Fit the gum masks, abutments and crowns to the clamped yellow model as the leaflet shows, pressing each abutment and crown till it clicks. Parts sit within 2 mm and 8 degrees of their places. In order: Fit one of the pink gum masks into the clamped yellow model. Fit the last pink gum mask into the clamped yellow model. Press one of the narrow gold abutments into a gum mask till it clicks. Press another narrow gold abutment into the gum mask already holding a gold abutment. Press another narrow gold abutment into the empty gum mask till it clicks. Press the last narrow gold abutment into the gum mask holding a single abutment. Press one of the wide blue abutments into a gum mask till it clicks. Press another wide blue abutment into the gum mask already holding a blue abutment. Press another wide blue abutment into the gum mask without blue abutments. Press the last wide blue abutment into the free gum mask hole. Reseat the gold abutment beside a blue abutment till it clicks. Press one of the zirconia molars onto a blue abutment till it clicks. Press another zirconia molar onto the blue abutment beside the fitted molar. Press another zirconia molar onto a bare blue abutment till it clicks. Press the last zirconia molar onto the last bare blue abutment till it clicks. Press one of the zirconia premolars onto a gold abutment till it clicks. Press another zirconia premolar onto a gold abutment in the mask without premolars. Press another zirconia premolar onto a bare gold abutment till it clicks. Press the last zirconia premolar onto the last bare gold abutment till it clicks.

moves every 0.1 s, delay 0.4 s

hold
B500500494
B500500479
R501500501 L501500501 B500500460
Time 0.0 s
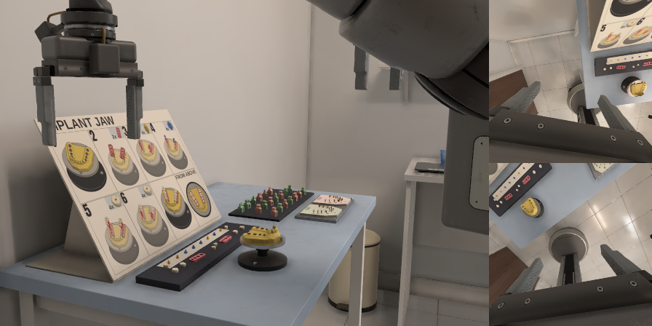C509 R560499464500600500571500570110e607429504 L449516409500600500571500570110e463443350

B500500448
L502499503 B500500448
B500500460
B500500478
hold
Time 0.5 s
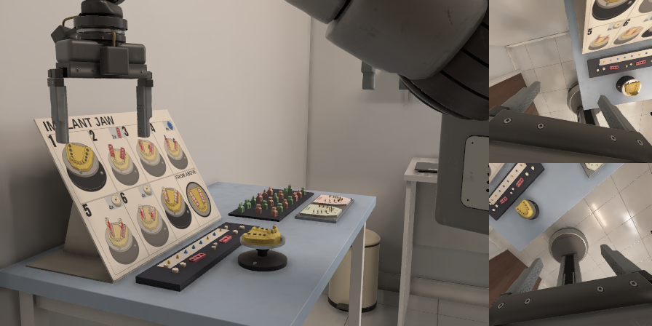C509 R566499467500600500576500565110e614429504 L452517420500600500576500565110e461443357

L498501497
R499500499 L499500498
hold
L501499501
hold
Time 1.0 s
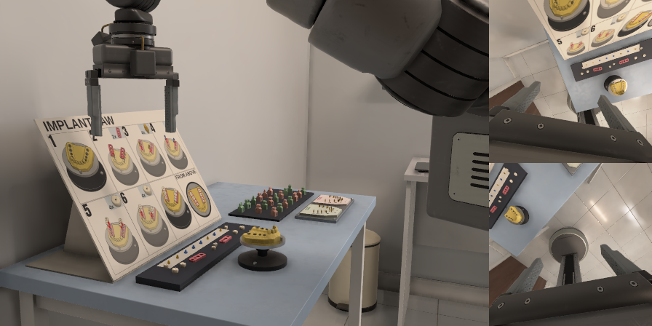C509 R575499470500600500582500557110e629429502 L457516435500600500582500557110e460442375

hold
L501501500500504500460e503495501
L504503502500511500460e506490501
L509506506500525500460e510485504
L513510509500539500460e509489508
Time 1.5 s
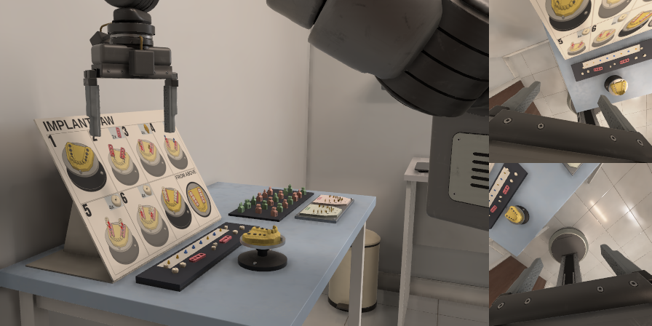C509 R575499470500600500582500557110e629429502 L457516435500600500582500557110e460443374

L517513511500550500460e506495511
L518515512500555500460e502502512
L518515512500557500460e502503513
L519516512500558500500e503502514
L519515512500559500500e505500515
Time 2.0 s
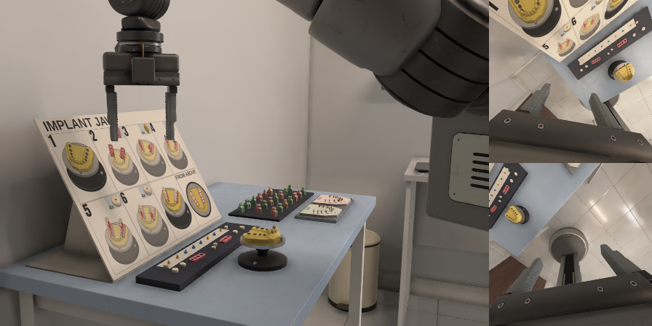C509 R575499470500600500582500557110e629429502 L460520437500600500598500520067e463438376

L520515512500558499500e501507515
L519515512500558499500e500509516
L519516512500558500500e503506517
L518516512501559500500e504505517
L519515512501558500500e503507516
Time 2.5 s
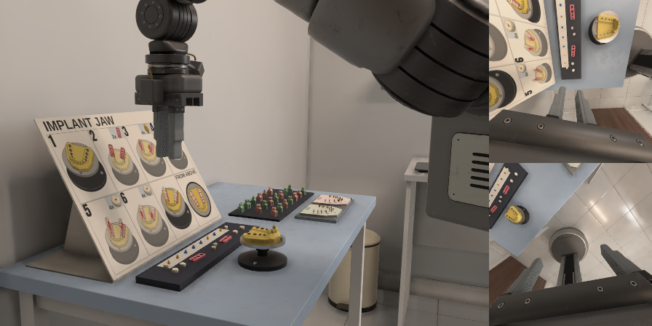C509 R575499470500600500582500557110e629429502 L470527443500600500570500429020e465439383

L519515512500558500500e501512518
L519515513500558500500
L519516513500558499500
L519515513500558499500
L519515512500558500500
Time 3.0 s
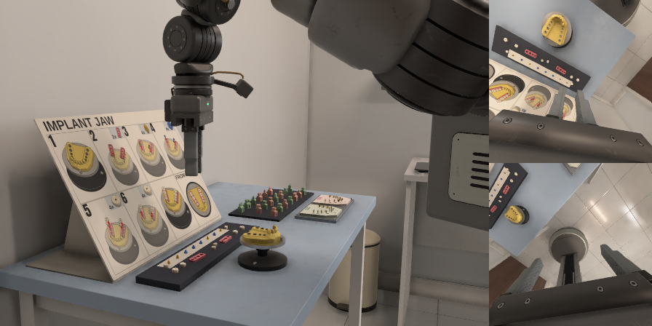C509 R575499470500600500582500557110e629429502 L479535449500600500477500403020e466442392

L518514512501557500500e508507518
L517514510501554500500e506509516
L515513509500549500500e508506516
L513510508500539500500
L510508506500529500500
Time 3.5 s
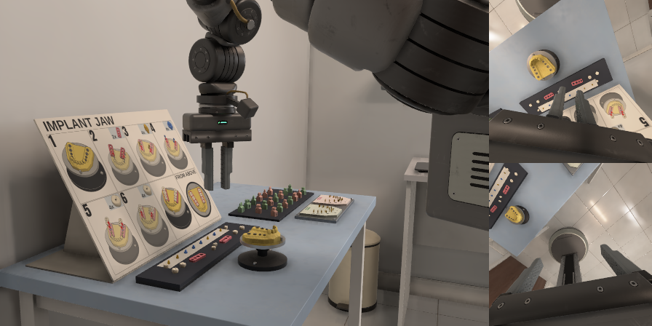C509 R575499470500600500582500557110e629429502 L489543456500600499405500468020e470446402

L506504504500517500500
L502502502500509500500
hold
hold
hold
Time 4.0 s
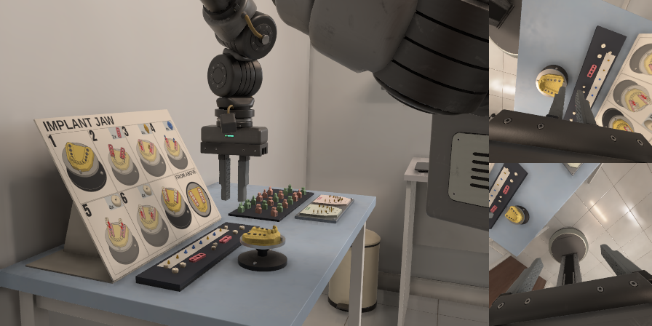C509 R575499470500600500582500557110e629429502 L496549460499600500407500537020e474448409

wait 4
L500504503
L499509509
L496522522500499499500
L493533534500498499500e505535526
L492540541500497500500e510543532
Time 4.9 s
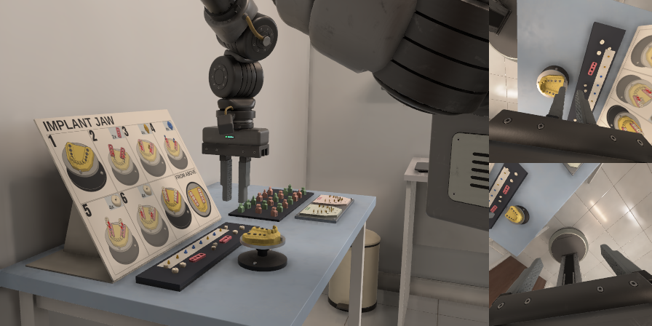C509 R575499470500600500582500557110e629429502 L496549460500600500409500541020e475448410

L492540541
L493533534501498500500
L495525525
L497515516501499501500e506520510
L498508508e502515505
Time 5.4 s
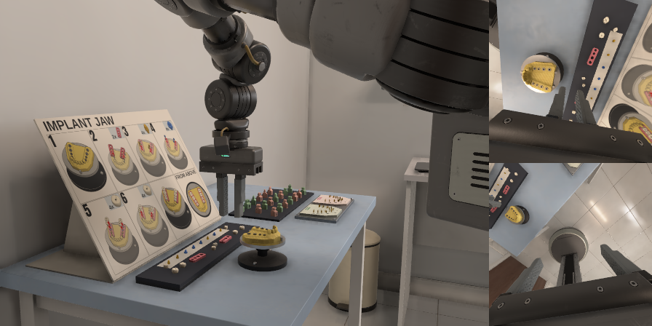C509 R575499470500600500582500557110e629429502 L494561472501600499408501539020e478461420

hold
hold
hold
hold
hold
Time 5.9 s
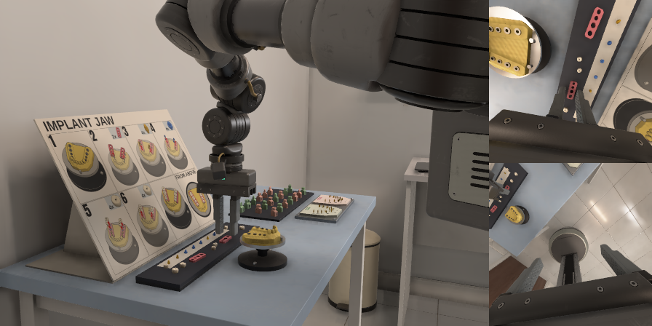C509 R575499470500600500582500557110e629429502 L492572483500600500407500537020e483473429

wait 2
L500500500
L499501499
L499502499
L499503499
L500504500
L500504500
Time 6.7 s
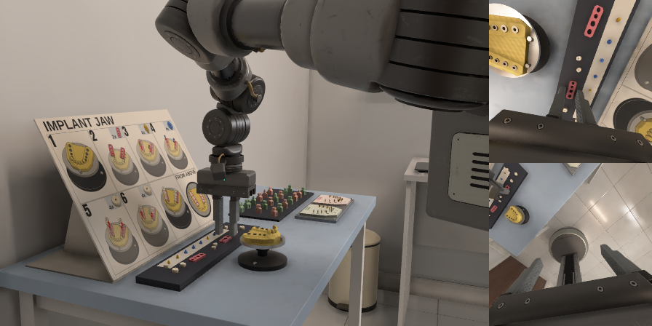C509 R575499470500600500582500557110e629429502 L491572484500600500407500537020e483474429

L500504500
L500503500
L500503500
hold
L500501500
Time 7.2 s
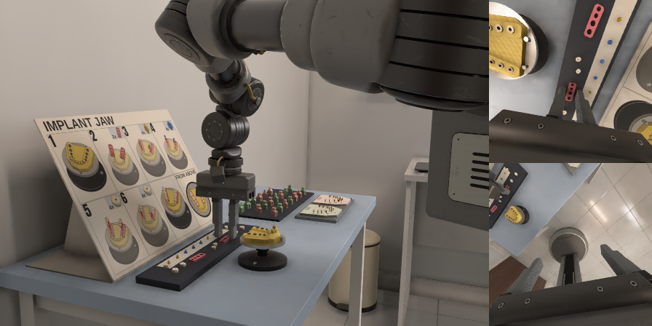C509 R575499470500600500582500557110e629429502 L491574484500600500407500537020e483475429

L500500500500500500490
hold
hold
hold
hold
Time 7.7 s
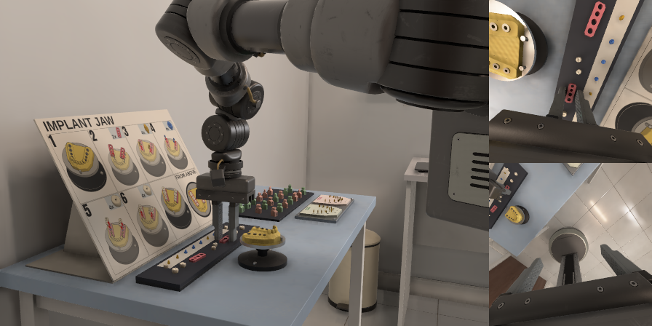C509 R575499470500600500582500557110e629429502 L491575484500600500407500537020e483476429

L500500500500500500497
L500500500500500500506
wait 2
L500497500
L500492499500499500500
L503481497500494500500
L507473493500486500500
L514468487500471500500
L520469481500458500500
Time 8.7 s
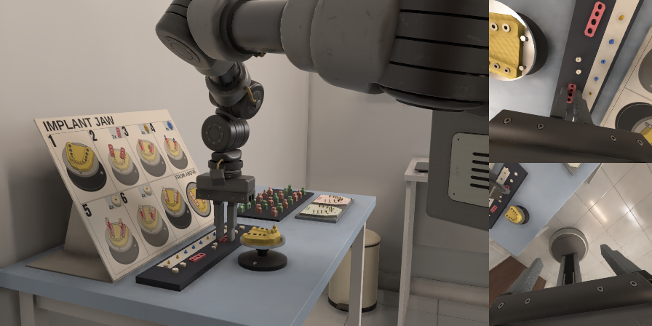C509 R575499470500600500582500557110e629429502 L491574484500600500407500537013e483476429

L525478477500449499500
L525488476500446499500e489499489
L524498477499447500500e495496494
L522502479499452500500e498497497
L519503483499462500500
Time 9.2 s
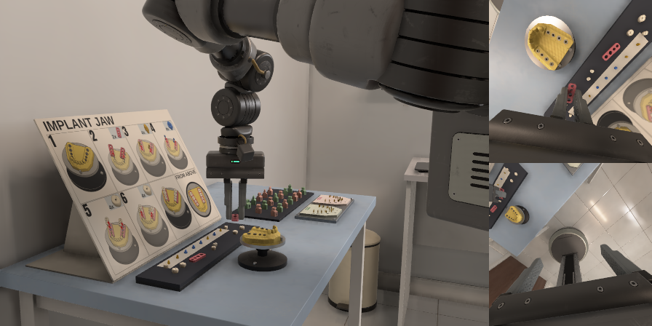C509 R575499470500600500582500557110e629429502 L497561478500600501400500493013e479469424

L514503488500472499500e499501499
L508502493500483499500e501496500
L503501496500492500500e502493500
hold
L501500500500499500500
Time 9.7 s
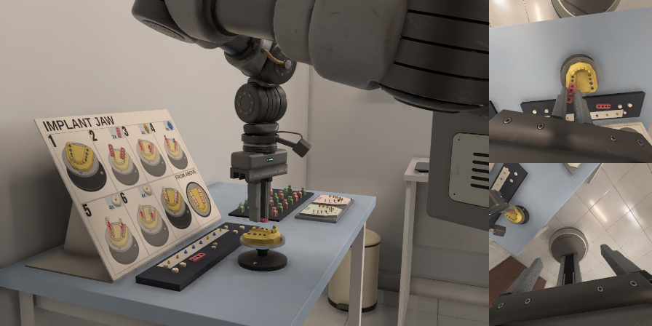C509 R575499470500600500582500557110e629430502 L508560468500600500435500424013e476468421

hold
hold
hold
hold
hold
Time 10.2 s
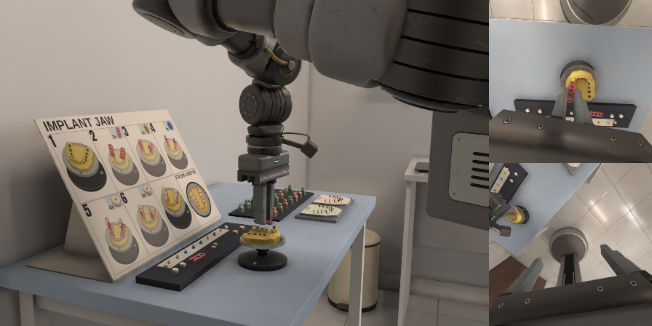C509 R575499470500600500582500557110e629429502 L509561466500600501445500417013e476466421

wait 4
L500501499
L500503499
L500504499
L500504500
L500503500
L500503500
L500503500
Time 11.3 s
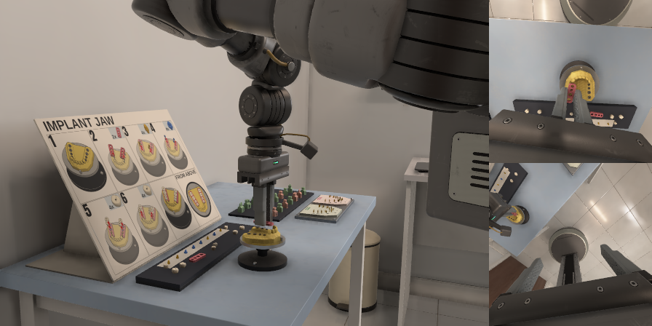C509 R575499470500600500582500557110e629429502 L509561466500600500445500417013e476467421

hold
L500502500
hold
hold
L501500500
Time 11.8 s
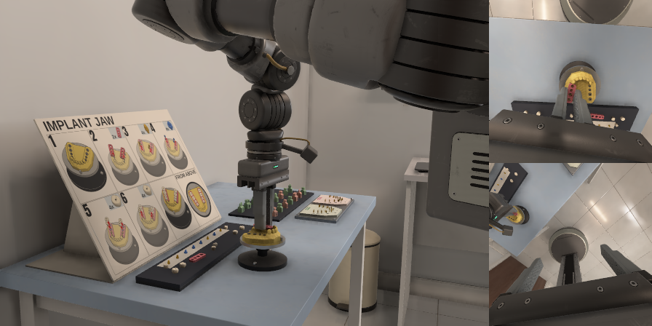C509 R575499470500600500582500557110e629429502 L509563466500600500445500417013e476468421

L500500500
hold
L499500500
hold
L500500499
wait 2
L500500500
hold
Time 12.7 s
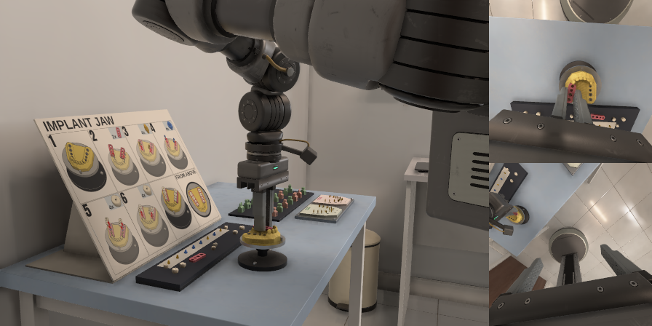C509 R575499470500600500582500557110e629429502 L509564466500600501445500417013e476469421

L500501500
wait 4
L500501500500500500514
L500500500500500500507
hold
L500500500
hold
hold
L500496500500501500500
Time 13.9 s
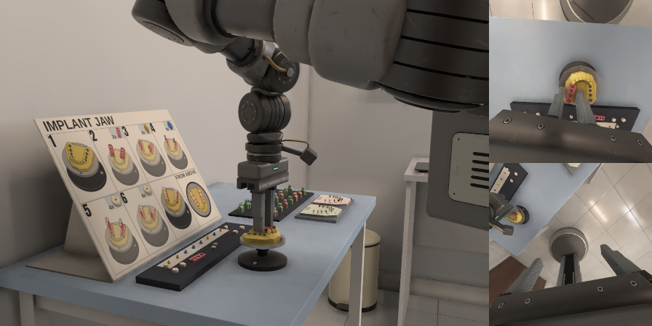C509 R575499470500600500582500557110e629429502 L509564466500600500445500417020e476469421

L499492499500503500500
L492489498500511500500
L484490495500522500500
L474494492500537500500
L466500490500548500500e488489482
L461507489500555500500e487492481
L460513488500556500500e488496483
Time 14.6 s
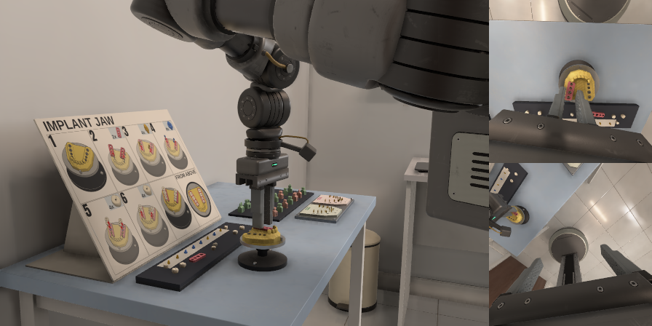C509 R575499470500600500582500557110e629429502 L508561466500600500439500420020e475467420

L464519488500554500500e488505486
L467523490500549500500e486515487
L473521492500539500500e487518489
L480517494500529500500e491511492
L489510497501517500500
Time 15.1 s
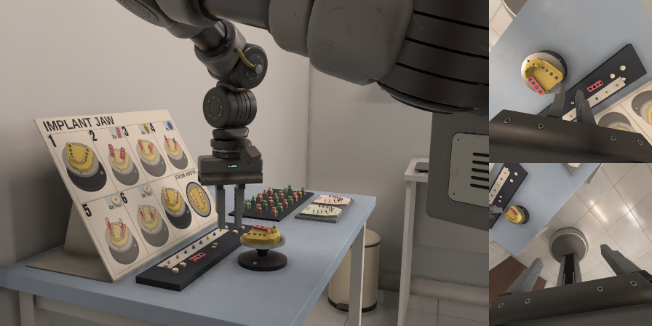C509 R575499470500600500582500557110e629429502 L492563461500600500401500488020e469463412

L495505498500508500500
L498501499500503500500
L499500500
hold
hold
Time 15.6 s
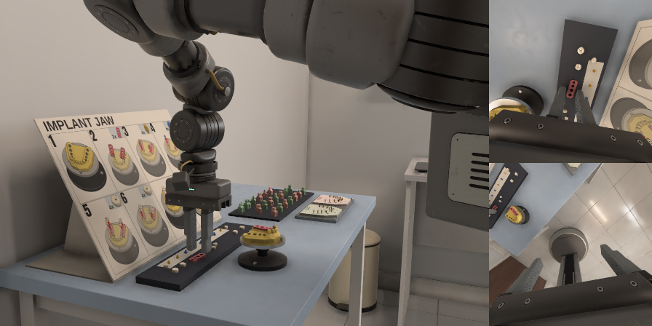C509 R575499470500600500582500557110e629429502 L479572458501600500412501547020e464469408

hold
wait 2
L501501500
L501503499
L501504499
L500504499
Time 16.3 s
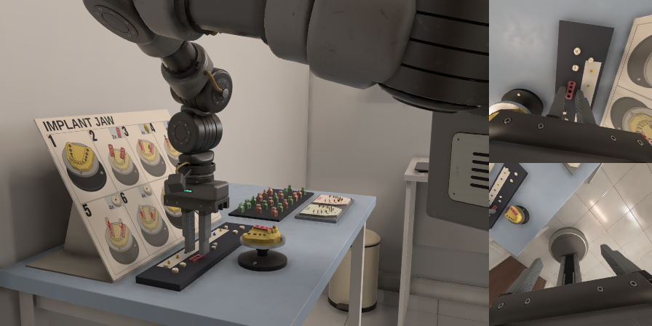C509 R575499470500600500582500557110e629429502 L479572457501600500413501550020e464469408

L500504500
L500504500e498509500
L500503500e497511499
L500502500e497509498
L500501500
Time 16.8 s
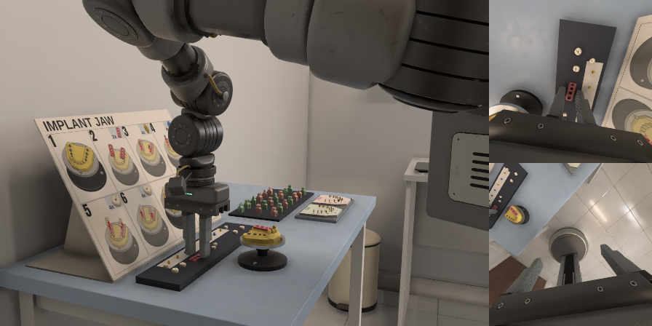C509 R575499470500600500582500557110e629429502 L479574457501600500413501550020e464470408

hold
hold
L500500500500500500490
hold
hold
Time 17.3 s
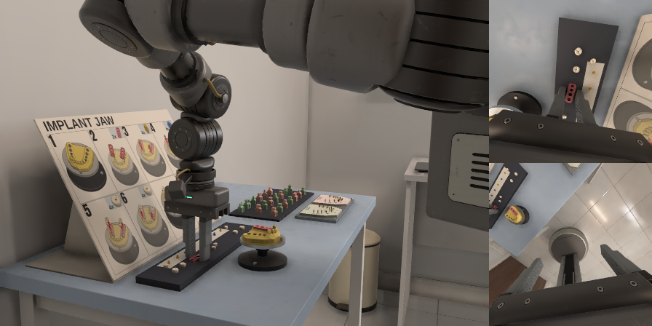C509 R575499470500600500582500557110e629430502 L479575457501600500413501550020e463473407

hold
hold
L500500500500500500497
L500500500500500500506
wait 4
L501496499
L501492499500498500500
L504481500500492500500
L509472500500482500500
L517467501500467501500
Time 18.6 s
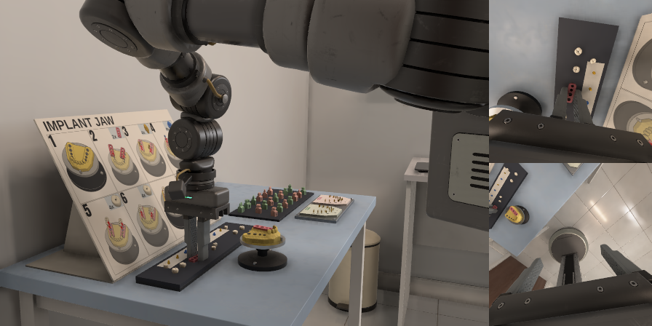C509 R575499470500600500582500557110e629429502 L479575457501600500413501550013e463473407

L523470500499454500500
L527479501499446500500
L528489501500444500500e506500509
L529497501500442500500e507500511
L528499501500443500500e510496513
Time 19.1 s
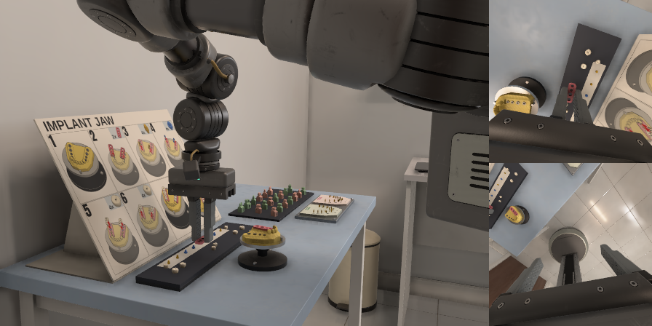C509 R575499470500600500582500557110e629429502 L482565457500600501404500527013e463468406

L527501500500445500500e510498513
L524502500500451500500e508503512
L519504500500461499500e505506509
L514504501500471499500e504506507
L508503500500483500500
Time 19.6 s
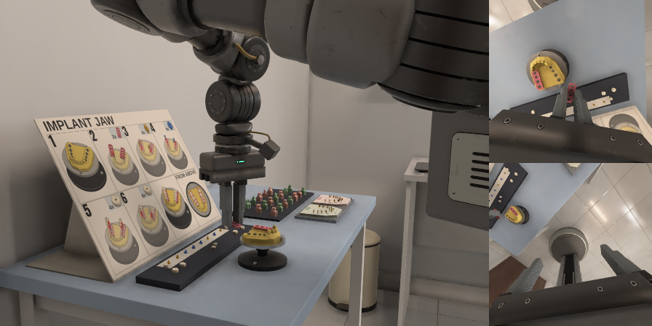C509 R575499470500600500582500557110e629429502 L496559457500600501423500437013e466467410

L504501500500491500500
hold
hold
hold
hold
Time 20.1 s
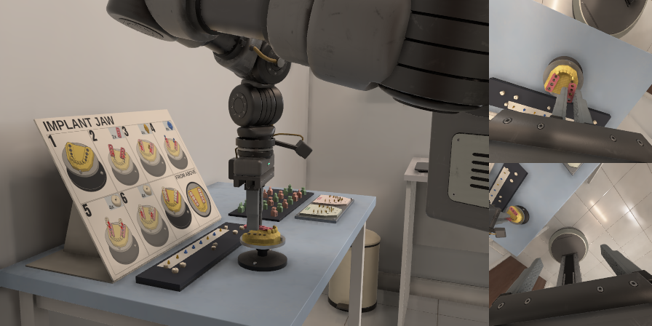C509 R575499470500600500582500557110e629430502 L505561458500600500473500404013e469468414

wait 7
L501501500501500500500
L501503500
L500504499501499499500
L500503500
L500503500501500500500
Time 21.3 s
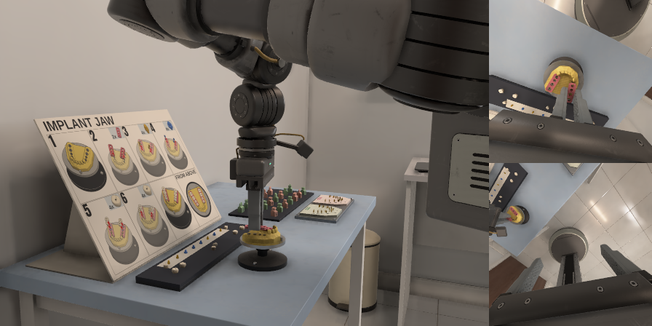C509 R575499470500600500582500557110e629430502 L505561458500600501476501403013e469469414

L500503500
L500503500
L500502500
L500502500
hold
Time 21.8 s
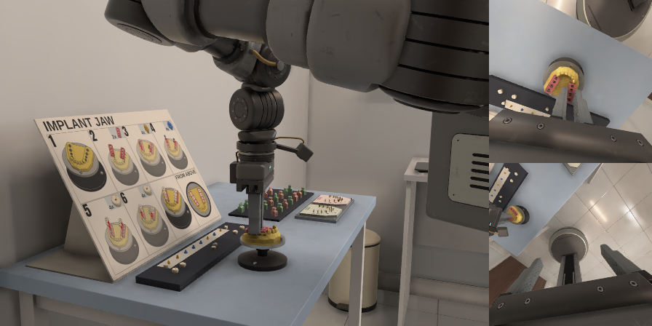C509 R575499470500600500582500557110e629430502 L505562458500600502477502403013e468470414

L501501500
hold
hold
L500500500
L499500500
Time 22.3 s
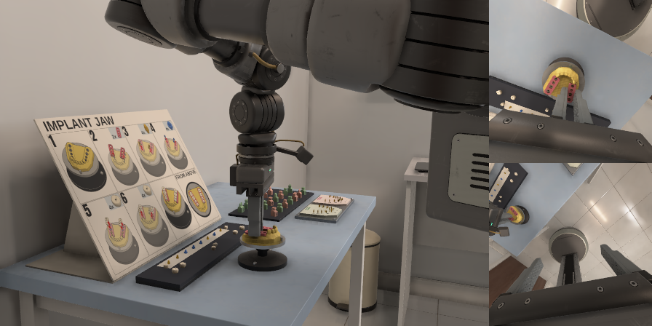C509 R575499470500600500582500557110e629430502 L505563458500600502477502403013e468471414

L499500499
L500500499
L501500499
hold
L500500500
L500501500
hold
L500501500
hold
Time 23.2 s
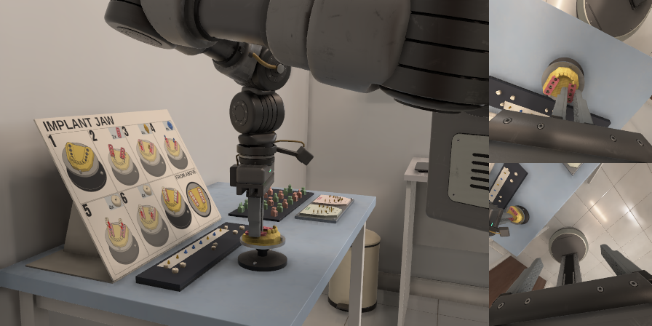C509 R575499470500600500582500557110e629430502 L505564458500600502477502403013e468471414

hold
hold
L500500500500500500515
L500500500500500500507
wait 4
L500496500500501500500
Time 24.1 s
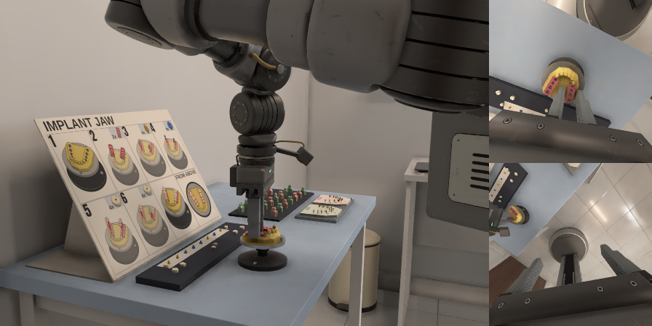C509 R575499470500600500582500557110e629430502 L505564458500600502477502403020e468471414

L499492501500503500500
L496490504500514500500
L493491508499526500489
L489494513499541500500
L487498516500552500500e506489504
L485500517500558500500
L484500518500559500500
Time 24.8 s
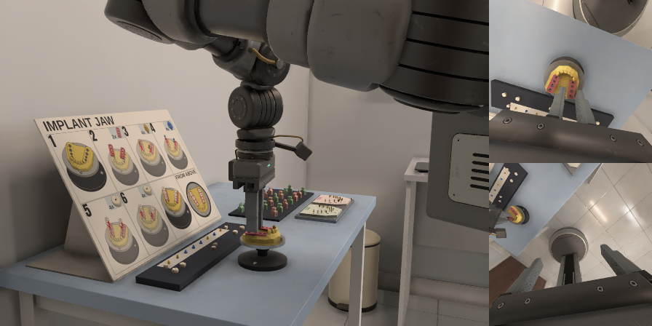C509 R575499470500600500582500557110e629430502 L504561458501600502465502406020e468469413

L484502518500559500500
L484506517501559500500
L484509517501559500500
L484510517501559501500
L483511518501559501500e511505513
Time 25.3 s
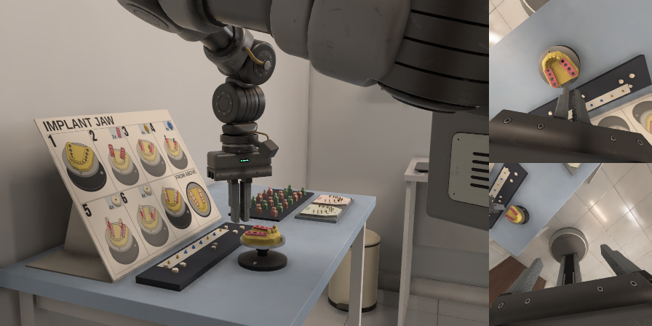C509 R575499470500600500582500557110e629429502 L497560467502600500404502471008e472465416

L484511518501559500500e508512512
L484512518500559500500e506517511
L484512517501558500500e508515512
L485512516501555500500e512508513
L487511515501550500500
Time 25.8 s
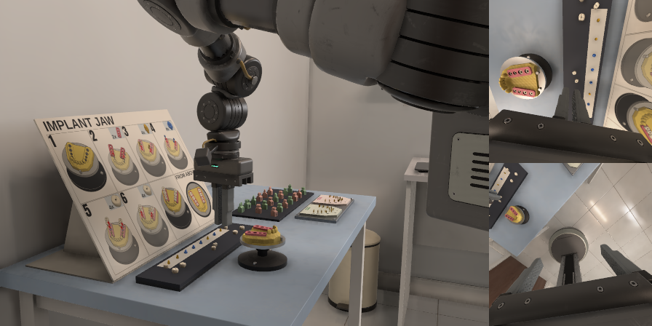C509 R575499470500600500582500557110e629429502 L489565476501600499425501566008e477465422

L490507513501541501500
L492505509501530501500
L495503505500518500500
L497502502500509500500
hold
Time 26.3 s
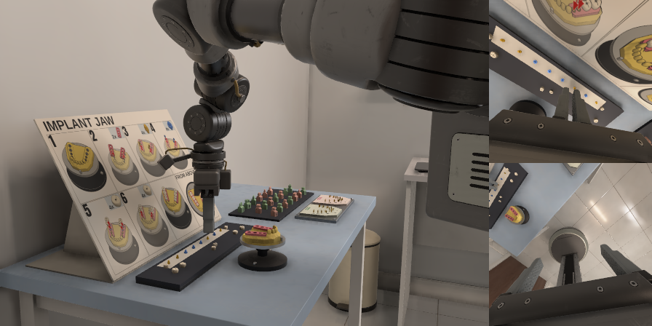C509 R575499470500600500582500557110e629429502 L482571484501600499509501600008e483470428

hold
L500499500500500500500
hold
hold
hold
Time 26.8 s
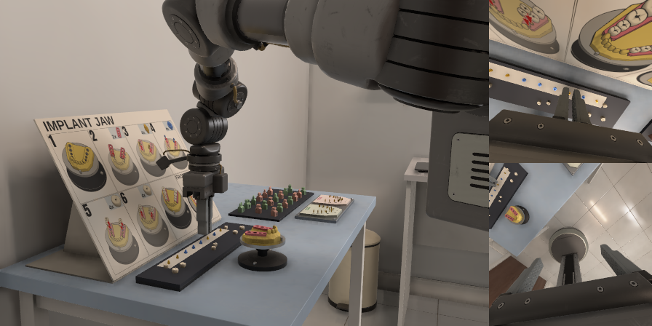C509 R575499470500600500582500557110e629429502 L480572486500600500532500595008e486471430

hold
L500501500
L500503499
L500504499
L500504499
L500503500
L500503500
L500503500
hold
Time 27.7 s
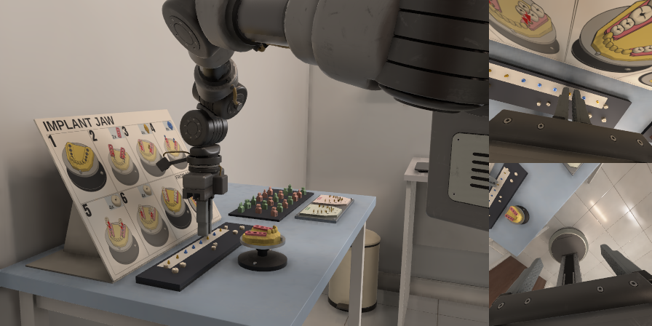C509 R575499470500600500582500557110e629429502 L480573486500600500532500595008e485471430

hold
L500500500500500500492
hold
hold
hold
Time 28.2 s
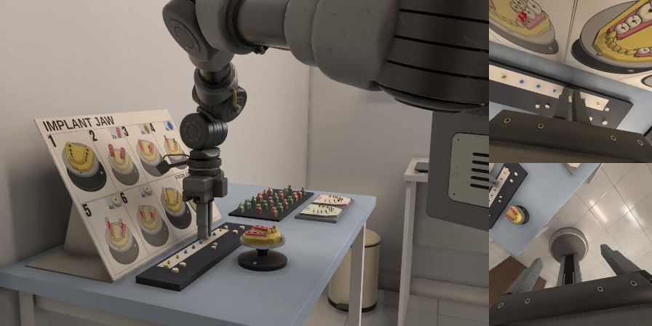C509 R575499470500600500582500557110e629429502 L480574486500600500532500595008e485473431

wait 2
L500498499
L500494499
L502484499
L505474497500501500500
L516467490500504500500
L528467481500507500500
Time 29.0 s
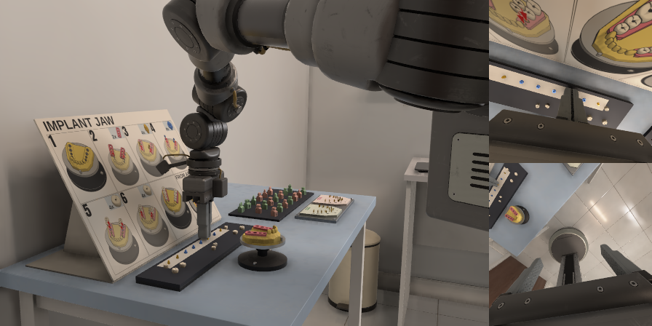C509 R575499470500600500582500557110e629429502 L480574486500600499532500595002e485472431

L540475473500510500500
L547485468500511500500
L548494468499512499500
L542500472499510499500
L534503478499508499500
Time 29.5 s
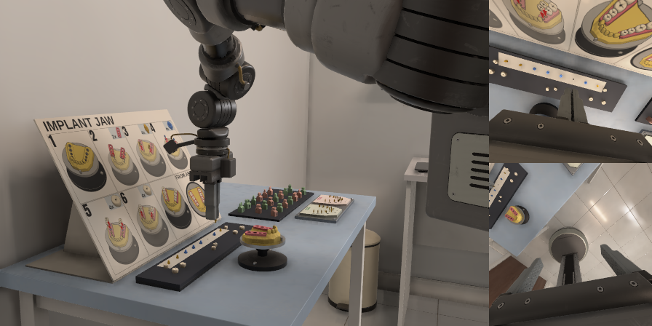C509 R575499470500600500582500557110e629429502 L486562482500600500537500593002e484461426

L525503484500506500500
L514502490
L507501495500502500500
hold
L501501500
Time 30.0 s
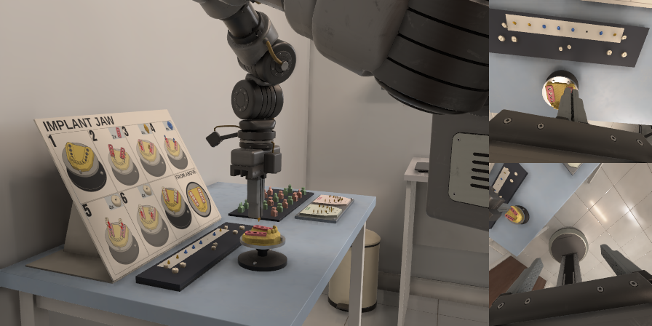C509 R575499470500600500582500557110e629429502 L507559468500600500553500585002e483453422

hold
L500500500
hold
hold
hold
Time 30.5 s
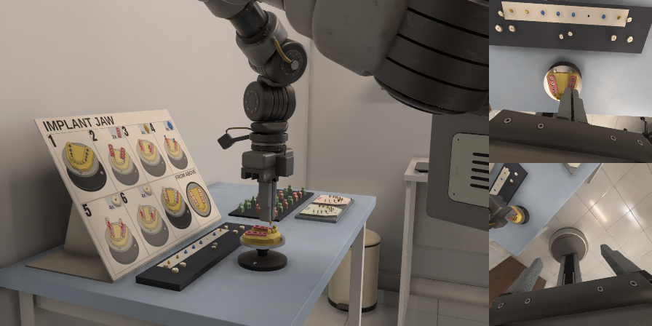C509 R575499470500600500582500557110e629429502 L511559465500600500556500583002e484453422

L500501500
L500502500
L500503500
L500502500
L500502500
L500502500
L500503500
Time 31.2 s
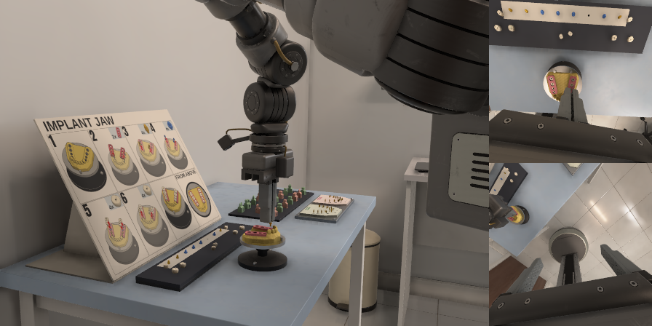C509 R575499470500600500582500557110e629429502 L511560465500600500556500583002e484453422

hold
L500502499
L500502499
L500502499
L500502500
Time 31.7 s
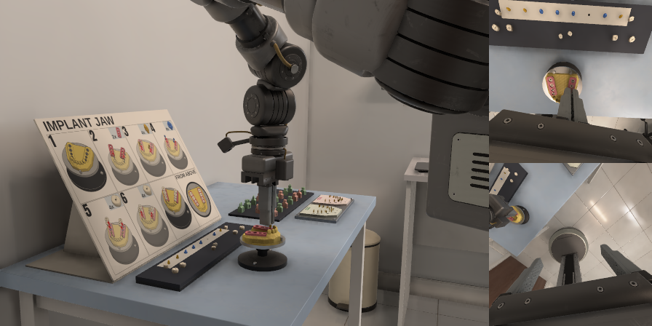C509 R575499470500600500582500557110e629429502 L511561465500600500556500583002e484454423

L500503499
hold
L500502499
L500502499
hold
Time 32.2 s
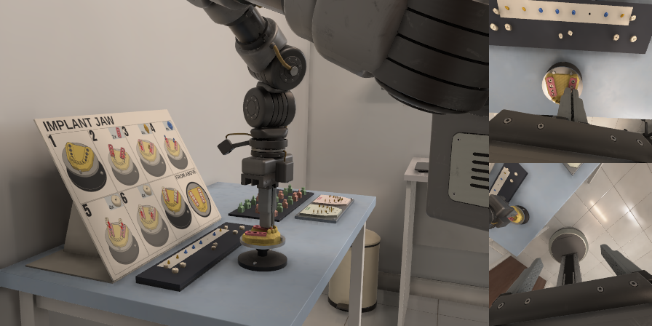C509 R575499470500600500582500557110e629429502 L511562465500600500556500583002e484455423

hold
hold
L500500499
L500499499499500500500
hold
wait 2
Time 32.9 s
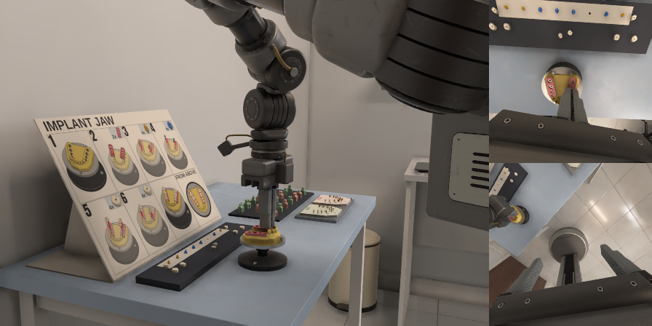C509 R575499470500600500582500557110e629429502 L511562465500600500556500583002e484455423

hold
L500500500500500500515
L500500500500500500507
hold
hold
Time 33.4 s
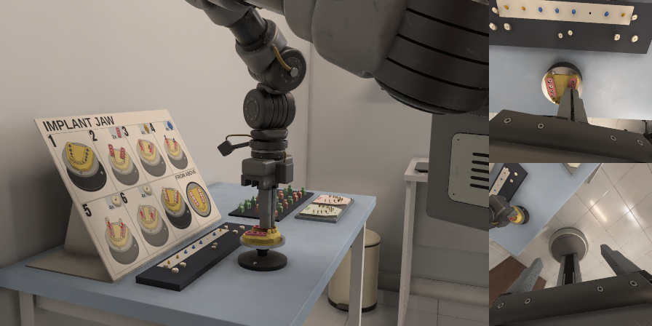C509 R575499470500600500582500557110e629429502 L511562465500600500556500583002e484455423

hold
hold
L501500499
hold
L500500500
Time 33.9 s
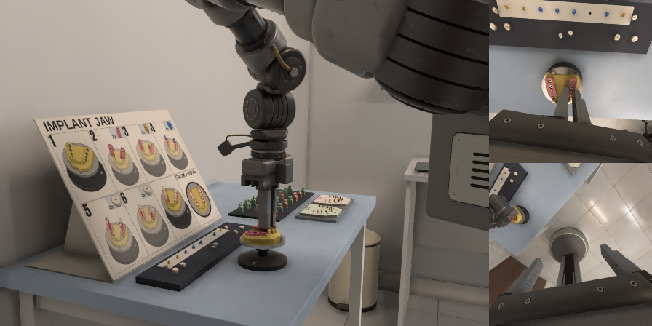C509 R575499470500600500582500557110e629429502 L511562465500600500555500583009e484455423

hold
hold
hold
L500497499
L499494499
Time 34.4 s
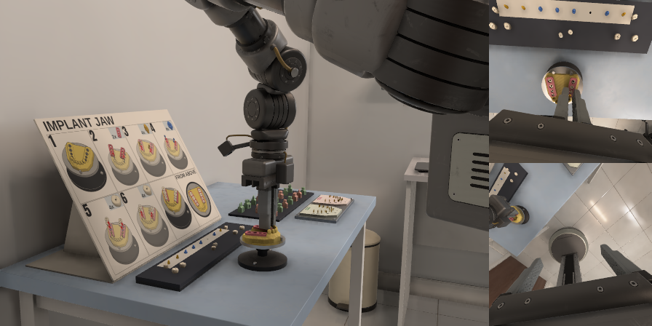C509 R575499470500600500582500557110e629429502 L511562465500600500556500583009e484455423

L494491499500499500500
L485491498500497500500
L468495495500494500500
L453501492500492500500
L442510490500490499500e475508478
L439517490500489500500e472517477
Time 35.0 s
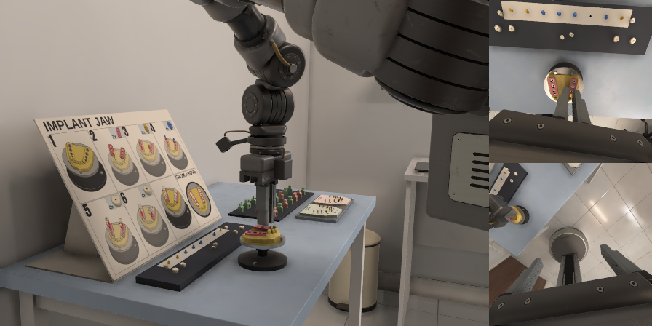C509 R575499470500600500582500557110e629429502 L509560465500600500555500584009e483454422

L442522491500490500500e473525480
L449523492500491500500e477526483
L460519494500493501500
L471515495500495501500
L484509497
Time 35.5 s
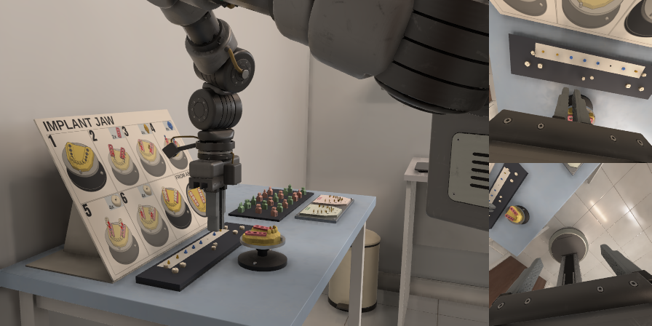C509 R575499470500600500582500557110e629429502 L484564461500600500541500591009e473456413

L492505498
L498501500
L500500500500499500500
hold
hold
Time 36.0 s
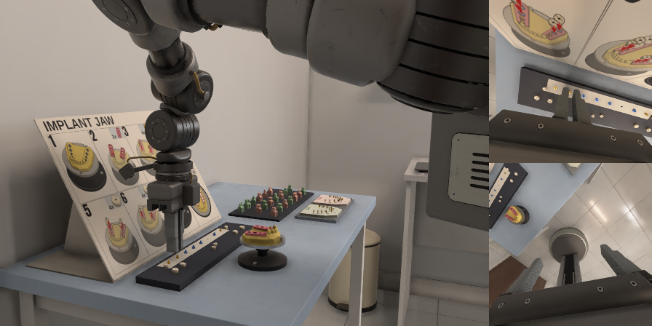C509 R575499470500600500582500557110e629429502 L468572458500600499533501594009e465466408

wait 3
L500501500
L500502500
L500504500
L500504500
L500503500
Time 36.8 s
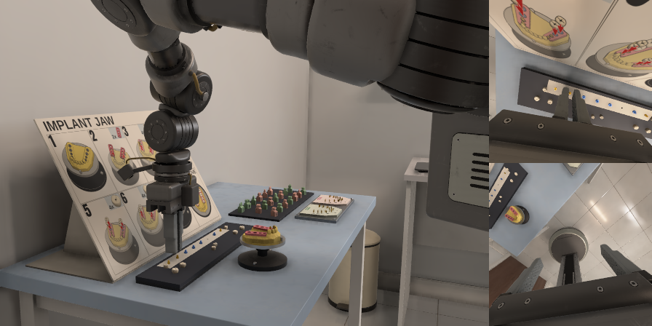C509 R575499470500600500582500557110e629429502 L468572458500600499532501595009e465466408

L500503500
hold
L500502500
hold
L500501500500500500491
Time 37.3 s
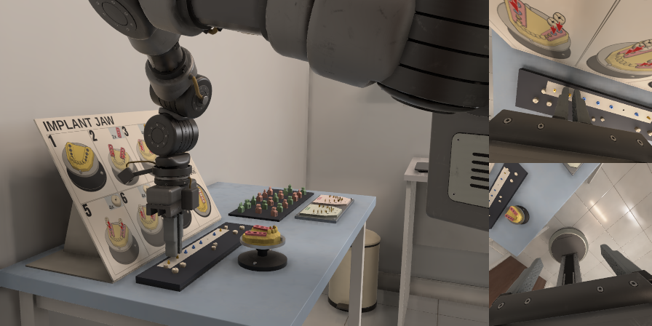C509 R575499470500600500582500557110e629429502 L468574458500600499532501595009e465467408

hold
hold
hold
hold
hold
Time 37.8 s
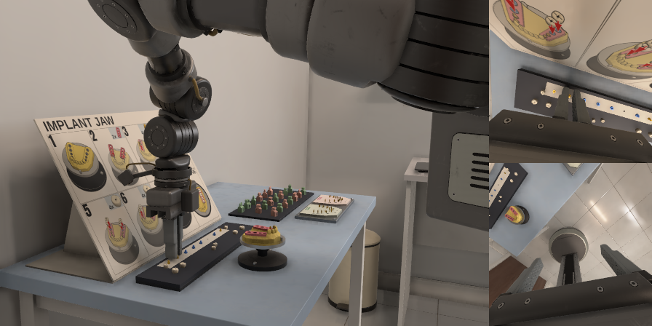C509 R575499470500600500582500557110e629429502 L468574458500600499532501595009e465468408

L501496500
L501492500
L503482500500501500500
L508473501
L522466505501504500500
L539467508500507500500
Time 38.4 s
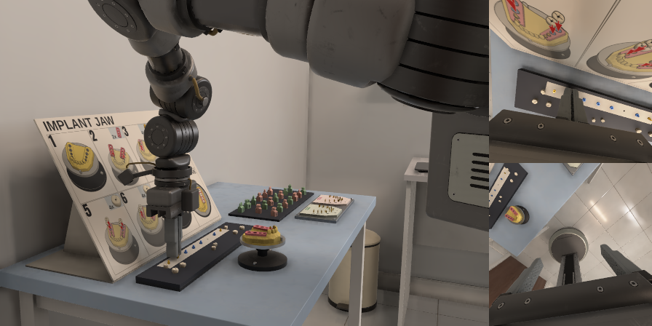C509 R575499470500600500582500557110e629429502 L468574458500600499532501595002e465468408

L553476511500510500500
L560488512499511500500
L560497512499511500500
L555501511500510500500
L544503508500508499500
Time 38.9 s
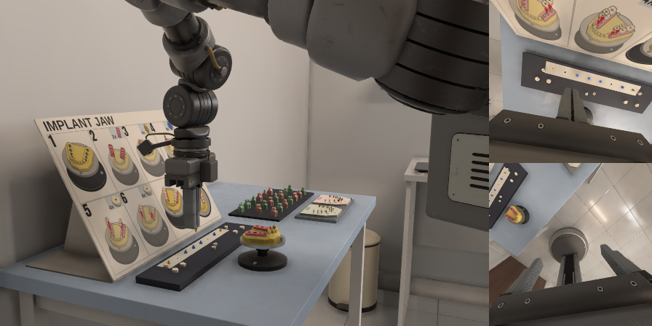C509 R575499470500600500582500557110e629429502 L479560460500600500538500592002e468458408

L532503505500506499500
L518502503
L509501502500502500500
hold
hold
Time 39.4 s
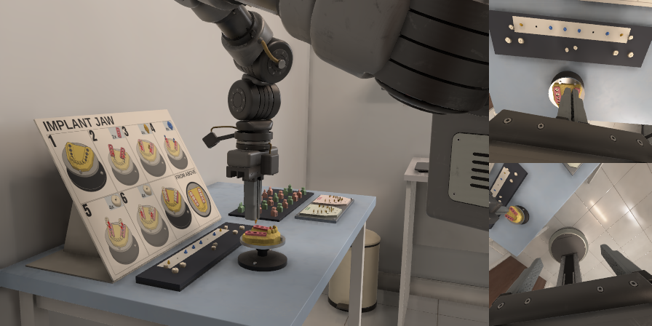C509 R575499470500600500582500557110e629429502 L506559465500600499553501585002e479455419

L500500500
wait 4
L500501500499500498500
L500503500497500496500
L500504500497500496500
L500503500
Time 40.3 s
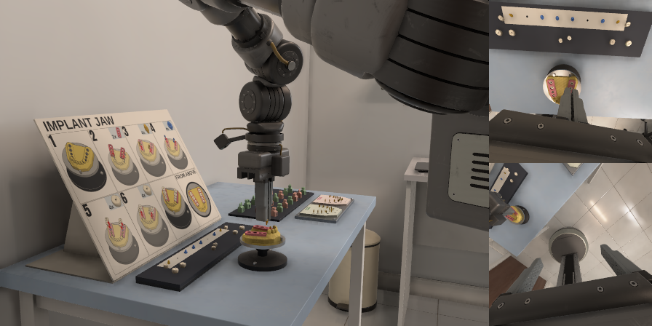C509 R575499470500600500582500557110e629429502 L509559466500600499556501583002e482456422

L500503500
L500502500
L500502500
L500502500
L500502500
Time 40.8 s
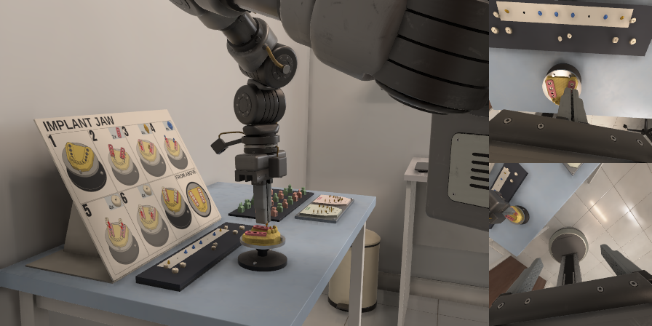C509 R575499470500600500582500557110e629429502 L509561466504600496556501583002e481458422

L500502499
L500502499
L500502499
L500502500
L500502500
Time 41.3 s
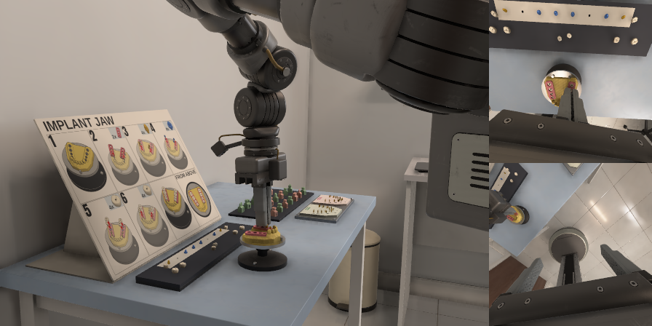C509 R575499470500600500582500557110e629429502 L509562466504600496556501583002e481458423

L500502500
L500502500
hold
hold
hold
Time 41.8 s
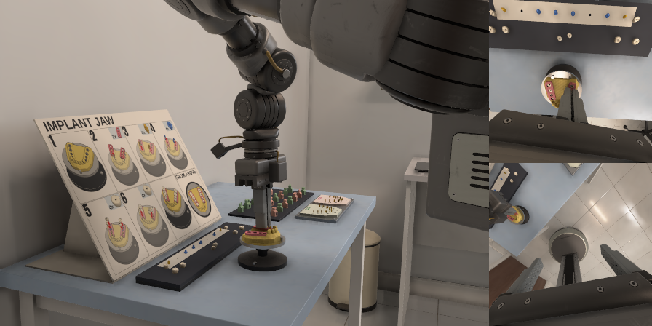C509 R575499470500600500582500557110e629429502 L509563466504600496556501583002e481459423

L500501500
L500499500
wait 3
L500497500
L500495500
L500493500
L500494500
L500495500
L501497500
L501498500
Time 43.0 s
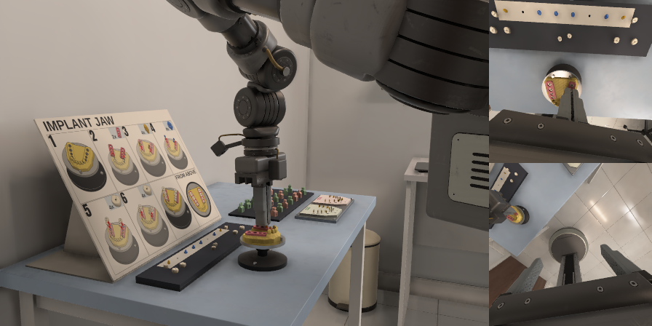C509 R575499470500600500582500557110e629429502 L509561466504600496556501583002e481458422

hold
hold
hold
hold
hold
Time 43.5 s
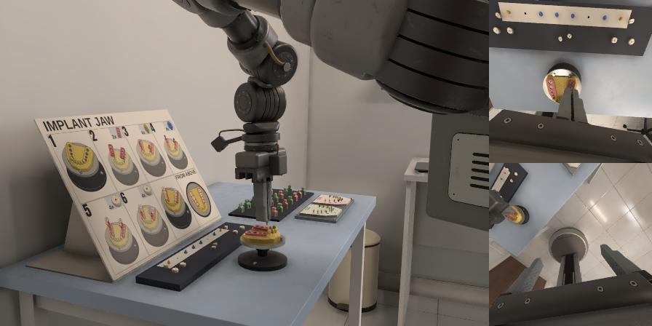C509 R575499470500600500582500557110e629429502 L509559466504600496556501583002e481457422

hold
L500502500
L500503500
L500503500
L500502500
L500502500
L500502499
L500503500
hold
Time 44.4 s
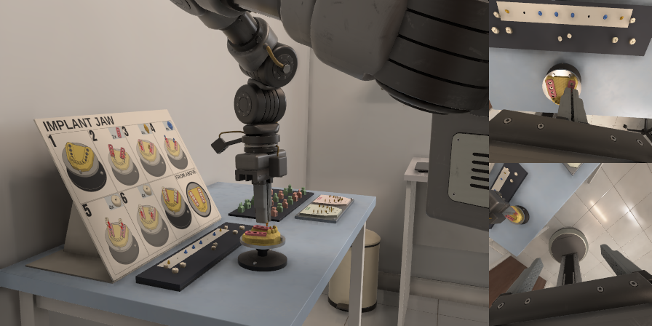C509 R575499470500600500582500557110e629429502 L509560466504600496556501583002e481458422

L500502500
L500502499
L500502499
L500502499
L500502500
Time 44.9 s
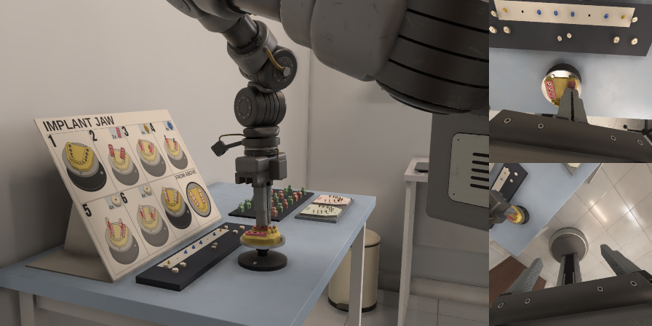C509 R575499470500600500582500557110e629429502 L509562466504600496556501583002e481458423

L500503500
L500503500
L500503499e501500501
Le501500501
hold
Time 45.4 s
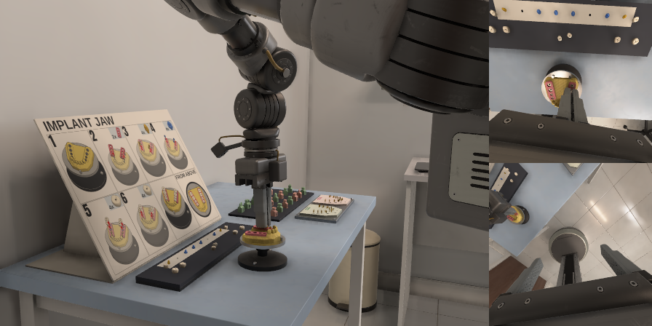C509 R575499470500600500582500557110e629429502 L509563466504600496556501583002e481459423

hold
L500501500
L500499500
hold
hold
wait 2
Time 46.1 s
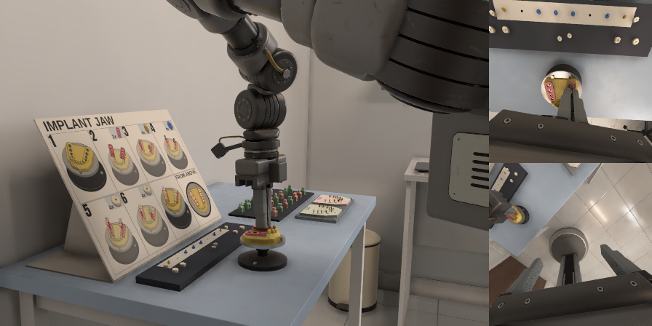C509 R575499470500600500582500557110e629429502 L509563466504600497556501583002e481459423

L500500500500500500514
L500500500500500500507
hold
hold
hold
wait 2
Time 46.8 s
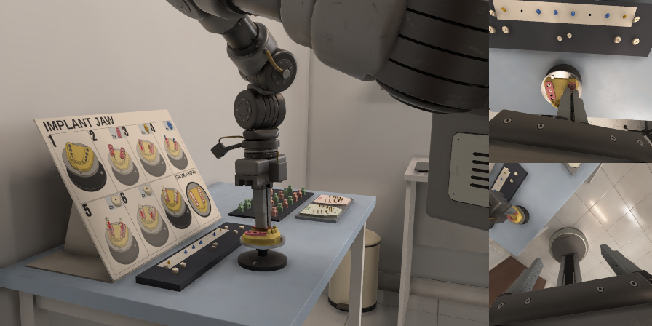C509 R575499470500600500582500557110e629429502 L509563466504600496556501583009e481459423

hold
L500497499
L500494500
L497492505500497500500
L492492511501494500500
L483497524501487501500
L475505535501481502500
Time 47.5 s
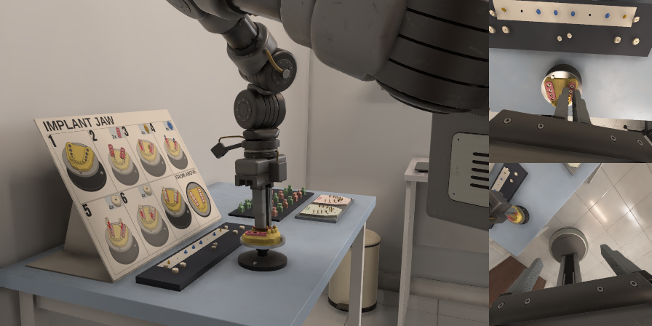C509 R575499470500600500582500557110e629429502 L509562466504600496556501583009e481458423

L468514545500476502500
L466520548501475502500
L468521545501476502500
L472520539501478503500
L479516531501483502500
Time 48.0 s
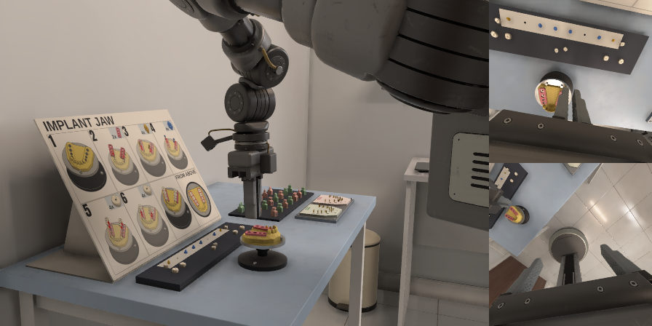C509 R575499470500600500582500557110e629429502 L503560475504600498541500591009e483460425

L485513523501488502500
L490508513501493501500
L495504506
L498501502
L500500501500500501500
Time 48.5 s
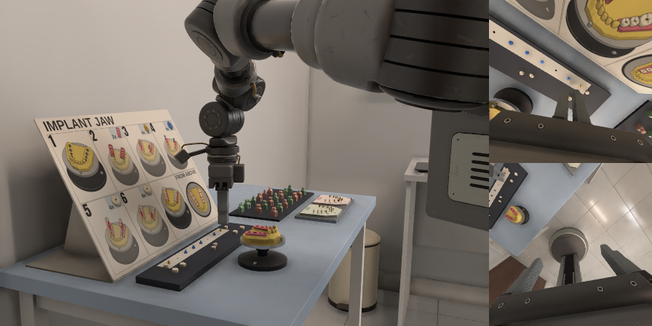C509 R575499470500600500582500557110e629429502 L489570495501600499504501600009e494476437

hold
hold
hold
hold
hold
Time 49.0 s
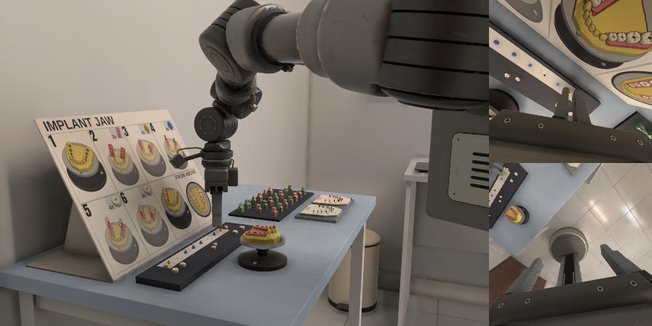C509 R575499470500600500582500557110e629429502 L486572499501600500498500600009e498480440

L500501500
L500503500
L500504499
L500504499
L500503500
L500503500
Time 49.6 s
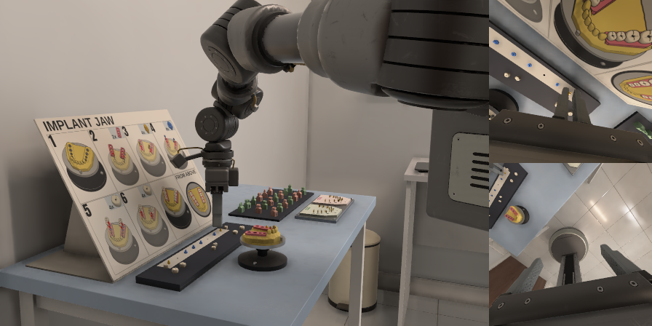C509 R575499470500600500582500557110e629429502 L486572499500600500498500600009e498481440

L500503500
hold
L500501500
hold
L500500500500500500491
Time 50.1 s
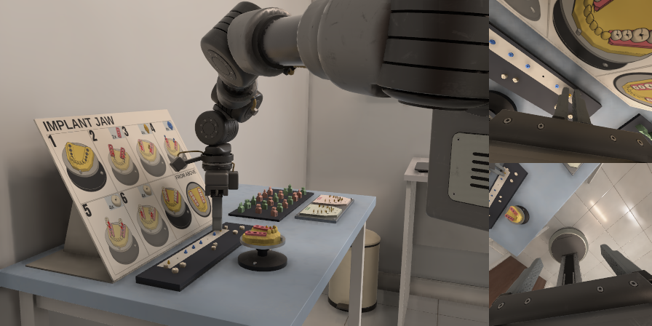C509 R575499470500600500582500557110e629429502 L486574499500600500498500600009e499482440

hold
hold
hold
hold
hold
L500497500
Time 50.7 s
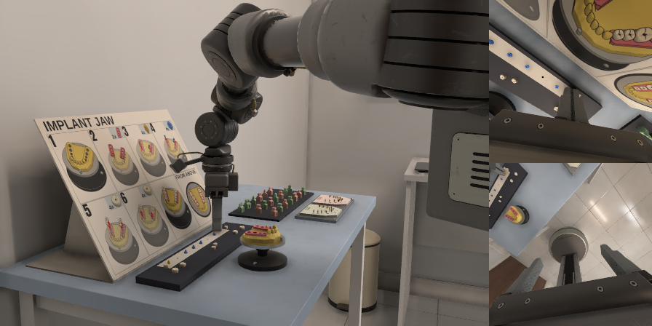C509 R575499470500600500582500557110e629429502 L486574499500600499498501600003e499482440

L501494500
L501485498
L503477495500501500500
L507469485500503500500
L513468473500505500500
L520473459500507499500
L526482450500508499500
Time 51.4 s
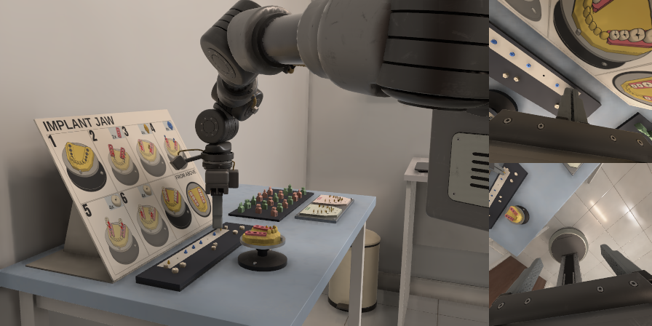C509 R575499470500600500582500557110e629429502 L486572499500600500498500600002e498480440

L528491446499509499500
L528498446499510500500
L526502450499509500500
L523503456499508499500
L518503466499506499500
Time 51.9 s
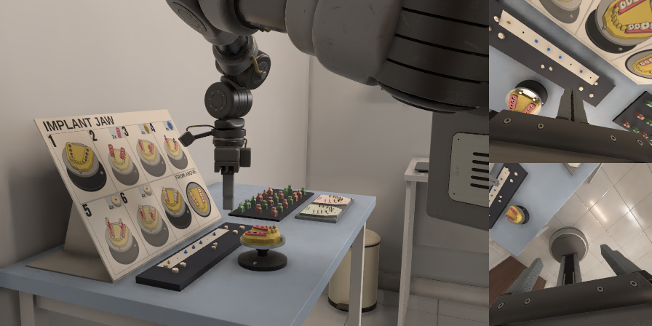C509 R575499470500600500582500557110e629429502 L494559484500600501507499600002e485463427

L513503475499504499500
L507503486499502500500
L503502493
L501501498500501500500
L501500499
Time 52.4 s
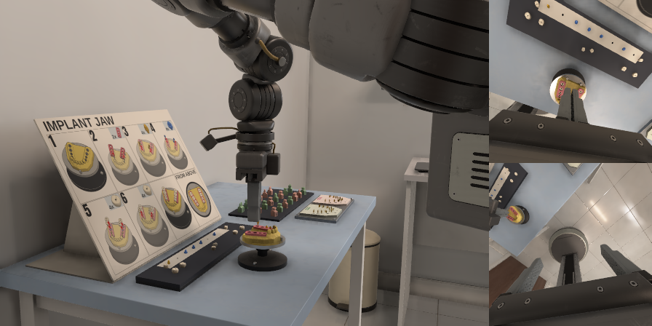C509 R575499470500600500582500557110e629429502 L505559461500600500521500598002e475459417

hold
hold
hold
hold
hold
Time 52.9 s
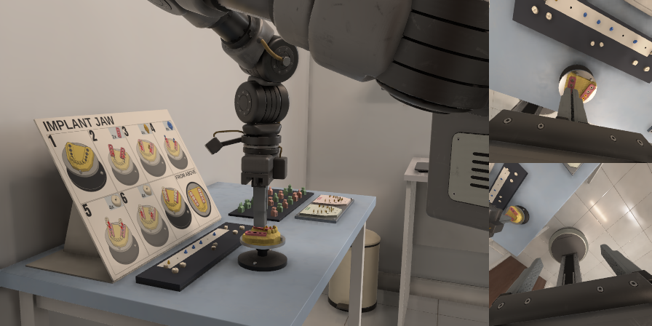C509 R575499470500600500582500557110e629429502 L507559457500600500524500597002e474459416

L500501500
L500502500
L500503500
L500503500
L500503500
L500503499
hold
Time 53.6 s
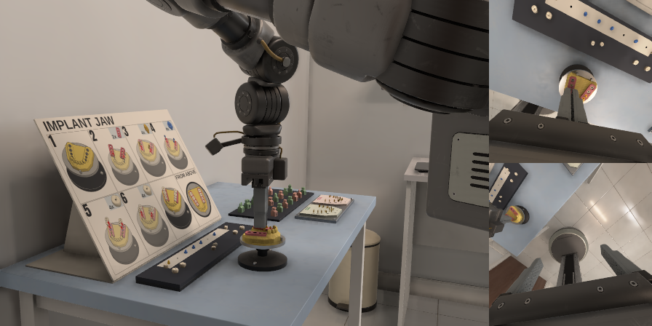C509 R575499470500600500582500557110e629429502 L507560457500600500524500597002e474459416

L500502500
L501502500
L501503500e503498502
Le503498502
L500502500
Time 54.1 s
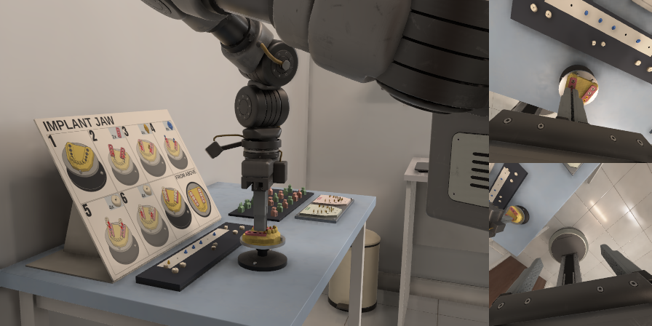C509 R575499470500600500582500557110e629429502 L507561457500600500524500597002e474460416

hold
L500502499
L500502499
L501502499
hold
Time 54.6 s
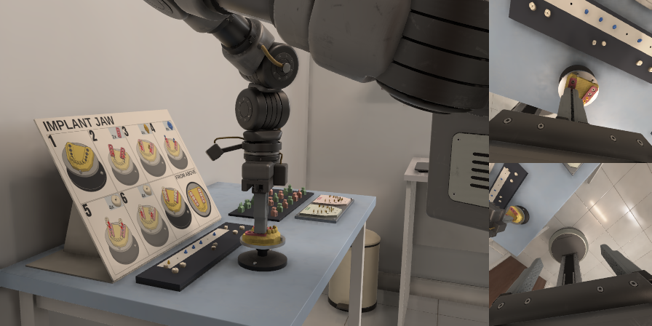C509 R575499470500600500582500557110e629429502 L507562457500600500524500597002e475460417

hold
hold
L500501500
L500499500
hold
hold
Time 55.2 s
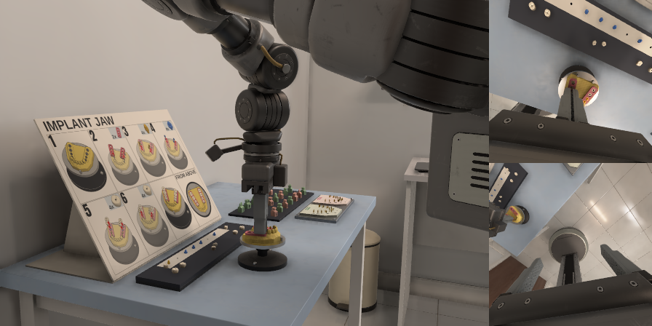C509 R575499470500600500582500557110e629429502 L507563457500600500524500597002e474460417

hold
hold
hold
L500500500500500500514
L500500500500500500508
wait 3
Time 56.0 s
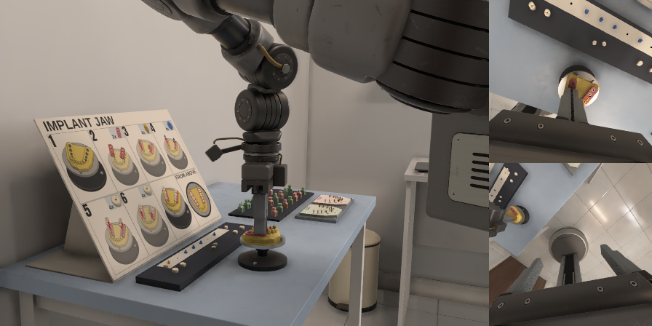C509 R575499470500600500582500557110e629429502 L507563457500600500524500597002e474460417

hold
L500497499
L499494499
L494492499
L485492498
L469496496
L454503493
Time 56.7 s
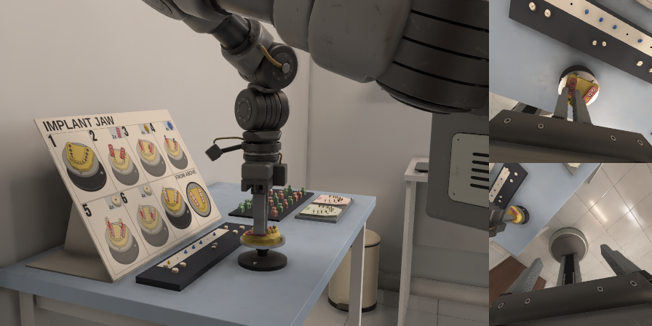C509 R575499470500600500582500557110e629429502 L507562457500600500524500597010e474460417

L443513491
L439519491
L443521492
L449520492
L461517493
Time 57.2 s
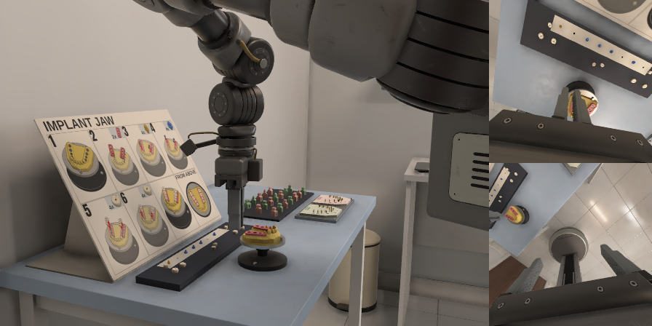C509 R575499470500600500582500557110e629429502 L493561455500600500524500597010e469459410

L472512496
L484508498
L492504499
hold
hold
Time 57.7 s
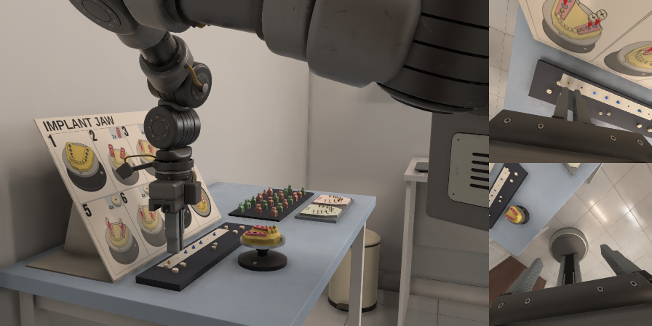C509 R575499470500600500582500557110e629429502 L468570452501600500524500597010e461466401

L500499500
hold
hold
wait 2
L500501500
L500503500
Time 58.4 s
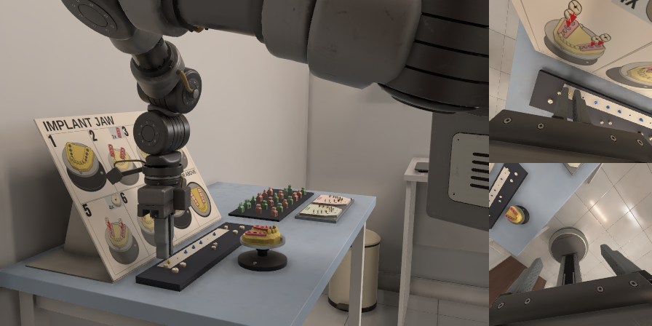C509 R575499470500600500582500557110e629429502 L465572451500600500524500597010e460468400

L500504500
L500504500
L500503500
L500503500
L501503500
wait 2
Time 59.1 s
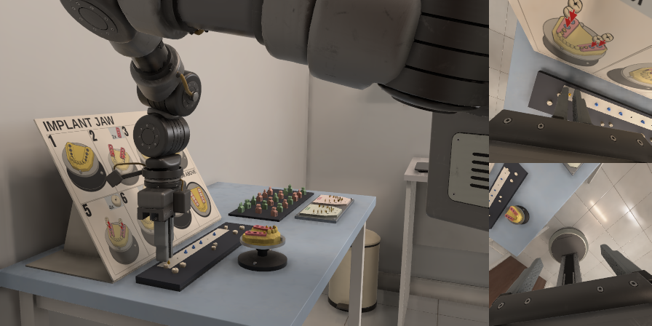C509 R575499470500600500582500557110e629429502 L465573451500600500524500597010e460469400

hold
L500500500500500500490
hold
hold
hold
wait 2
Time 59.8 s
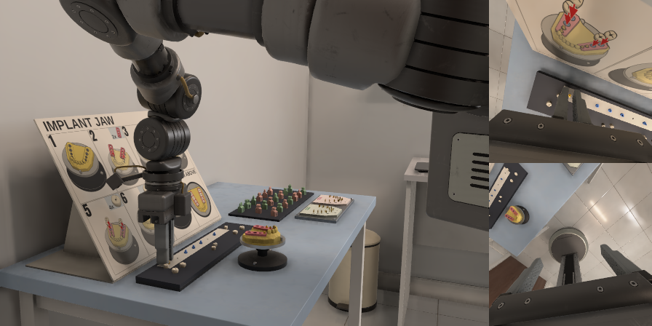C509 R575499470500600500582500557110e629429502 L465574451500600500524500597010e460470400

hold
hold
L500497500
L500492500e502492500
L502482501
L508473501
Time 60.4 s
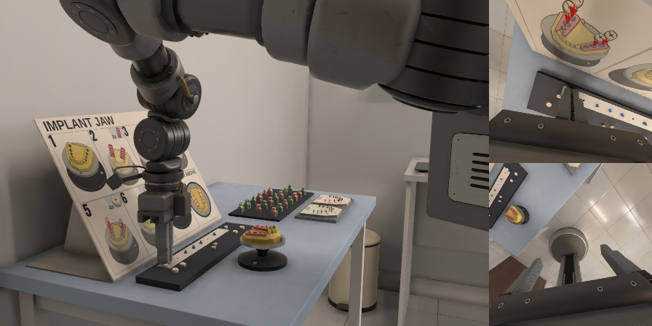C509 R575499470500600500582500557110e629429502 L465574451500600500524500597002e460470400

L522467504
L538468506
L553477509
L560487510
L561496510
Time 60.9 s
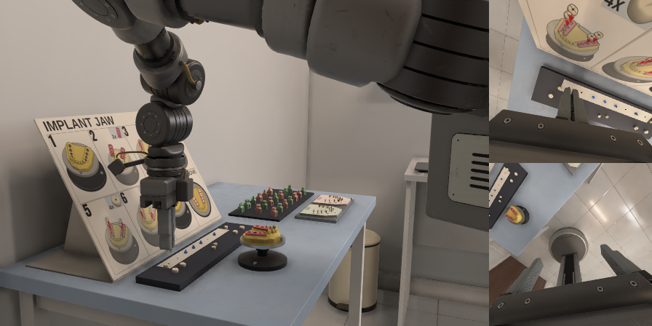C509 R575499470500600500582500557110e629429502 L467566452500600500524500597002e460465400

L555501509
L543503506e518499523
L531503504
L518502502
L510501502
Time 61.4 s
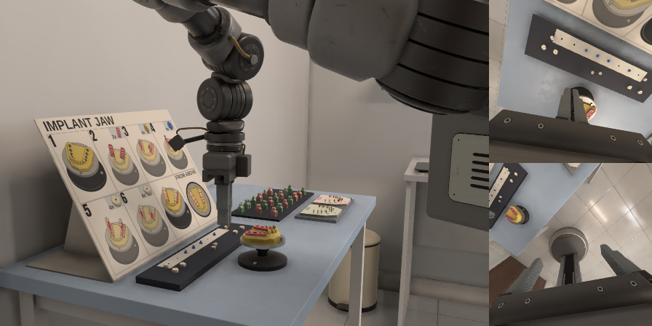C509 R575499470500600500582500557110e629429502 L494558456500600500524500597002e468458407

hold
hold
hold
hold
hold
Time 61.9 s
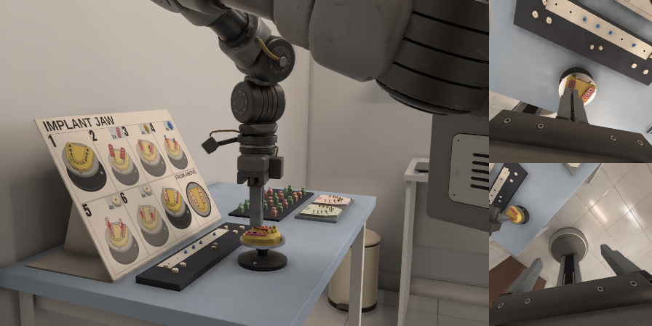C509 R575499470500600500582500557110e629430502 L506559457500600500524500597002e474458415

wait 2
L500502500
L500503500
L500503500
L500502500
L500502500
L500502500
L500502500
L500502500
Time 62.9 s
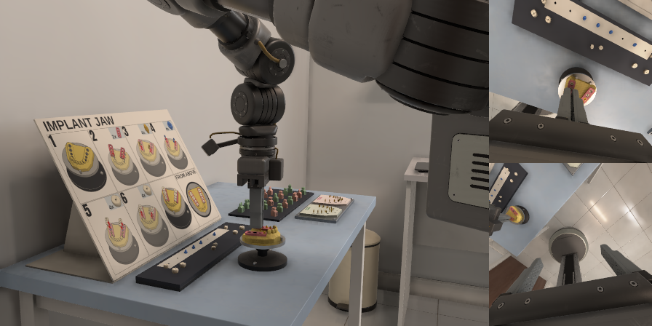C509 R575499470500600500582500557110e629430502 L506560458500600500524500597002e474459415

L500502499
L501502499
L501503499
hold
L500502500
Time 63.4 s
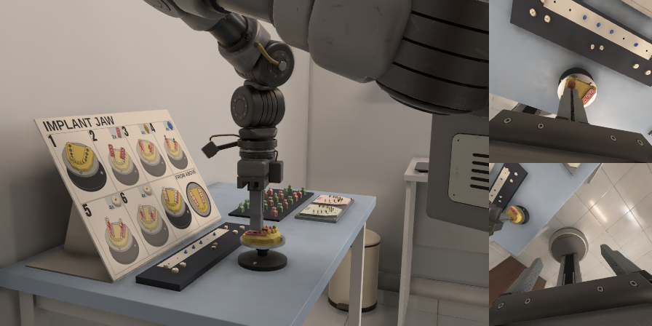C509 R575499470500600500582500557110e629430502 L506561458500600500524500597002e474459416

L500502500
L500503500
hold
hold
hold
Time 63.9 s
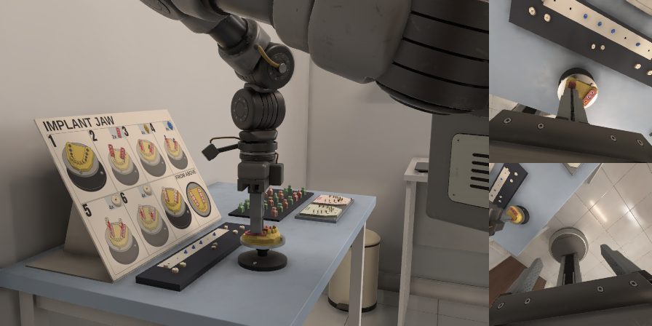C509 R575499470500600500582500557110e629430502 L506562457500600500524500597002e474460416

hold
L500501500
L500499500
hold
hold
hold
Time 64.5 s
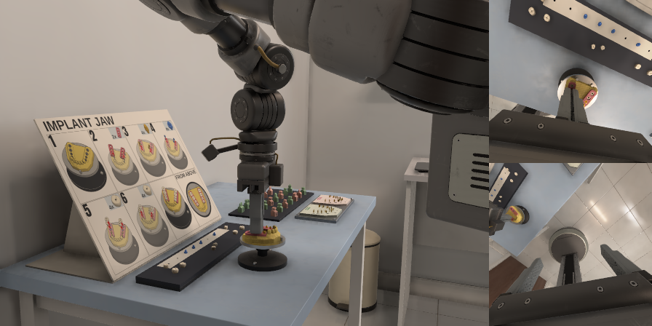C509 R575499470500600500582500557110e629430502 L506563458500600500524500597002e474460416

hold
L500500500
L500500500500500500514
L500500500500500500507
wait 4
L500497500
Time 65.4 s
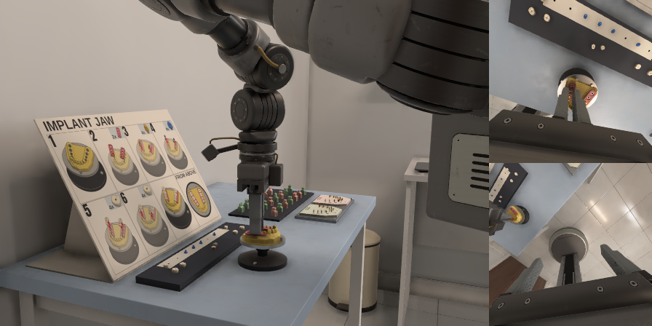C509 R575499470500600500582500557110e629430502 L506563458500600500524500597009e474460416

L499493501
L493491505
L484492511500501500500
L469500522500503500500
L457509532500504500500
L452519536500504500500
L454525534500504500500
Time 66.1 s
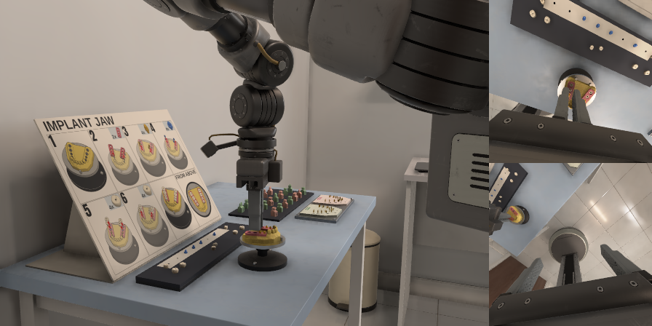C509 R575499470500600500582500557110e629430502 L505560458500600500524500597009e474459416

L462524527500504501500
L472520520501503501500
L484512512
L492507506
hold
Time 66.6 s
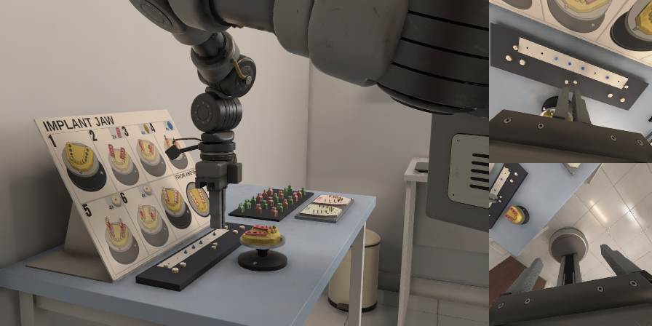C509 R575499470500600500582500557110e629430502 L485566473501600499529501596009e475466420

hold
L500500500
hold
hold
hold
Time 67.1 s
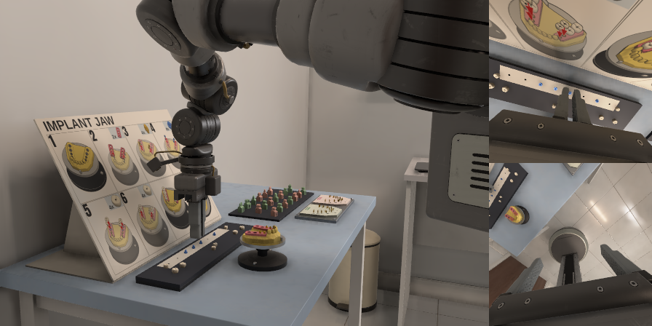C509 R575499470500600500582500557110e629430502 L477572479500600500532500595009e477472424

hold
L500501500
L500503500
L500504500
L500504500
L500503500
L500503500
L500502500
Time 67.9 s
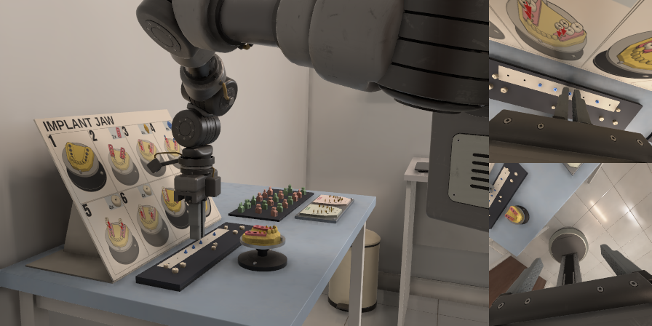C509 R575499470500600500582500557110e629430502 L477573479500600500532500595009e477472424

L500502500
hold
L501500500500500500491
hold
L500500500
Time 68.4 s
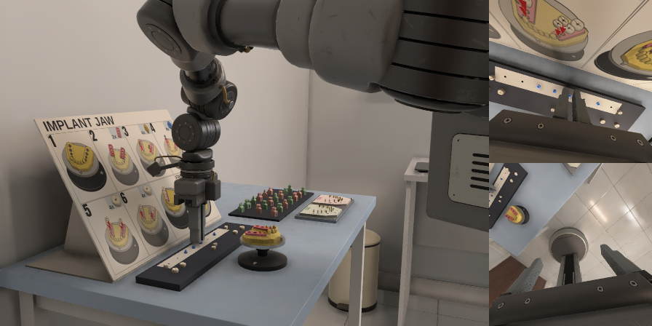C509 R575499470500600500582500557110e629430502 L477574479500600500532500595009e478473424

hold
hold
L500500500
hold
hold
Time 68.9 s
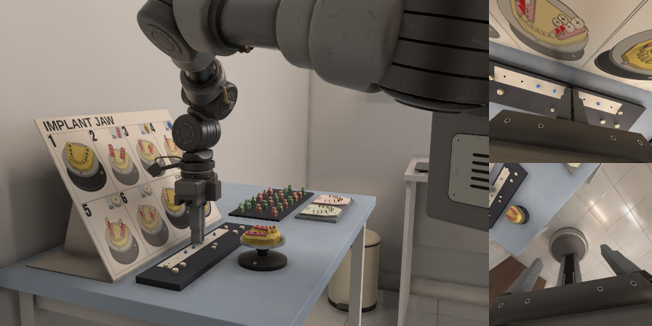C509 R575499470500600500582500557110e629430502 L477574479500600500532500595002e478474424

L500497500
L501492500
L504480498500501500500
L510470496500503500500
L525465490500507500500
L541468484499510500500
L552479480499512500500
L555491480499513499500e508482500
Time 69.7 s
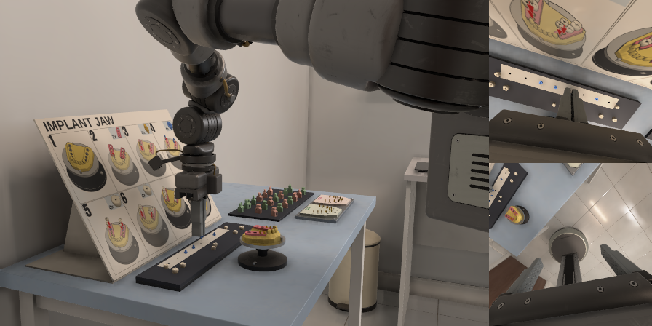C509 R575499471500600500582500557110e629430502 L478569479500600500533500594002e477471424

L546500483499512499500
L535502487500509499500
L522503492500505499500
L511502496500503500500
L504501498
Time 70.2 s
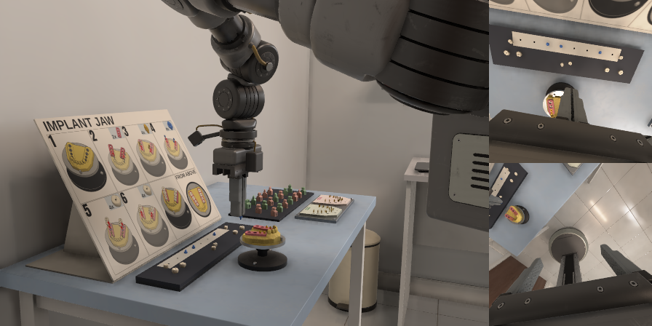C509 R575499470500600500582500557110e629430502 L499558470500600500550500587002e479458420

hold
hold
hold
hold
hold
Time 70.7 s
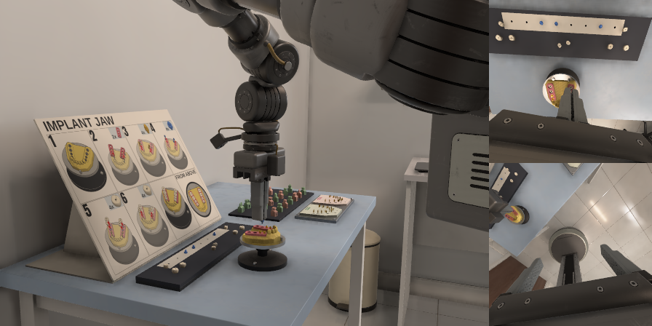C509 R575499470500600500582500557110e629430502 L507559467500600500556500583002e481457422

hold
L500502500
L500503500
L500503500
L500502500
L500502500
L501503500
hold
L500502499
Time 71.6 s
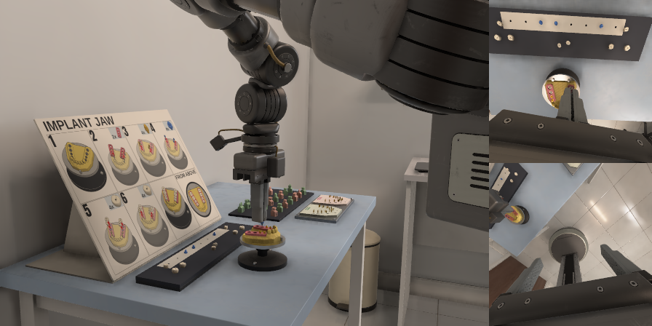C509 R575499470500600500582500557110e629429502 L507560467500600500556500583002e481457422

L499502499
hold
L500502500
L500502500
L500503500
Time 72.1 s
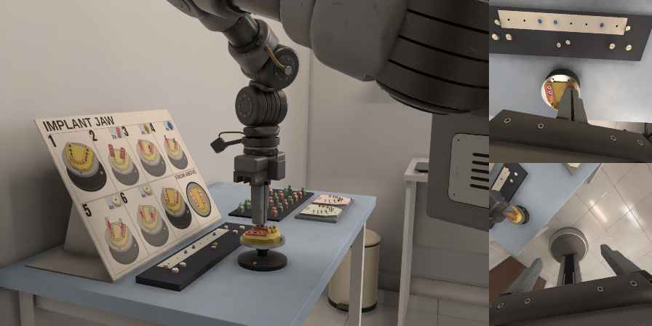C509 R575499470500600500582500557110e629429502 L507561467500600500556500583002e481458422

hold
L500502499
L500503499
hold
hold
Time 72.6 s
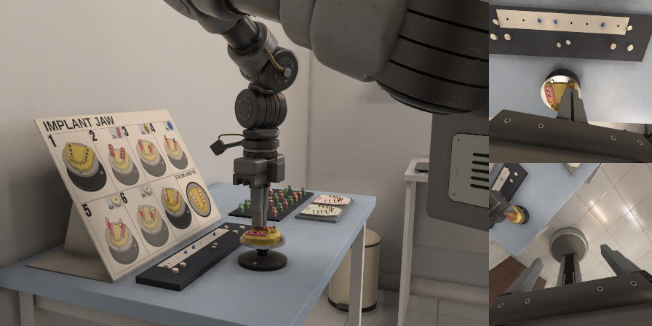C509 R575499470500600500582500557110e629429502 L507562467500600500556500583002e481459422

hold
L500501500
L500499500
hold
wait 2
L500500500
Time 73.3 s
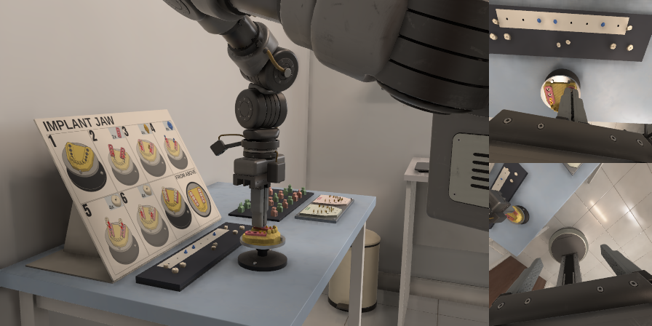C509 R575499470500600500582500557110e629430502 L507562467500600500556500583002e481459422

L500500500500500500514
L500501500500500500508
hold
hold
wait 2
L500496500
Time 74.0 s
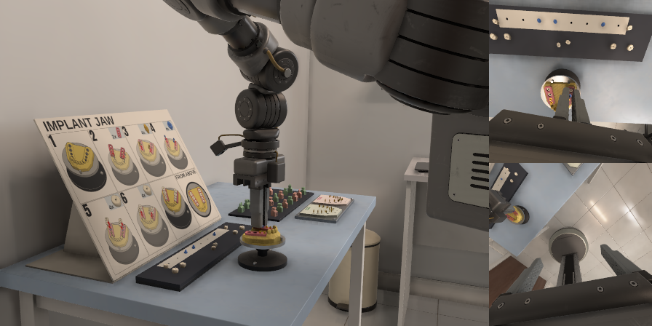C509 R575499470500600500582500557110e629429502 L507563467500600500556500583010e481459423

L499493500
L492491501500498500500
L482493502500495500500
L464500504500492500500
L450510506500489500500
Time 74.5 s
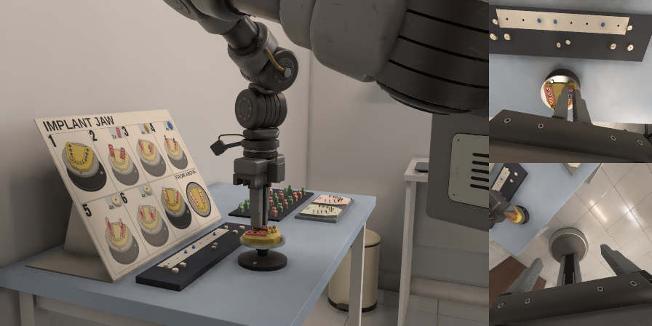C509 R575499470500600500582500557110e629430502 L507562467500600500556500583010e481459423

L444520507500488500500
L446524507500488500500
L456523506500490500500
L468519504500492500500
L482512503
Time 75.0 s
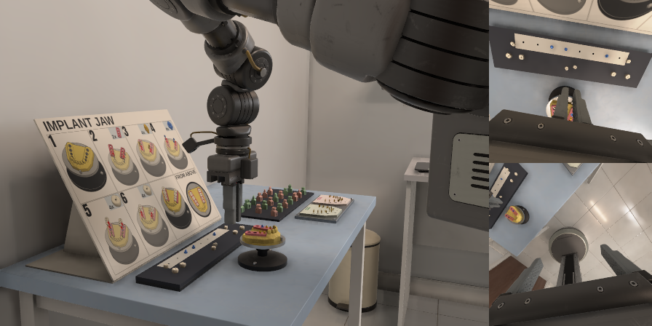C509 R575499470500600500582500557110e629429502 L492562469500600500545500589010e477460419

L491506501501498501500
L497502501
hold
hold
hold
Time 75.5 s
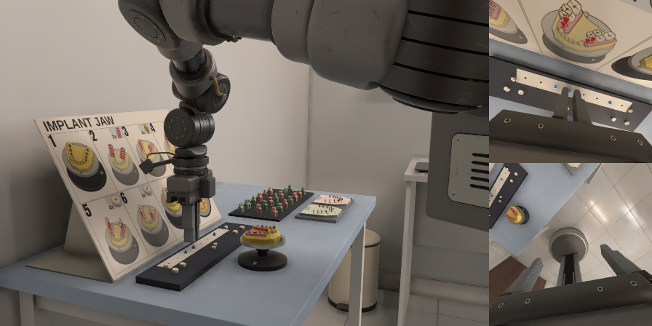C509 R575499470500600500582500557110e629429502 L475571472501600499533500594010e473470418

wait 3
L500501499
L500502500
L500503500
L500504500
L500504500
L500503500
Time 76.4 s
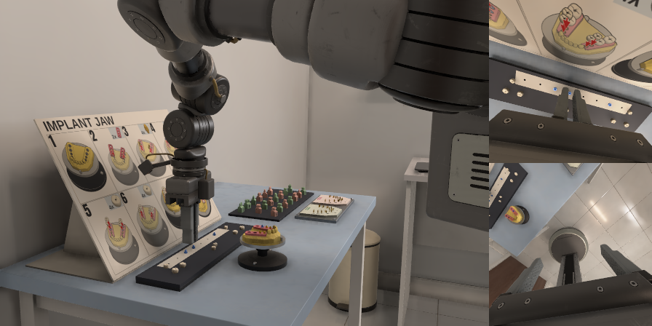C509 R575499470500600500582500557110e629429502 L474572472500600500532500595010e472470418

L500502500
hold
hold
L500500500500500500490
hold
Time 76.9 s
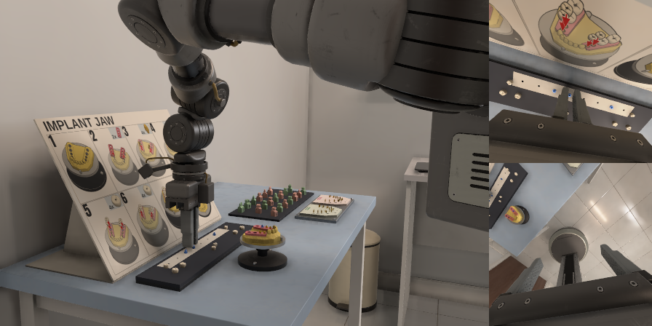C509 R575499470500600500582500557110e629429502 L474574472500600500532500595010e473471419

hold
hold
hold
hold
L500497500
L501492500
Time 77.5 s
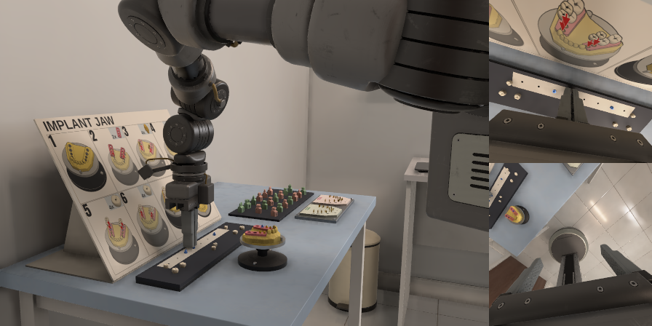C509 R575499470500600500582500557110e629429502 L474574472500600500532500595002e472472419

L504481499500501500500
L510471499500502500500
L525466497500506500500
L542468496499510500500
L553478495499513500500
L555489495499513500500
L547499496500511500500
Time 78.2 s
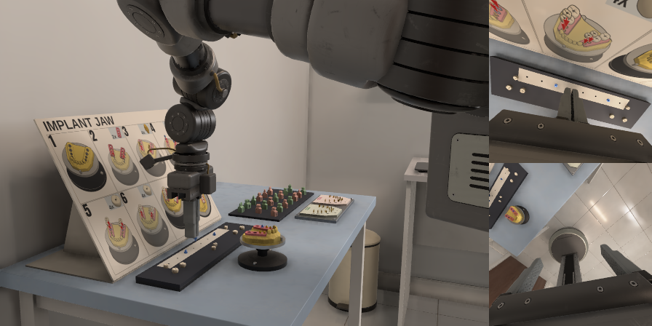C509 R575499470500600500582500557110e629429502 L476568472500600500534500594002e473467417

L535503497500509499500
L521503498500506499500
L511502499
hold
hold
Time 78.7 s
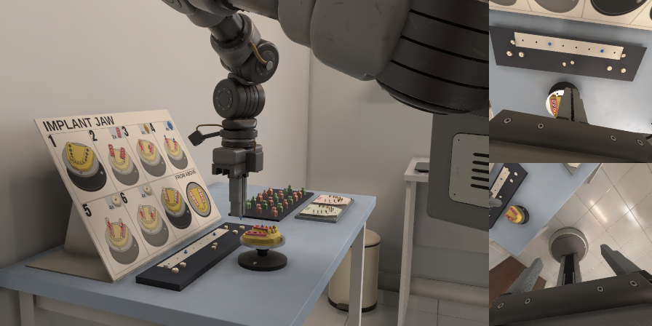C509 R575499470500600500582500557110e629430502 L499558470499600500551501586002e479458420

hold
hold
hold
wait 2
L501501500
L501502500
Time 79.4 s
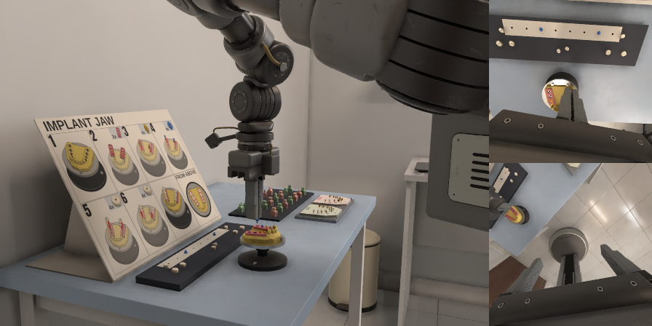C509 R575499470500600500582500557110e629429502 L505559469500600500555500583002e480458422

L500503500
L500503500
L500503500
L500502500
L500502500
L500502500
L500502499
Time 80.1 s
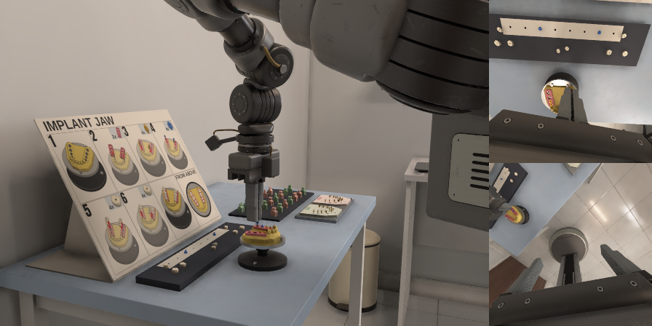C509 R575499470500600500582500557110e629429502 L505561469500600500555500583002e480459422

L500502499
L500502499
L500502499
L500502500
L500502500
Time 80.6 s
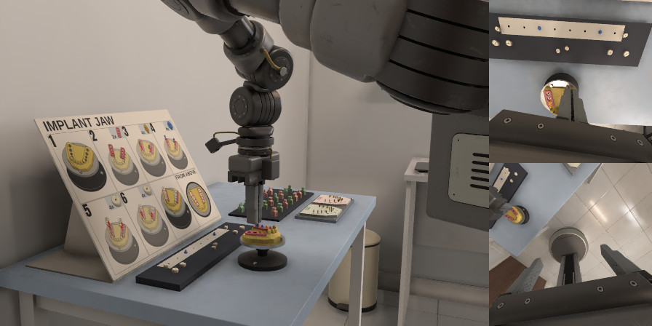C509 R575499470500600500582500557110e629429502 L505562469500600500555500583002e480459422

L500503500
hold
hold
hold
hold
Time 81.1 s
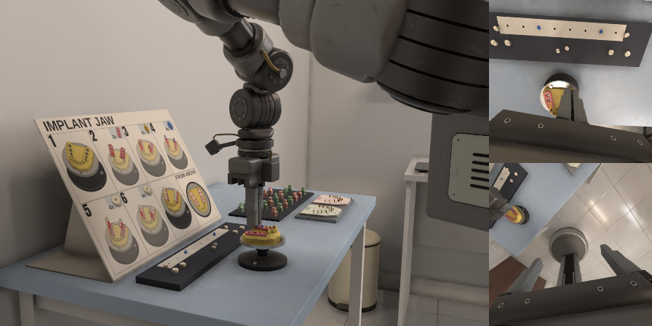C509 R575499470500600500582500557110e629429502 L505562469500600500555500583002e480460422

L500501499
L500499500
hold
hold
hold
L500500500
L500500500500500500515
L500500500500500500508
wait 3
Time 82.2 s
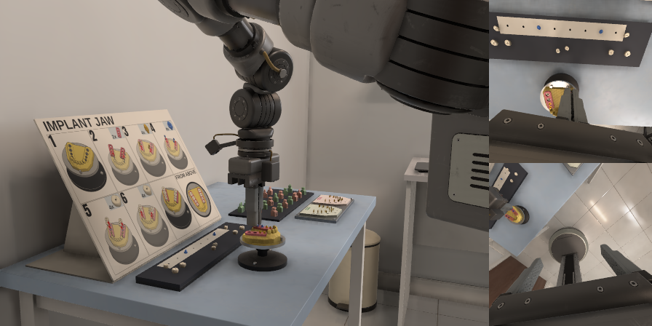C509 R575499470500600500582500557110e629429502 L505562469500600500555500583002e480460422

hold
L500497499
L499494499
L492491499500498500500
L481493498500494500500
L464502496500489500500
L449512493500485500500
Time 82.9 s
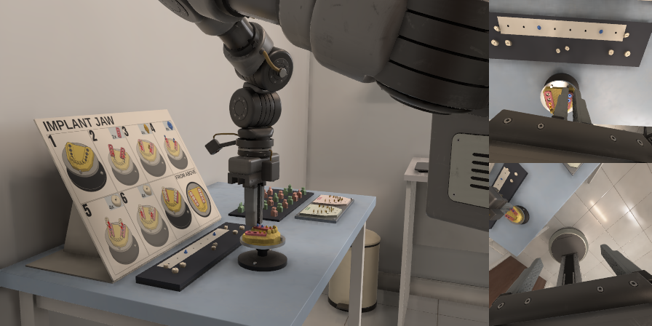C509 R575499470500600500582500557110e629429502 L505562469500600500555500583010e480460422

L443521492500484500500
L445524493500484500500e482518487
L456522495500487500500
L468517496500490500500
L481511497500494501500
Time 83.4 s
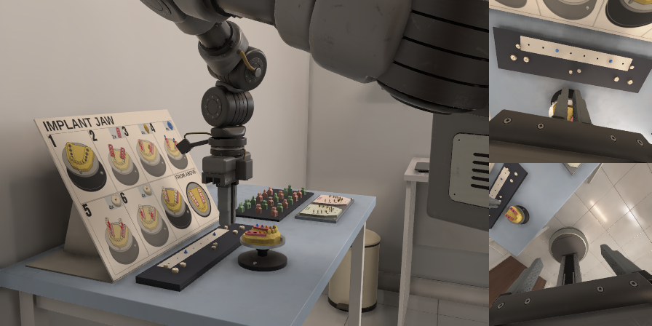C509 R575499470500600500582500557110e629430502 L489563467500600500541500591010e474461417

L491506498500497501500
L497501500
hold
hold
hold
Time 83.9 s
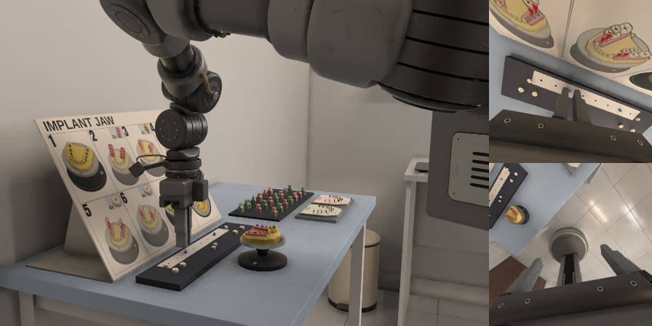C509 R575499470500600500582500557110e629429502 L471572465500600499524501597010e468469413

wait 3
L500501500
L500503500
L500504500
L500504500
L500503500
L500503499
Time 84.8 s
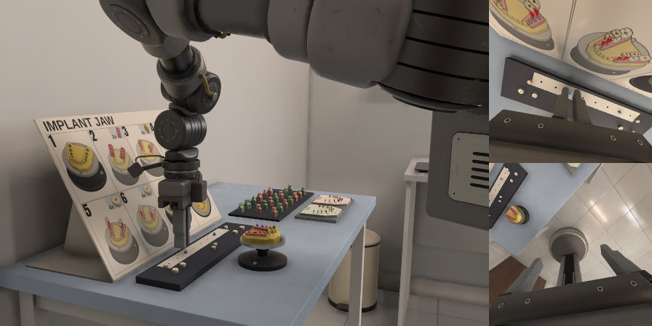C509 R575499470500600500582500557110e629429502 L471572465500600499524501597010e468469413

L500503500
hold
L500501500
hold
L501500500500500500490
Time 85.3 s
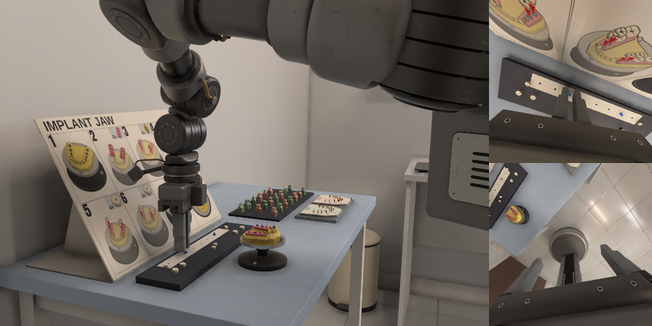C509 R575499470500600500582500557110e629429502 L471574465500600499524501597010e468470413

hold
hold
hold
hold
hold
L500496500
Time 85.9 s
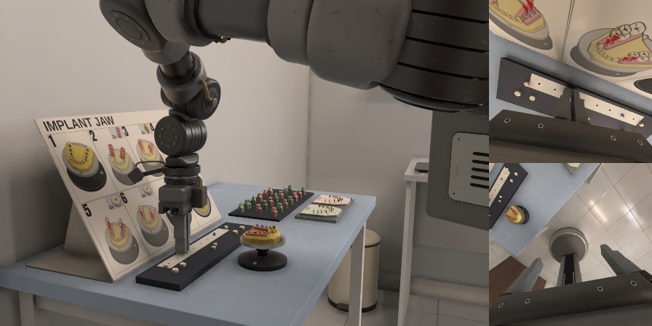C509 R575499470500600500582500557110e629429502 L471574465500600499524501597003e468471413

L500491499
L504480499
L511470497
L528465495
L544469490
L555480488
L557491488
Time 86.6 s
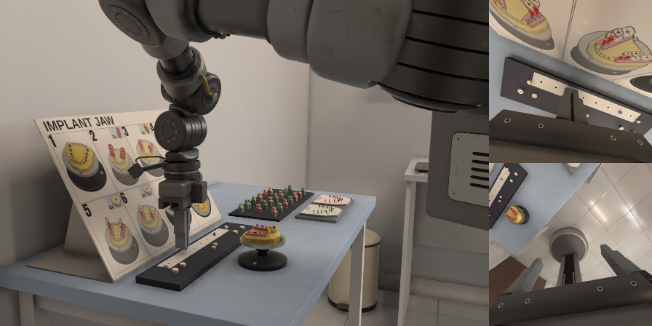C509 R575499470500600500582500557110e629429502 L472571465500600499524501597002e468468412

L549500490
L537503493
L522503495
L512502497
hold
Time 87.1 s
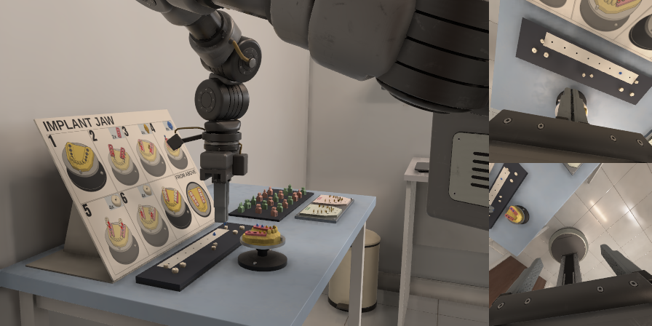C509 R575499470500600500582500557110e629429502 L492558460499600500524500597002e471458412

L501500500
hold
hold
hold
L500500500
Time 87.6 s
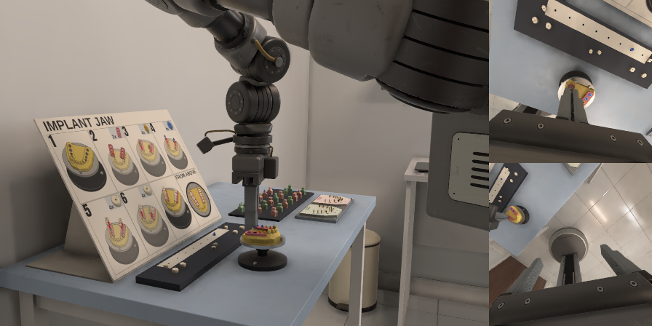C509 R575499470500600500582500557110e629429502 L503559458500600499524501597002e473459415

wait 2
L500501500
L500502500
L500503500
L500503500
L500503500
L500502500
L500502500
L500502500
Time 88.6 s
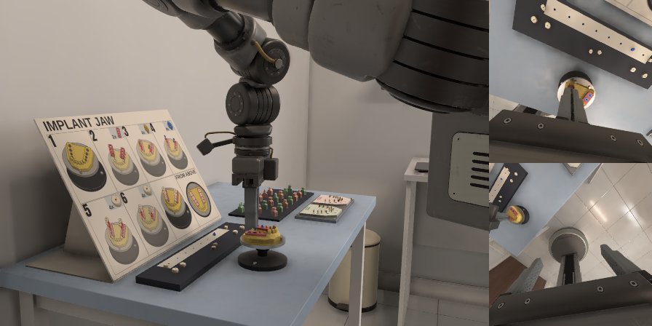C509 R575499470500600500582500557110e629429502 L503560458500600499524501597002e473459415

L500503499
hold
L500502499
L501502500
L501502500
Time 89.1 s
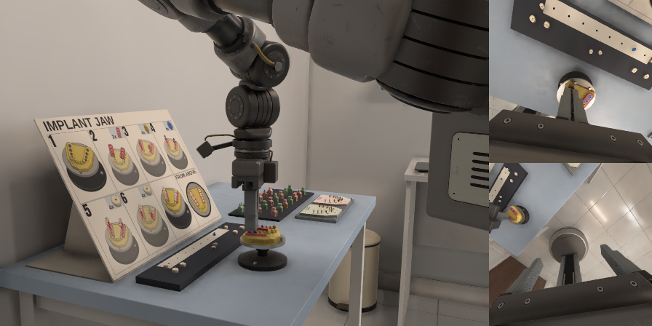C509 R575499470500600500582500557110e629429502 L503561458500600499524501597002e473460415

L500502500
L500502500
L500502499
hold
hold
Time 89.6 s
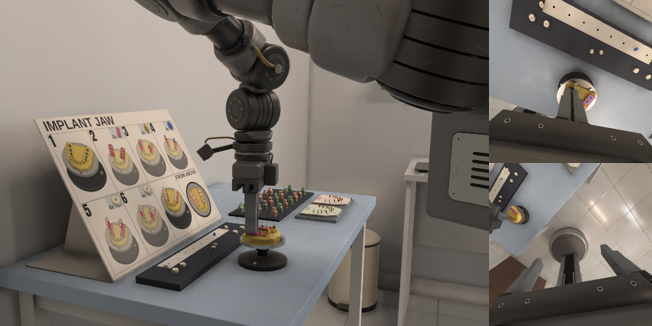C509 R575499470500600500582500557110e629429502 L503562458500600499524501597002e473461416

hold
L500501500
L500499500
hold
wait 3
L500500500
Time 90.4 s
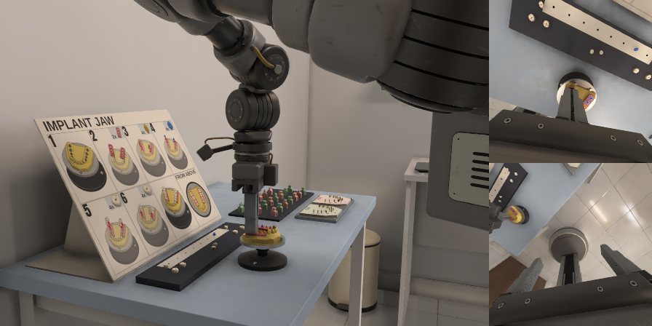C509 R575499470500600500582500557110e629429502 L503563458500600499524501597002e473461416

L500500500500500500514
L500500500500500500507
hold
hold
hold
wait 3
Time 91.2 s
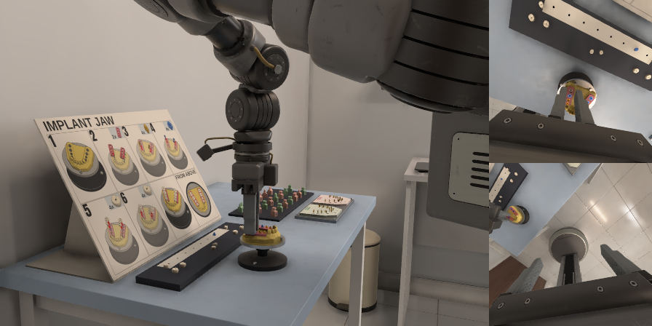C509 R575499470500600500582500557110e629429502 L503563458500600499524501597016e473461416

L500498500
L500495500
L497491504
L493491511
L485496525e509496508
L478503537e513504516
L472511547
L471518550
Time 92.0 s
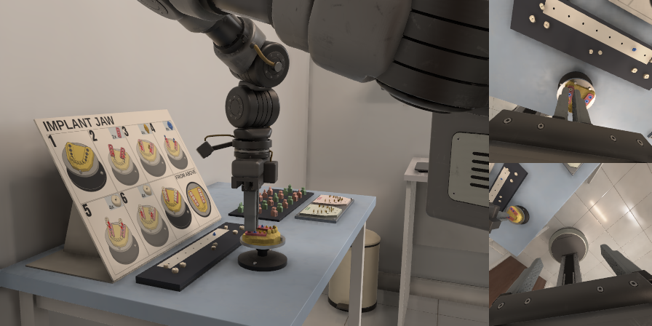C509 R575499470500600500582500557110e629429502 L503561459500600499524501597009e473460415

L472522547
L475522542
L481518532
L487514523
L492509514
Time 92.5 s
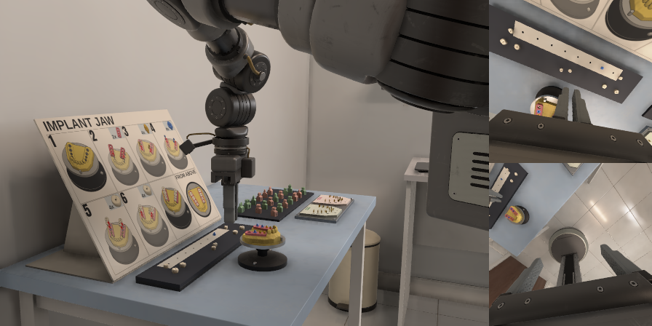C509 R575499470500600500582500557110e629429502 L492563477501600499524501597009e480464424

L495504507
L498501502
hold
hold
L500500500
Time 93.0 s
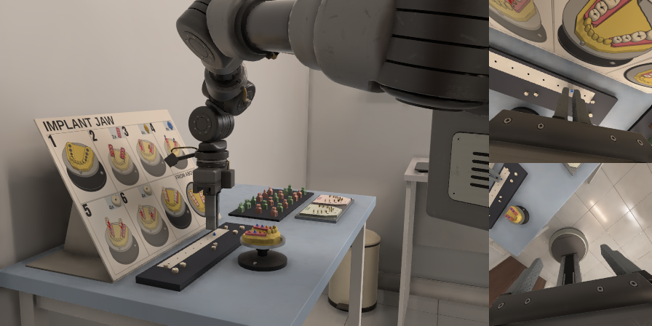C509 R575499470500600500582500557110e629429502 L484571492500600499524501597009e490476435

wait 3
L500501500
L500503500
L500504500
L500504500
L500503500
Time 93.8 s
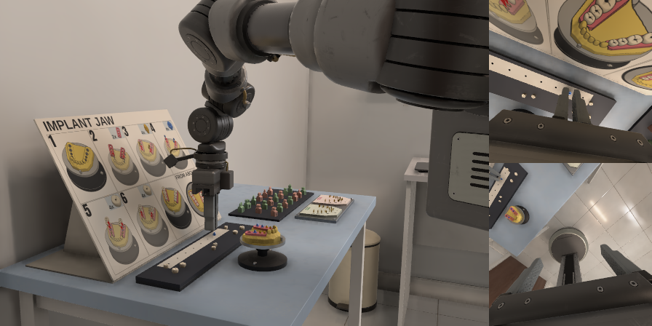C509 R575499470500600500582500557110e629429502 L483572493500600499524501597009e491476435

L500503500
L500502500
L500502500
hold
L500501500500500500491
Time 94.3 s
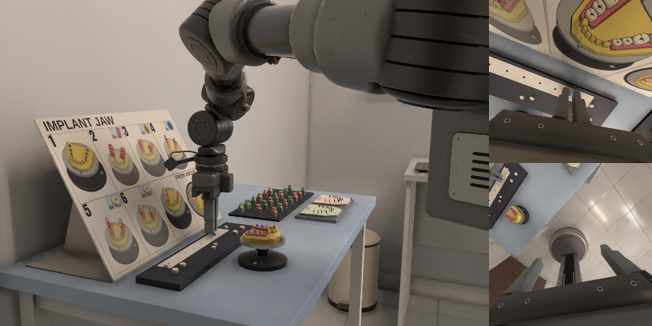C509 R575499470500600500582500557110e629429502 L483573493500600499524501597009e491477435

hold
hold
hold
hold
hold
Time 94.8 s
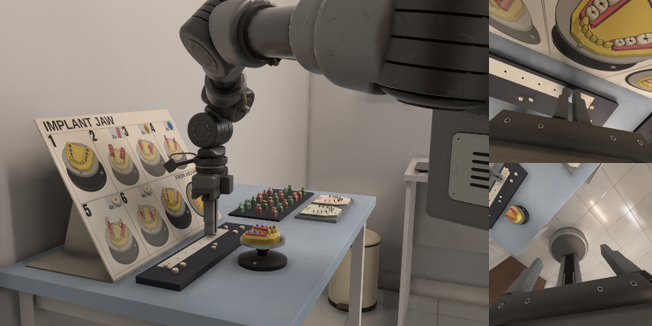C509 R575499470500600500582500557110e629429502 L483574493500600499524501597009e491478435

L500497500
L501493499
L501483498
L503474494
L509467483
L516468469
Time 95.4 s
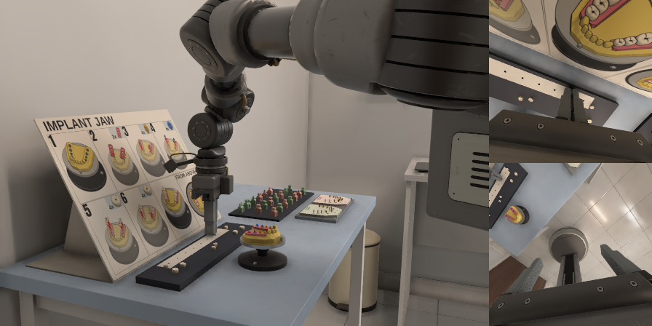C509 R575499470500600500582500557110e629429502 L483574493500600499524501597002e491478435

L523475456
L527485448
L527495448
L524500453
L520503463
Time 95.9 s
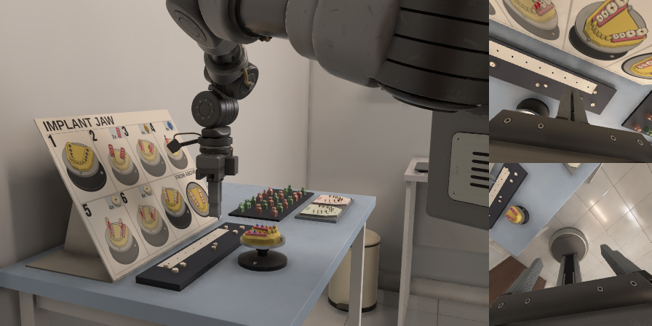C509 R575499471500600500582500557110e629429502 L486562486500600500524500597002e485466429

L515503473
L509503484
L503502492
L501501497
hold
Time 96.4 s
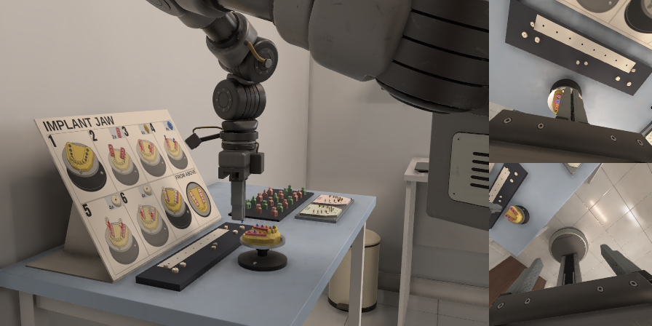C509 R575499470500600500582500557110e629429502 L498559463500600500524500597002e474459415

hold
hold
hold
hold
hold
L500501500
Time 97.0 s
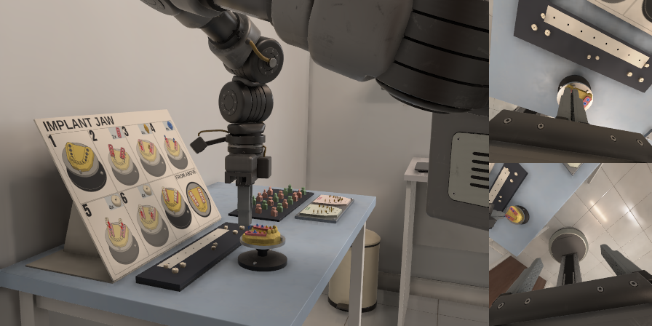C509 R575499470500600500582500557110e629429502 L500559459500600499524501597002e472459414

L500502500
L500503500
L500503500
L500503500
L500502500
L500502500
L500502500
L501503499
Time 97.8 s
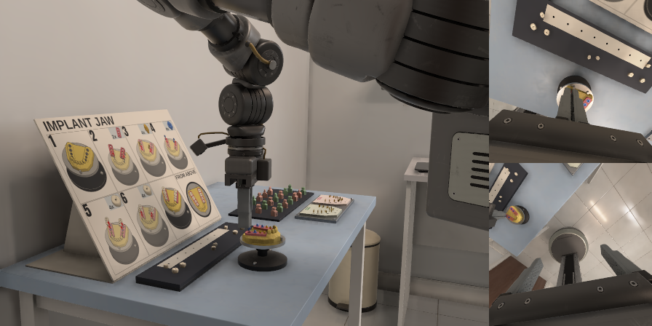C509 R575499470500600500582500557110e629429502 L500561459500600499524501597002e472460414

hold
L500502499
L500502500
L500502500
L500502500
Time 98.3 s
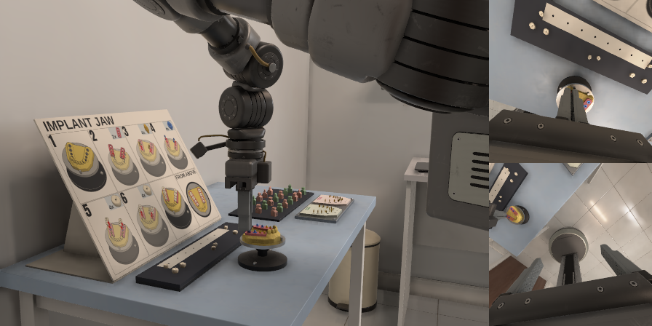C509 R575499470500600500582500557110e629429502 L501562459500600499524501597002e472460414

L500502500
L501502499
hold
hold
hold
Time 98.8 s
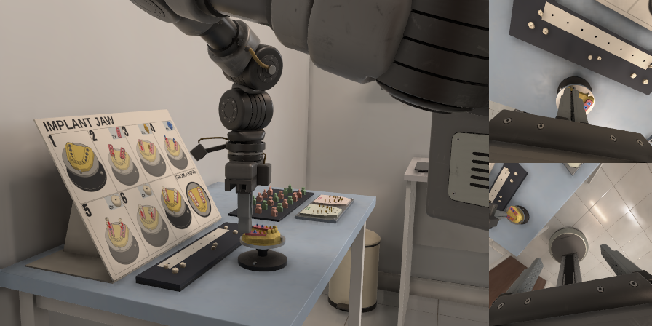C509 R575499470500600500582500557110e629429502 L500563459500600499524501597002e472461415

hold
L500501500
L500499500
hold
hold
hold
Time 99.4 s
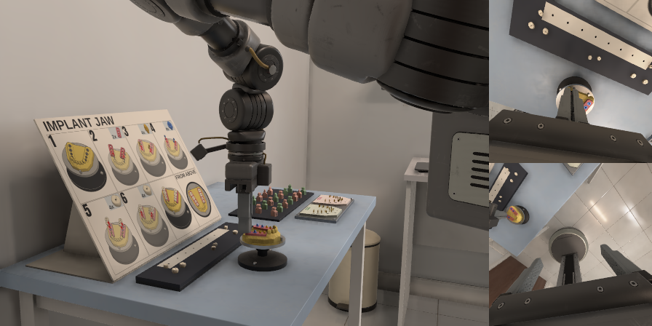C509 R575499470500600500582500557110e629429502 L500563459500600500524500597002e472461415

hold
L500500500
L500500500500500500514
L500500500500500500507
hold
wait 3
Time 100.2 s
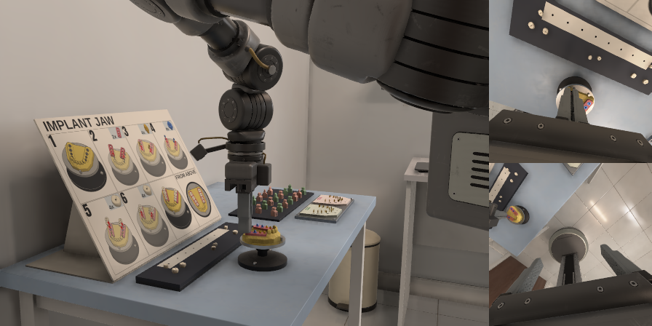C509 R575499470500600500582500557110e629429502 L500563459500600499524501597006e472461415

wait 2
L500498500
L501495500501500501500
L502491501501502503500
L504490503502505506500
L507493506503509511500
L510497508505512516500
L512499509506513518500
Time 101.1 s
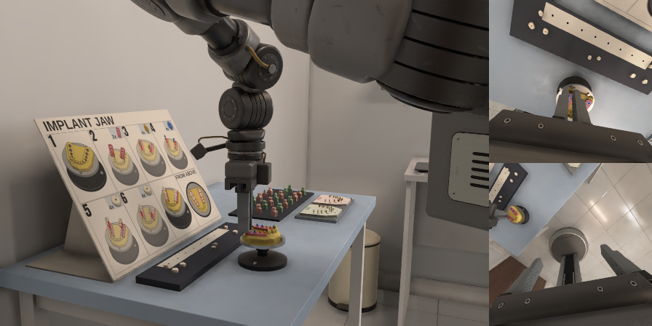C509 R575499470500600500582500557110e629429502 L500562459500600500524500597009e472461415

L512499510507513518500e535490526
L511499510508513516500e535492524
L510499509508512514500
L508500506506509511500
L506500504504506507500
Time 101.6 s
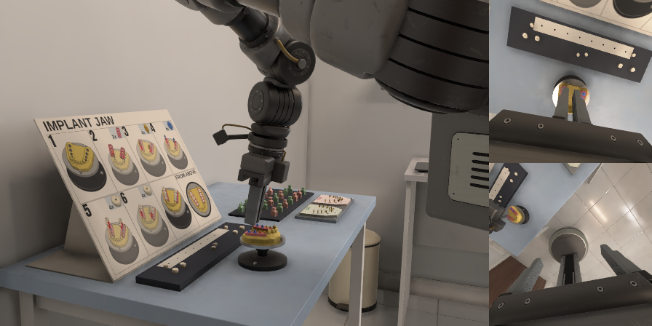C509 R575499470500600500582500557110e629429502 L504559462480598508539500592009e482456422

L504500502503503504500
L501500501
hold
L500500500
hold
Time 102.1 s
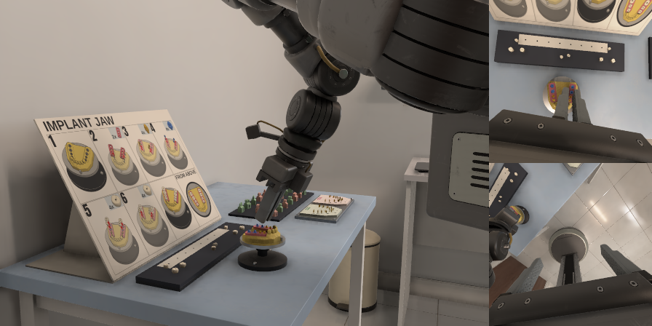C509 R575499470500600500582500557110e629429502 L509559466463590524554500584009e496454431

hold
L500500500
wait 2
L500501500
L500503500
L500504500
L500504500
L500503500
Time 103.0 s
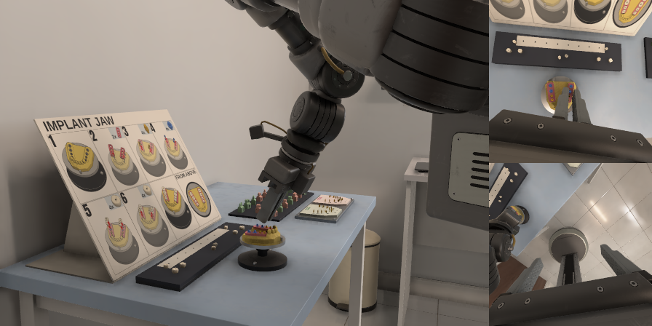C509 R575499470500600500582500557110e629429502 L509559466461589526555500583009e497454432

L500503500
L500502500
L500502500
hold
hold
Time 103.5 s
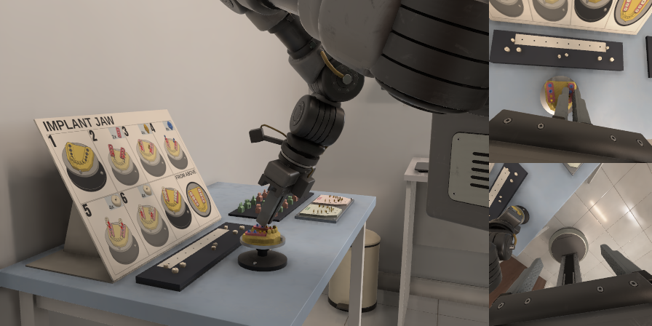C509 R575499470500600500582500557110e629429502 L509561466461589526555500583009e497455433

L500500500500501501491
hold
L501500500500500500500
hold
hold
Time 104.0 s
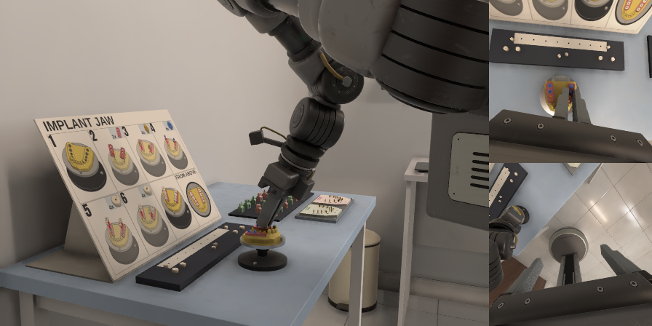C509 R575499470500600500582500557110e629429502 L509561466461589526555500583009e497456433

hold
L500499500
hold
hold
hold
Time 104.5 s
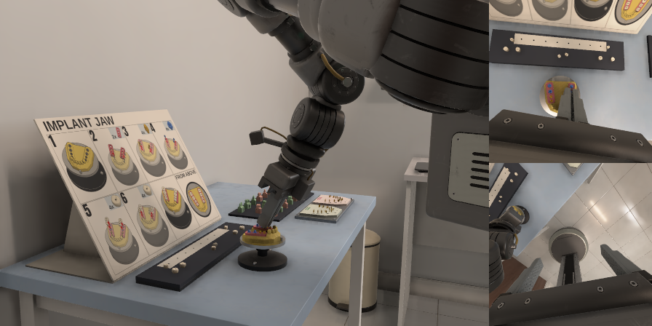C509 R575499470500600500582500557110e629429502 L509561466461588526555500583002e498456433

hold
L500499500
hold
L500498500
hold
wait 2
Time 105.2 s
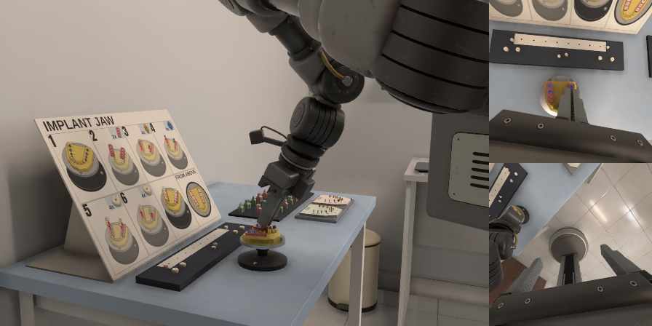C509 R575499470500600500582500557110e629429502 L509561466461588526555500583002e498456433

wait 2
L500501499
hold
L500502500
L500502500
L500502500
L500502500
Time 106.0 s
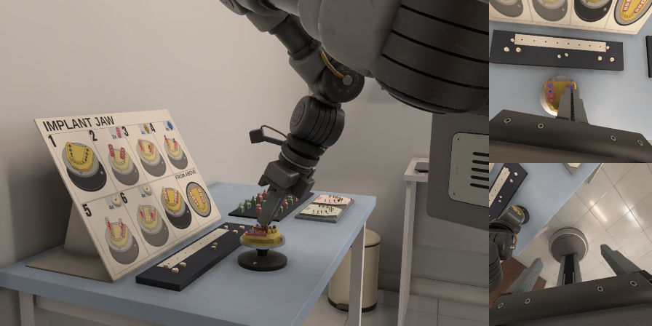C509 R575499470500600500582500557110e629429502 L509561466461588526555500583002e498455433

L500502500
hold
L500503500
hold
hold
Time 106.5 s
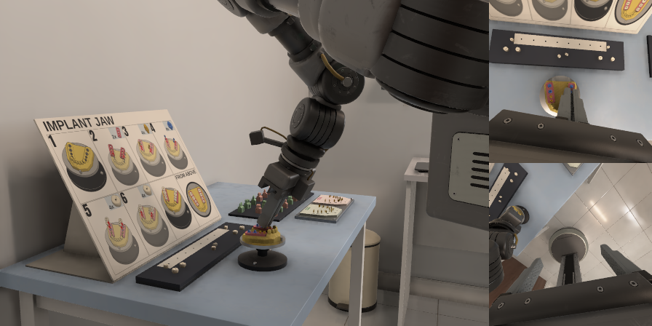C509 R575499470500600500582500557110e629429502 L509561466461588526555500583002e497456433

L500501500
L500499500
hold
hold
hold
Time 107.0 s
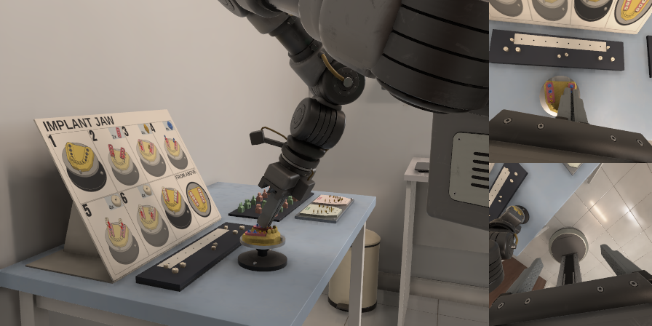C509 R575499470500600500582500557110e629429502 L509561466461588526555500583002e498456433

L500500500
L500500500500500500515
L500500500500500500507
hold
hold
hold
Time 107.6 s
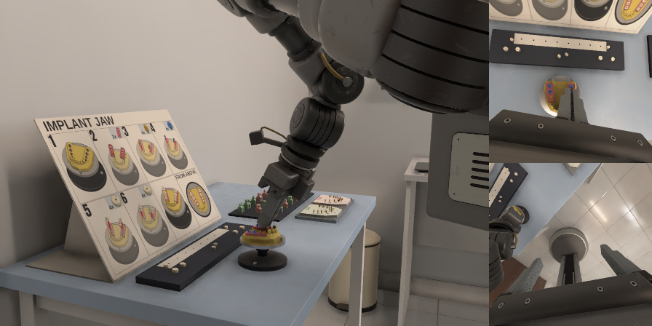C509 R575499470500600500582500557110e629429502 L509561466461588526555500583002e497456433

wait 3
L500497500
L500494500
L498492504499500498500
L494492510497499496505
L488498522494497491500
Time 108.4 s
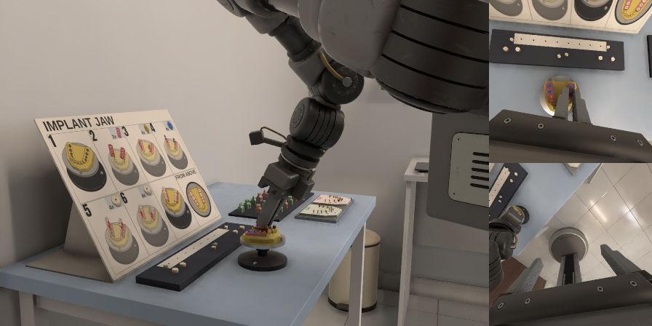C509 R575499470500600500582500557110e629429502 L509561466461588526555500583009e497456433

L483505532492495487500
L479514539491495483500
L479520541490495482500
L480523538491495483500
L484522534493495486500
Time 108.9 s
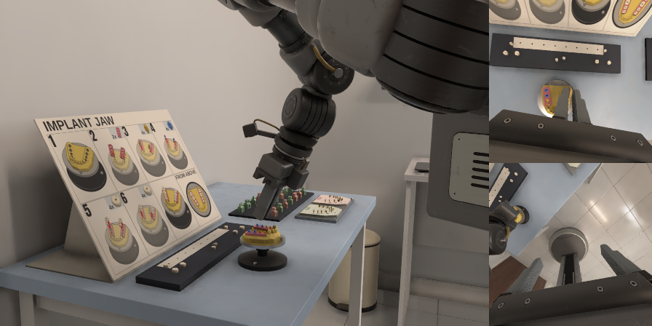C509 R575499470500600500582500557110e629429502 L507559470466592521554500584013e493455430

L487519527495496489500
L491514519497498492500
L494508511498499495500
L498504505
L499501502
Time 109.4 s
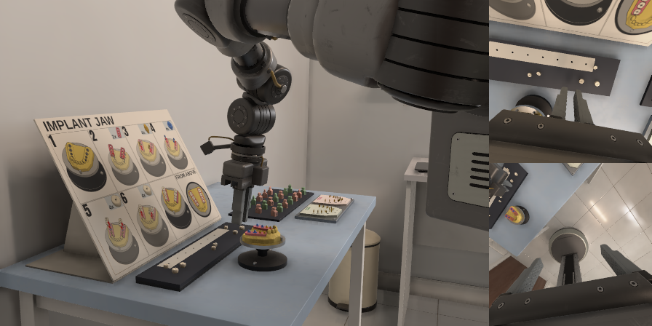C509 R575499470500600500582500557110e629429502 L497568489492600503546501589014e490469433

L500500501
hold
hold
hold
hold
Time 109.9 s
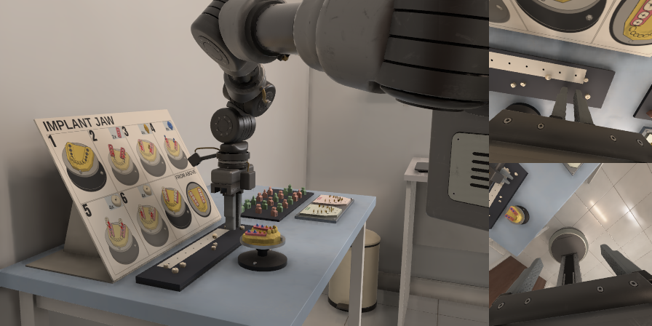C509 R575499470500600500582500557110e629429502 L495572495500600499544500590014e495476437

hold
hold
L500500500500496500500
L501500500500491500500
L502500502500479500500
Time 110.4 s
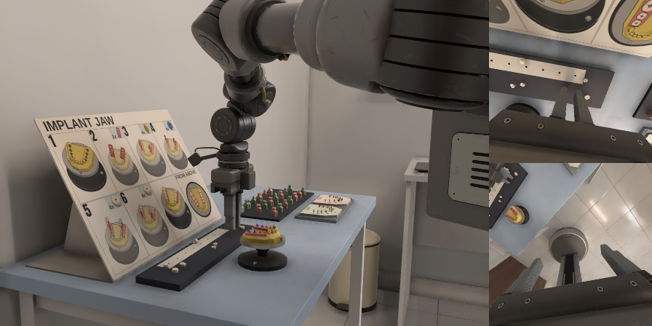C509 R575499470500600500582500557110e629429502 L495572495500600500544500590014e495476438

L503500503500467500500
L504500504500455500500
L504500505500449500500
L504500505500447500500
L505501505500446500500
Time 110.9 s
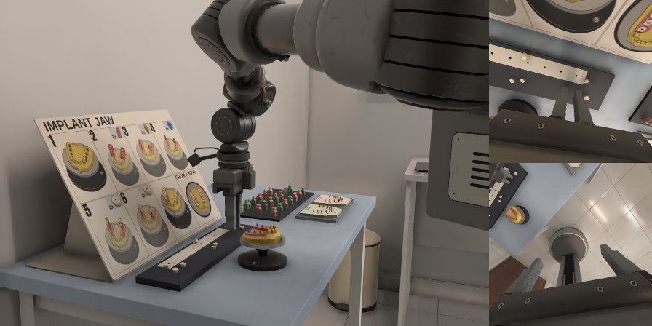C509 R575499470500600500582500557110e629429502 L495572495500600500532500595014e495477438

L505500505500446500500
L505500505500447500500e505508505
L504500505500447500500e508504503
L504500505500448500500e508502503
L504500504500452500500e506502503
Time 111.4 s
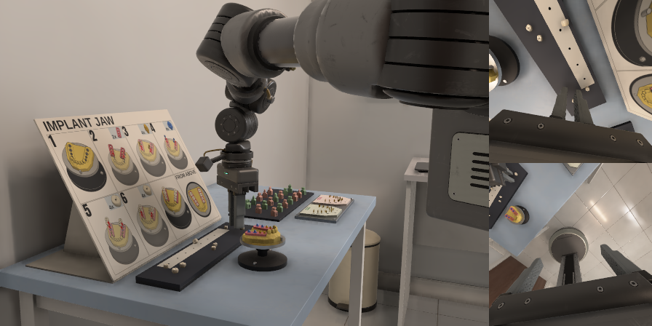C509 R575499470500600500582500557110e629429502 L497572498500600500449500586014e497483439

L503499504500457501500e506501504
L503500503500466501500e506502503
L502500502500475500500
L501499501500486500500
L500500501500493500500e502497501
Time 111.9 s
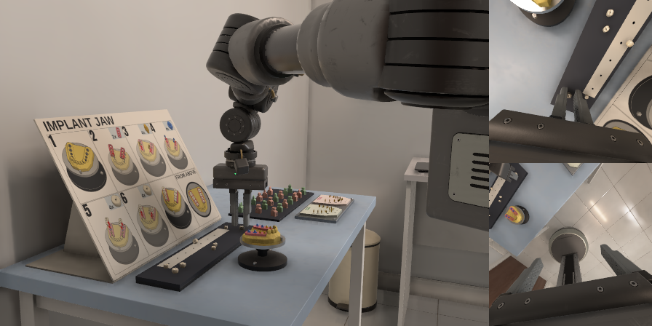C509 R575499470500600500582500557110e629429502 L499572500501600500401501513014e500486441

hold
hold
hold
hold
hold
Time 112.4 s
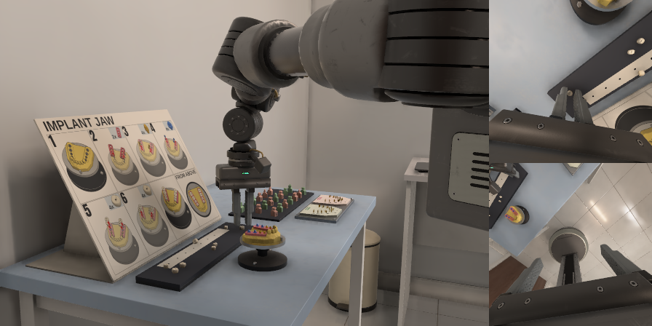C509 R575499470500600500582500557110e629429502 L500572501500600500403500475014e502486442

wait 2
L500501499
L500502499
L500503499
L500504500
L500504500
L500503500
L500502500
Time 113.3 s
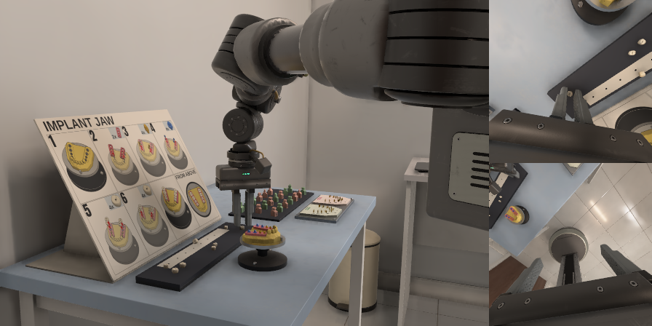C509 R575499470500600500582500557110e629429502 L500572501500600500403500474014e502486442

hold
L500501500
L500500500500500500493
hold
hold
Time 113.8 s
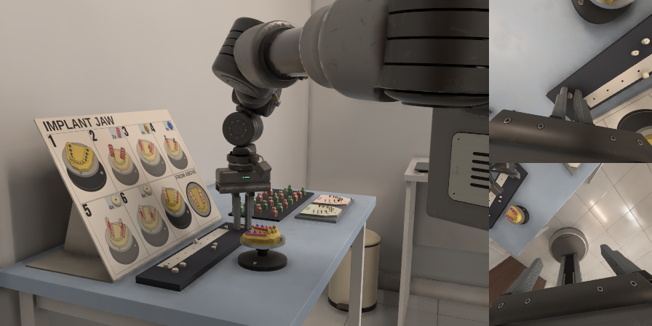C509 R575499470500600500582500557110e629429502 L500574501500600500403500474014e502487442

hold
hold
L500500500500500500497
L500501500
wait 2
L500497499
L500493499500501500500
L500481496500507500500
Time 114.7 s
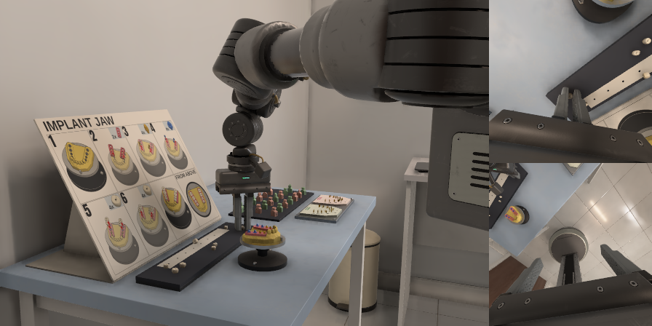C509 R575499470500600500582500557110e629429502 L500575501500600500403500474010e502487442

L502471491500516500500
L504465483500532500500
L506467475500545500500
L507476471500554499500
L507487469499557499500
L507495469499558499500
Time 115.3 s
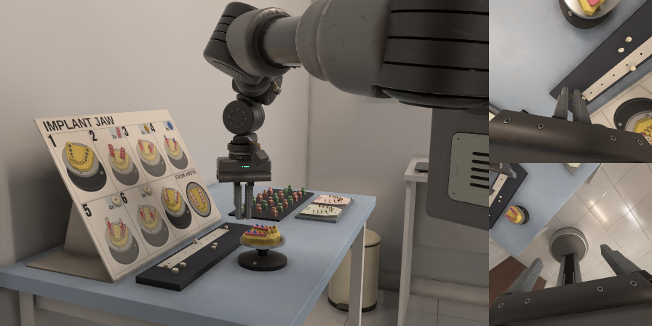C509 R575499471500600500582500557110e629429502 L500566499500600500401500489010e499481440

L507499469499558500500
L507500469499558500500
L507500469499558500500
L507501471500554499500
L506503473500549499500
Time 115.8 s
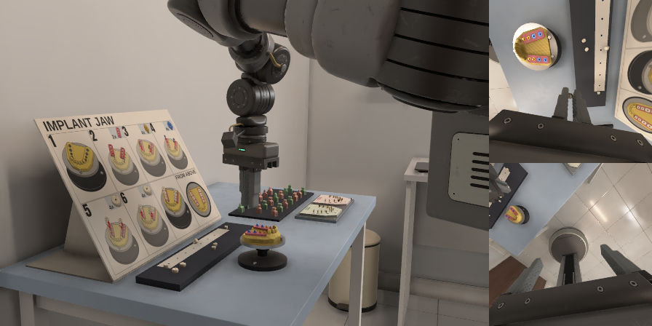C509 R575499470500600500582500557110e629429502 L504558484500600500433500574010e487466430

L505503479499539500500e497489492
L503503485499528500500e500491496
L503502491500517500500
L501501496500509500500
L500500499
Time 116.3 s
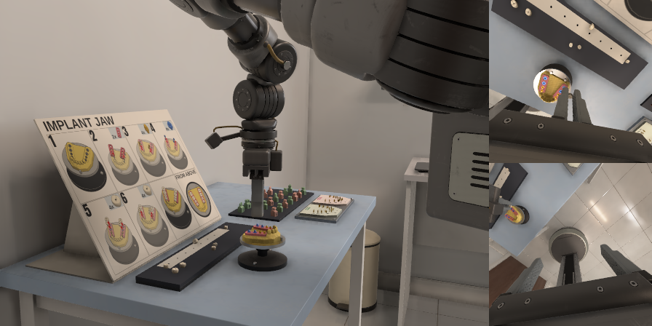C509 R575499470500600500582500557110e629429502 L507559470500600500519500598010e482458423

L500500500
hold
hold
hold
hold
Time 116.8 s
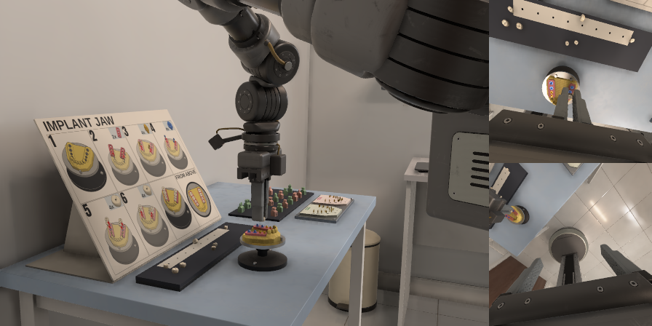C509 R575499470500600500582500557110e629429502 L507559467500600500540500591010e482456422

hold
L500501500
L500502500
L500503500
L500503500
L500503500
hold
L500502500
hold
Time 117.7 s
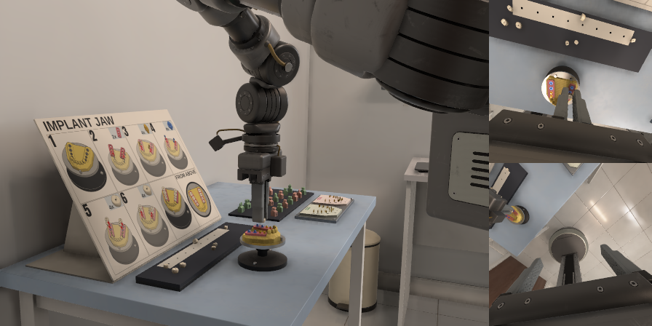C509 R575499470500600500582500557110e629429502 L508560467500600500540500592010e482456422

hold
hold
L500500499
hold
hold
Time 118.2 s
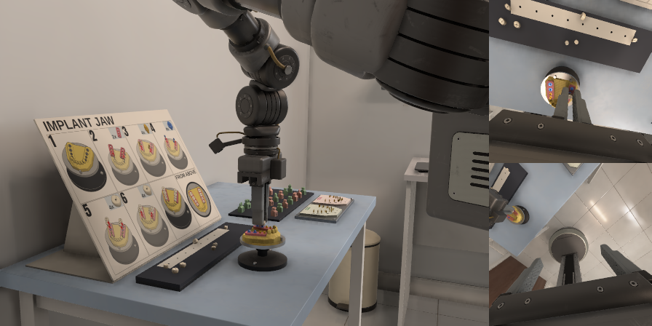C509 R575499470500600500582500557110e629429502 L508561467500600500540500592010e482457422

hold
L500500500500500500514
L500500500500500500504
hold
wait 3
L500499500
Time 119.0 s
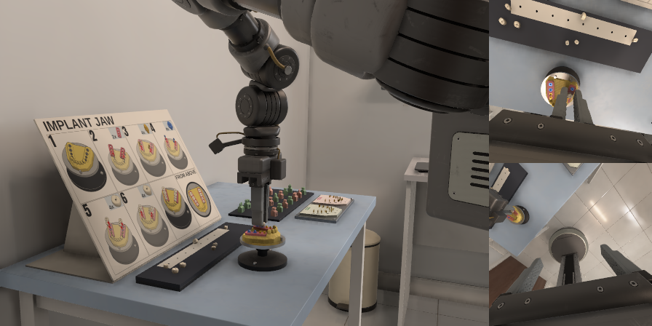C509 R575499470500600500582500557110e629429502 L508561467500600500540500592021e481457422

L500497500
L500496500
hold
hold
L500499500500500500486
hold
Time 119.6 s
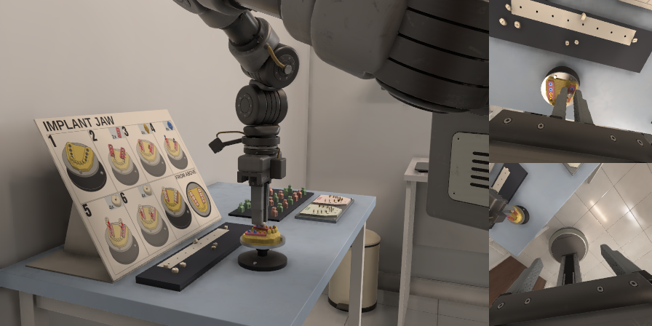C509 R575499470500600500582500557110e629429502 L508561467500600500540500592014e481457422

hold
hold
hold
L500502500
L500503500
L500503500
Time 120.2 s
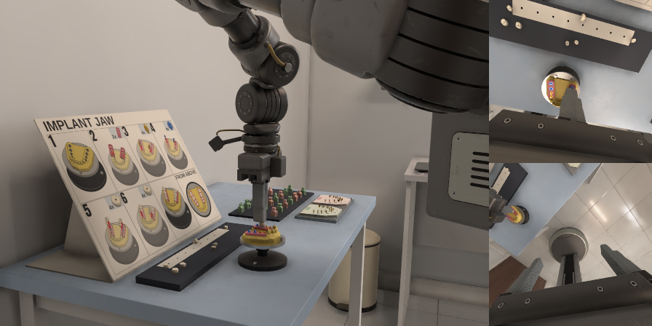C509 R575499470500600500582500557110e629429502 L508560467500600500540500592000e481456422

L500503500
hold
hold
hold
L500499500
L500496499500499500500
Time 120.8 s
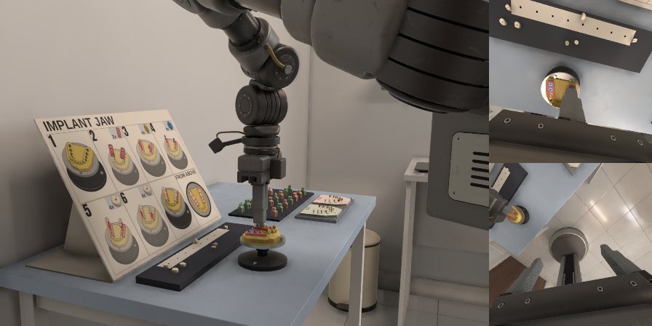C509 R575499470500600500582500557110e629429502 L507561467500600500540500592000e481457422

L497492497500493500500
L492491493500484500514
L485493488500470500500
L479497483500459500500
L474502480500451500500
L472505479500447500500
L473509479500446500500e477512476
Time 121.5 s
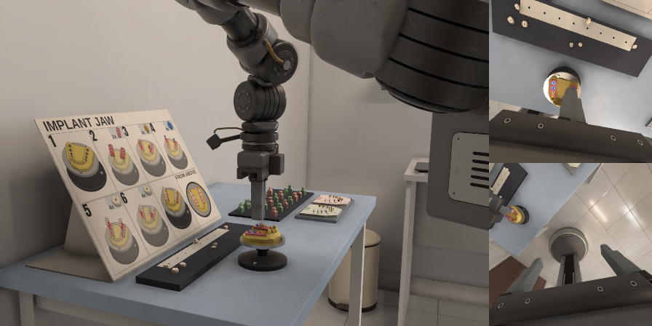C509 R575499470500600500582500557110e629429502 L506559466500600500531500595001e480456420

L473511479500446500500e479512476
L473514478500446500500e479514475
L472516478500445500500
L472516478500446500500
L473515479500447500500
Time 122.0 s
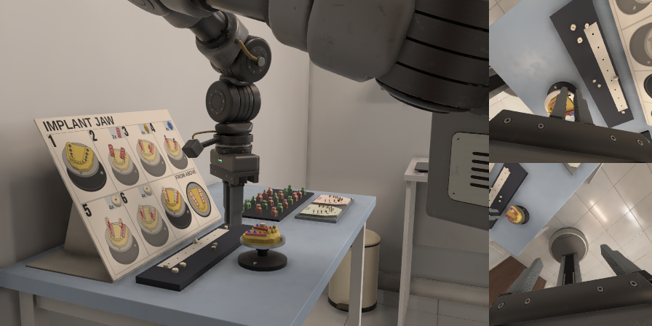C509 R575499470500600500582500557110e629429502 L494560457500600500451500587014e468460409

L475514481500451500500
L478513483499457500500
L483510487500466501500e492508485
L489507491500476501500
L494504495500486500500
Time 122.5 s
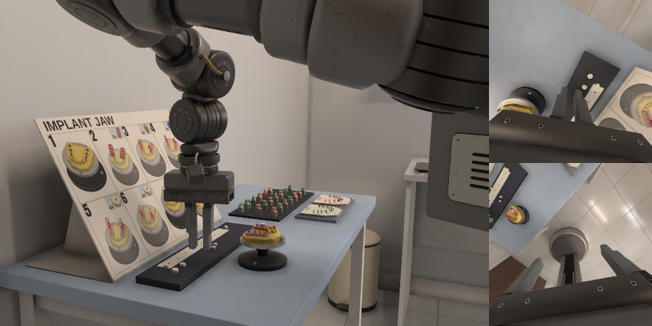C509 R575499470500600500582500557110e629429502 L480567446501600501401501512014e458469396

L497502497500493500500
hold
hold
hold
hold
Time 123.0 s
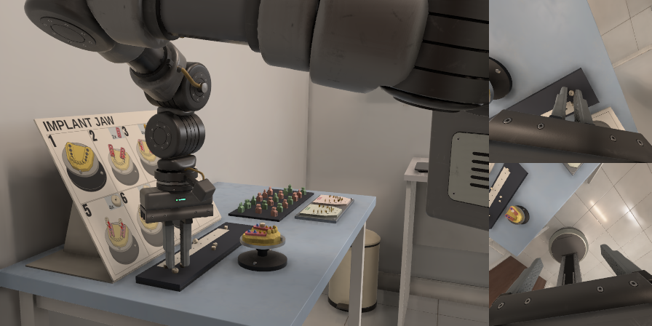C509 R575499470500600500582500557110e629429502 L472572440500600500409500459014e454473389

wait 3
L500501500
L500502500500499500500
L500503500
L500504500
L500504500
L500503500
L500502500
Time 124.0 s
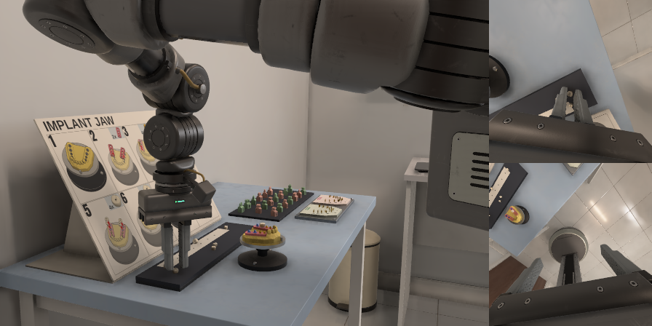C509 R575499470500600500582500557110e629429502 L472572440500600500410500457014e453474389

L500502500
hold
hold
L500499500500500500493
hold
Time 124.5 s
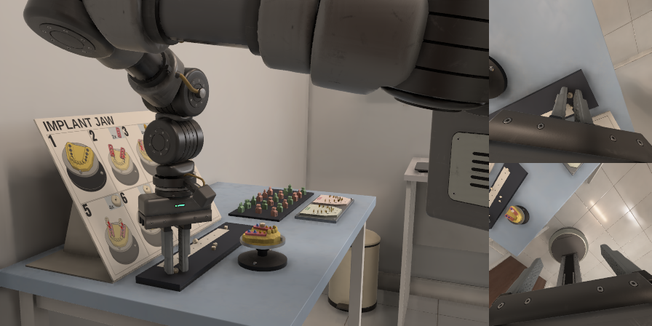C509 R575499470500600500582500557110e629429502 L472574440500600500410500456014e453475389

hold
hold
hold
hold
L500500500500500500497
L500501500
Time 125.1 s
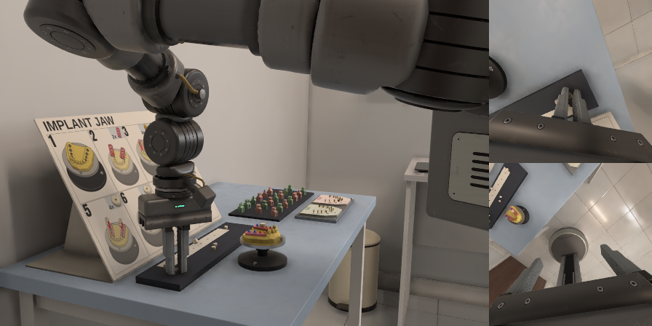C509 R575499470500600500582500557110e629429502 L471574440500600500410500456010e453475389

L500501500500500500497
L500501500500500500497
L500501500500500500497
L500501500500500500497
L500501500500500500497
L500501500500500500497
L500499500500500500497
L500497500500500500497
L501489501500503500497
L504478503500508500497
L510469508500519500497
L517466514500533500497
L522471519500545500497e515472519
L525480522499552500497e518477526
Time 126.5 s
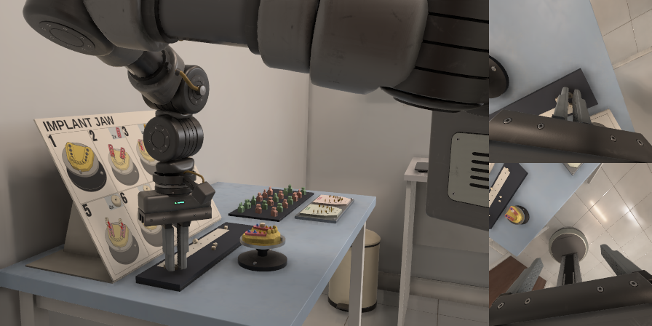C509 R575499470500600500582500557110e629429502 L472572440500600500409500459010e453474389

L526489523499555500500e519484529
L527495523500555500500
L526499523501554499500
L526500522500555499500
L526500522500556500500
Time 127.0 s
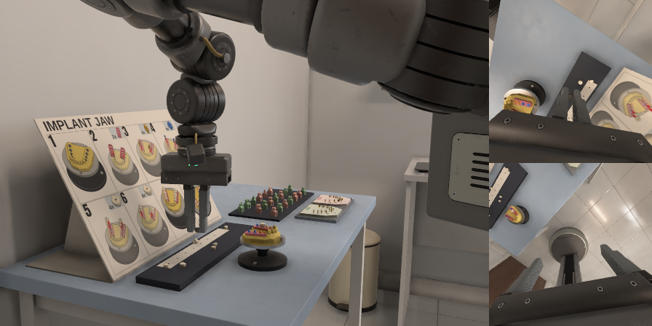C509 R575499470500600500582500557110e629429502 L481558448500600500403500525010e459462396

L526500523501554500500e524491527
L525501522501552500500
L523502520500548500500
L519503516500541500500
L515503512500531500500
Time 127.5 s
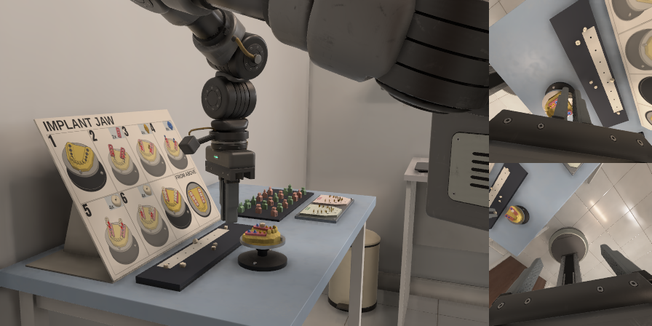C509 R575499470500600500582500557110e629429502 L495558459500600500465500594010e469459410

L510502508500520500500
L505501504500511500500
hold
hold
L500500500500501500500
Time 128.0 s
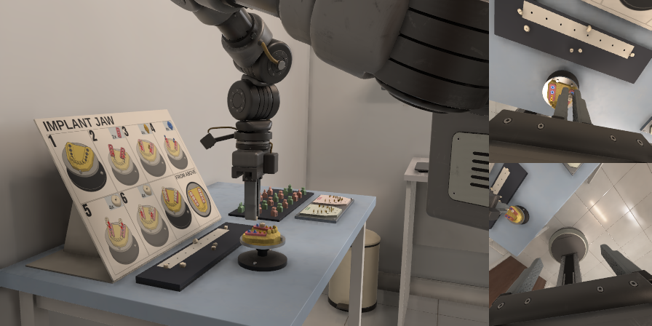C509 R575499470500600500582500557110e629429502 L505559468500600500534500594010e480456420

hold
L500500500500500500500
L500500500
hold
hold
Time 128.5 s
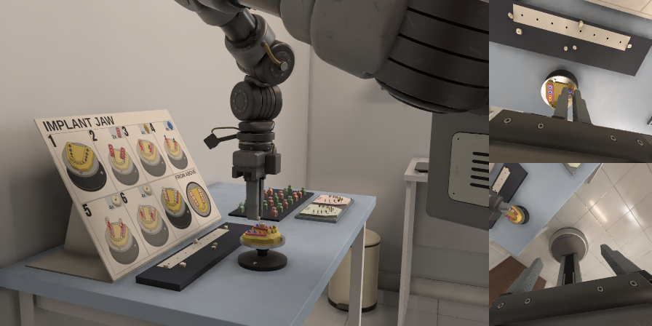C509 R575499470500600500582500557110e629429502 L505559468500600500541500591010e481456422

L500501500
L500502500
L500503500
L500503500
L500503500
L500502500
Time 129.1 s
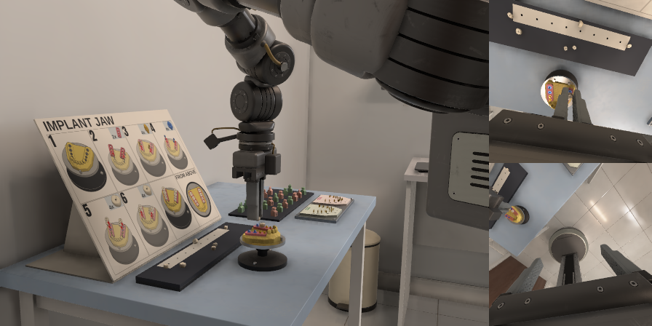C509 R575499470500600500582500557110e629429502 L505559468500600500540500592010e481456422

L500502500
hold
hold
hold
hold
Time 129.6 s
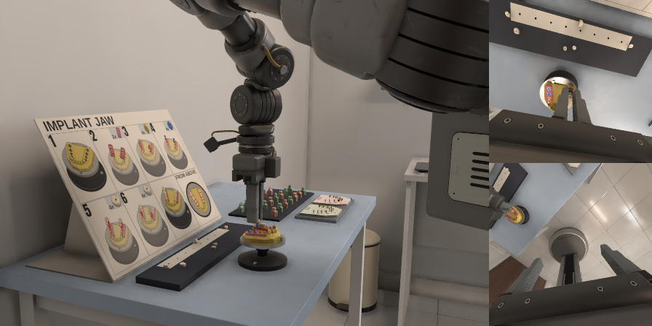C509 R575499470500600500582500557110e629429502 L505561468500600500540500592010e481457422

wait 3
L501499499
hold
L500500500
hold
L500501500
hold
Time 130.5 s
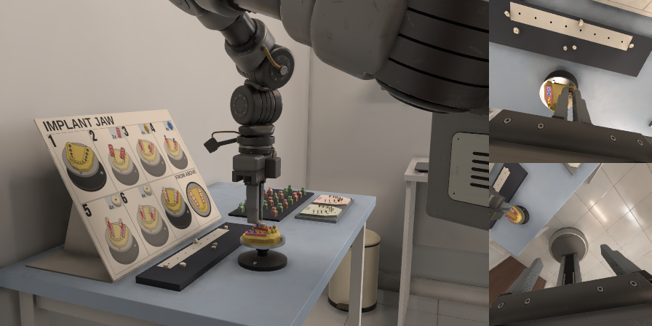C509 R575499470500600500582500557110e629429502 L505561468500600500540500592010e481458422

hold
hold
L500500500500500500515
L500500500500500500504
hold
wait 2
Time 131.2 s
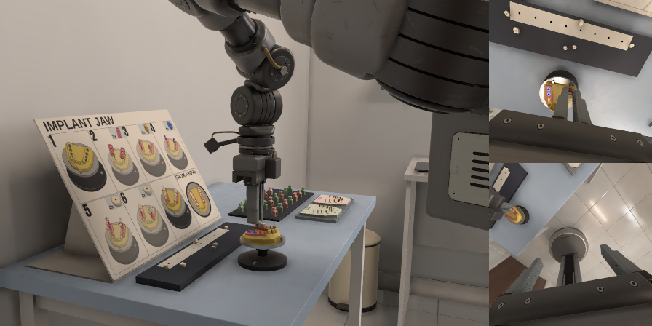C509 R575499470500600500582500557110e629429502 L505561468500600500540500592010e481458422

hold
L500499500
L500498500
L500497500
hold
L500498500
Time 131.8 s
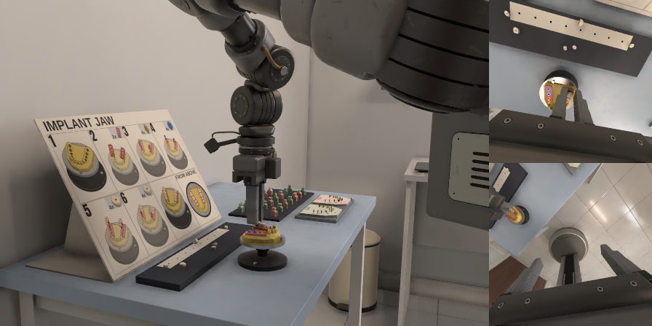C509 R575499470500600500582500557110e629429502 L505561468500600500540500592014e481458422

L500499500500500500486
hold
hold
hold
hold
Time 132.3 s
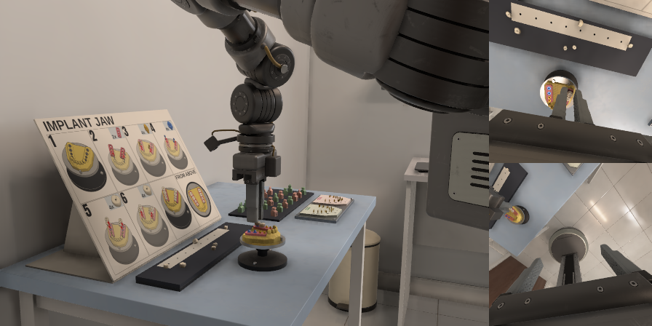C509 R575499470500600500582500557110e629429502 L505560468500600500540500592014e481457422

L500501499
L500503499
L500503500
L500503500
hold
hold
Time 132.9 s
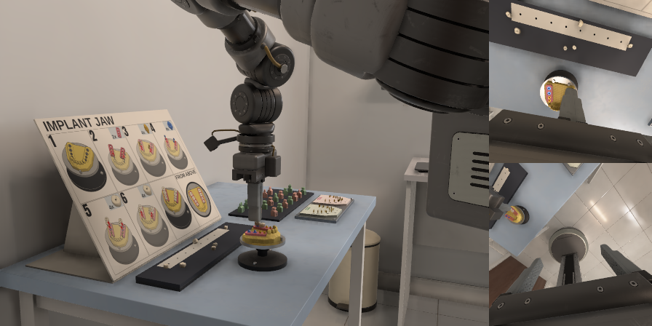C509 R575499470500600500582500557110e629429502 L505560468500600500540500592000e481457422

L500498500
L499495499500498500514
L493492495500491500500
L486492489500481500500
L474498482500466500500
L464506475500453500500
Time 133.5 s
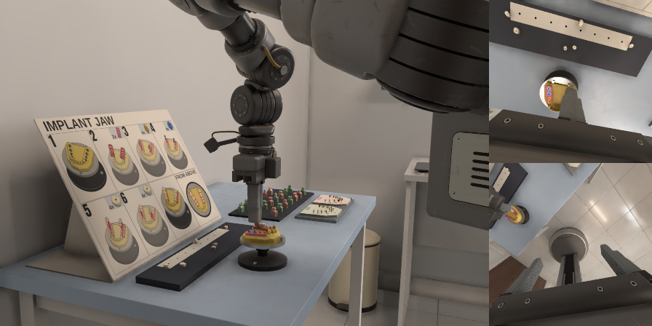C509 R575499470500600500582500557110e629429502 L505561468500600500540500592000e481458422

L458515470500445500500e468515468
L457521469500443500500
L459523471500445500500
L463522474500450500500
L470518479500459500500
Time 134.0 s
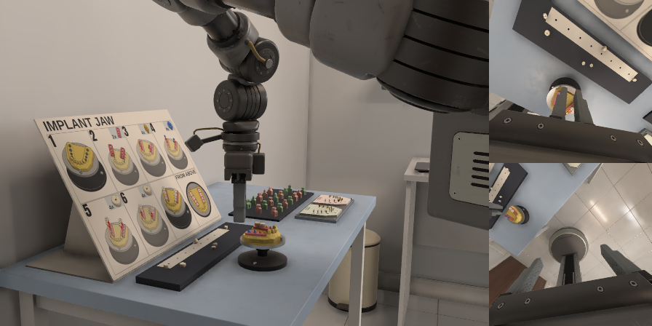C509 R575499470500600500582500557110e629429502 L496559462500600500498500600014e473458414

L478513484500470501500
L487508490500482501500
L494503496500491500500
L499501499500497500500
hold
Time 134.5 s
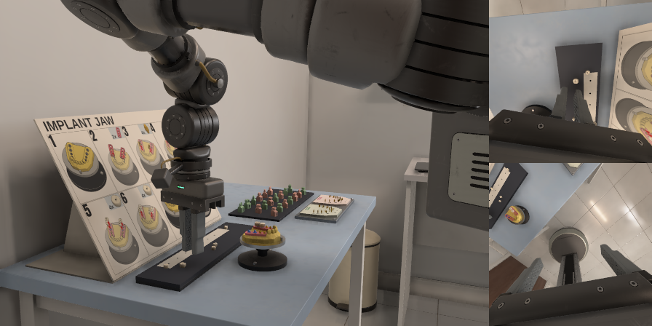C509 R575499470500600500582500557110e629429502 L476570449501600500421501561014e459469399

hold
L500500500
hold
hold
hold
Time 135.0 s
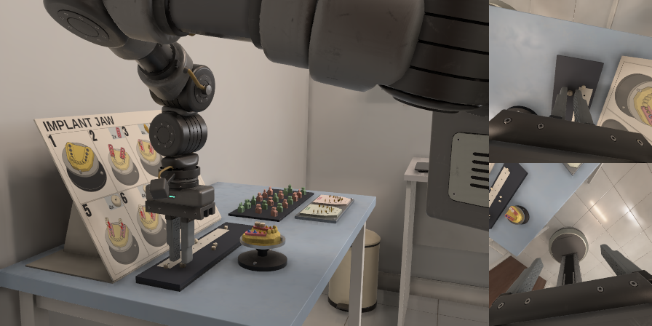C509 R575499470500600500582500557110e629429502 L473572446500600500411500546014e457471396

L500501500
L500503500
L500504500
L500504500500501500500
L500503500
L500503500
L500502500
L500502500
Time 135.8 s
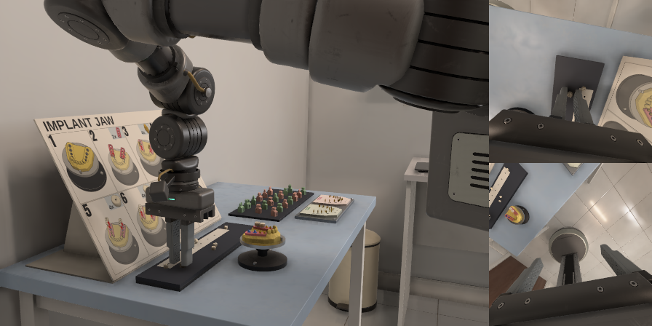C509 R575499470500600500582500557110e629429502 L473573446500600500411500546014e457472396

hold
hold
L500499500500500500493
hold
hold
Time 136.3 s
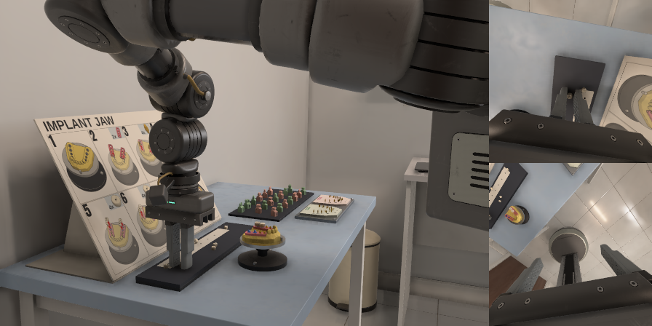C509 R575499470500600500582500557110e629429502 L473575446500600500412500547014e457473396

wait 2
L500501500500500500497
hold
L501501500500500500497
hold
L500501500500500500497
L500501500500500500497
L500501500500500500497
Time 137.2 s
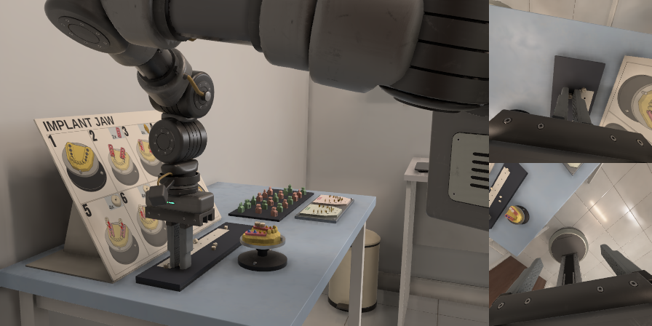C509 R575499470500600500582500557110e629429502 L473575446500600500412500547010e457473396

L500499500500500500497
L500496500500500500497
L503486501500504500497e502487499
L508474503500511500497e505478501
L518466507500524500497e510472506
L530465512500540500497
L538472516500552500497
L541483517500557500497
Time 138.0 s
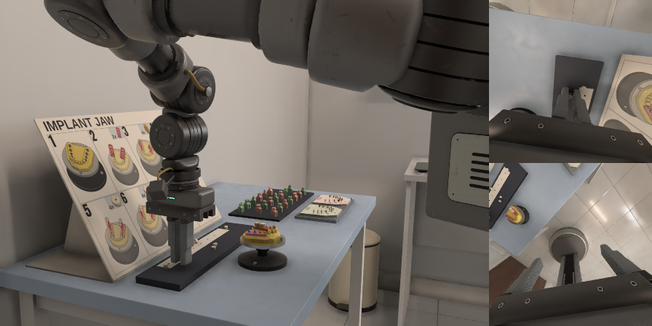C509 R575499470500600500582500557110e629429502 L473571446500600500414500550010e457471396

L541494516499556500497
L539500516499554500500e524490530
L533502514500547500500e522492526
L526503510500537499500
L517503506500524499500
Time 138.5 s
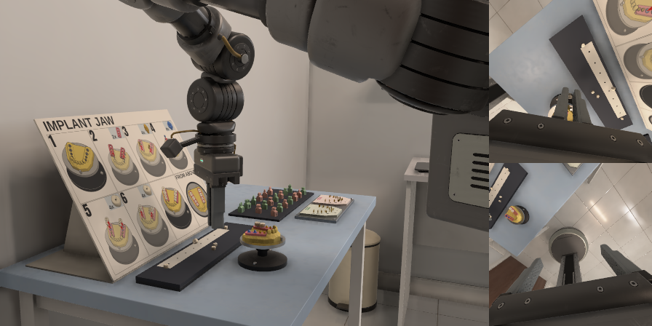C509 R575499470500600500582500557110e629429502 L490558453500600500473500596010e465459403

L510502504500513499497
L504501502500506500497
L501500500500502500497
L500500500
hold
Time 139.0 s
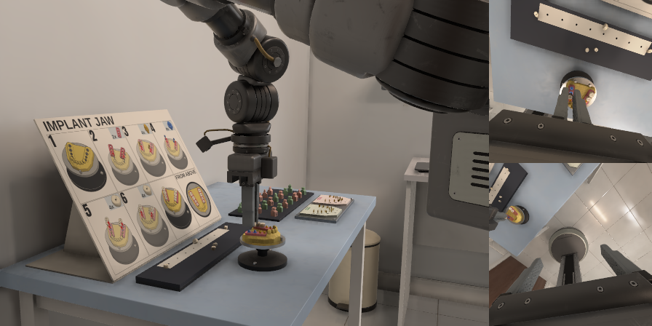C509 R575499470500600500582500557110e629429502 L503559458500600499537500593010e474456415

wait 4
L500501500
L500502500
L500503500
L500503500
hold
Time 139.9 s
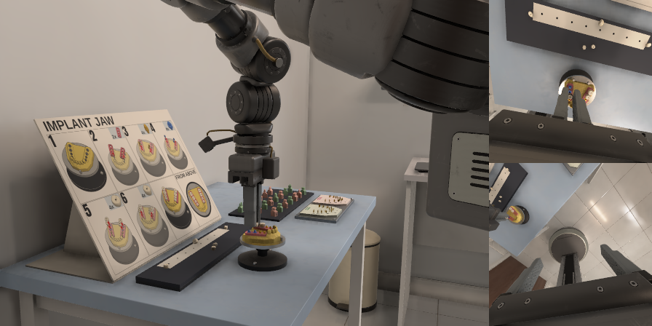C509 R575499470500600500582500557110e629429502 L504559458500600499540500592010e475456415

L500502499
L500502499
L500502500
hold
hold
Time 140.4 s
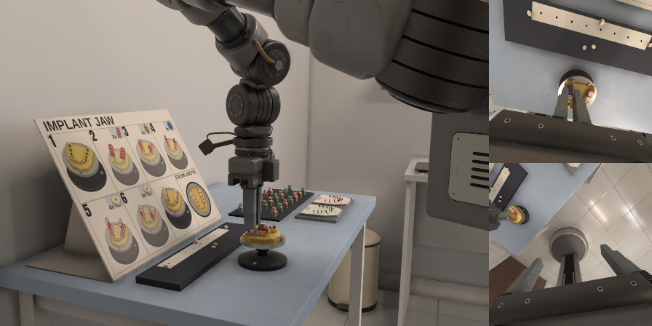C509 R575499470500600500582500557110e629429502 L504561458500600499540500592010e475457416

hold
hold
hold
L500500500500500500515
L500500500500500500504
hold
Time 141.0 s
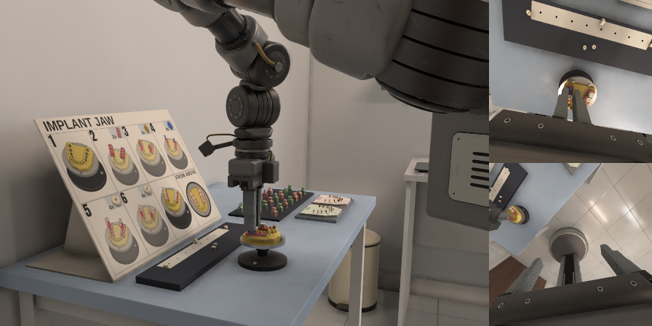C509 R575499470500600500582500557110e629429502 L504561458500600499540500592010e475457416

hold
L500499499
L500498499
L500497499
L501497500
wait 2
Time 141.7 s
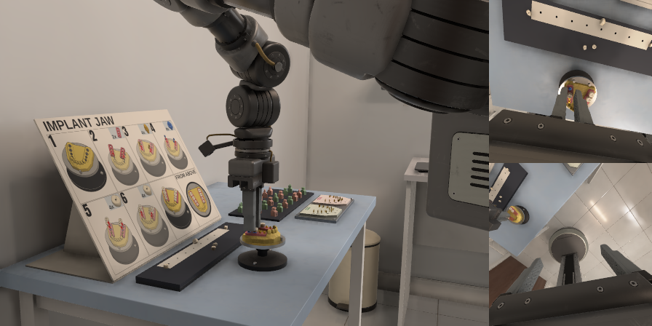C509 R575499470500600500582500557110e629429502 L504561458500600499540500592014e475457416

hold
L500499500500500500486
hold
hold
hold
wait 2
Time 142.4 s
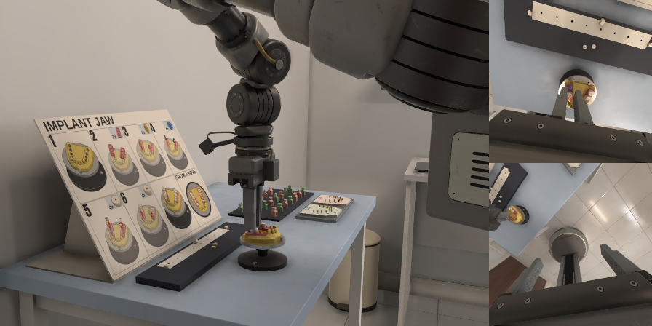C509 R575499470500600500582500557110e629429502 L504560458500600499540500592014e475457416

L500501500
L500502500
L500503499
L500503499
hold
L500502500
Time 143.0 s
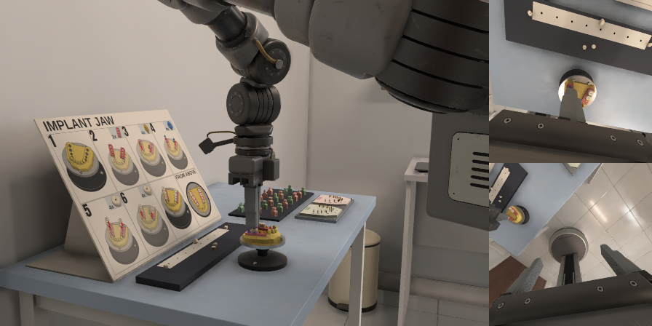C509 R575499470500600500582500557110e629429502 L504560458500600499540500592000e475457416

hold
hold
L500498500500499500500
L499495501500497500500
L497492502500487501500
L494491504500475501516
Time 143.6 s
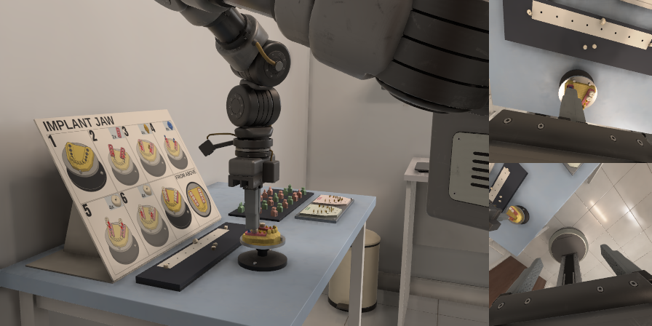C509 R575499470500600500582500557110e629429502 L504561458500600500540500592000e475457416

L491494506500460501500
L487498507500449501500
L486500508500444502500e497508500
L486501508500442502500e498508501
L487501508500442502500e498509502
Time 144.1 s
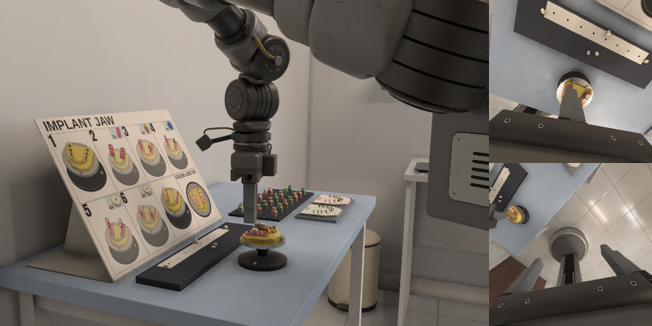C509 R575499470500600500582500557110e629429502 L502558459500600499517501598000e475456415

L487503507499442501500e497511502
L487506507499442501500e497515503
L487508508499442501500
L487509508499443501500
L487508508499442500500
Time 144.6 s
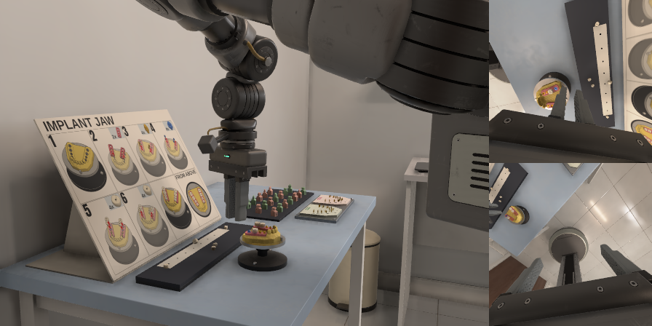C509 R575499470500600500582500557110e629429502 L496558463498600498428500569016e473460415

L487508508499442500500e497516502
L488509508499442500500e499510502
L488509508499442500500e499511502
L488509509499442499500e496515499
L487508509499442499500e495517498
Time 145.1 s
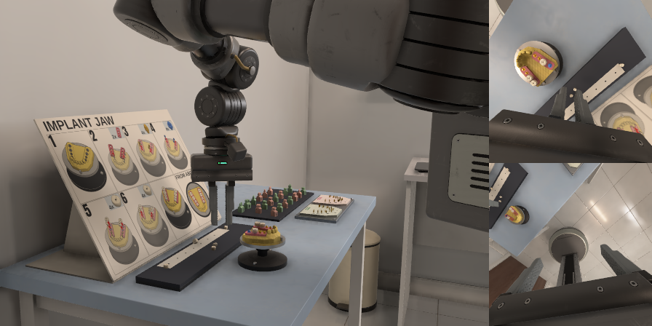C509 R575499470500600500582500557110e629430502 L489562467502600495403501476016e471469416

L487509509499442499500e496513498
L487509509500442499500e495512496
L487508509501443499500e493514493
L487508509501446499500e494515494
L488507508501451499500
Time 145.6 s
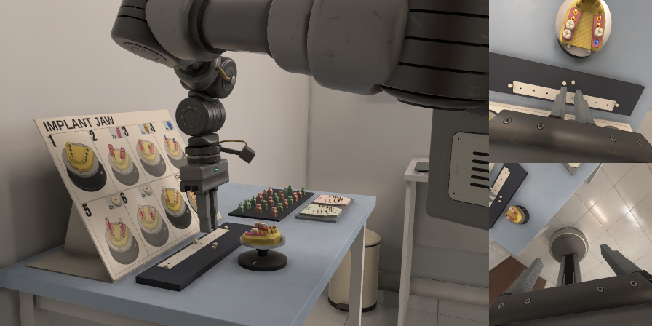C509 R575499470500600500582500557110e629429502 L483566472507600497469500405016e469476416

L491505507501461499500
L493505504500471499500e499503499
L496503503500483500500e501497501
L498501502500491500500
L500500500
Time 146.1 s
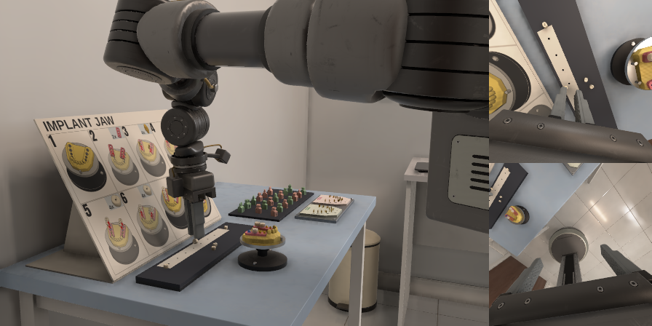C509 R575499470500600500582500557110e629430501 L476571476508600506557500418016e467483414

hold
hold
hold
hold
hold
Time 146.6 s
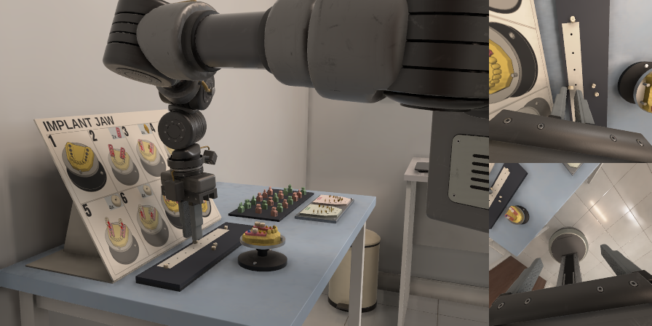C509 R575499470500600500582500557110e629430501 L475572477507599507574500432016e467484414

hold
L500502500500498500500
L500503501500496500500
L501505501500495500500
L501505500
L501505500500498500500
L500504500
L500503500
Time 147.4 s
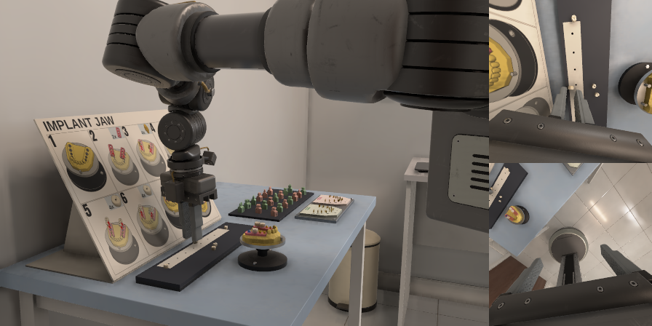C509 R575499470500600500582500557110e629430501 L475572477507599508575500434016e467484414

L500502500
hold
L500500500500500500484
hold
hold
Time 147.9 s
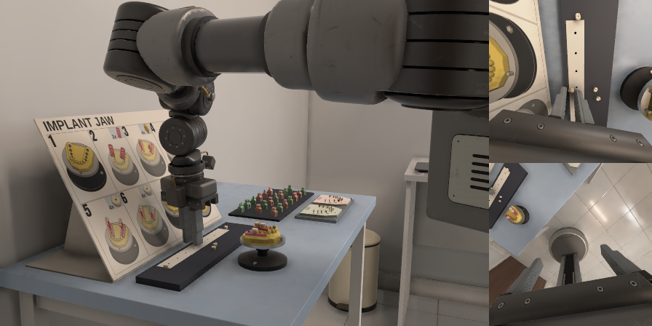C509 R575499470500600500582500557110e629430502 L475574477507599508578500437016e467486414

hold
hold
hold
hold
hold
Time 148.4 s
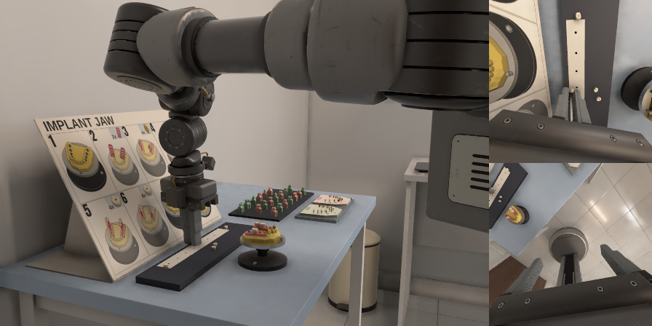C509 R575499470500600500582500557110e629430501 L475575477507599508578500437009e467486414

L500496500
L500492499500502501500
L500488497498507502500
L500487493496513504500
L501490489493522507500
L500496486491529511500e514479514
L501500485491533513500e516477515
L500501484493534514500e512479510
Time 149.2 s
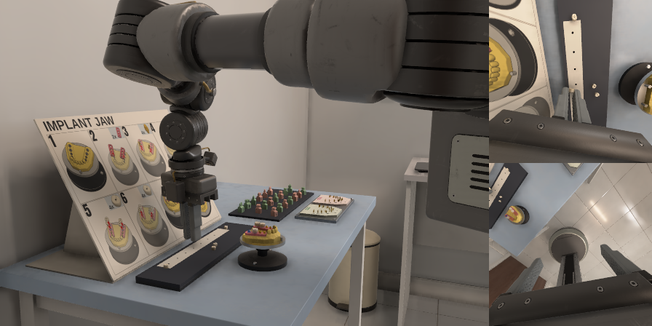C509 R575499470500600500582500557110e629430501 L475571477505600506574500432009e467484414

L500501483495534515500
L500501483496534515500
L500501483498534516500
L500501484500534516500
L500502483502534516500
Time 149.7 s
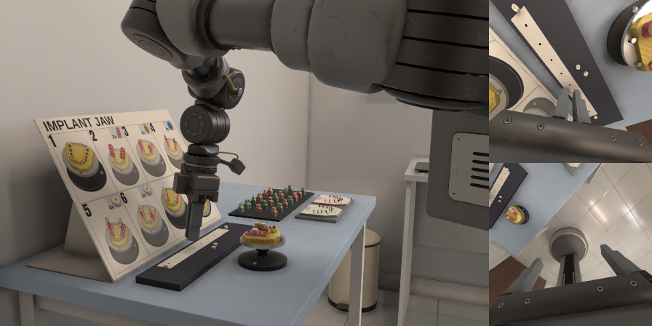C509 R575499471500600500582500557110e629429502 L475570470485599496530501405009e472475420

L500501484504534515500
L500502483506534514500e484504482
L500502483507534513500e476514473
L500503484509534512500e465529458
L500502485510534511500e455544434
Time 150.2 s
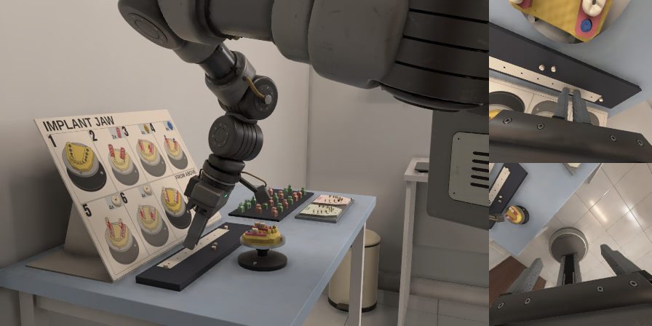C509 R575499470500600500582500557110e629429502 L475571461460591512471500404009e472470418

L500502487510528508500
L499501489509521506500
L500500492508517504500
L500500493507516503500
L499499494507515503500
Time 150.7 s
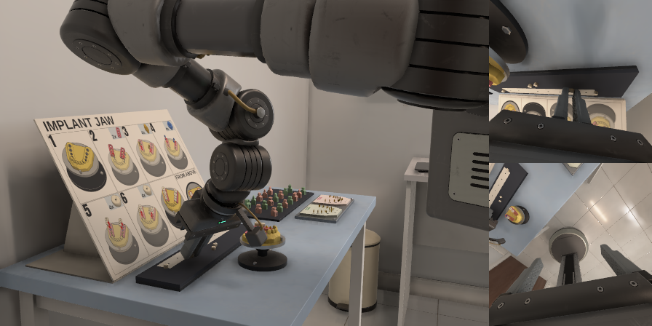C509 R575499471500600500582500557110e629429502 L475572453460578549423500437009e459479401

L498498496506511502500
L498498499504506501500
hold
L500499502
hold
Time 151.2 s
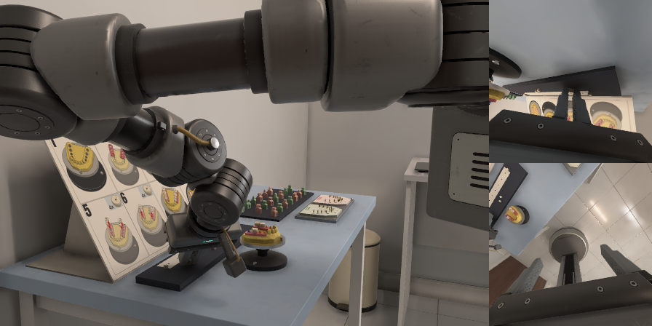C509 R575499470500600500582500557110e629429502 L475572449471569567408500461009e447496365

hold
hold
hold
hold
hold
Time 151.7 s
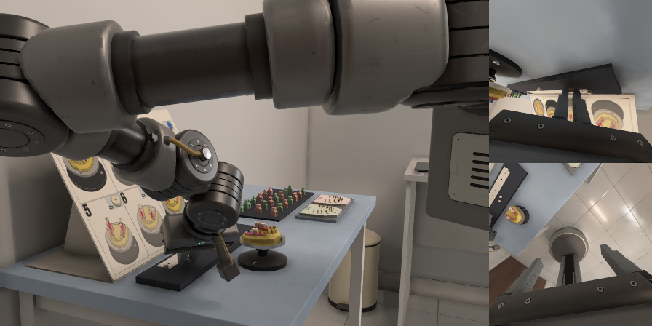C509 R575499471500600500582500557110e629429502 L475572449473567569407500464009e447499358

L500501500
L500502500
L501503500
L501503500
hold
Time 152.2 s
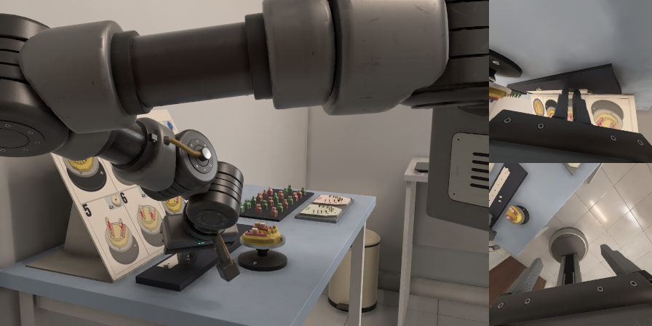C509 R575499470500600500582500557110e629429502 L475572449473567569407500464009e447499358

L500501499
hold
hold
hold
L500500500500500500509
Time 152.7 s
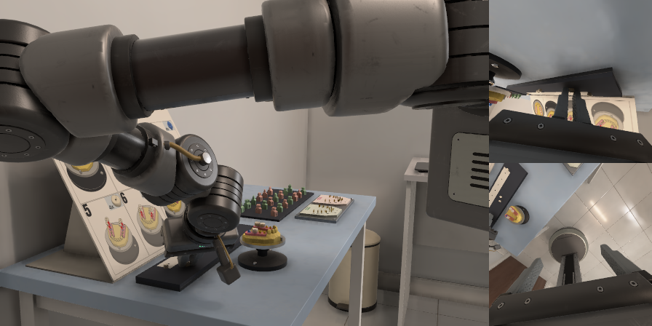C509 R575499470500600500582500557110e629429502 L475573449473567569407500464009e447500358

hold
hold
L500500499500500500509
hold
L501500499
hold
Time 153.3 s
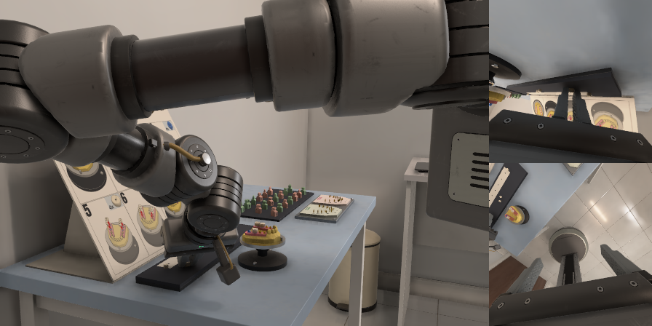C509 R575499470500600500582500557110e629429502 L475573449473567569407500464010e447500357

L501500499
hold
L500500499
L500500499
hold
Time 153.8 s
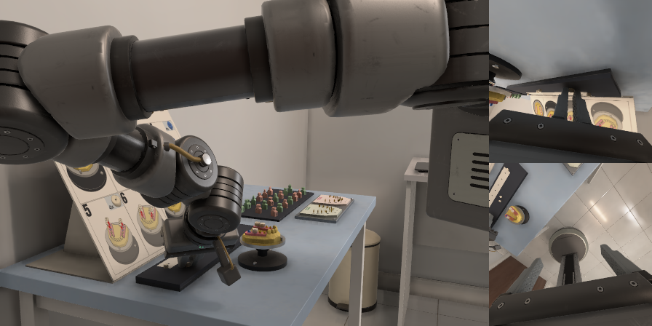C509 R575499470500600500582500557110e629429502 L475573449473567569407500464010e447500357

hold
hold
hold
L500500499500500500515
L500500499500500500506
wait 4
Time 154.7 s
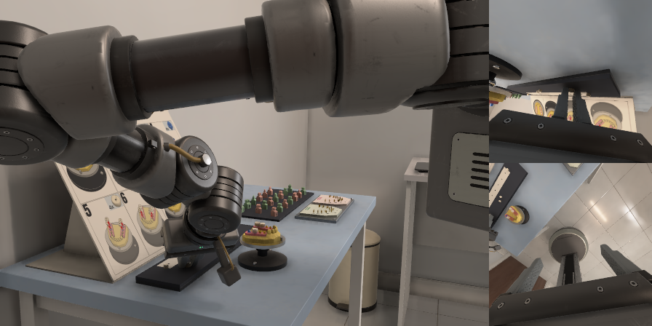C509 R575499470500600500582500557110e629429502 L475573448473567569407500464010e447501356

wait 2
L500496501499503500500
L500491501498508500500
L500487500494517499500
L500487499490527498500
L500491499487535498500e498471492
L500497498486539499500e499475503
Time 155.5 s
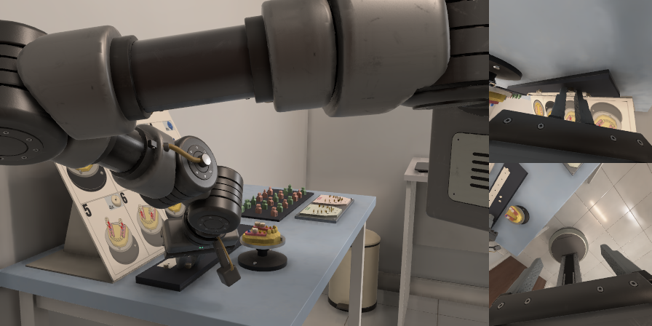C509 R575499470500600500582500557110e629429502 L475573448474567569406500465016e447500356

L500501499485540501500
L500503499485541504500
L500502500486541506500
L500502500487541507500
L500502500489540509500e509477552
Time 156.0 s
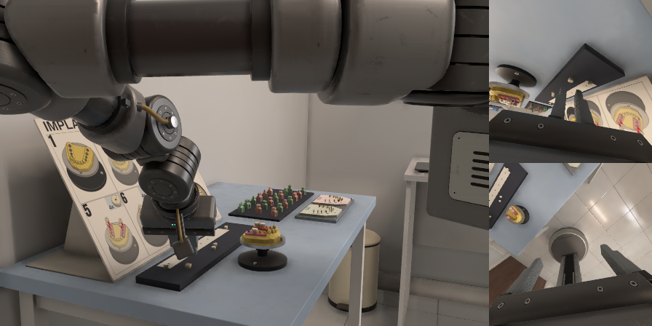C509 R575499470500600500582500557110e629429502 L475568448507578562401499511016e446488353

L500503499490540511500
L500503499492541513500
L500503499493541514500
L500503499495541514500
L500503499497540514500
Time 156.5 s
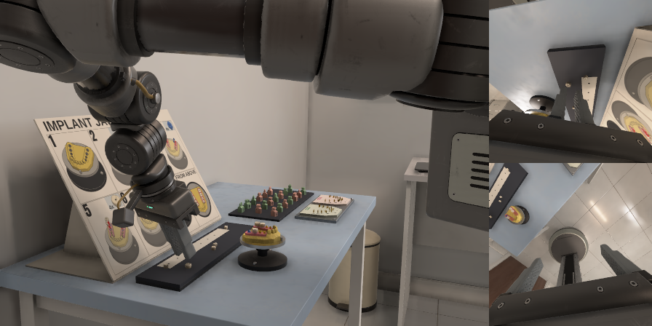C509 R575499470500600500582500557110e629429502 L475570447530591528432500573016e448479372

L500502499500537514500e512492524
L500502499501534513500
L500502499501527510500
L500502500501520507500
L500501500501511504500
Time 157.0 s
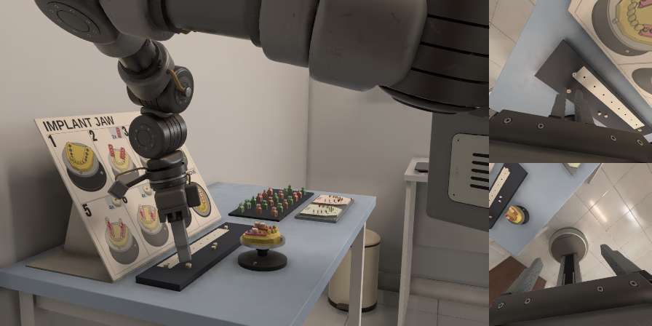C509 R575499470500600500582500557110e629429502 L475571447517599501496500600016e456469394

L500500500501505502500
hold
hold
L500500500500500500500
hold
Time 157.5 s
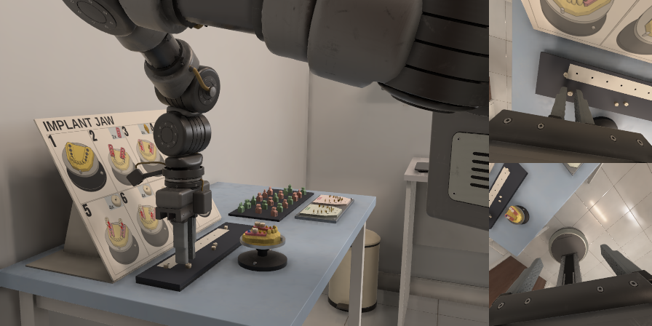C509 R575499470500600500582500557110e629429502 L475572447501600499538501593016e460467399

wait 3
L500501500500500500503
L500502500
L501504500
L501504500
L500503500500500500503
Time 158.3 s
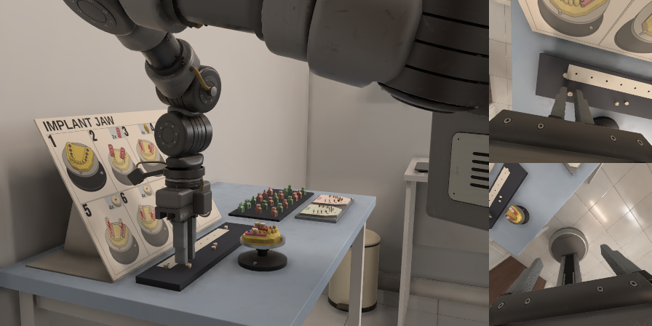C509 R575499470500600500582500557110e629429502 L474572447500600500539500592016e460467399

L500503500500500500503
L500503500500500500495
hold
hold
L500500500500500500493
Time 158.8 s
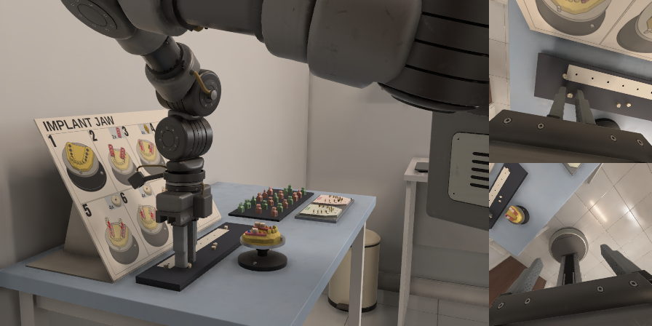C509 R575499470500600500582500557110e629429502 L475574447500600499539501592019e460468400

hold
hold
hold
L500500500500500500497
hold
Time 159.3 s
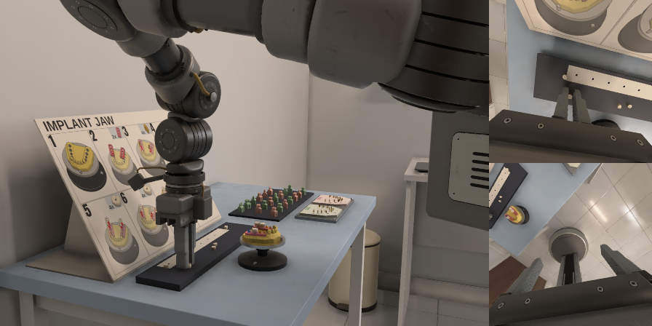C509 R575499470500600500582500557110e629429502 L475574447500600499539501592010e459469400

L500501500
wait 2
L500498500
L501494500
L505484502
L512474505
L525467512
L538467518
L545475521500501500500
L545485521
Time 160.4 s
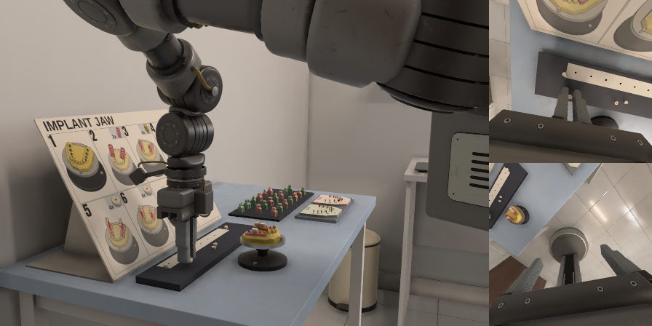C509 R575499470500600500582500557110e629429502 L476570447500600500539500592010e460467399

L537496517
L527501512
L516503507
L509502504500501500500
hold
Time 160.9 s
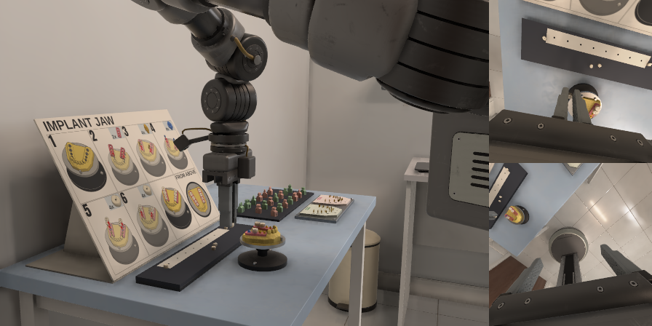C509 R575499470500600500582500557110e629429502 L495558456500600500540500592010e468458408

hold
hold
hold
hold
hold
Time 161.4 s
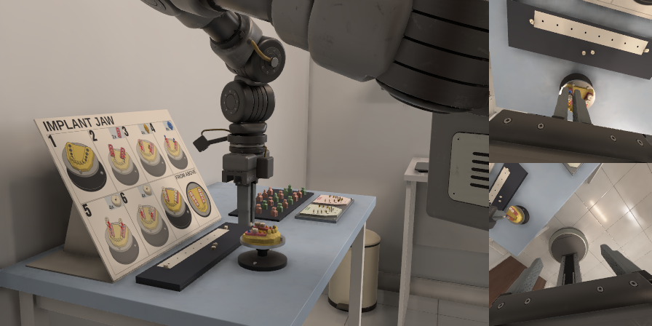C509 R575499470500600500582500557110e629429502 L501559459500600499540501592010e472459414

hold
L500501500
L500502500
L500503500
L500503500
L500503500
L500502500
L500502500
hold
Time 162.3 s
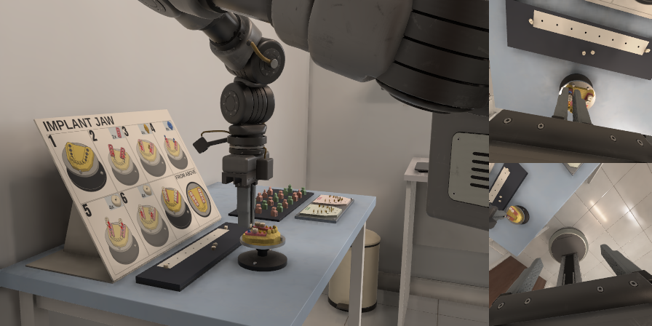C509 R575499470500600500582500557110e629429502 L501560459500600499540501591010e472460414

hold
hold
hold
hold
hold
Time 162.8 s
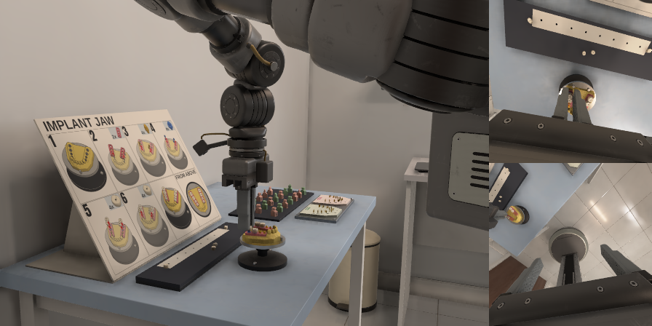C509 R575499470500600500582500557110e629429502 L501561459500600500540501591010e472460415

L500500500500500500515
L500500500500500500504
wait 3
L501498499
L501497499
L500497500
L500498500
hold
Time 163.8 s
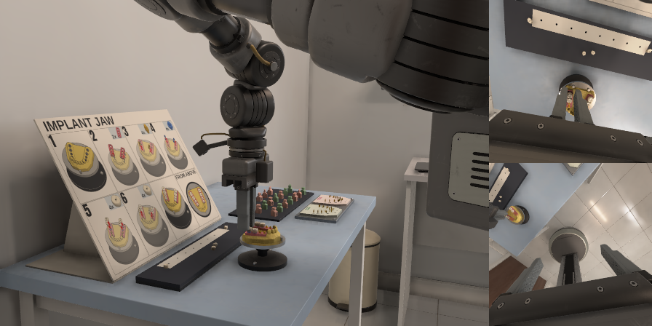C509 R575499470500600500582500557110e629429502 L501561459500600499540501591014e472460415

hold
L500500500500500500486
hold
hold
hold
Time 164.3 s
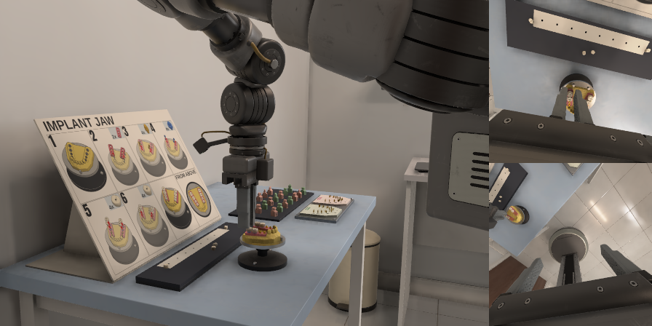C509 R575499470500600500582500557110e629429502 L501560459500600499540501591014e472460414

hold
L500501500
L500502500
L500503500
L500503500
hold
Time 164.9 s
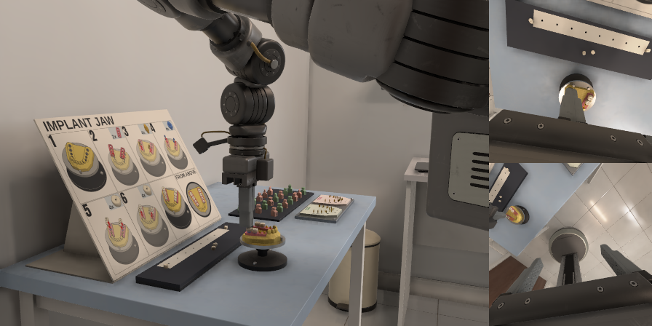C509 R575499470500600500582500557110e629429502 L501560459500600499540501591000e472460414

hold
L500499500
L500496500500497500500
L498492502500489500500
L495491504500479500514
L492493508500466500513e499498498
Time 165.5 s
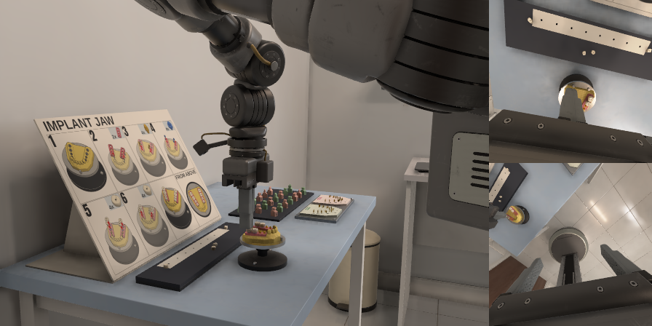C509 R575499470500600500582500557110e629429502 L501561459500600500540501591000e472460415

L490498510500455500500
L489501512500450500500
L488504512500447500500
L488508513500446500500
L488512512500446500500
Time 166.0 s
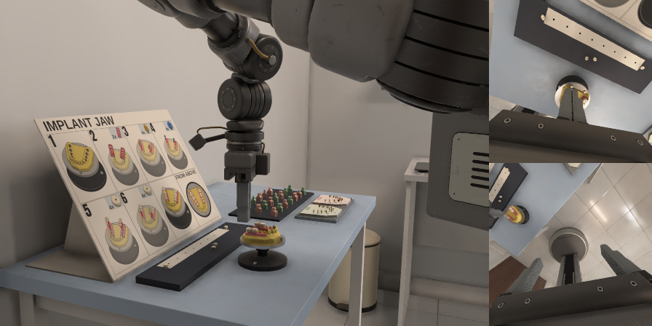C509 R575499470500600500582500557110e629429502 L499558460500600500514500599007e472459414

L488515512500447501500
L488516512500447501500
L489516513501447501500
L489515512501448501500
L489514511500452500500
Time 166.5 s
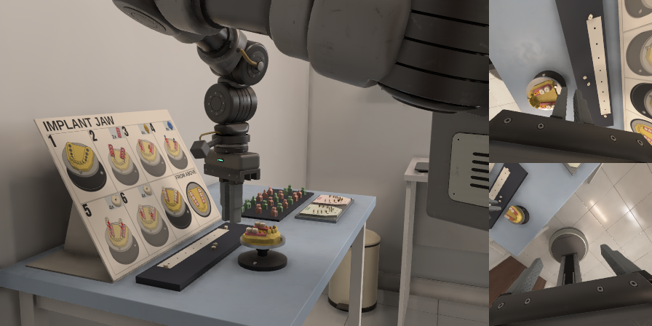C509 R575499470500600500582500557110e629429502 L494561467501600500431501572013e471467416

L490513509500457500500e504509506
L492510507500466500500e505502506
L495507505500476501500e503502504
L498504503500486500500e501504502
L499502502500493500500e501501501
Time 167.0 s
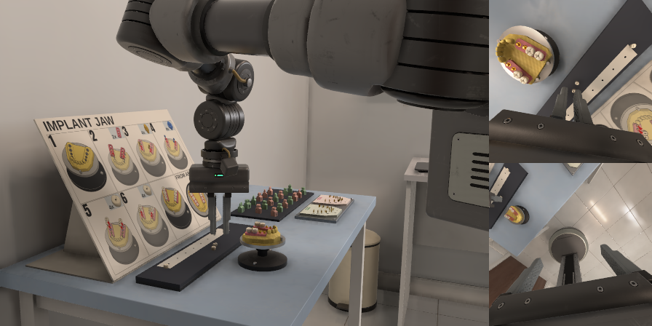C509 R575499470500600500582500557110e629429502 L488568473500600500400500491013e471478418

hold
hold
hold
hold
hold
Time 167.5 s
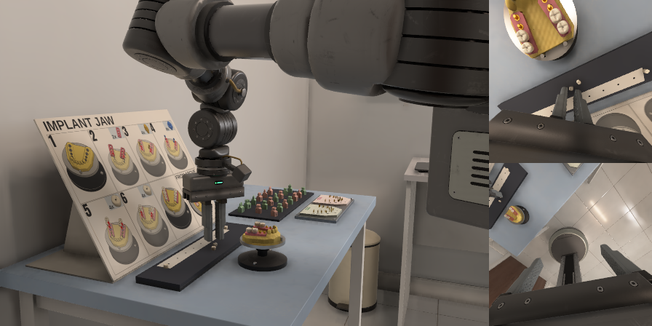C509 R575499470500600500582500557110e629429502 L485572475501600500412500453013e472479420

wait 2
L500502499
L500503499500499500500
L500504499
L500503500
L500503500
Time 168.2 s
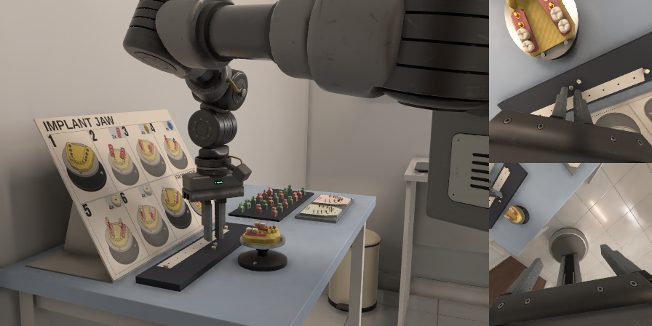C509 R575499470500600500582500557110e629429502 L485572475500600500412500453013e473479420

L500503500
L500503500
hold
L500501500
L500500500500500500487
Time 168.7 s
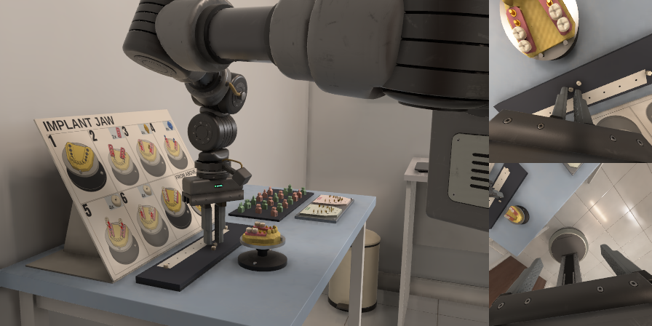C509 R575499470500600500582500557110e629429502 L485574475500600500412500452013e472480420

hold
hold
hold
hold
L500500500
hold
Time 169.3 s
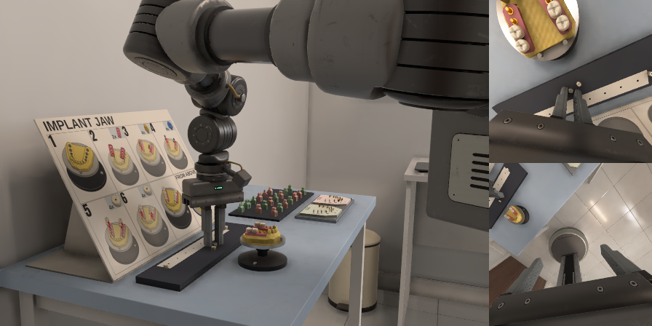C509 R575499470500600500582500557110e629429502 L485574475500600500412500453008e472481421

L500501500
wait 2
L500498500
L501493500500502500500
L503482499501509500500
L507472497500518500500
L512466495500533500500
L517466493500546500500
L520475492500554500500
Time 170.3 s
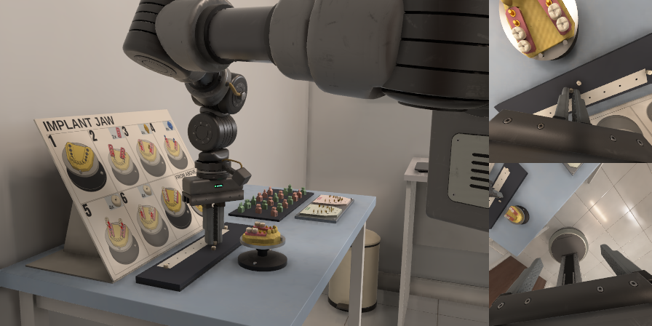C509 R575499470500600500582500557110e629429502 L485573475500600500411500454008e472480420

L520486492499557500500
L520495492499557500500
L520498492500557500500
L520500491500557499500e507484501
L521499492500558499500e509485503
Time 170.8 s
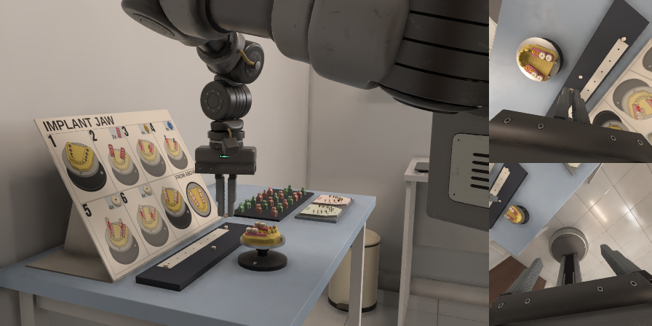C509 R575499470500600500582500557110e629429502 L493559472500600500402500522008e473467418

L520500492500557500500e510486504
L520501492500556500500
L518501492500552500500
L517502493499547500500
L513503495500538500500
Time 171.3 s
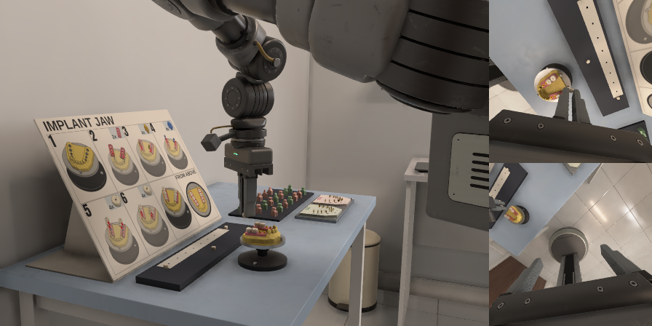C509 R575499470500600500582500557110e629429502 L503558468500600500466500594008e477460419

L510503496500528499500
L505502497500517499500
L503501499499508500500
L501500500500503500500
hold
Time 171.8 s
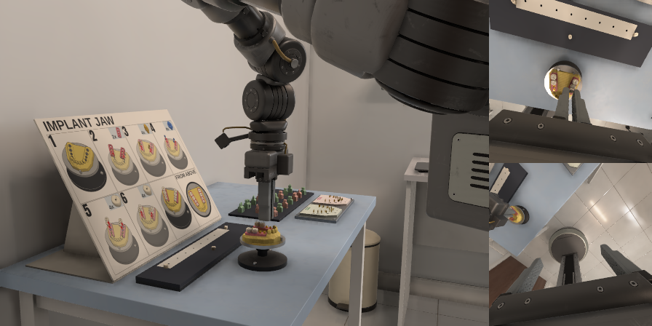C509 R575499470500600500582500557110e629429502 L511559465500600500544500590008e482455422

hold
hold
hold
hold
hold
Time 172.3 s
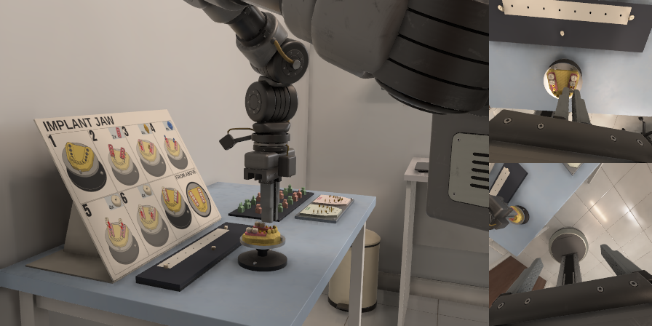C509 R575499470500600500582500557110e629429502 L512559464500600500554500584008e482455422

L500501500
L500502499
L500503499
L500503500
L500503500
L500502500
L500502500
hold
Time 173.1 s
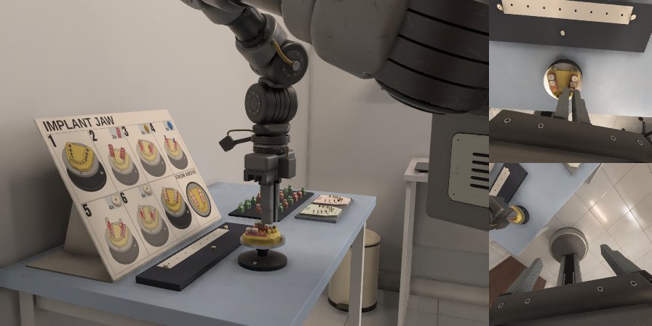C509 R575499470500600500582500557110e629429502 L512560464500600500554500584008e482456422

hold
L500500500
hold
hold
hold
L500500500500500500514
L500500500500500500504
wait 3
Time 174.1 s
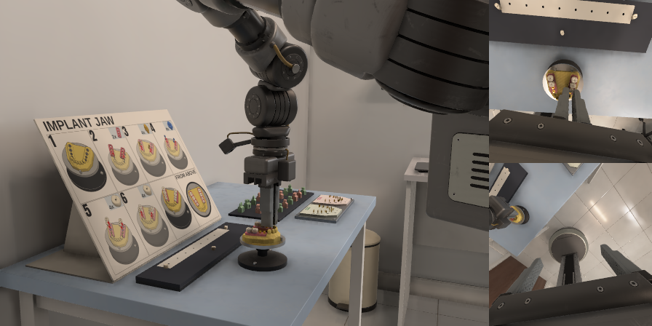C509 R575499470500600500582500557110e629429502 L512561464500600500554500584008e482456422

hold
L500499500
L499497500
L499497501
L498497501
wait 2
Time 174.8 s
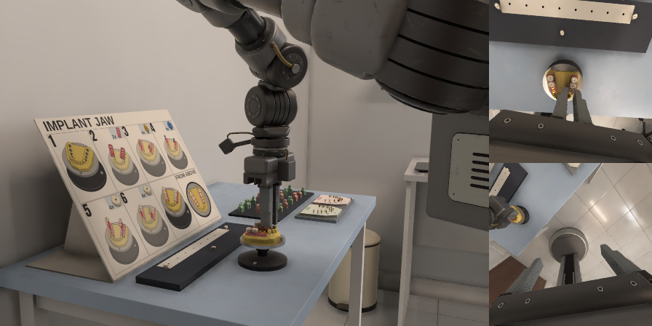C509 R575499470500600500582500557110e629429502 L512561464500600500554500584012e482456422

L500500500
L500500500500500500488
hold
hold
hold
hold
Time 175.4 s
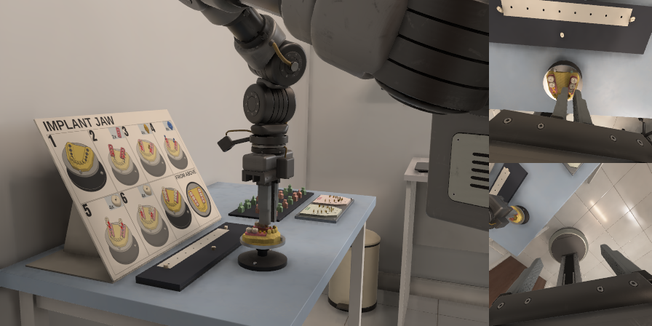C509 R575499470500600500582500557110e629429502 L511560465500600500554500584012e482456422

L500502500
L500503500
L500503500
L500502500
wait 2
L500499500
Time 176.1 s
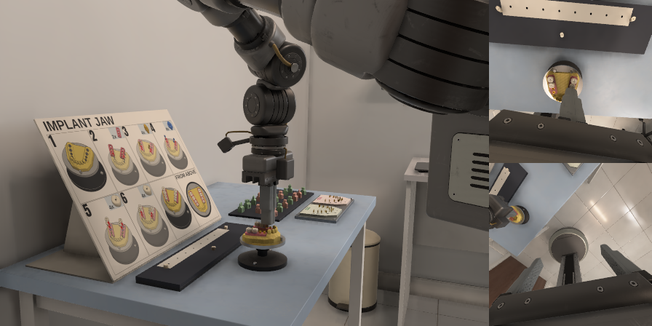C509 R575499470500600500582500557110e629429502 L511561465500600500554500584000e482456422

L499495500500498500500
L496492501500490500500
L492491502500479500514
L486494503500464500513
L481498504500453500500
L478500505500446500500e490508494
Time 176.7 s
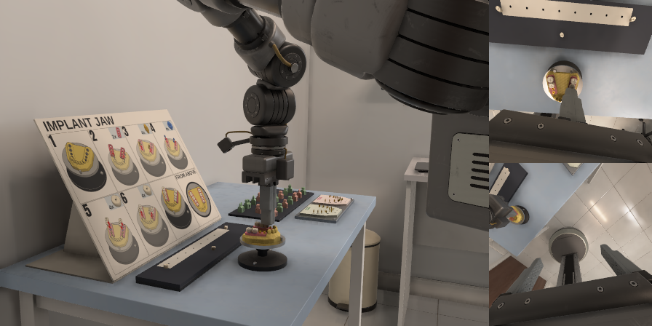C509 R575499470500600500582500557110e629429502 L511560465500600500553500585000e482456422

L478501505500445500500
L477504505500443500500
L477509504500443500500
L478516504500444500500
L478521505500445501500
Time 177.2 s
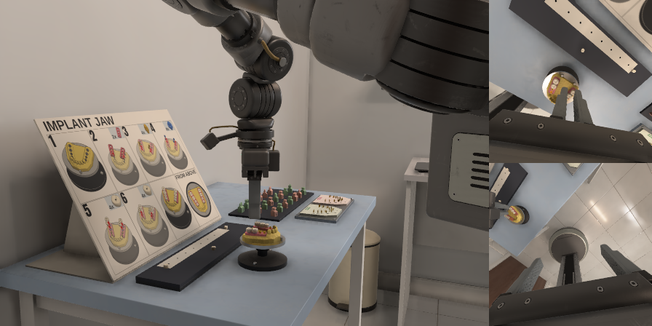C509 R575499470500600500582500557110e629429502 L504558466501600500493500600013e478458419

L480523505500448501500
L481522504500453500500
L485517503500462500500
L489512502500473500500
L494507502500484501500
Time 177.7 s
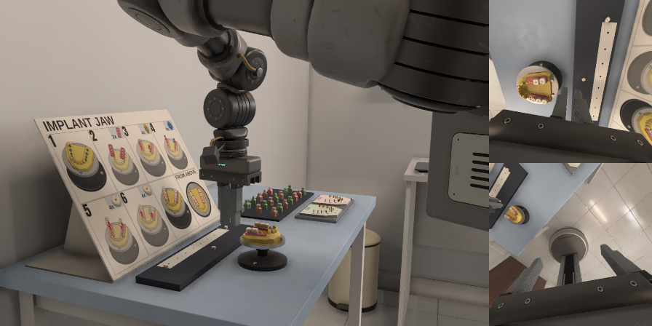C509 R575499470500600500582500557110e629429502 L493564469501600500413500549013e472468417

L497504501500492501500
hold
hold
hold
hold
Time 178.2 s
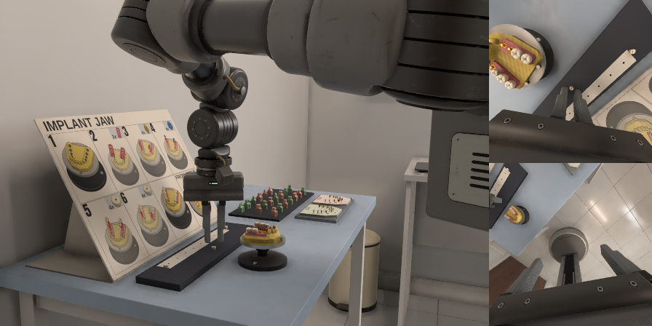C509 R575499470500600500582500557110e629429502 L486572470500600500400500492013e470477417

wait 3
L500501500
L500503500500501500500
L500504499
L500504500500501500500
L500503500
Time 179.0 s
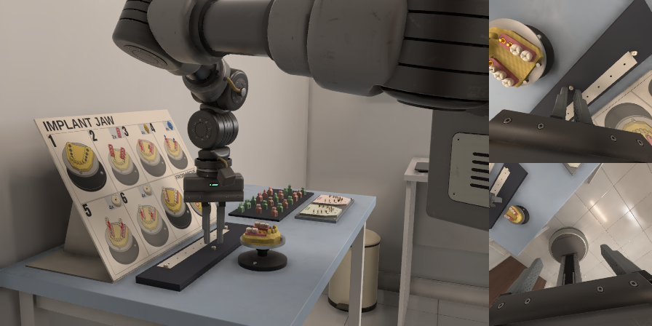C509 R575499470500600500582500557110e629429502 L485572471500600500400500490013e470477417

L500503500
hold
L500502500
hold
L501501500500500500487
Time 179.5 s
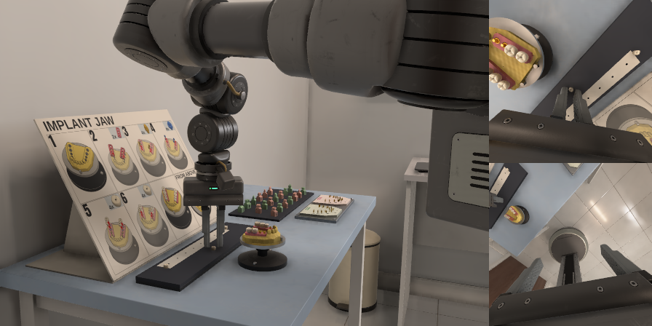C509 R575499470500600500582500557110e629429502 L485574471500600500400500491013e470478417

hold
hold
hold
hold
hold
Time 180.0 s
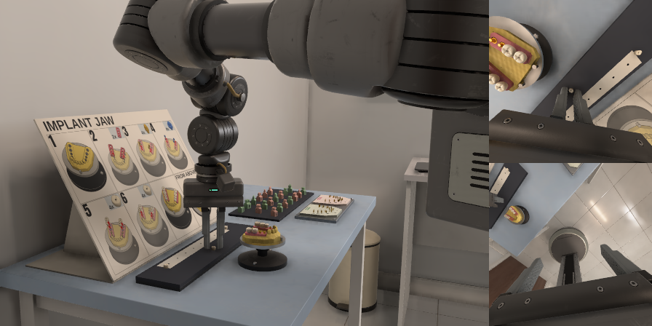C509 R575499470500600500582500557110e629429502 L485574471500600500400500491009e470479418

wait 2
L500497500
L500492499500502500500
L503481498500509500500e500483497
L508470495500518500500e501473495
L515465492500533500500e502468494
L520467488500546500500e503468493
L523477486499555499500e504472495
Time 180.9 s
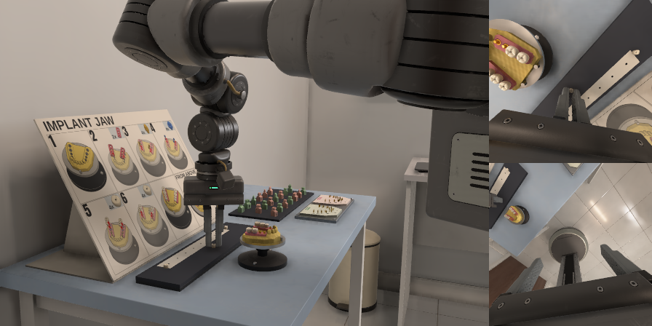C509 R575499470500600500582500557110e629429502 L486573470500600500400500493008e470478417

L525488485499558499500e505478497
L525496485499559499500
L525499486500558500500
L524501487500555500500
L522503487500550500500
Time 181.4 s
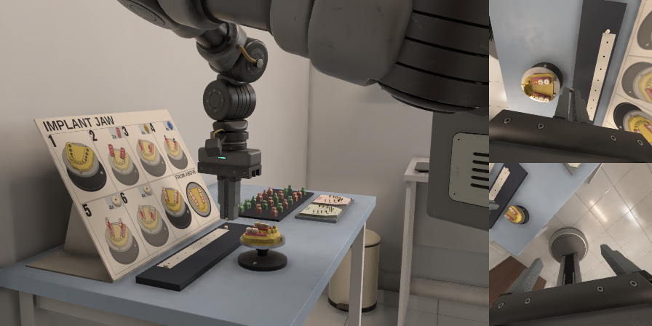C509 R575499470500600500582500557110e629429502 L494558465500600500420500560008e471464415

L517503489499541499500
L512503492500530499500
L507502496500518500500
L504501498500509500500
hold
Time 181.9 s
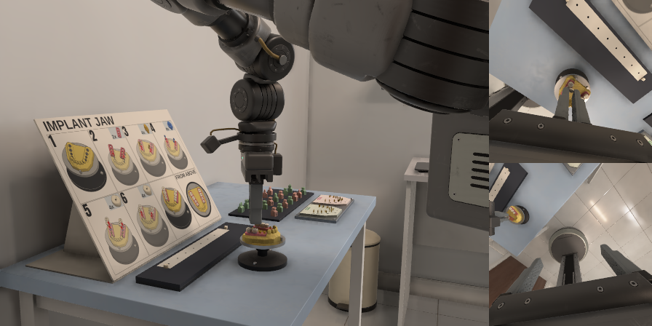C509 R575499470500600500582500557110e629429502 L506558458500600500502500600008e474458416

hold
L500500500500500500500
hold
hold
hold
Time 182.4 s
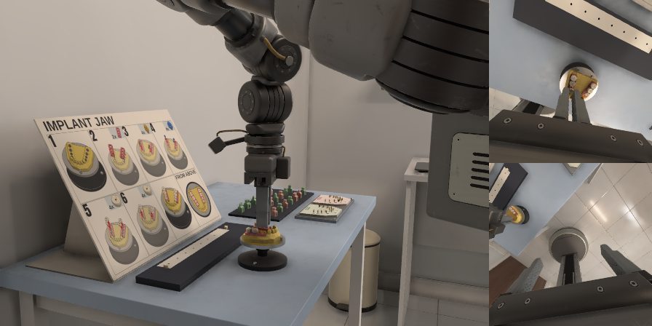C509 R575499470500600500582500557110e629429502 L509559457500600500525500597008e475457416

hold
L500501500
L501502500
L501503500
L500503500
L500503500
L500502500
L500502500
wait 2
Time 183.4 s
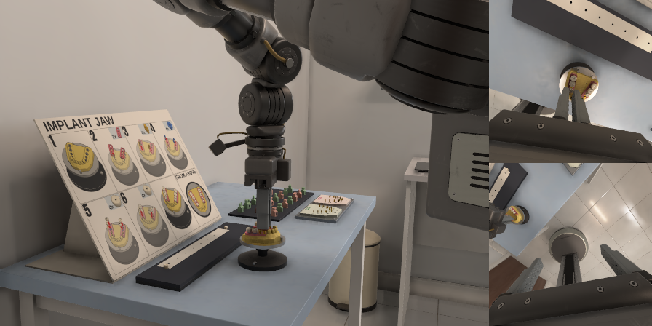C509 R575499470500600500582500557110e629429502 L509560457500600500525500597008e475458417

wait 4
L500500500500500500514
L500500500500500500504
hold
hold
L500499500
L499498500
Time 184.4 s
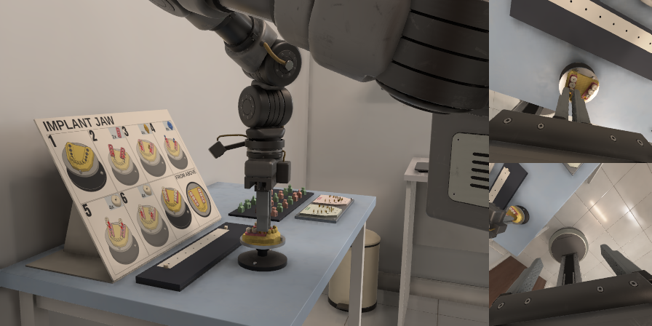C509 R575499470500600500582500557110e629429502 L509561457500600500525500597008e475459417

L498497500
L497497500
hold
hold
hold
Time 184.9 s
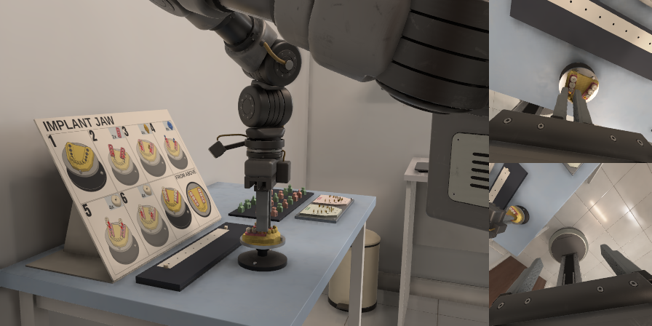C509 R575499470500600500582500557110e629429502 L509561457500600500525500597012e475459417

L500500500500500500488
hold
hold
hold
hold
L500502500
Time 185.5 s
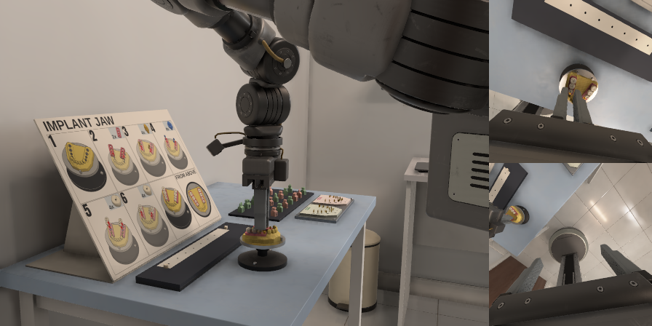C509 R575499470500600500582500557110e629429502 L508560457500600500525500597012e475458416

L500503500
L500503500
L500502500
hold
hold
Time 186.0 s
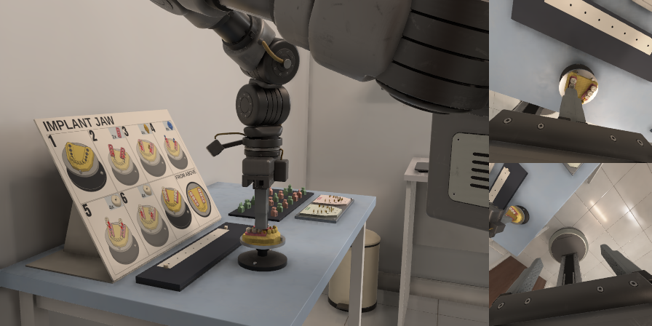C509 R575499470500600500582500557110e629429502 L508561457500600500525500597000e475458416

L500498500
L500495501
L497492509500501501500e506491502
L492492519501501503514
L485497536501502505513
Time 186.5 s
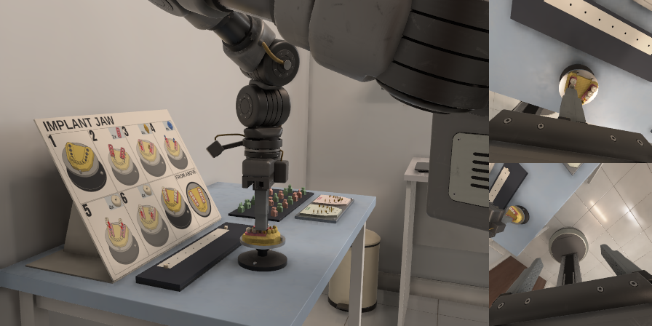C509 R575499470500600500582500557110e629429502 L508561457500600500525500597000e475459417

L479505550502503507500
L475514561502504508500
L474521563503503509500
L475523561503503509500
L477522555503503508500
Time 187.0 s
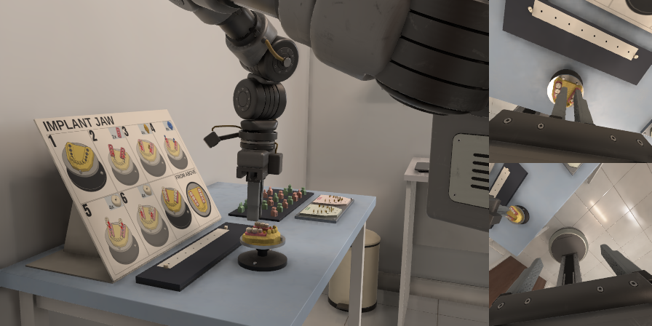C509 R575499470500600500582500557110e629429502 L504558467496600501527500596014e479457419

L481518544503503506500
L486514532503502505500
L492509519
L496505510501501502500
hold
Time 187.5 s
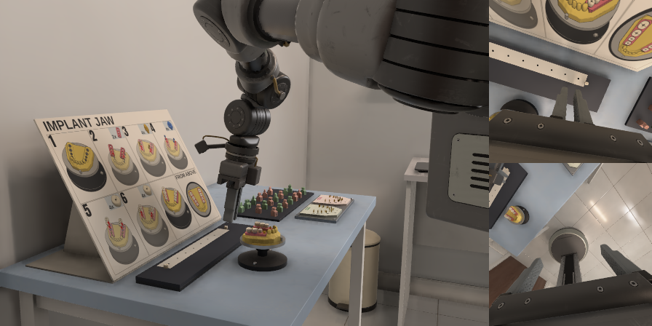C509 R575499470500600500582500557110e629429502 L492568496483598505532501595013e496469437

L500500501
hold
hold
hold
hold
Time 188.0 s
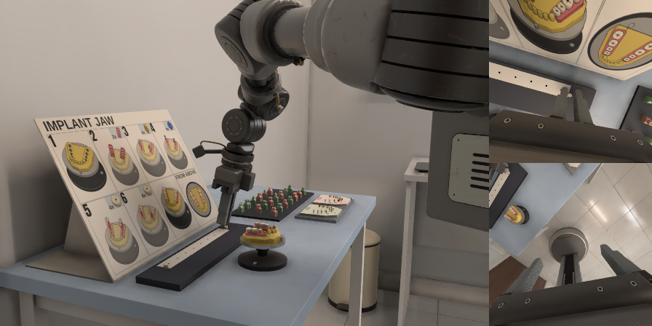C509 R575499470500600500582500557110e629429502 L489572503479598507533501594013e504477442

hold
L499501500
L499503500500499500500
L500504500
L500504500
L500503500
L500503499
L500503499
hold
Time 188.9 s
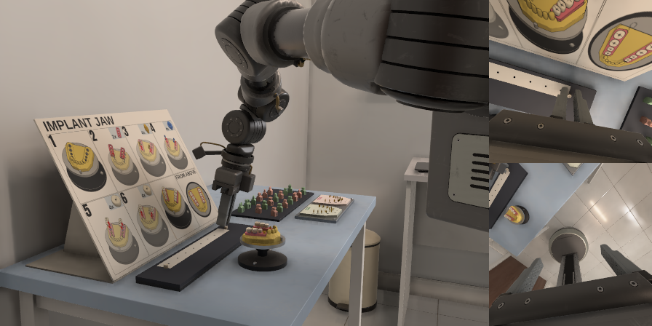C509 R575499470500600500582500557110e629429502 L489572504479598507533500595013e504478442

L500501500
L500500500500500500494
hold
hold
hold
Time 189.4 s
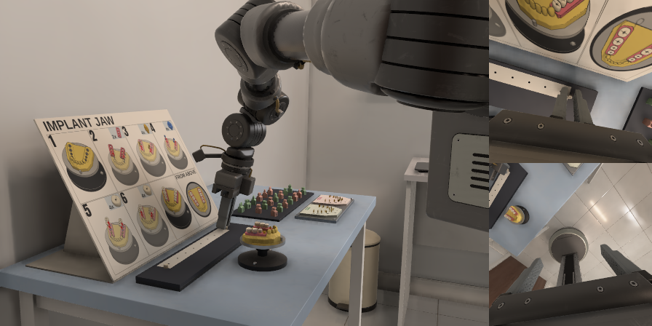C509 R575499470500600500582500557110e629429502 L489574503479598507533500595013e504479442

hold
L500500500500500500497
L500501500500500500504
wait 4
L501498500
L501493499
L503482495
L506472488500502500500
L515466474500505500500
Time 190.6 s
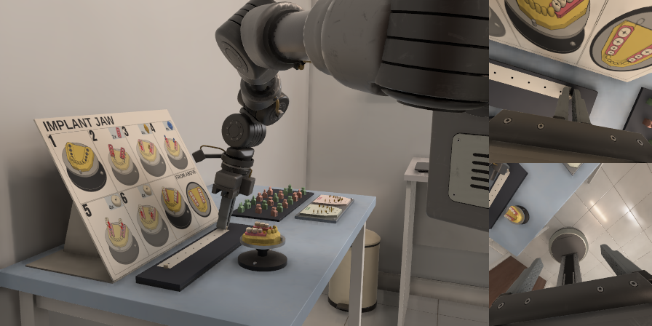C509 R575499470500600500582500557110e629429502 L489574504479598507533500595008e504479442

L523466460500507500500
L529475449500509500500
L531485444499510500500
L531496446499510499500
L528501452499508499500e490485486
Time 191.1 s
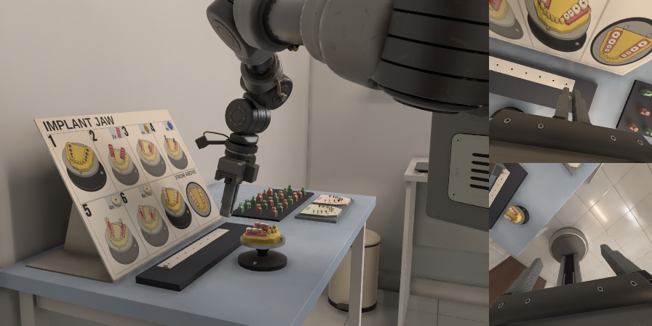C509 R575499471500600500582500557110e629429502 L492565499479597508536500593008e499468438

L523504462499506499500
L517504472499505500500
L510503483
L505501491
hold
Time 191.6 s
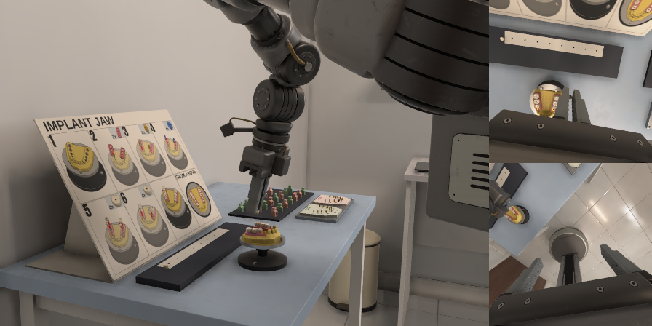C509 R575499470500600500582500557110e629429502 L506558473480597512550500587008e489454427

L500500499500501500500
L500500500
hold
hold
hold
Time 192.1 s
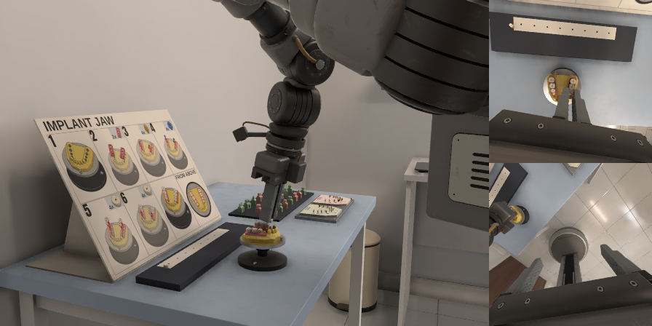C509 R575499470500600500582500557110e629429502 L511559465481597512554500584008e489452426

hold
L500501500
L500503500
L500503500
L500503500
L500502500
L500503500
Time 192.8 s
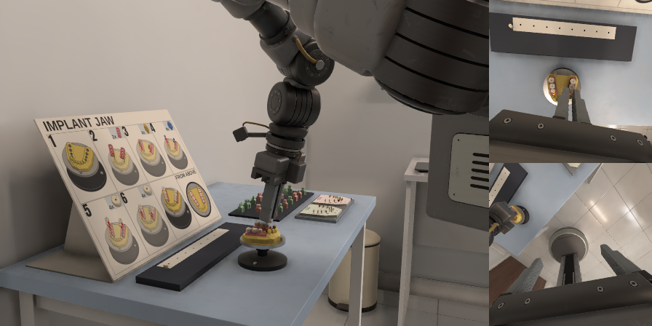C509 R575499470500600500582500557110e629429502 L511559465481597512554500584008e488452426

hold
hold
hold
hold
L500501500
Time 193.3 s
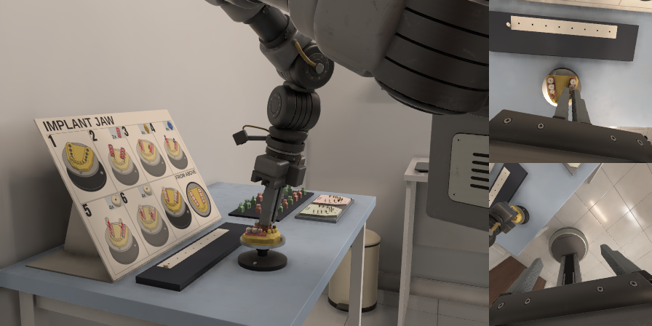C509 R575499470500600500582500557110e629429502 L511561465481597512554500584008e488453426

hold
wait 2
L500499499500500500514
L500499499500500500504
L500500500
hold
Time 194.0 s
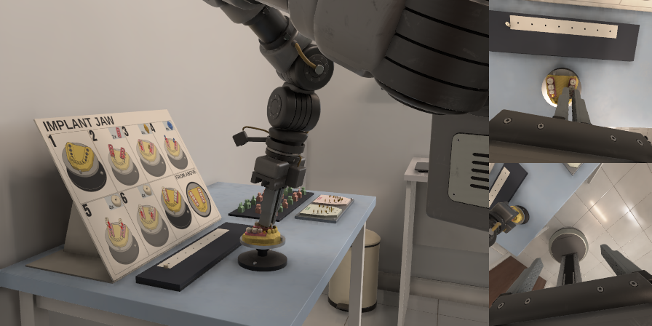C509 R575499470500600500582500557110e629429502 L511561465481597512554500584008e488454426

hold
hold
hold
L500498500
L500497500
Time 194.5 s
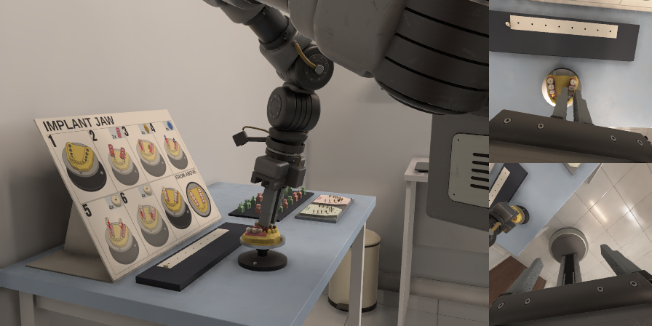C509 R575499470500600500582500557110e629429502 L511561465481597512554500584012e488454426

L500496500
L500497500
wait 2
L499500500500500500488
hold
L500500500
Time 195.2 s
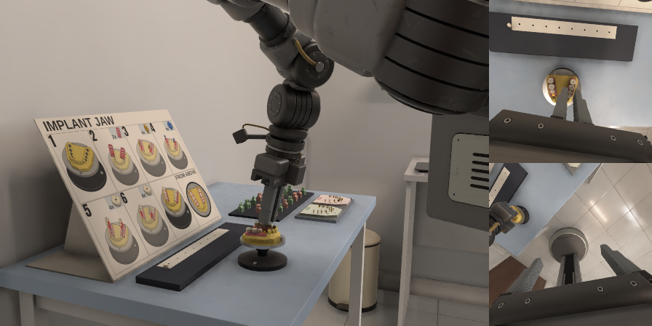C509 R575499470500600500582500557110e629429502 L511560465481597512554500584012e488453426

hold
hold
L500501500
L500502500
L500503500
L500503500
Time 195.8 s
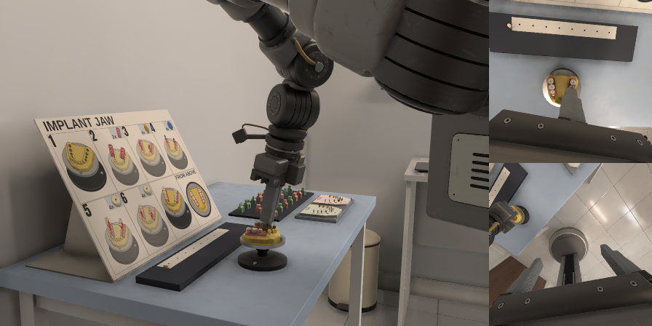C509 R575499470500600500582500557110e629429502 L510560465481597512554500584000e488453426

hold
hold
L500498500
L499495499500498500500
L494492497500490500500
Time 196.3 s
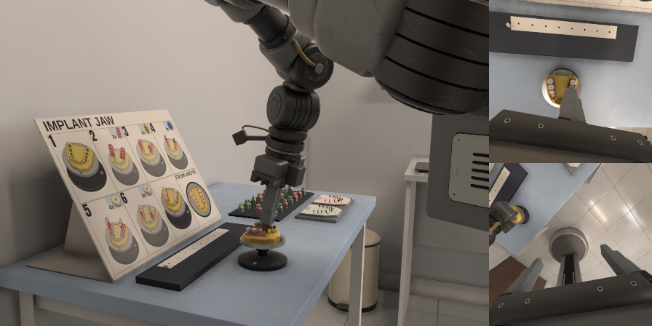C509 R575499470500600500582500557110e629429502 L510560465481597512554500584000e488454426

L488491494500480500514
L479494490500466500513
L472498485500453500500
L467502483500445500500e486507492
L466504482500442500500e484509491
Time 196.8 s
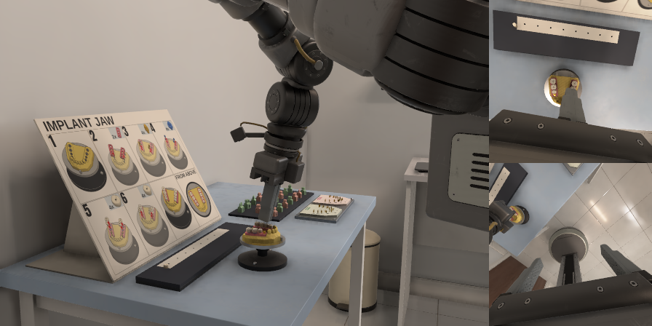C509 R575499470500600500582500557110e629429502 L509558465480597510547500588000e488453425

L467508482500442500500
L468512483500443500500
L469514484500443501500
L469515484500442501500
L469516484500442500500
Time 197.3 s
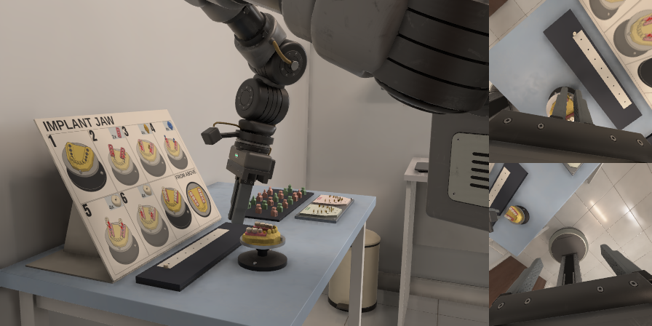C509 R575499470500600500582500557110e629429502 L494558457480598492464500593013e482454422

L470516485500443500500
L472515486500446500500
L474513488500451500500
L479510491500462500500
L485507494500472501500
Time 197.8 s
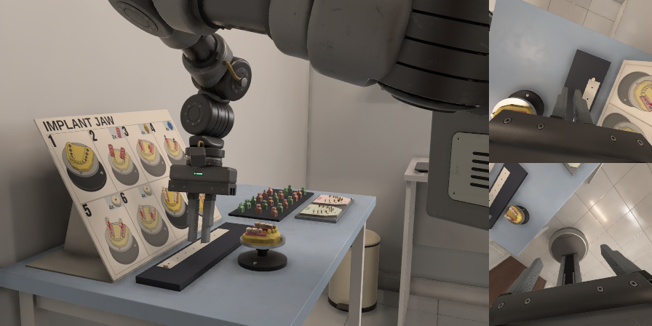C509 R575499470500600500582500557110e629429502 L479566449496598478402501520013e470466414

L492504497500483501500e495503492
L497502499500491500500
L499500500
hold
hold
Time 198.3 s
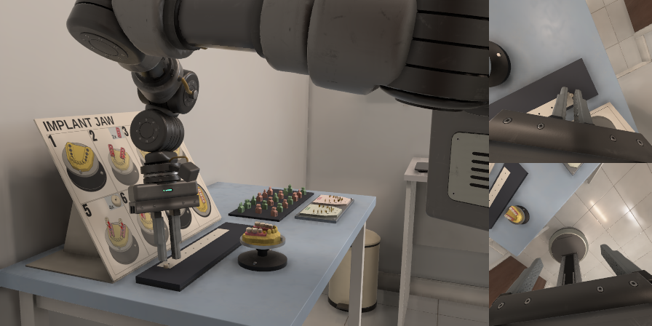C509 R575499470500600500582500557110e629429502 L468571444511598481412500452013e460476404

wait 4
L500501500
L500503499
L500504499
L500504500
L500503500
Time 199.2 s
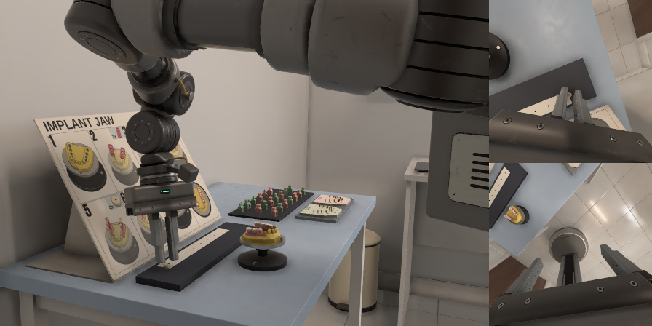C509 R575499470500600500582500557110e629429502 L467571444512597481415500448013e460476403

L501503500
L500502500
L500502500
L500501500
hold
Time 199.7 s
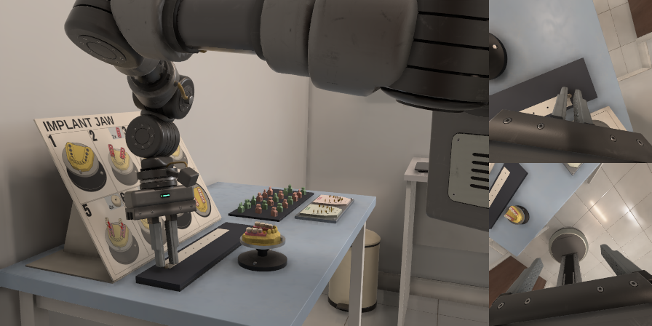C509 R575499470500600500582500557110e629429502 L467573444512597481415500448013e460477403

L500500500500499500494
hold
hold
hold
hold
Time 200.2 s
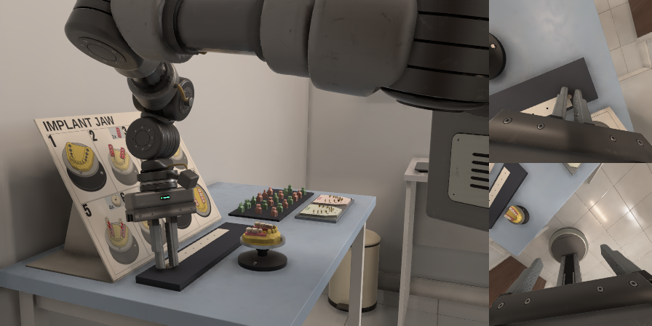C509 R575499470500600500582500557110e629429502 L467574444512597481415500448013e460478403

L501500500500500500497
hold
hold
L500500500
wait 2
L500498500
L500494500500501500500
L503484501500505500500
L507474502500512500500
L515467504500526500500
L522467505500538500500e518463515
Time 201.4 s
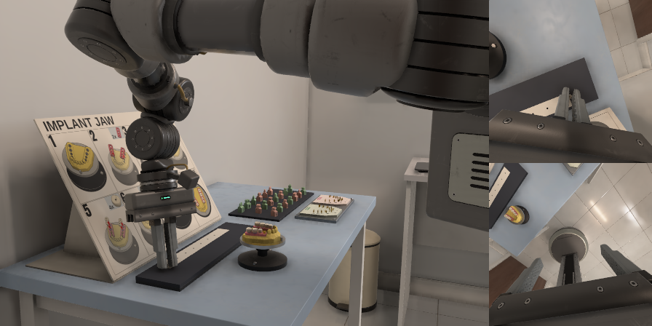C509 R575499470500600500582500557110e629429502 L467574444512597481415500447008e460478403

L528474507500548500500e525461521
L530483509500552500500e526468522
L531492509500554500500e524481522
L530497510500554500500e521489520
L530500510500554500500
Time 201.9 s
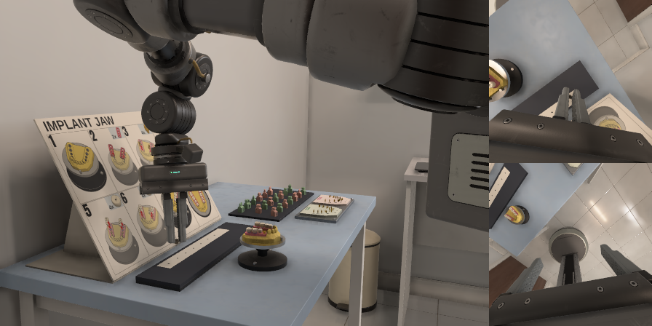C509 R575499470500600500582500557110e629429502 L473562446506598479403501477008e463467406

L532500511500554500500
L532500511500553500500
L532501512500552499500
L530502511500549499500
L526503510500543500500e515493510
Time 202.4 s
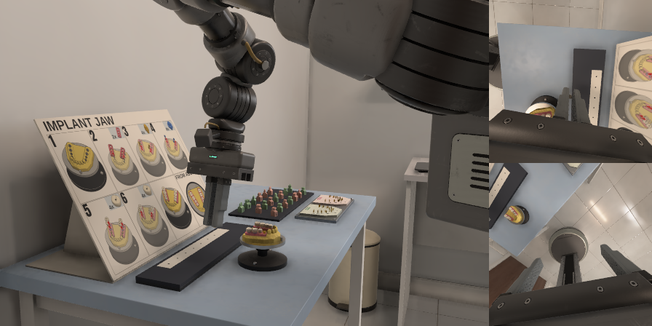C509 R575499470500600500582500557110e629429502 L488557450486598483423500564008e475456416

L520503507500534500500
L516502505500525500500
L509501503500514500500
L505501502500507500500
L501501501
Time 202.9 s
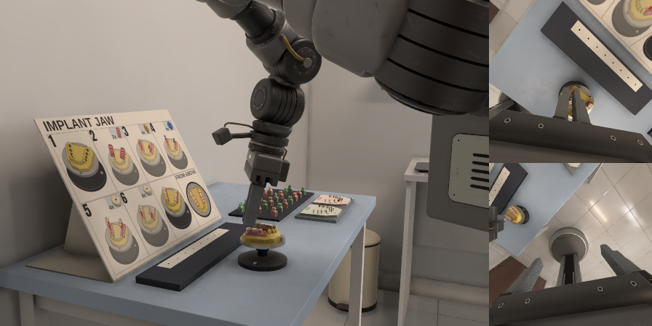C509 R575499470500600500582500557110e629429502 L503558456478597500499500600008e484453422

hold
hold
hold
hold
hold
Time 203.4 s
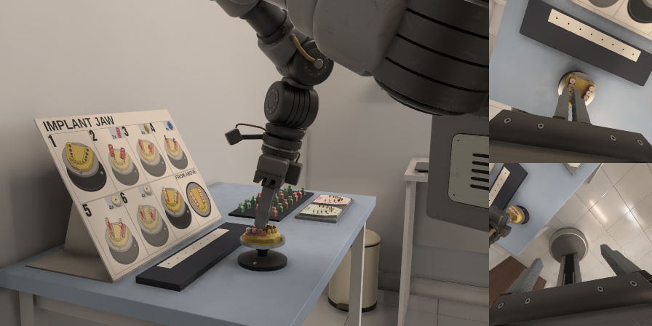C509 R575499470500600500582500557110e629429502 L508559457478597505525500597008e487452424

hold
L500501500500501500500
L500502500
L500503500
L500503500
hold
L500502499
hold
L500502500
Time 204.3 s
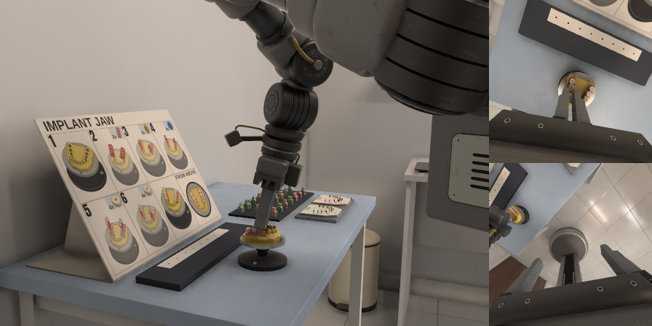C509 R575499470500600500582500557110e629429502 L507560457478597505525500597008e486453424

hold
hold
hold
hold
hold
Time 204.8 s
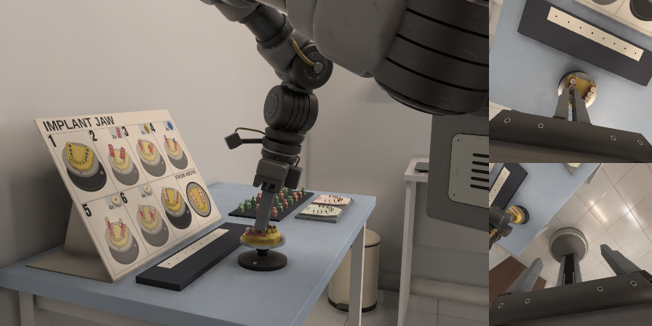C509 R575499470500600500582500557110e629429502 L507561457478597505525500597008e486453424

L500500499500500500504
hold
hold
hold
L500499500
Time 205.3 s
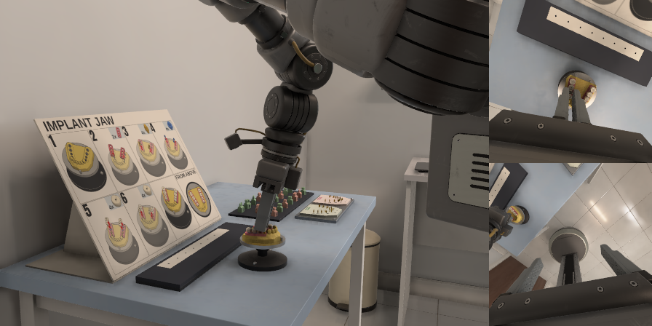C509 R575499470500600500582500557110e629429502 L507561457478597505525500597008e486454425

L500497501
L499496501
L499497500
L499498500
hold
L500499500500500500488
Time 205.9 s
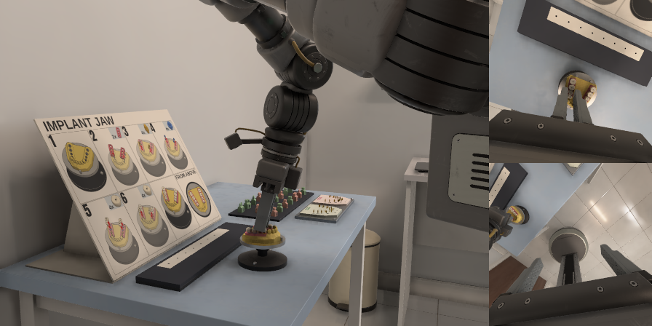C509 R575499470500600500582500557110e629429502 L507561457478597505525500597012e486453424

hold
hold
hold
hold
L500502500
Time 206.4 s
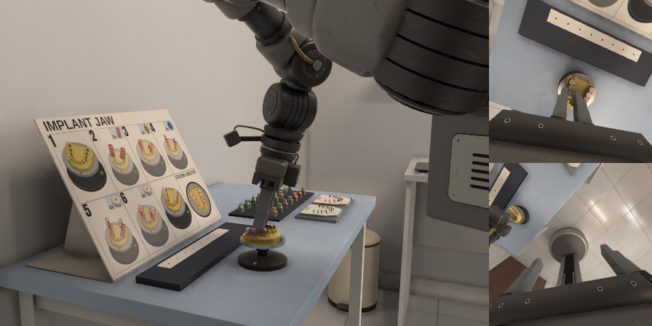C509 R575499470500600500582500557110e629429502 L507560457478597505525500597012e486453424

L500503500
L500503500
L500502500
L500502500
hold
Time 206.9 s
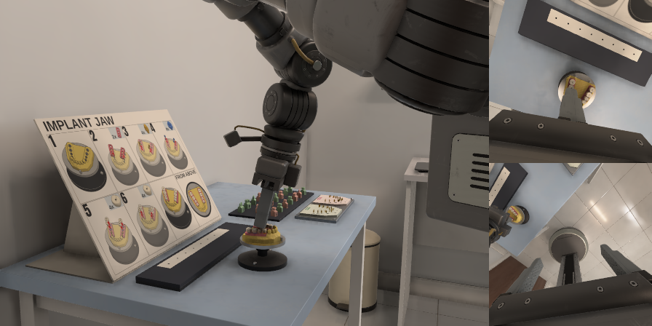C509 R575499470500600500582500557110e629429502 L507560457478597505525500597000e486453424

hold
L500499500
L500495500500501499540
L501486502499503496540
L502479504498505493540
L503476507497507490540
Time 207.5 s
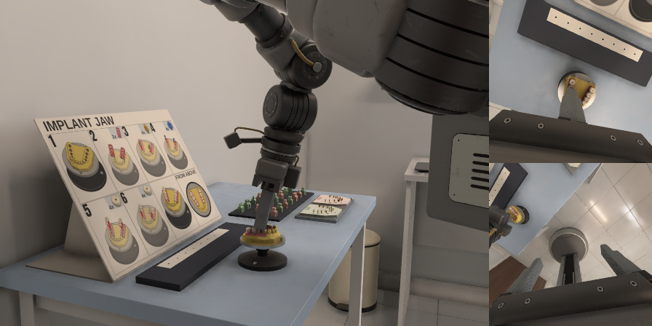C509 R575499470500600500582500557110e629429502 L507560457478597505525500597000e486453424

L503479507496508488540
L502485507497508489538
L502493506497506491500
L502499504498504495500
L501500502498502497500
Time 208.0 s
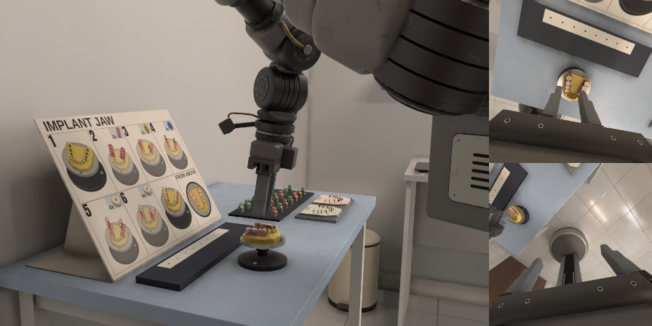C509 R575499470500600500582500557110e629429502 L508552459489599504533500594039e483449419

hold
hold
hold
hold
hold
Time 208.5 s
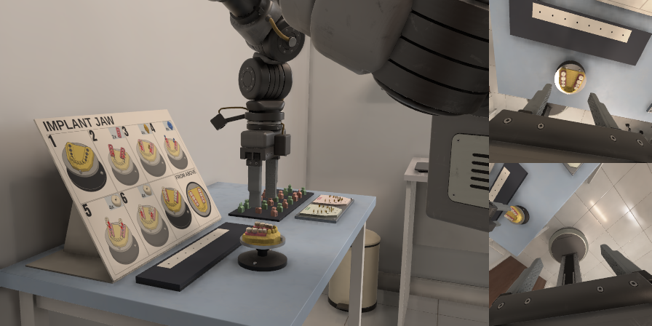C509 R575499470500600500582500557110e629429502 L509549461500600500540500591070e479449416

hold
hold
hold
hold
hold
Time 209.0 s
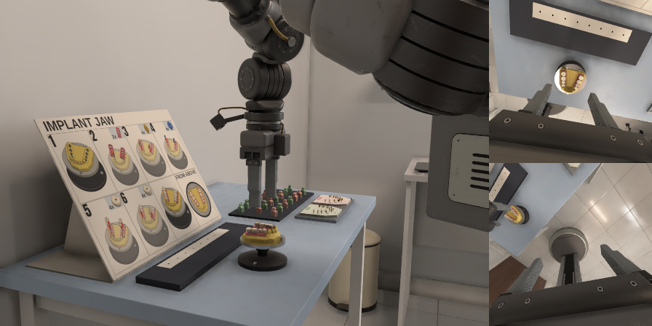C509 R575499470500600500582500557110e629429502 L509549461500600499540500592070e479449416

hold
hold
hold
hold
hold
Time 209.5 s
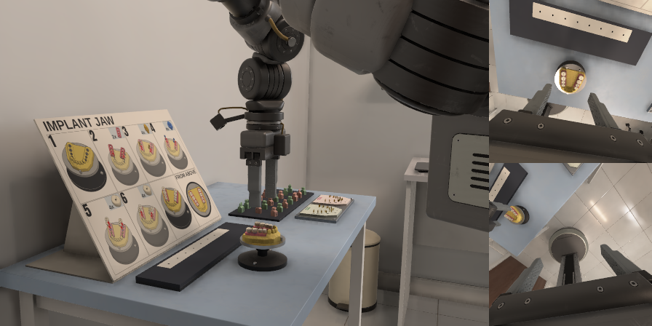C509 R575499470500600500582500557110e629429502 L509549461500600499540500592070e479449416

done
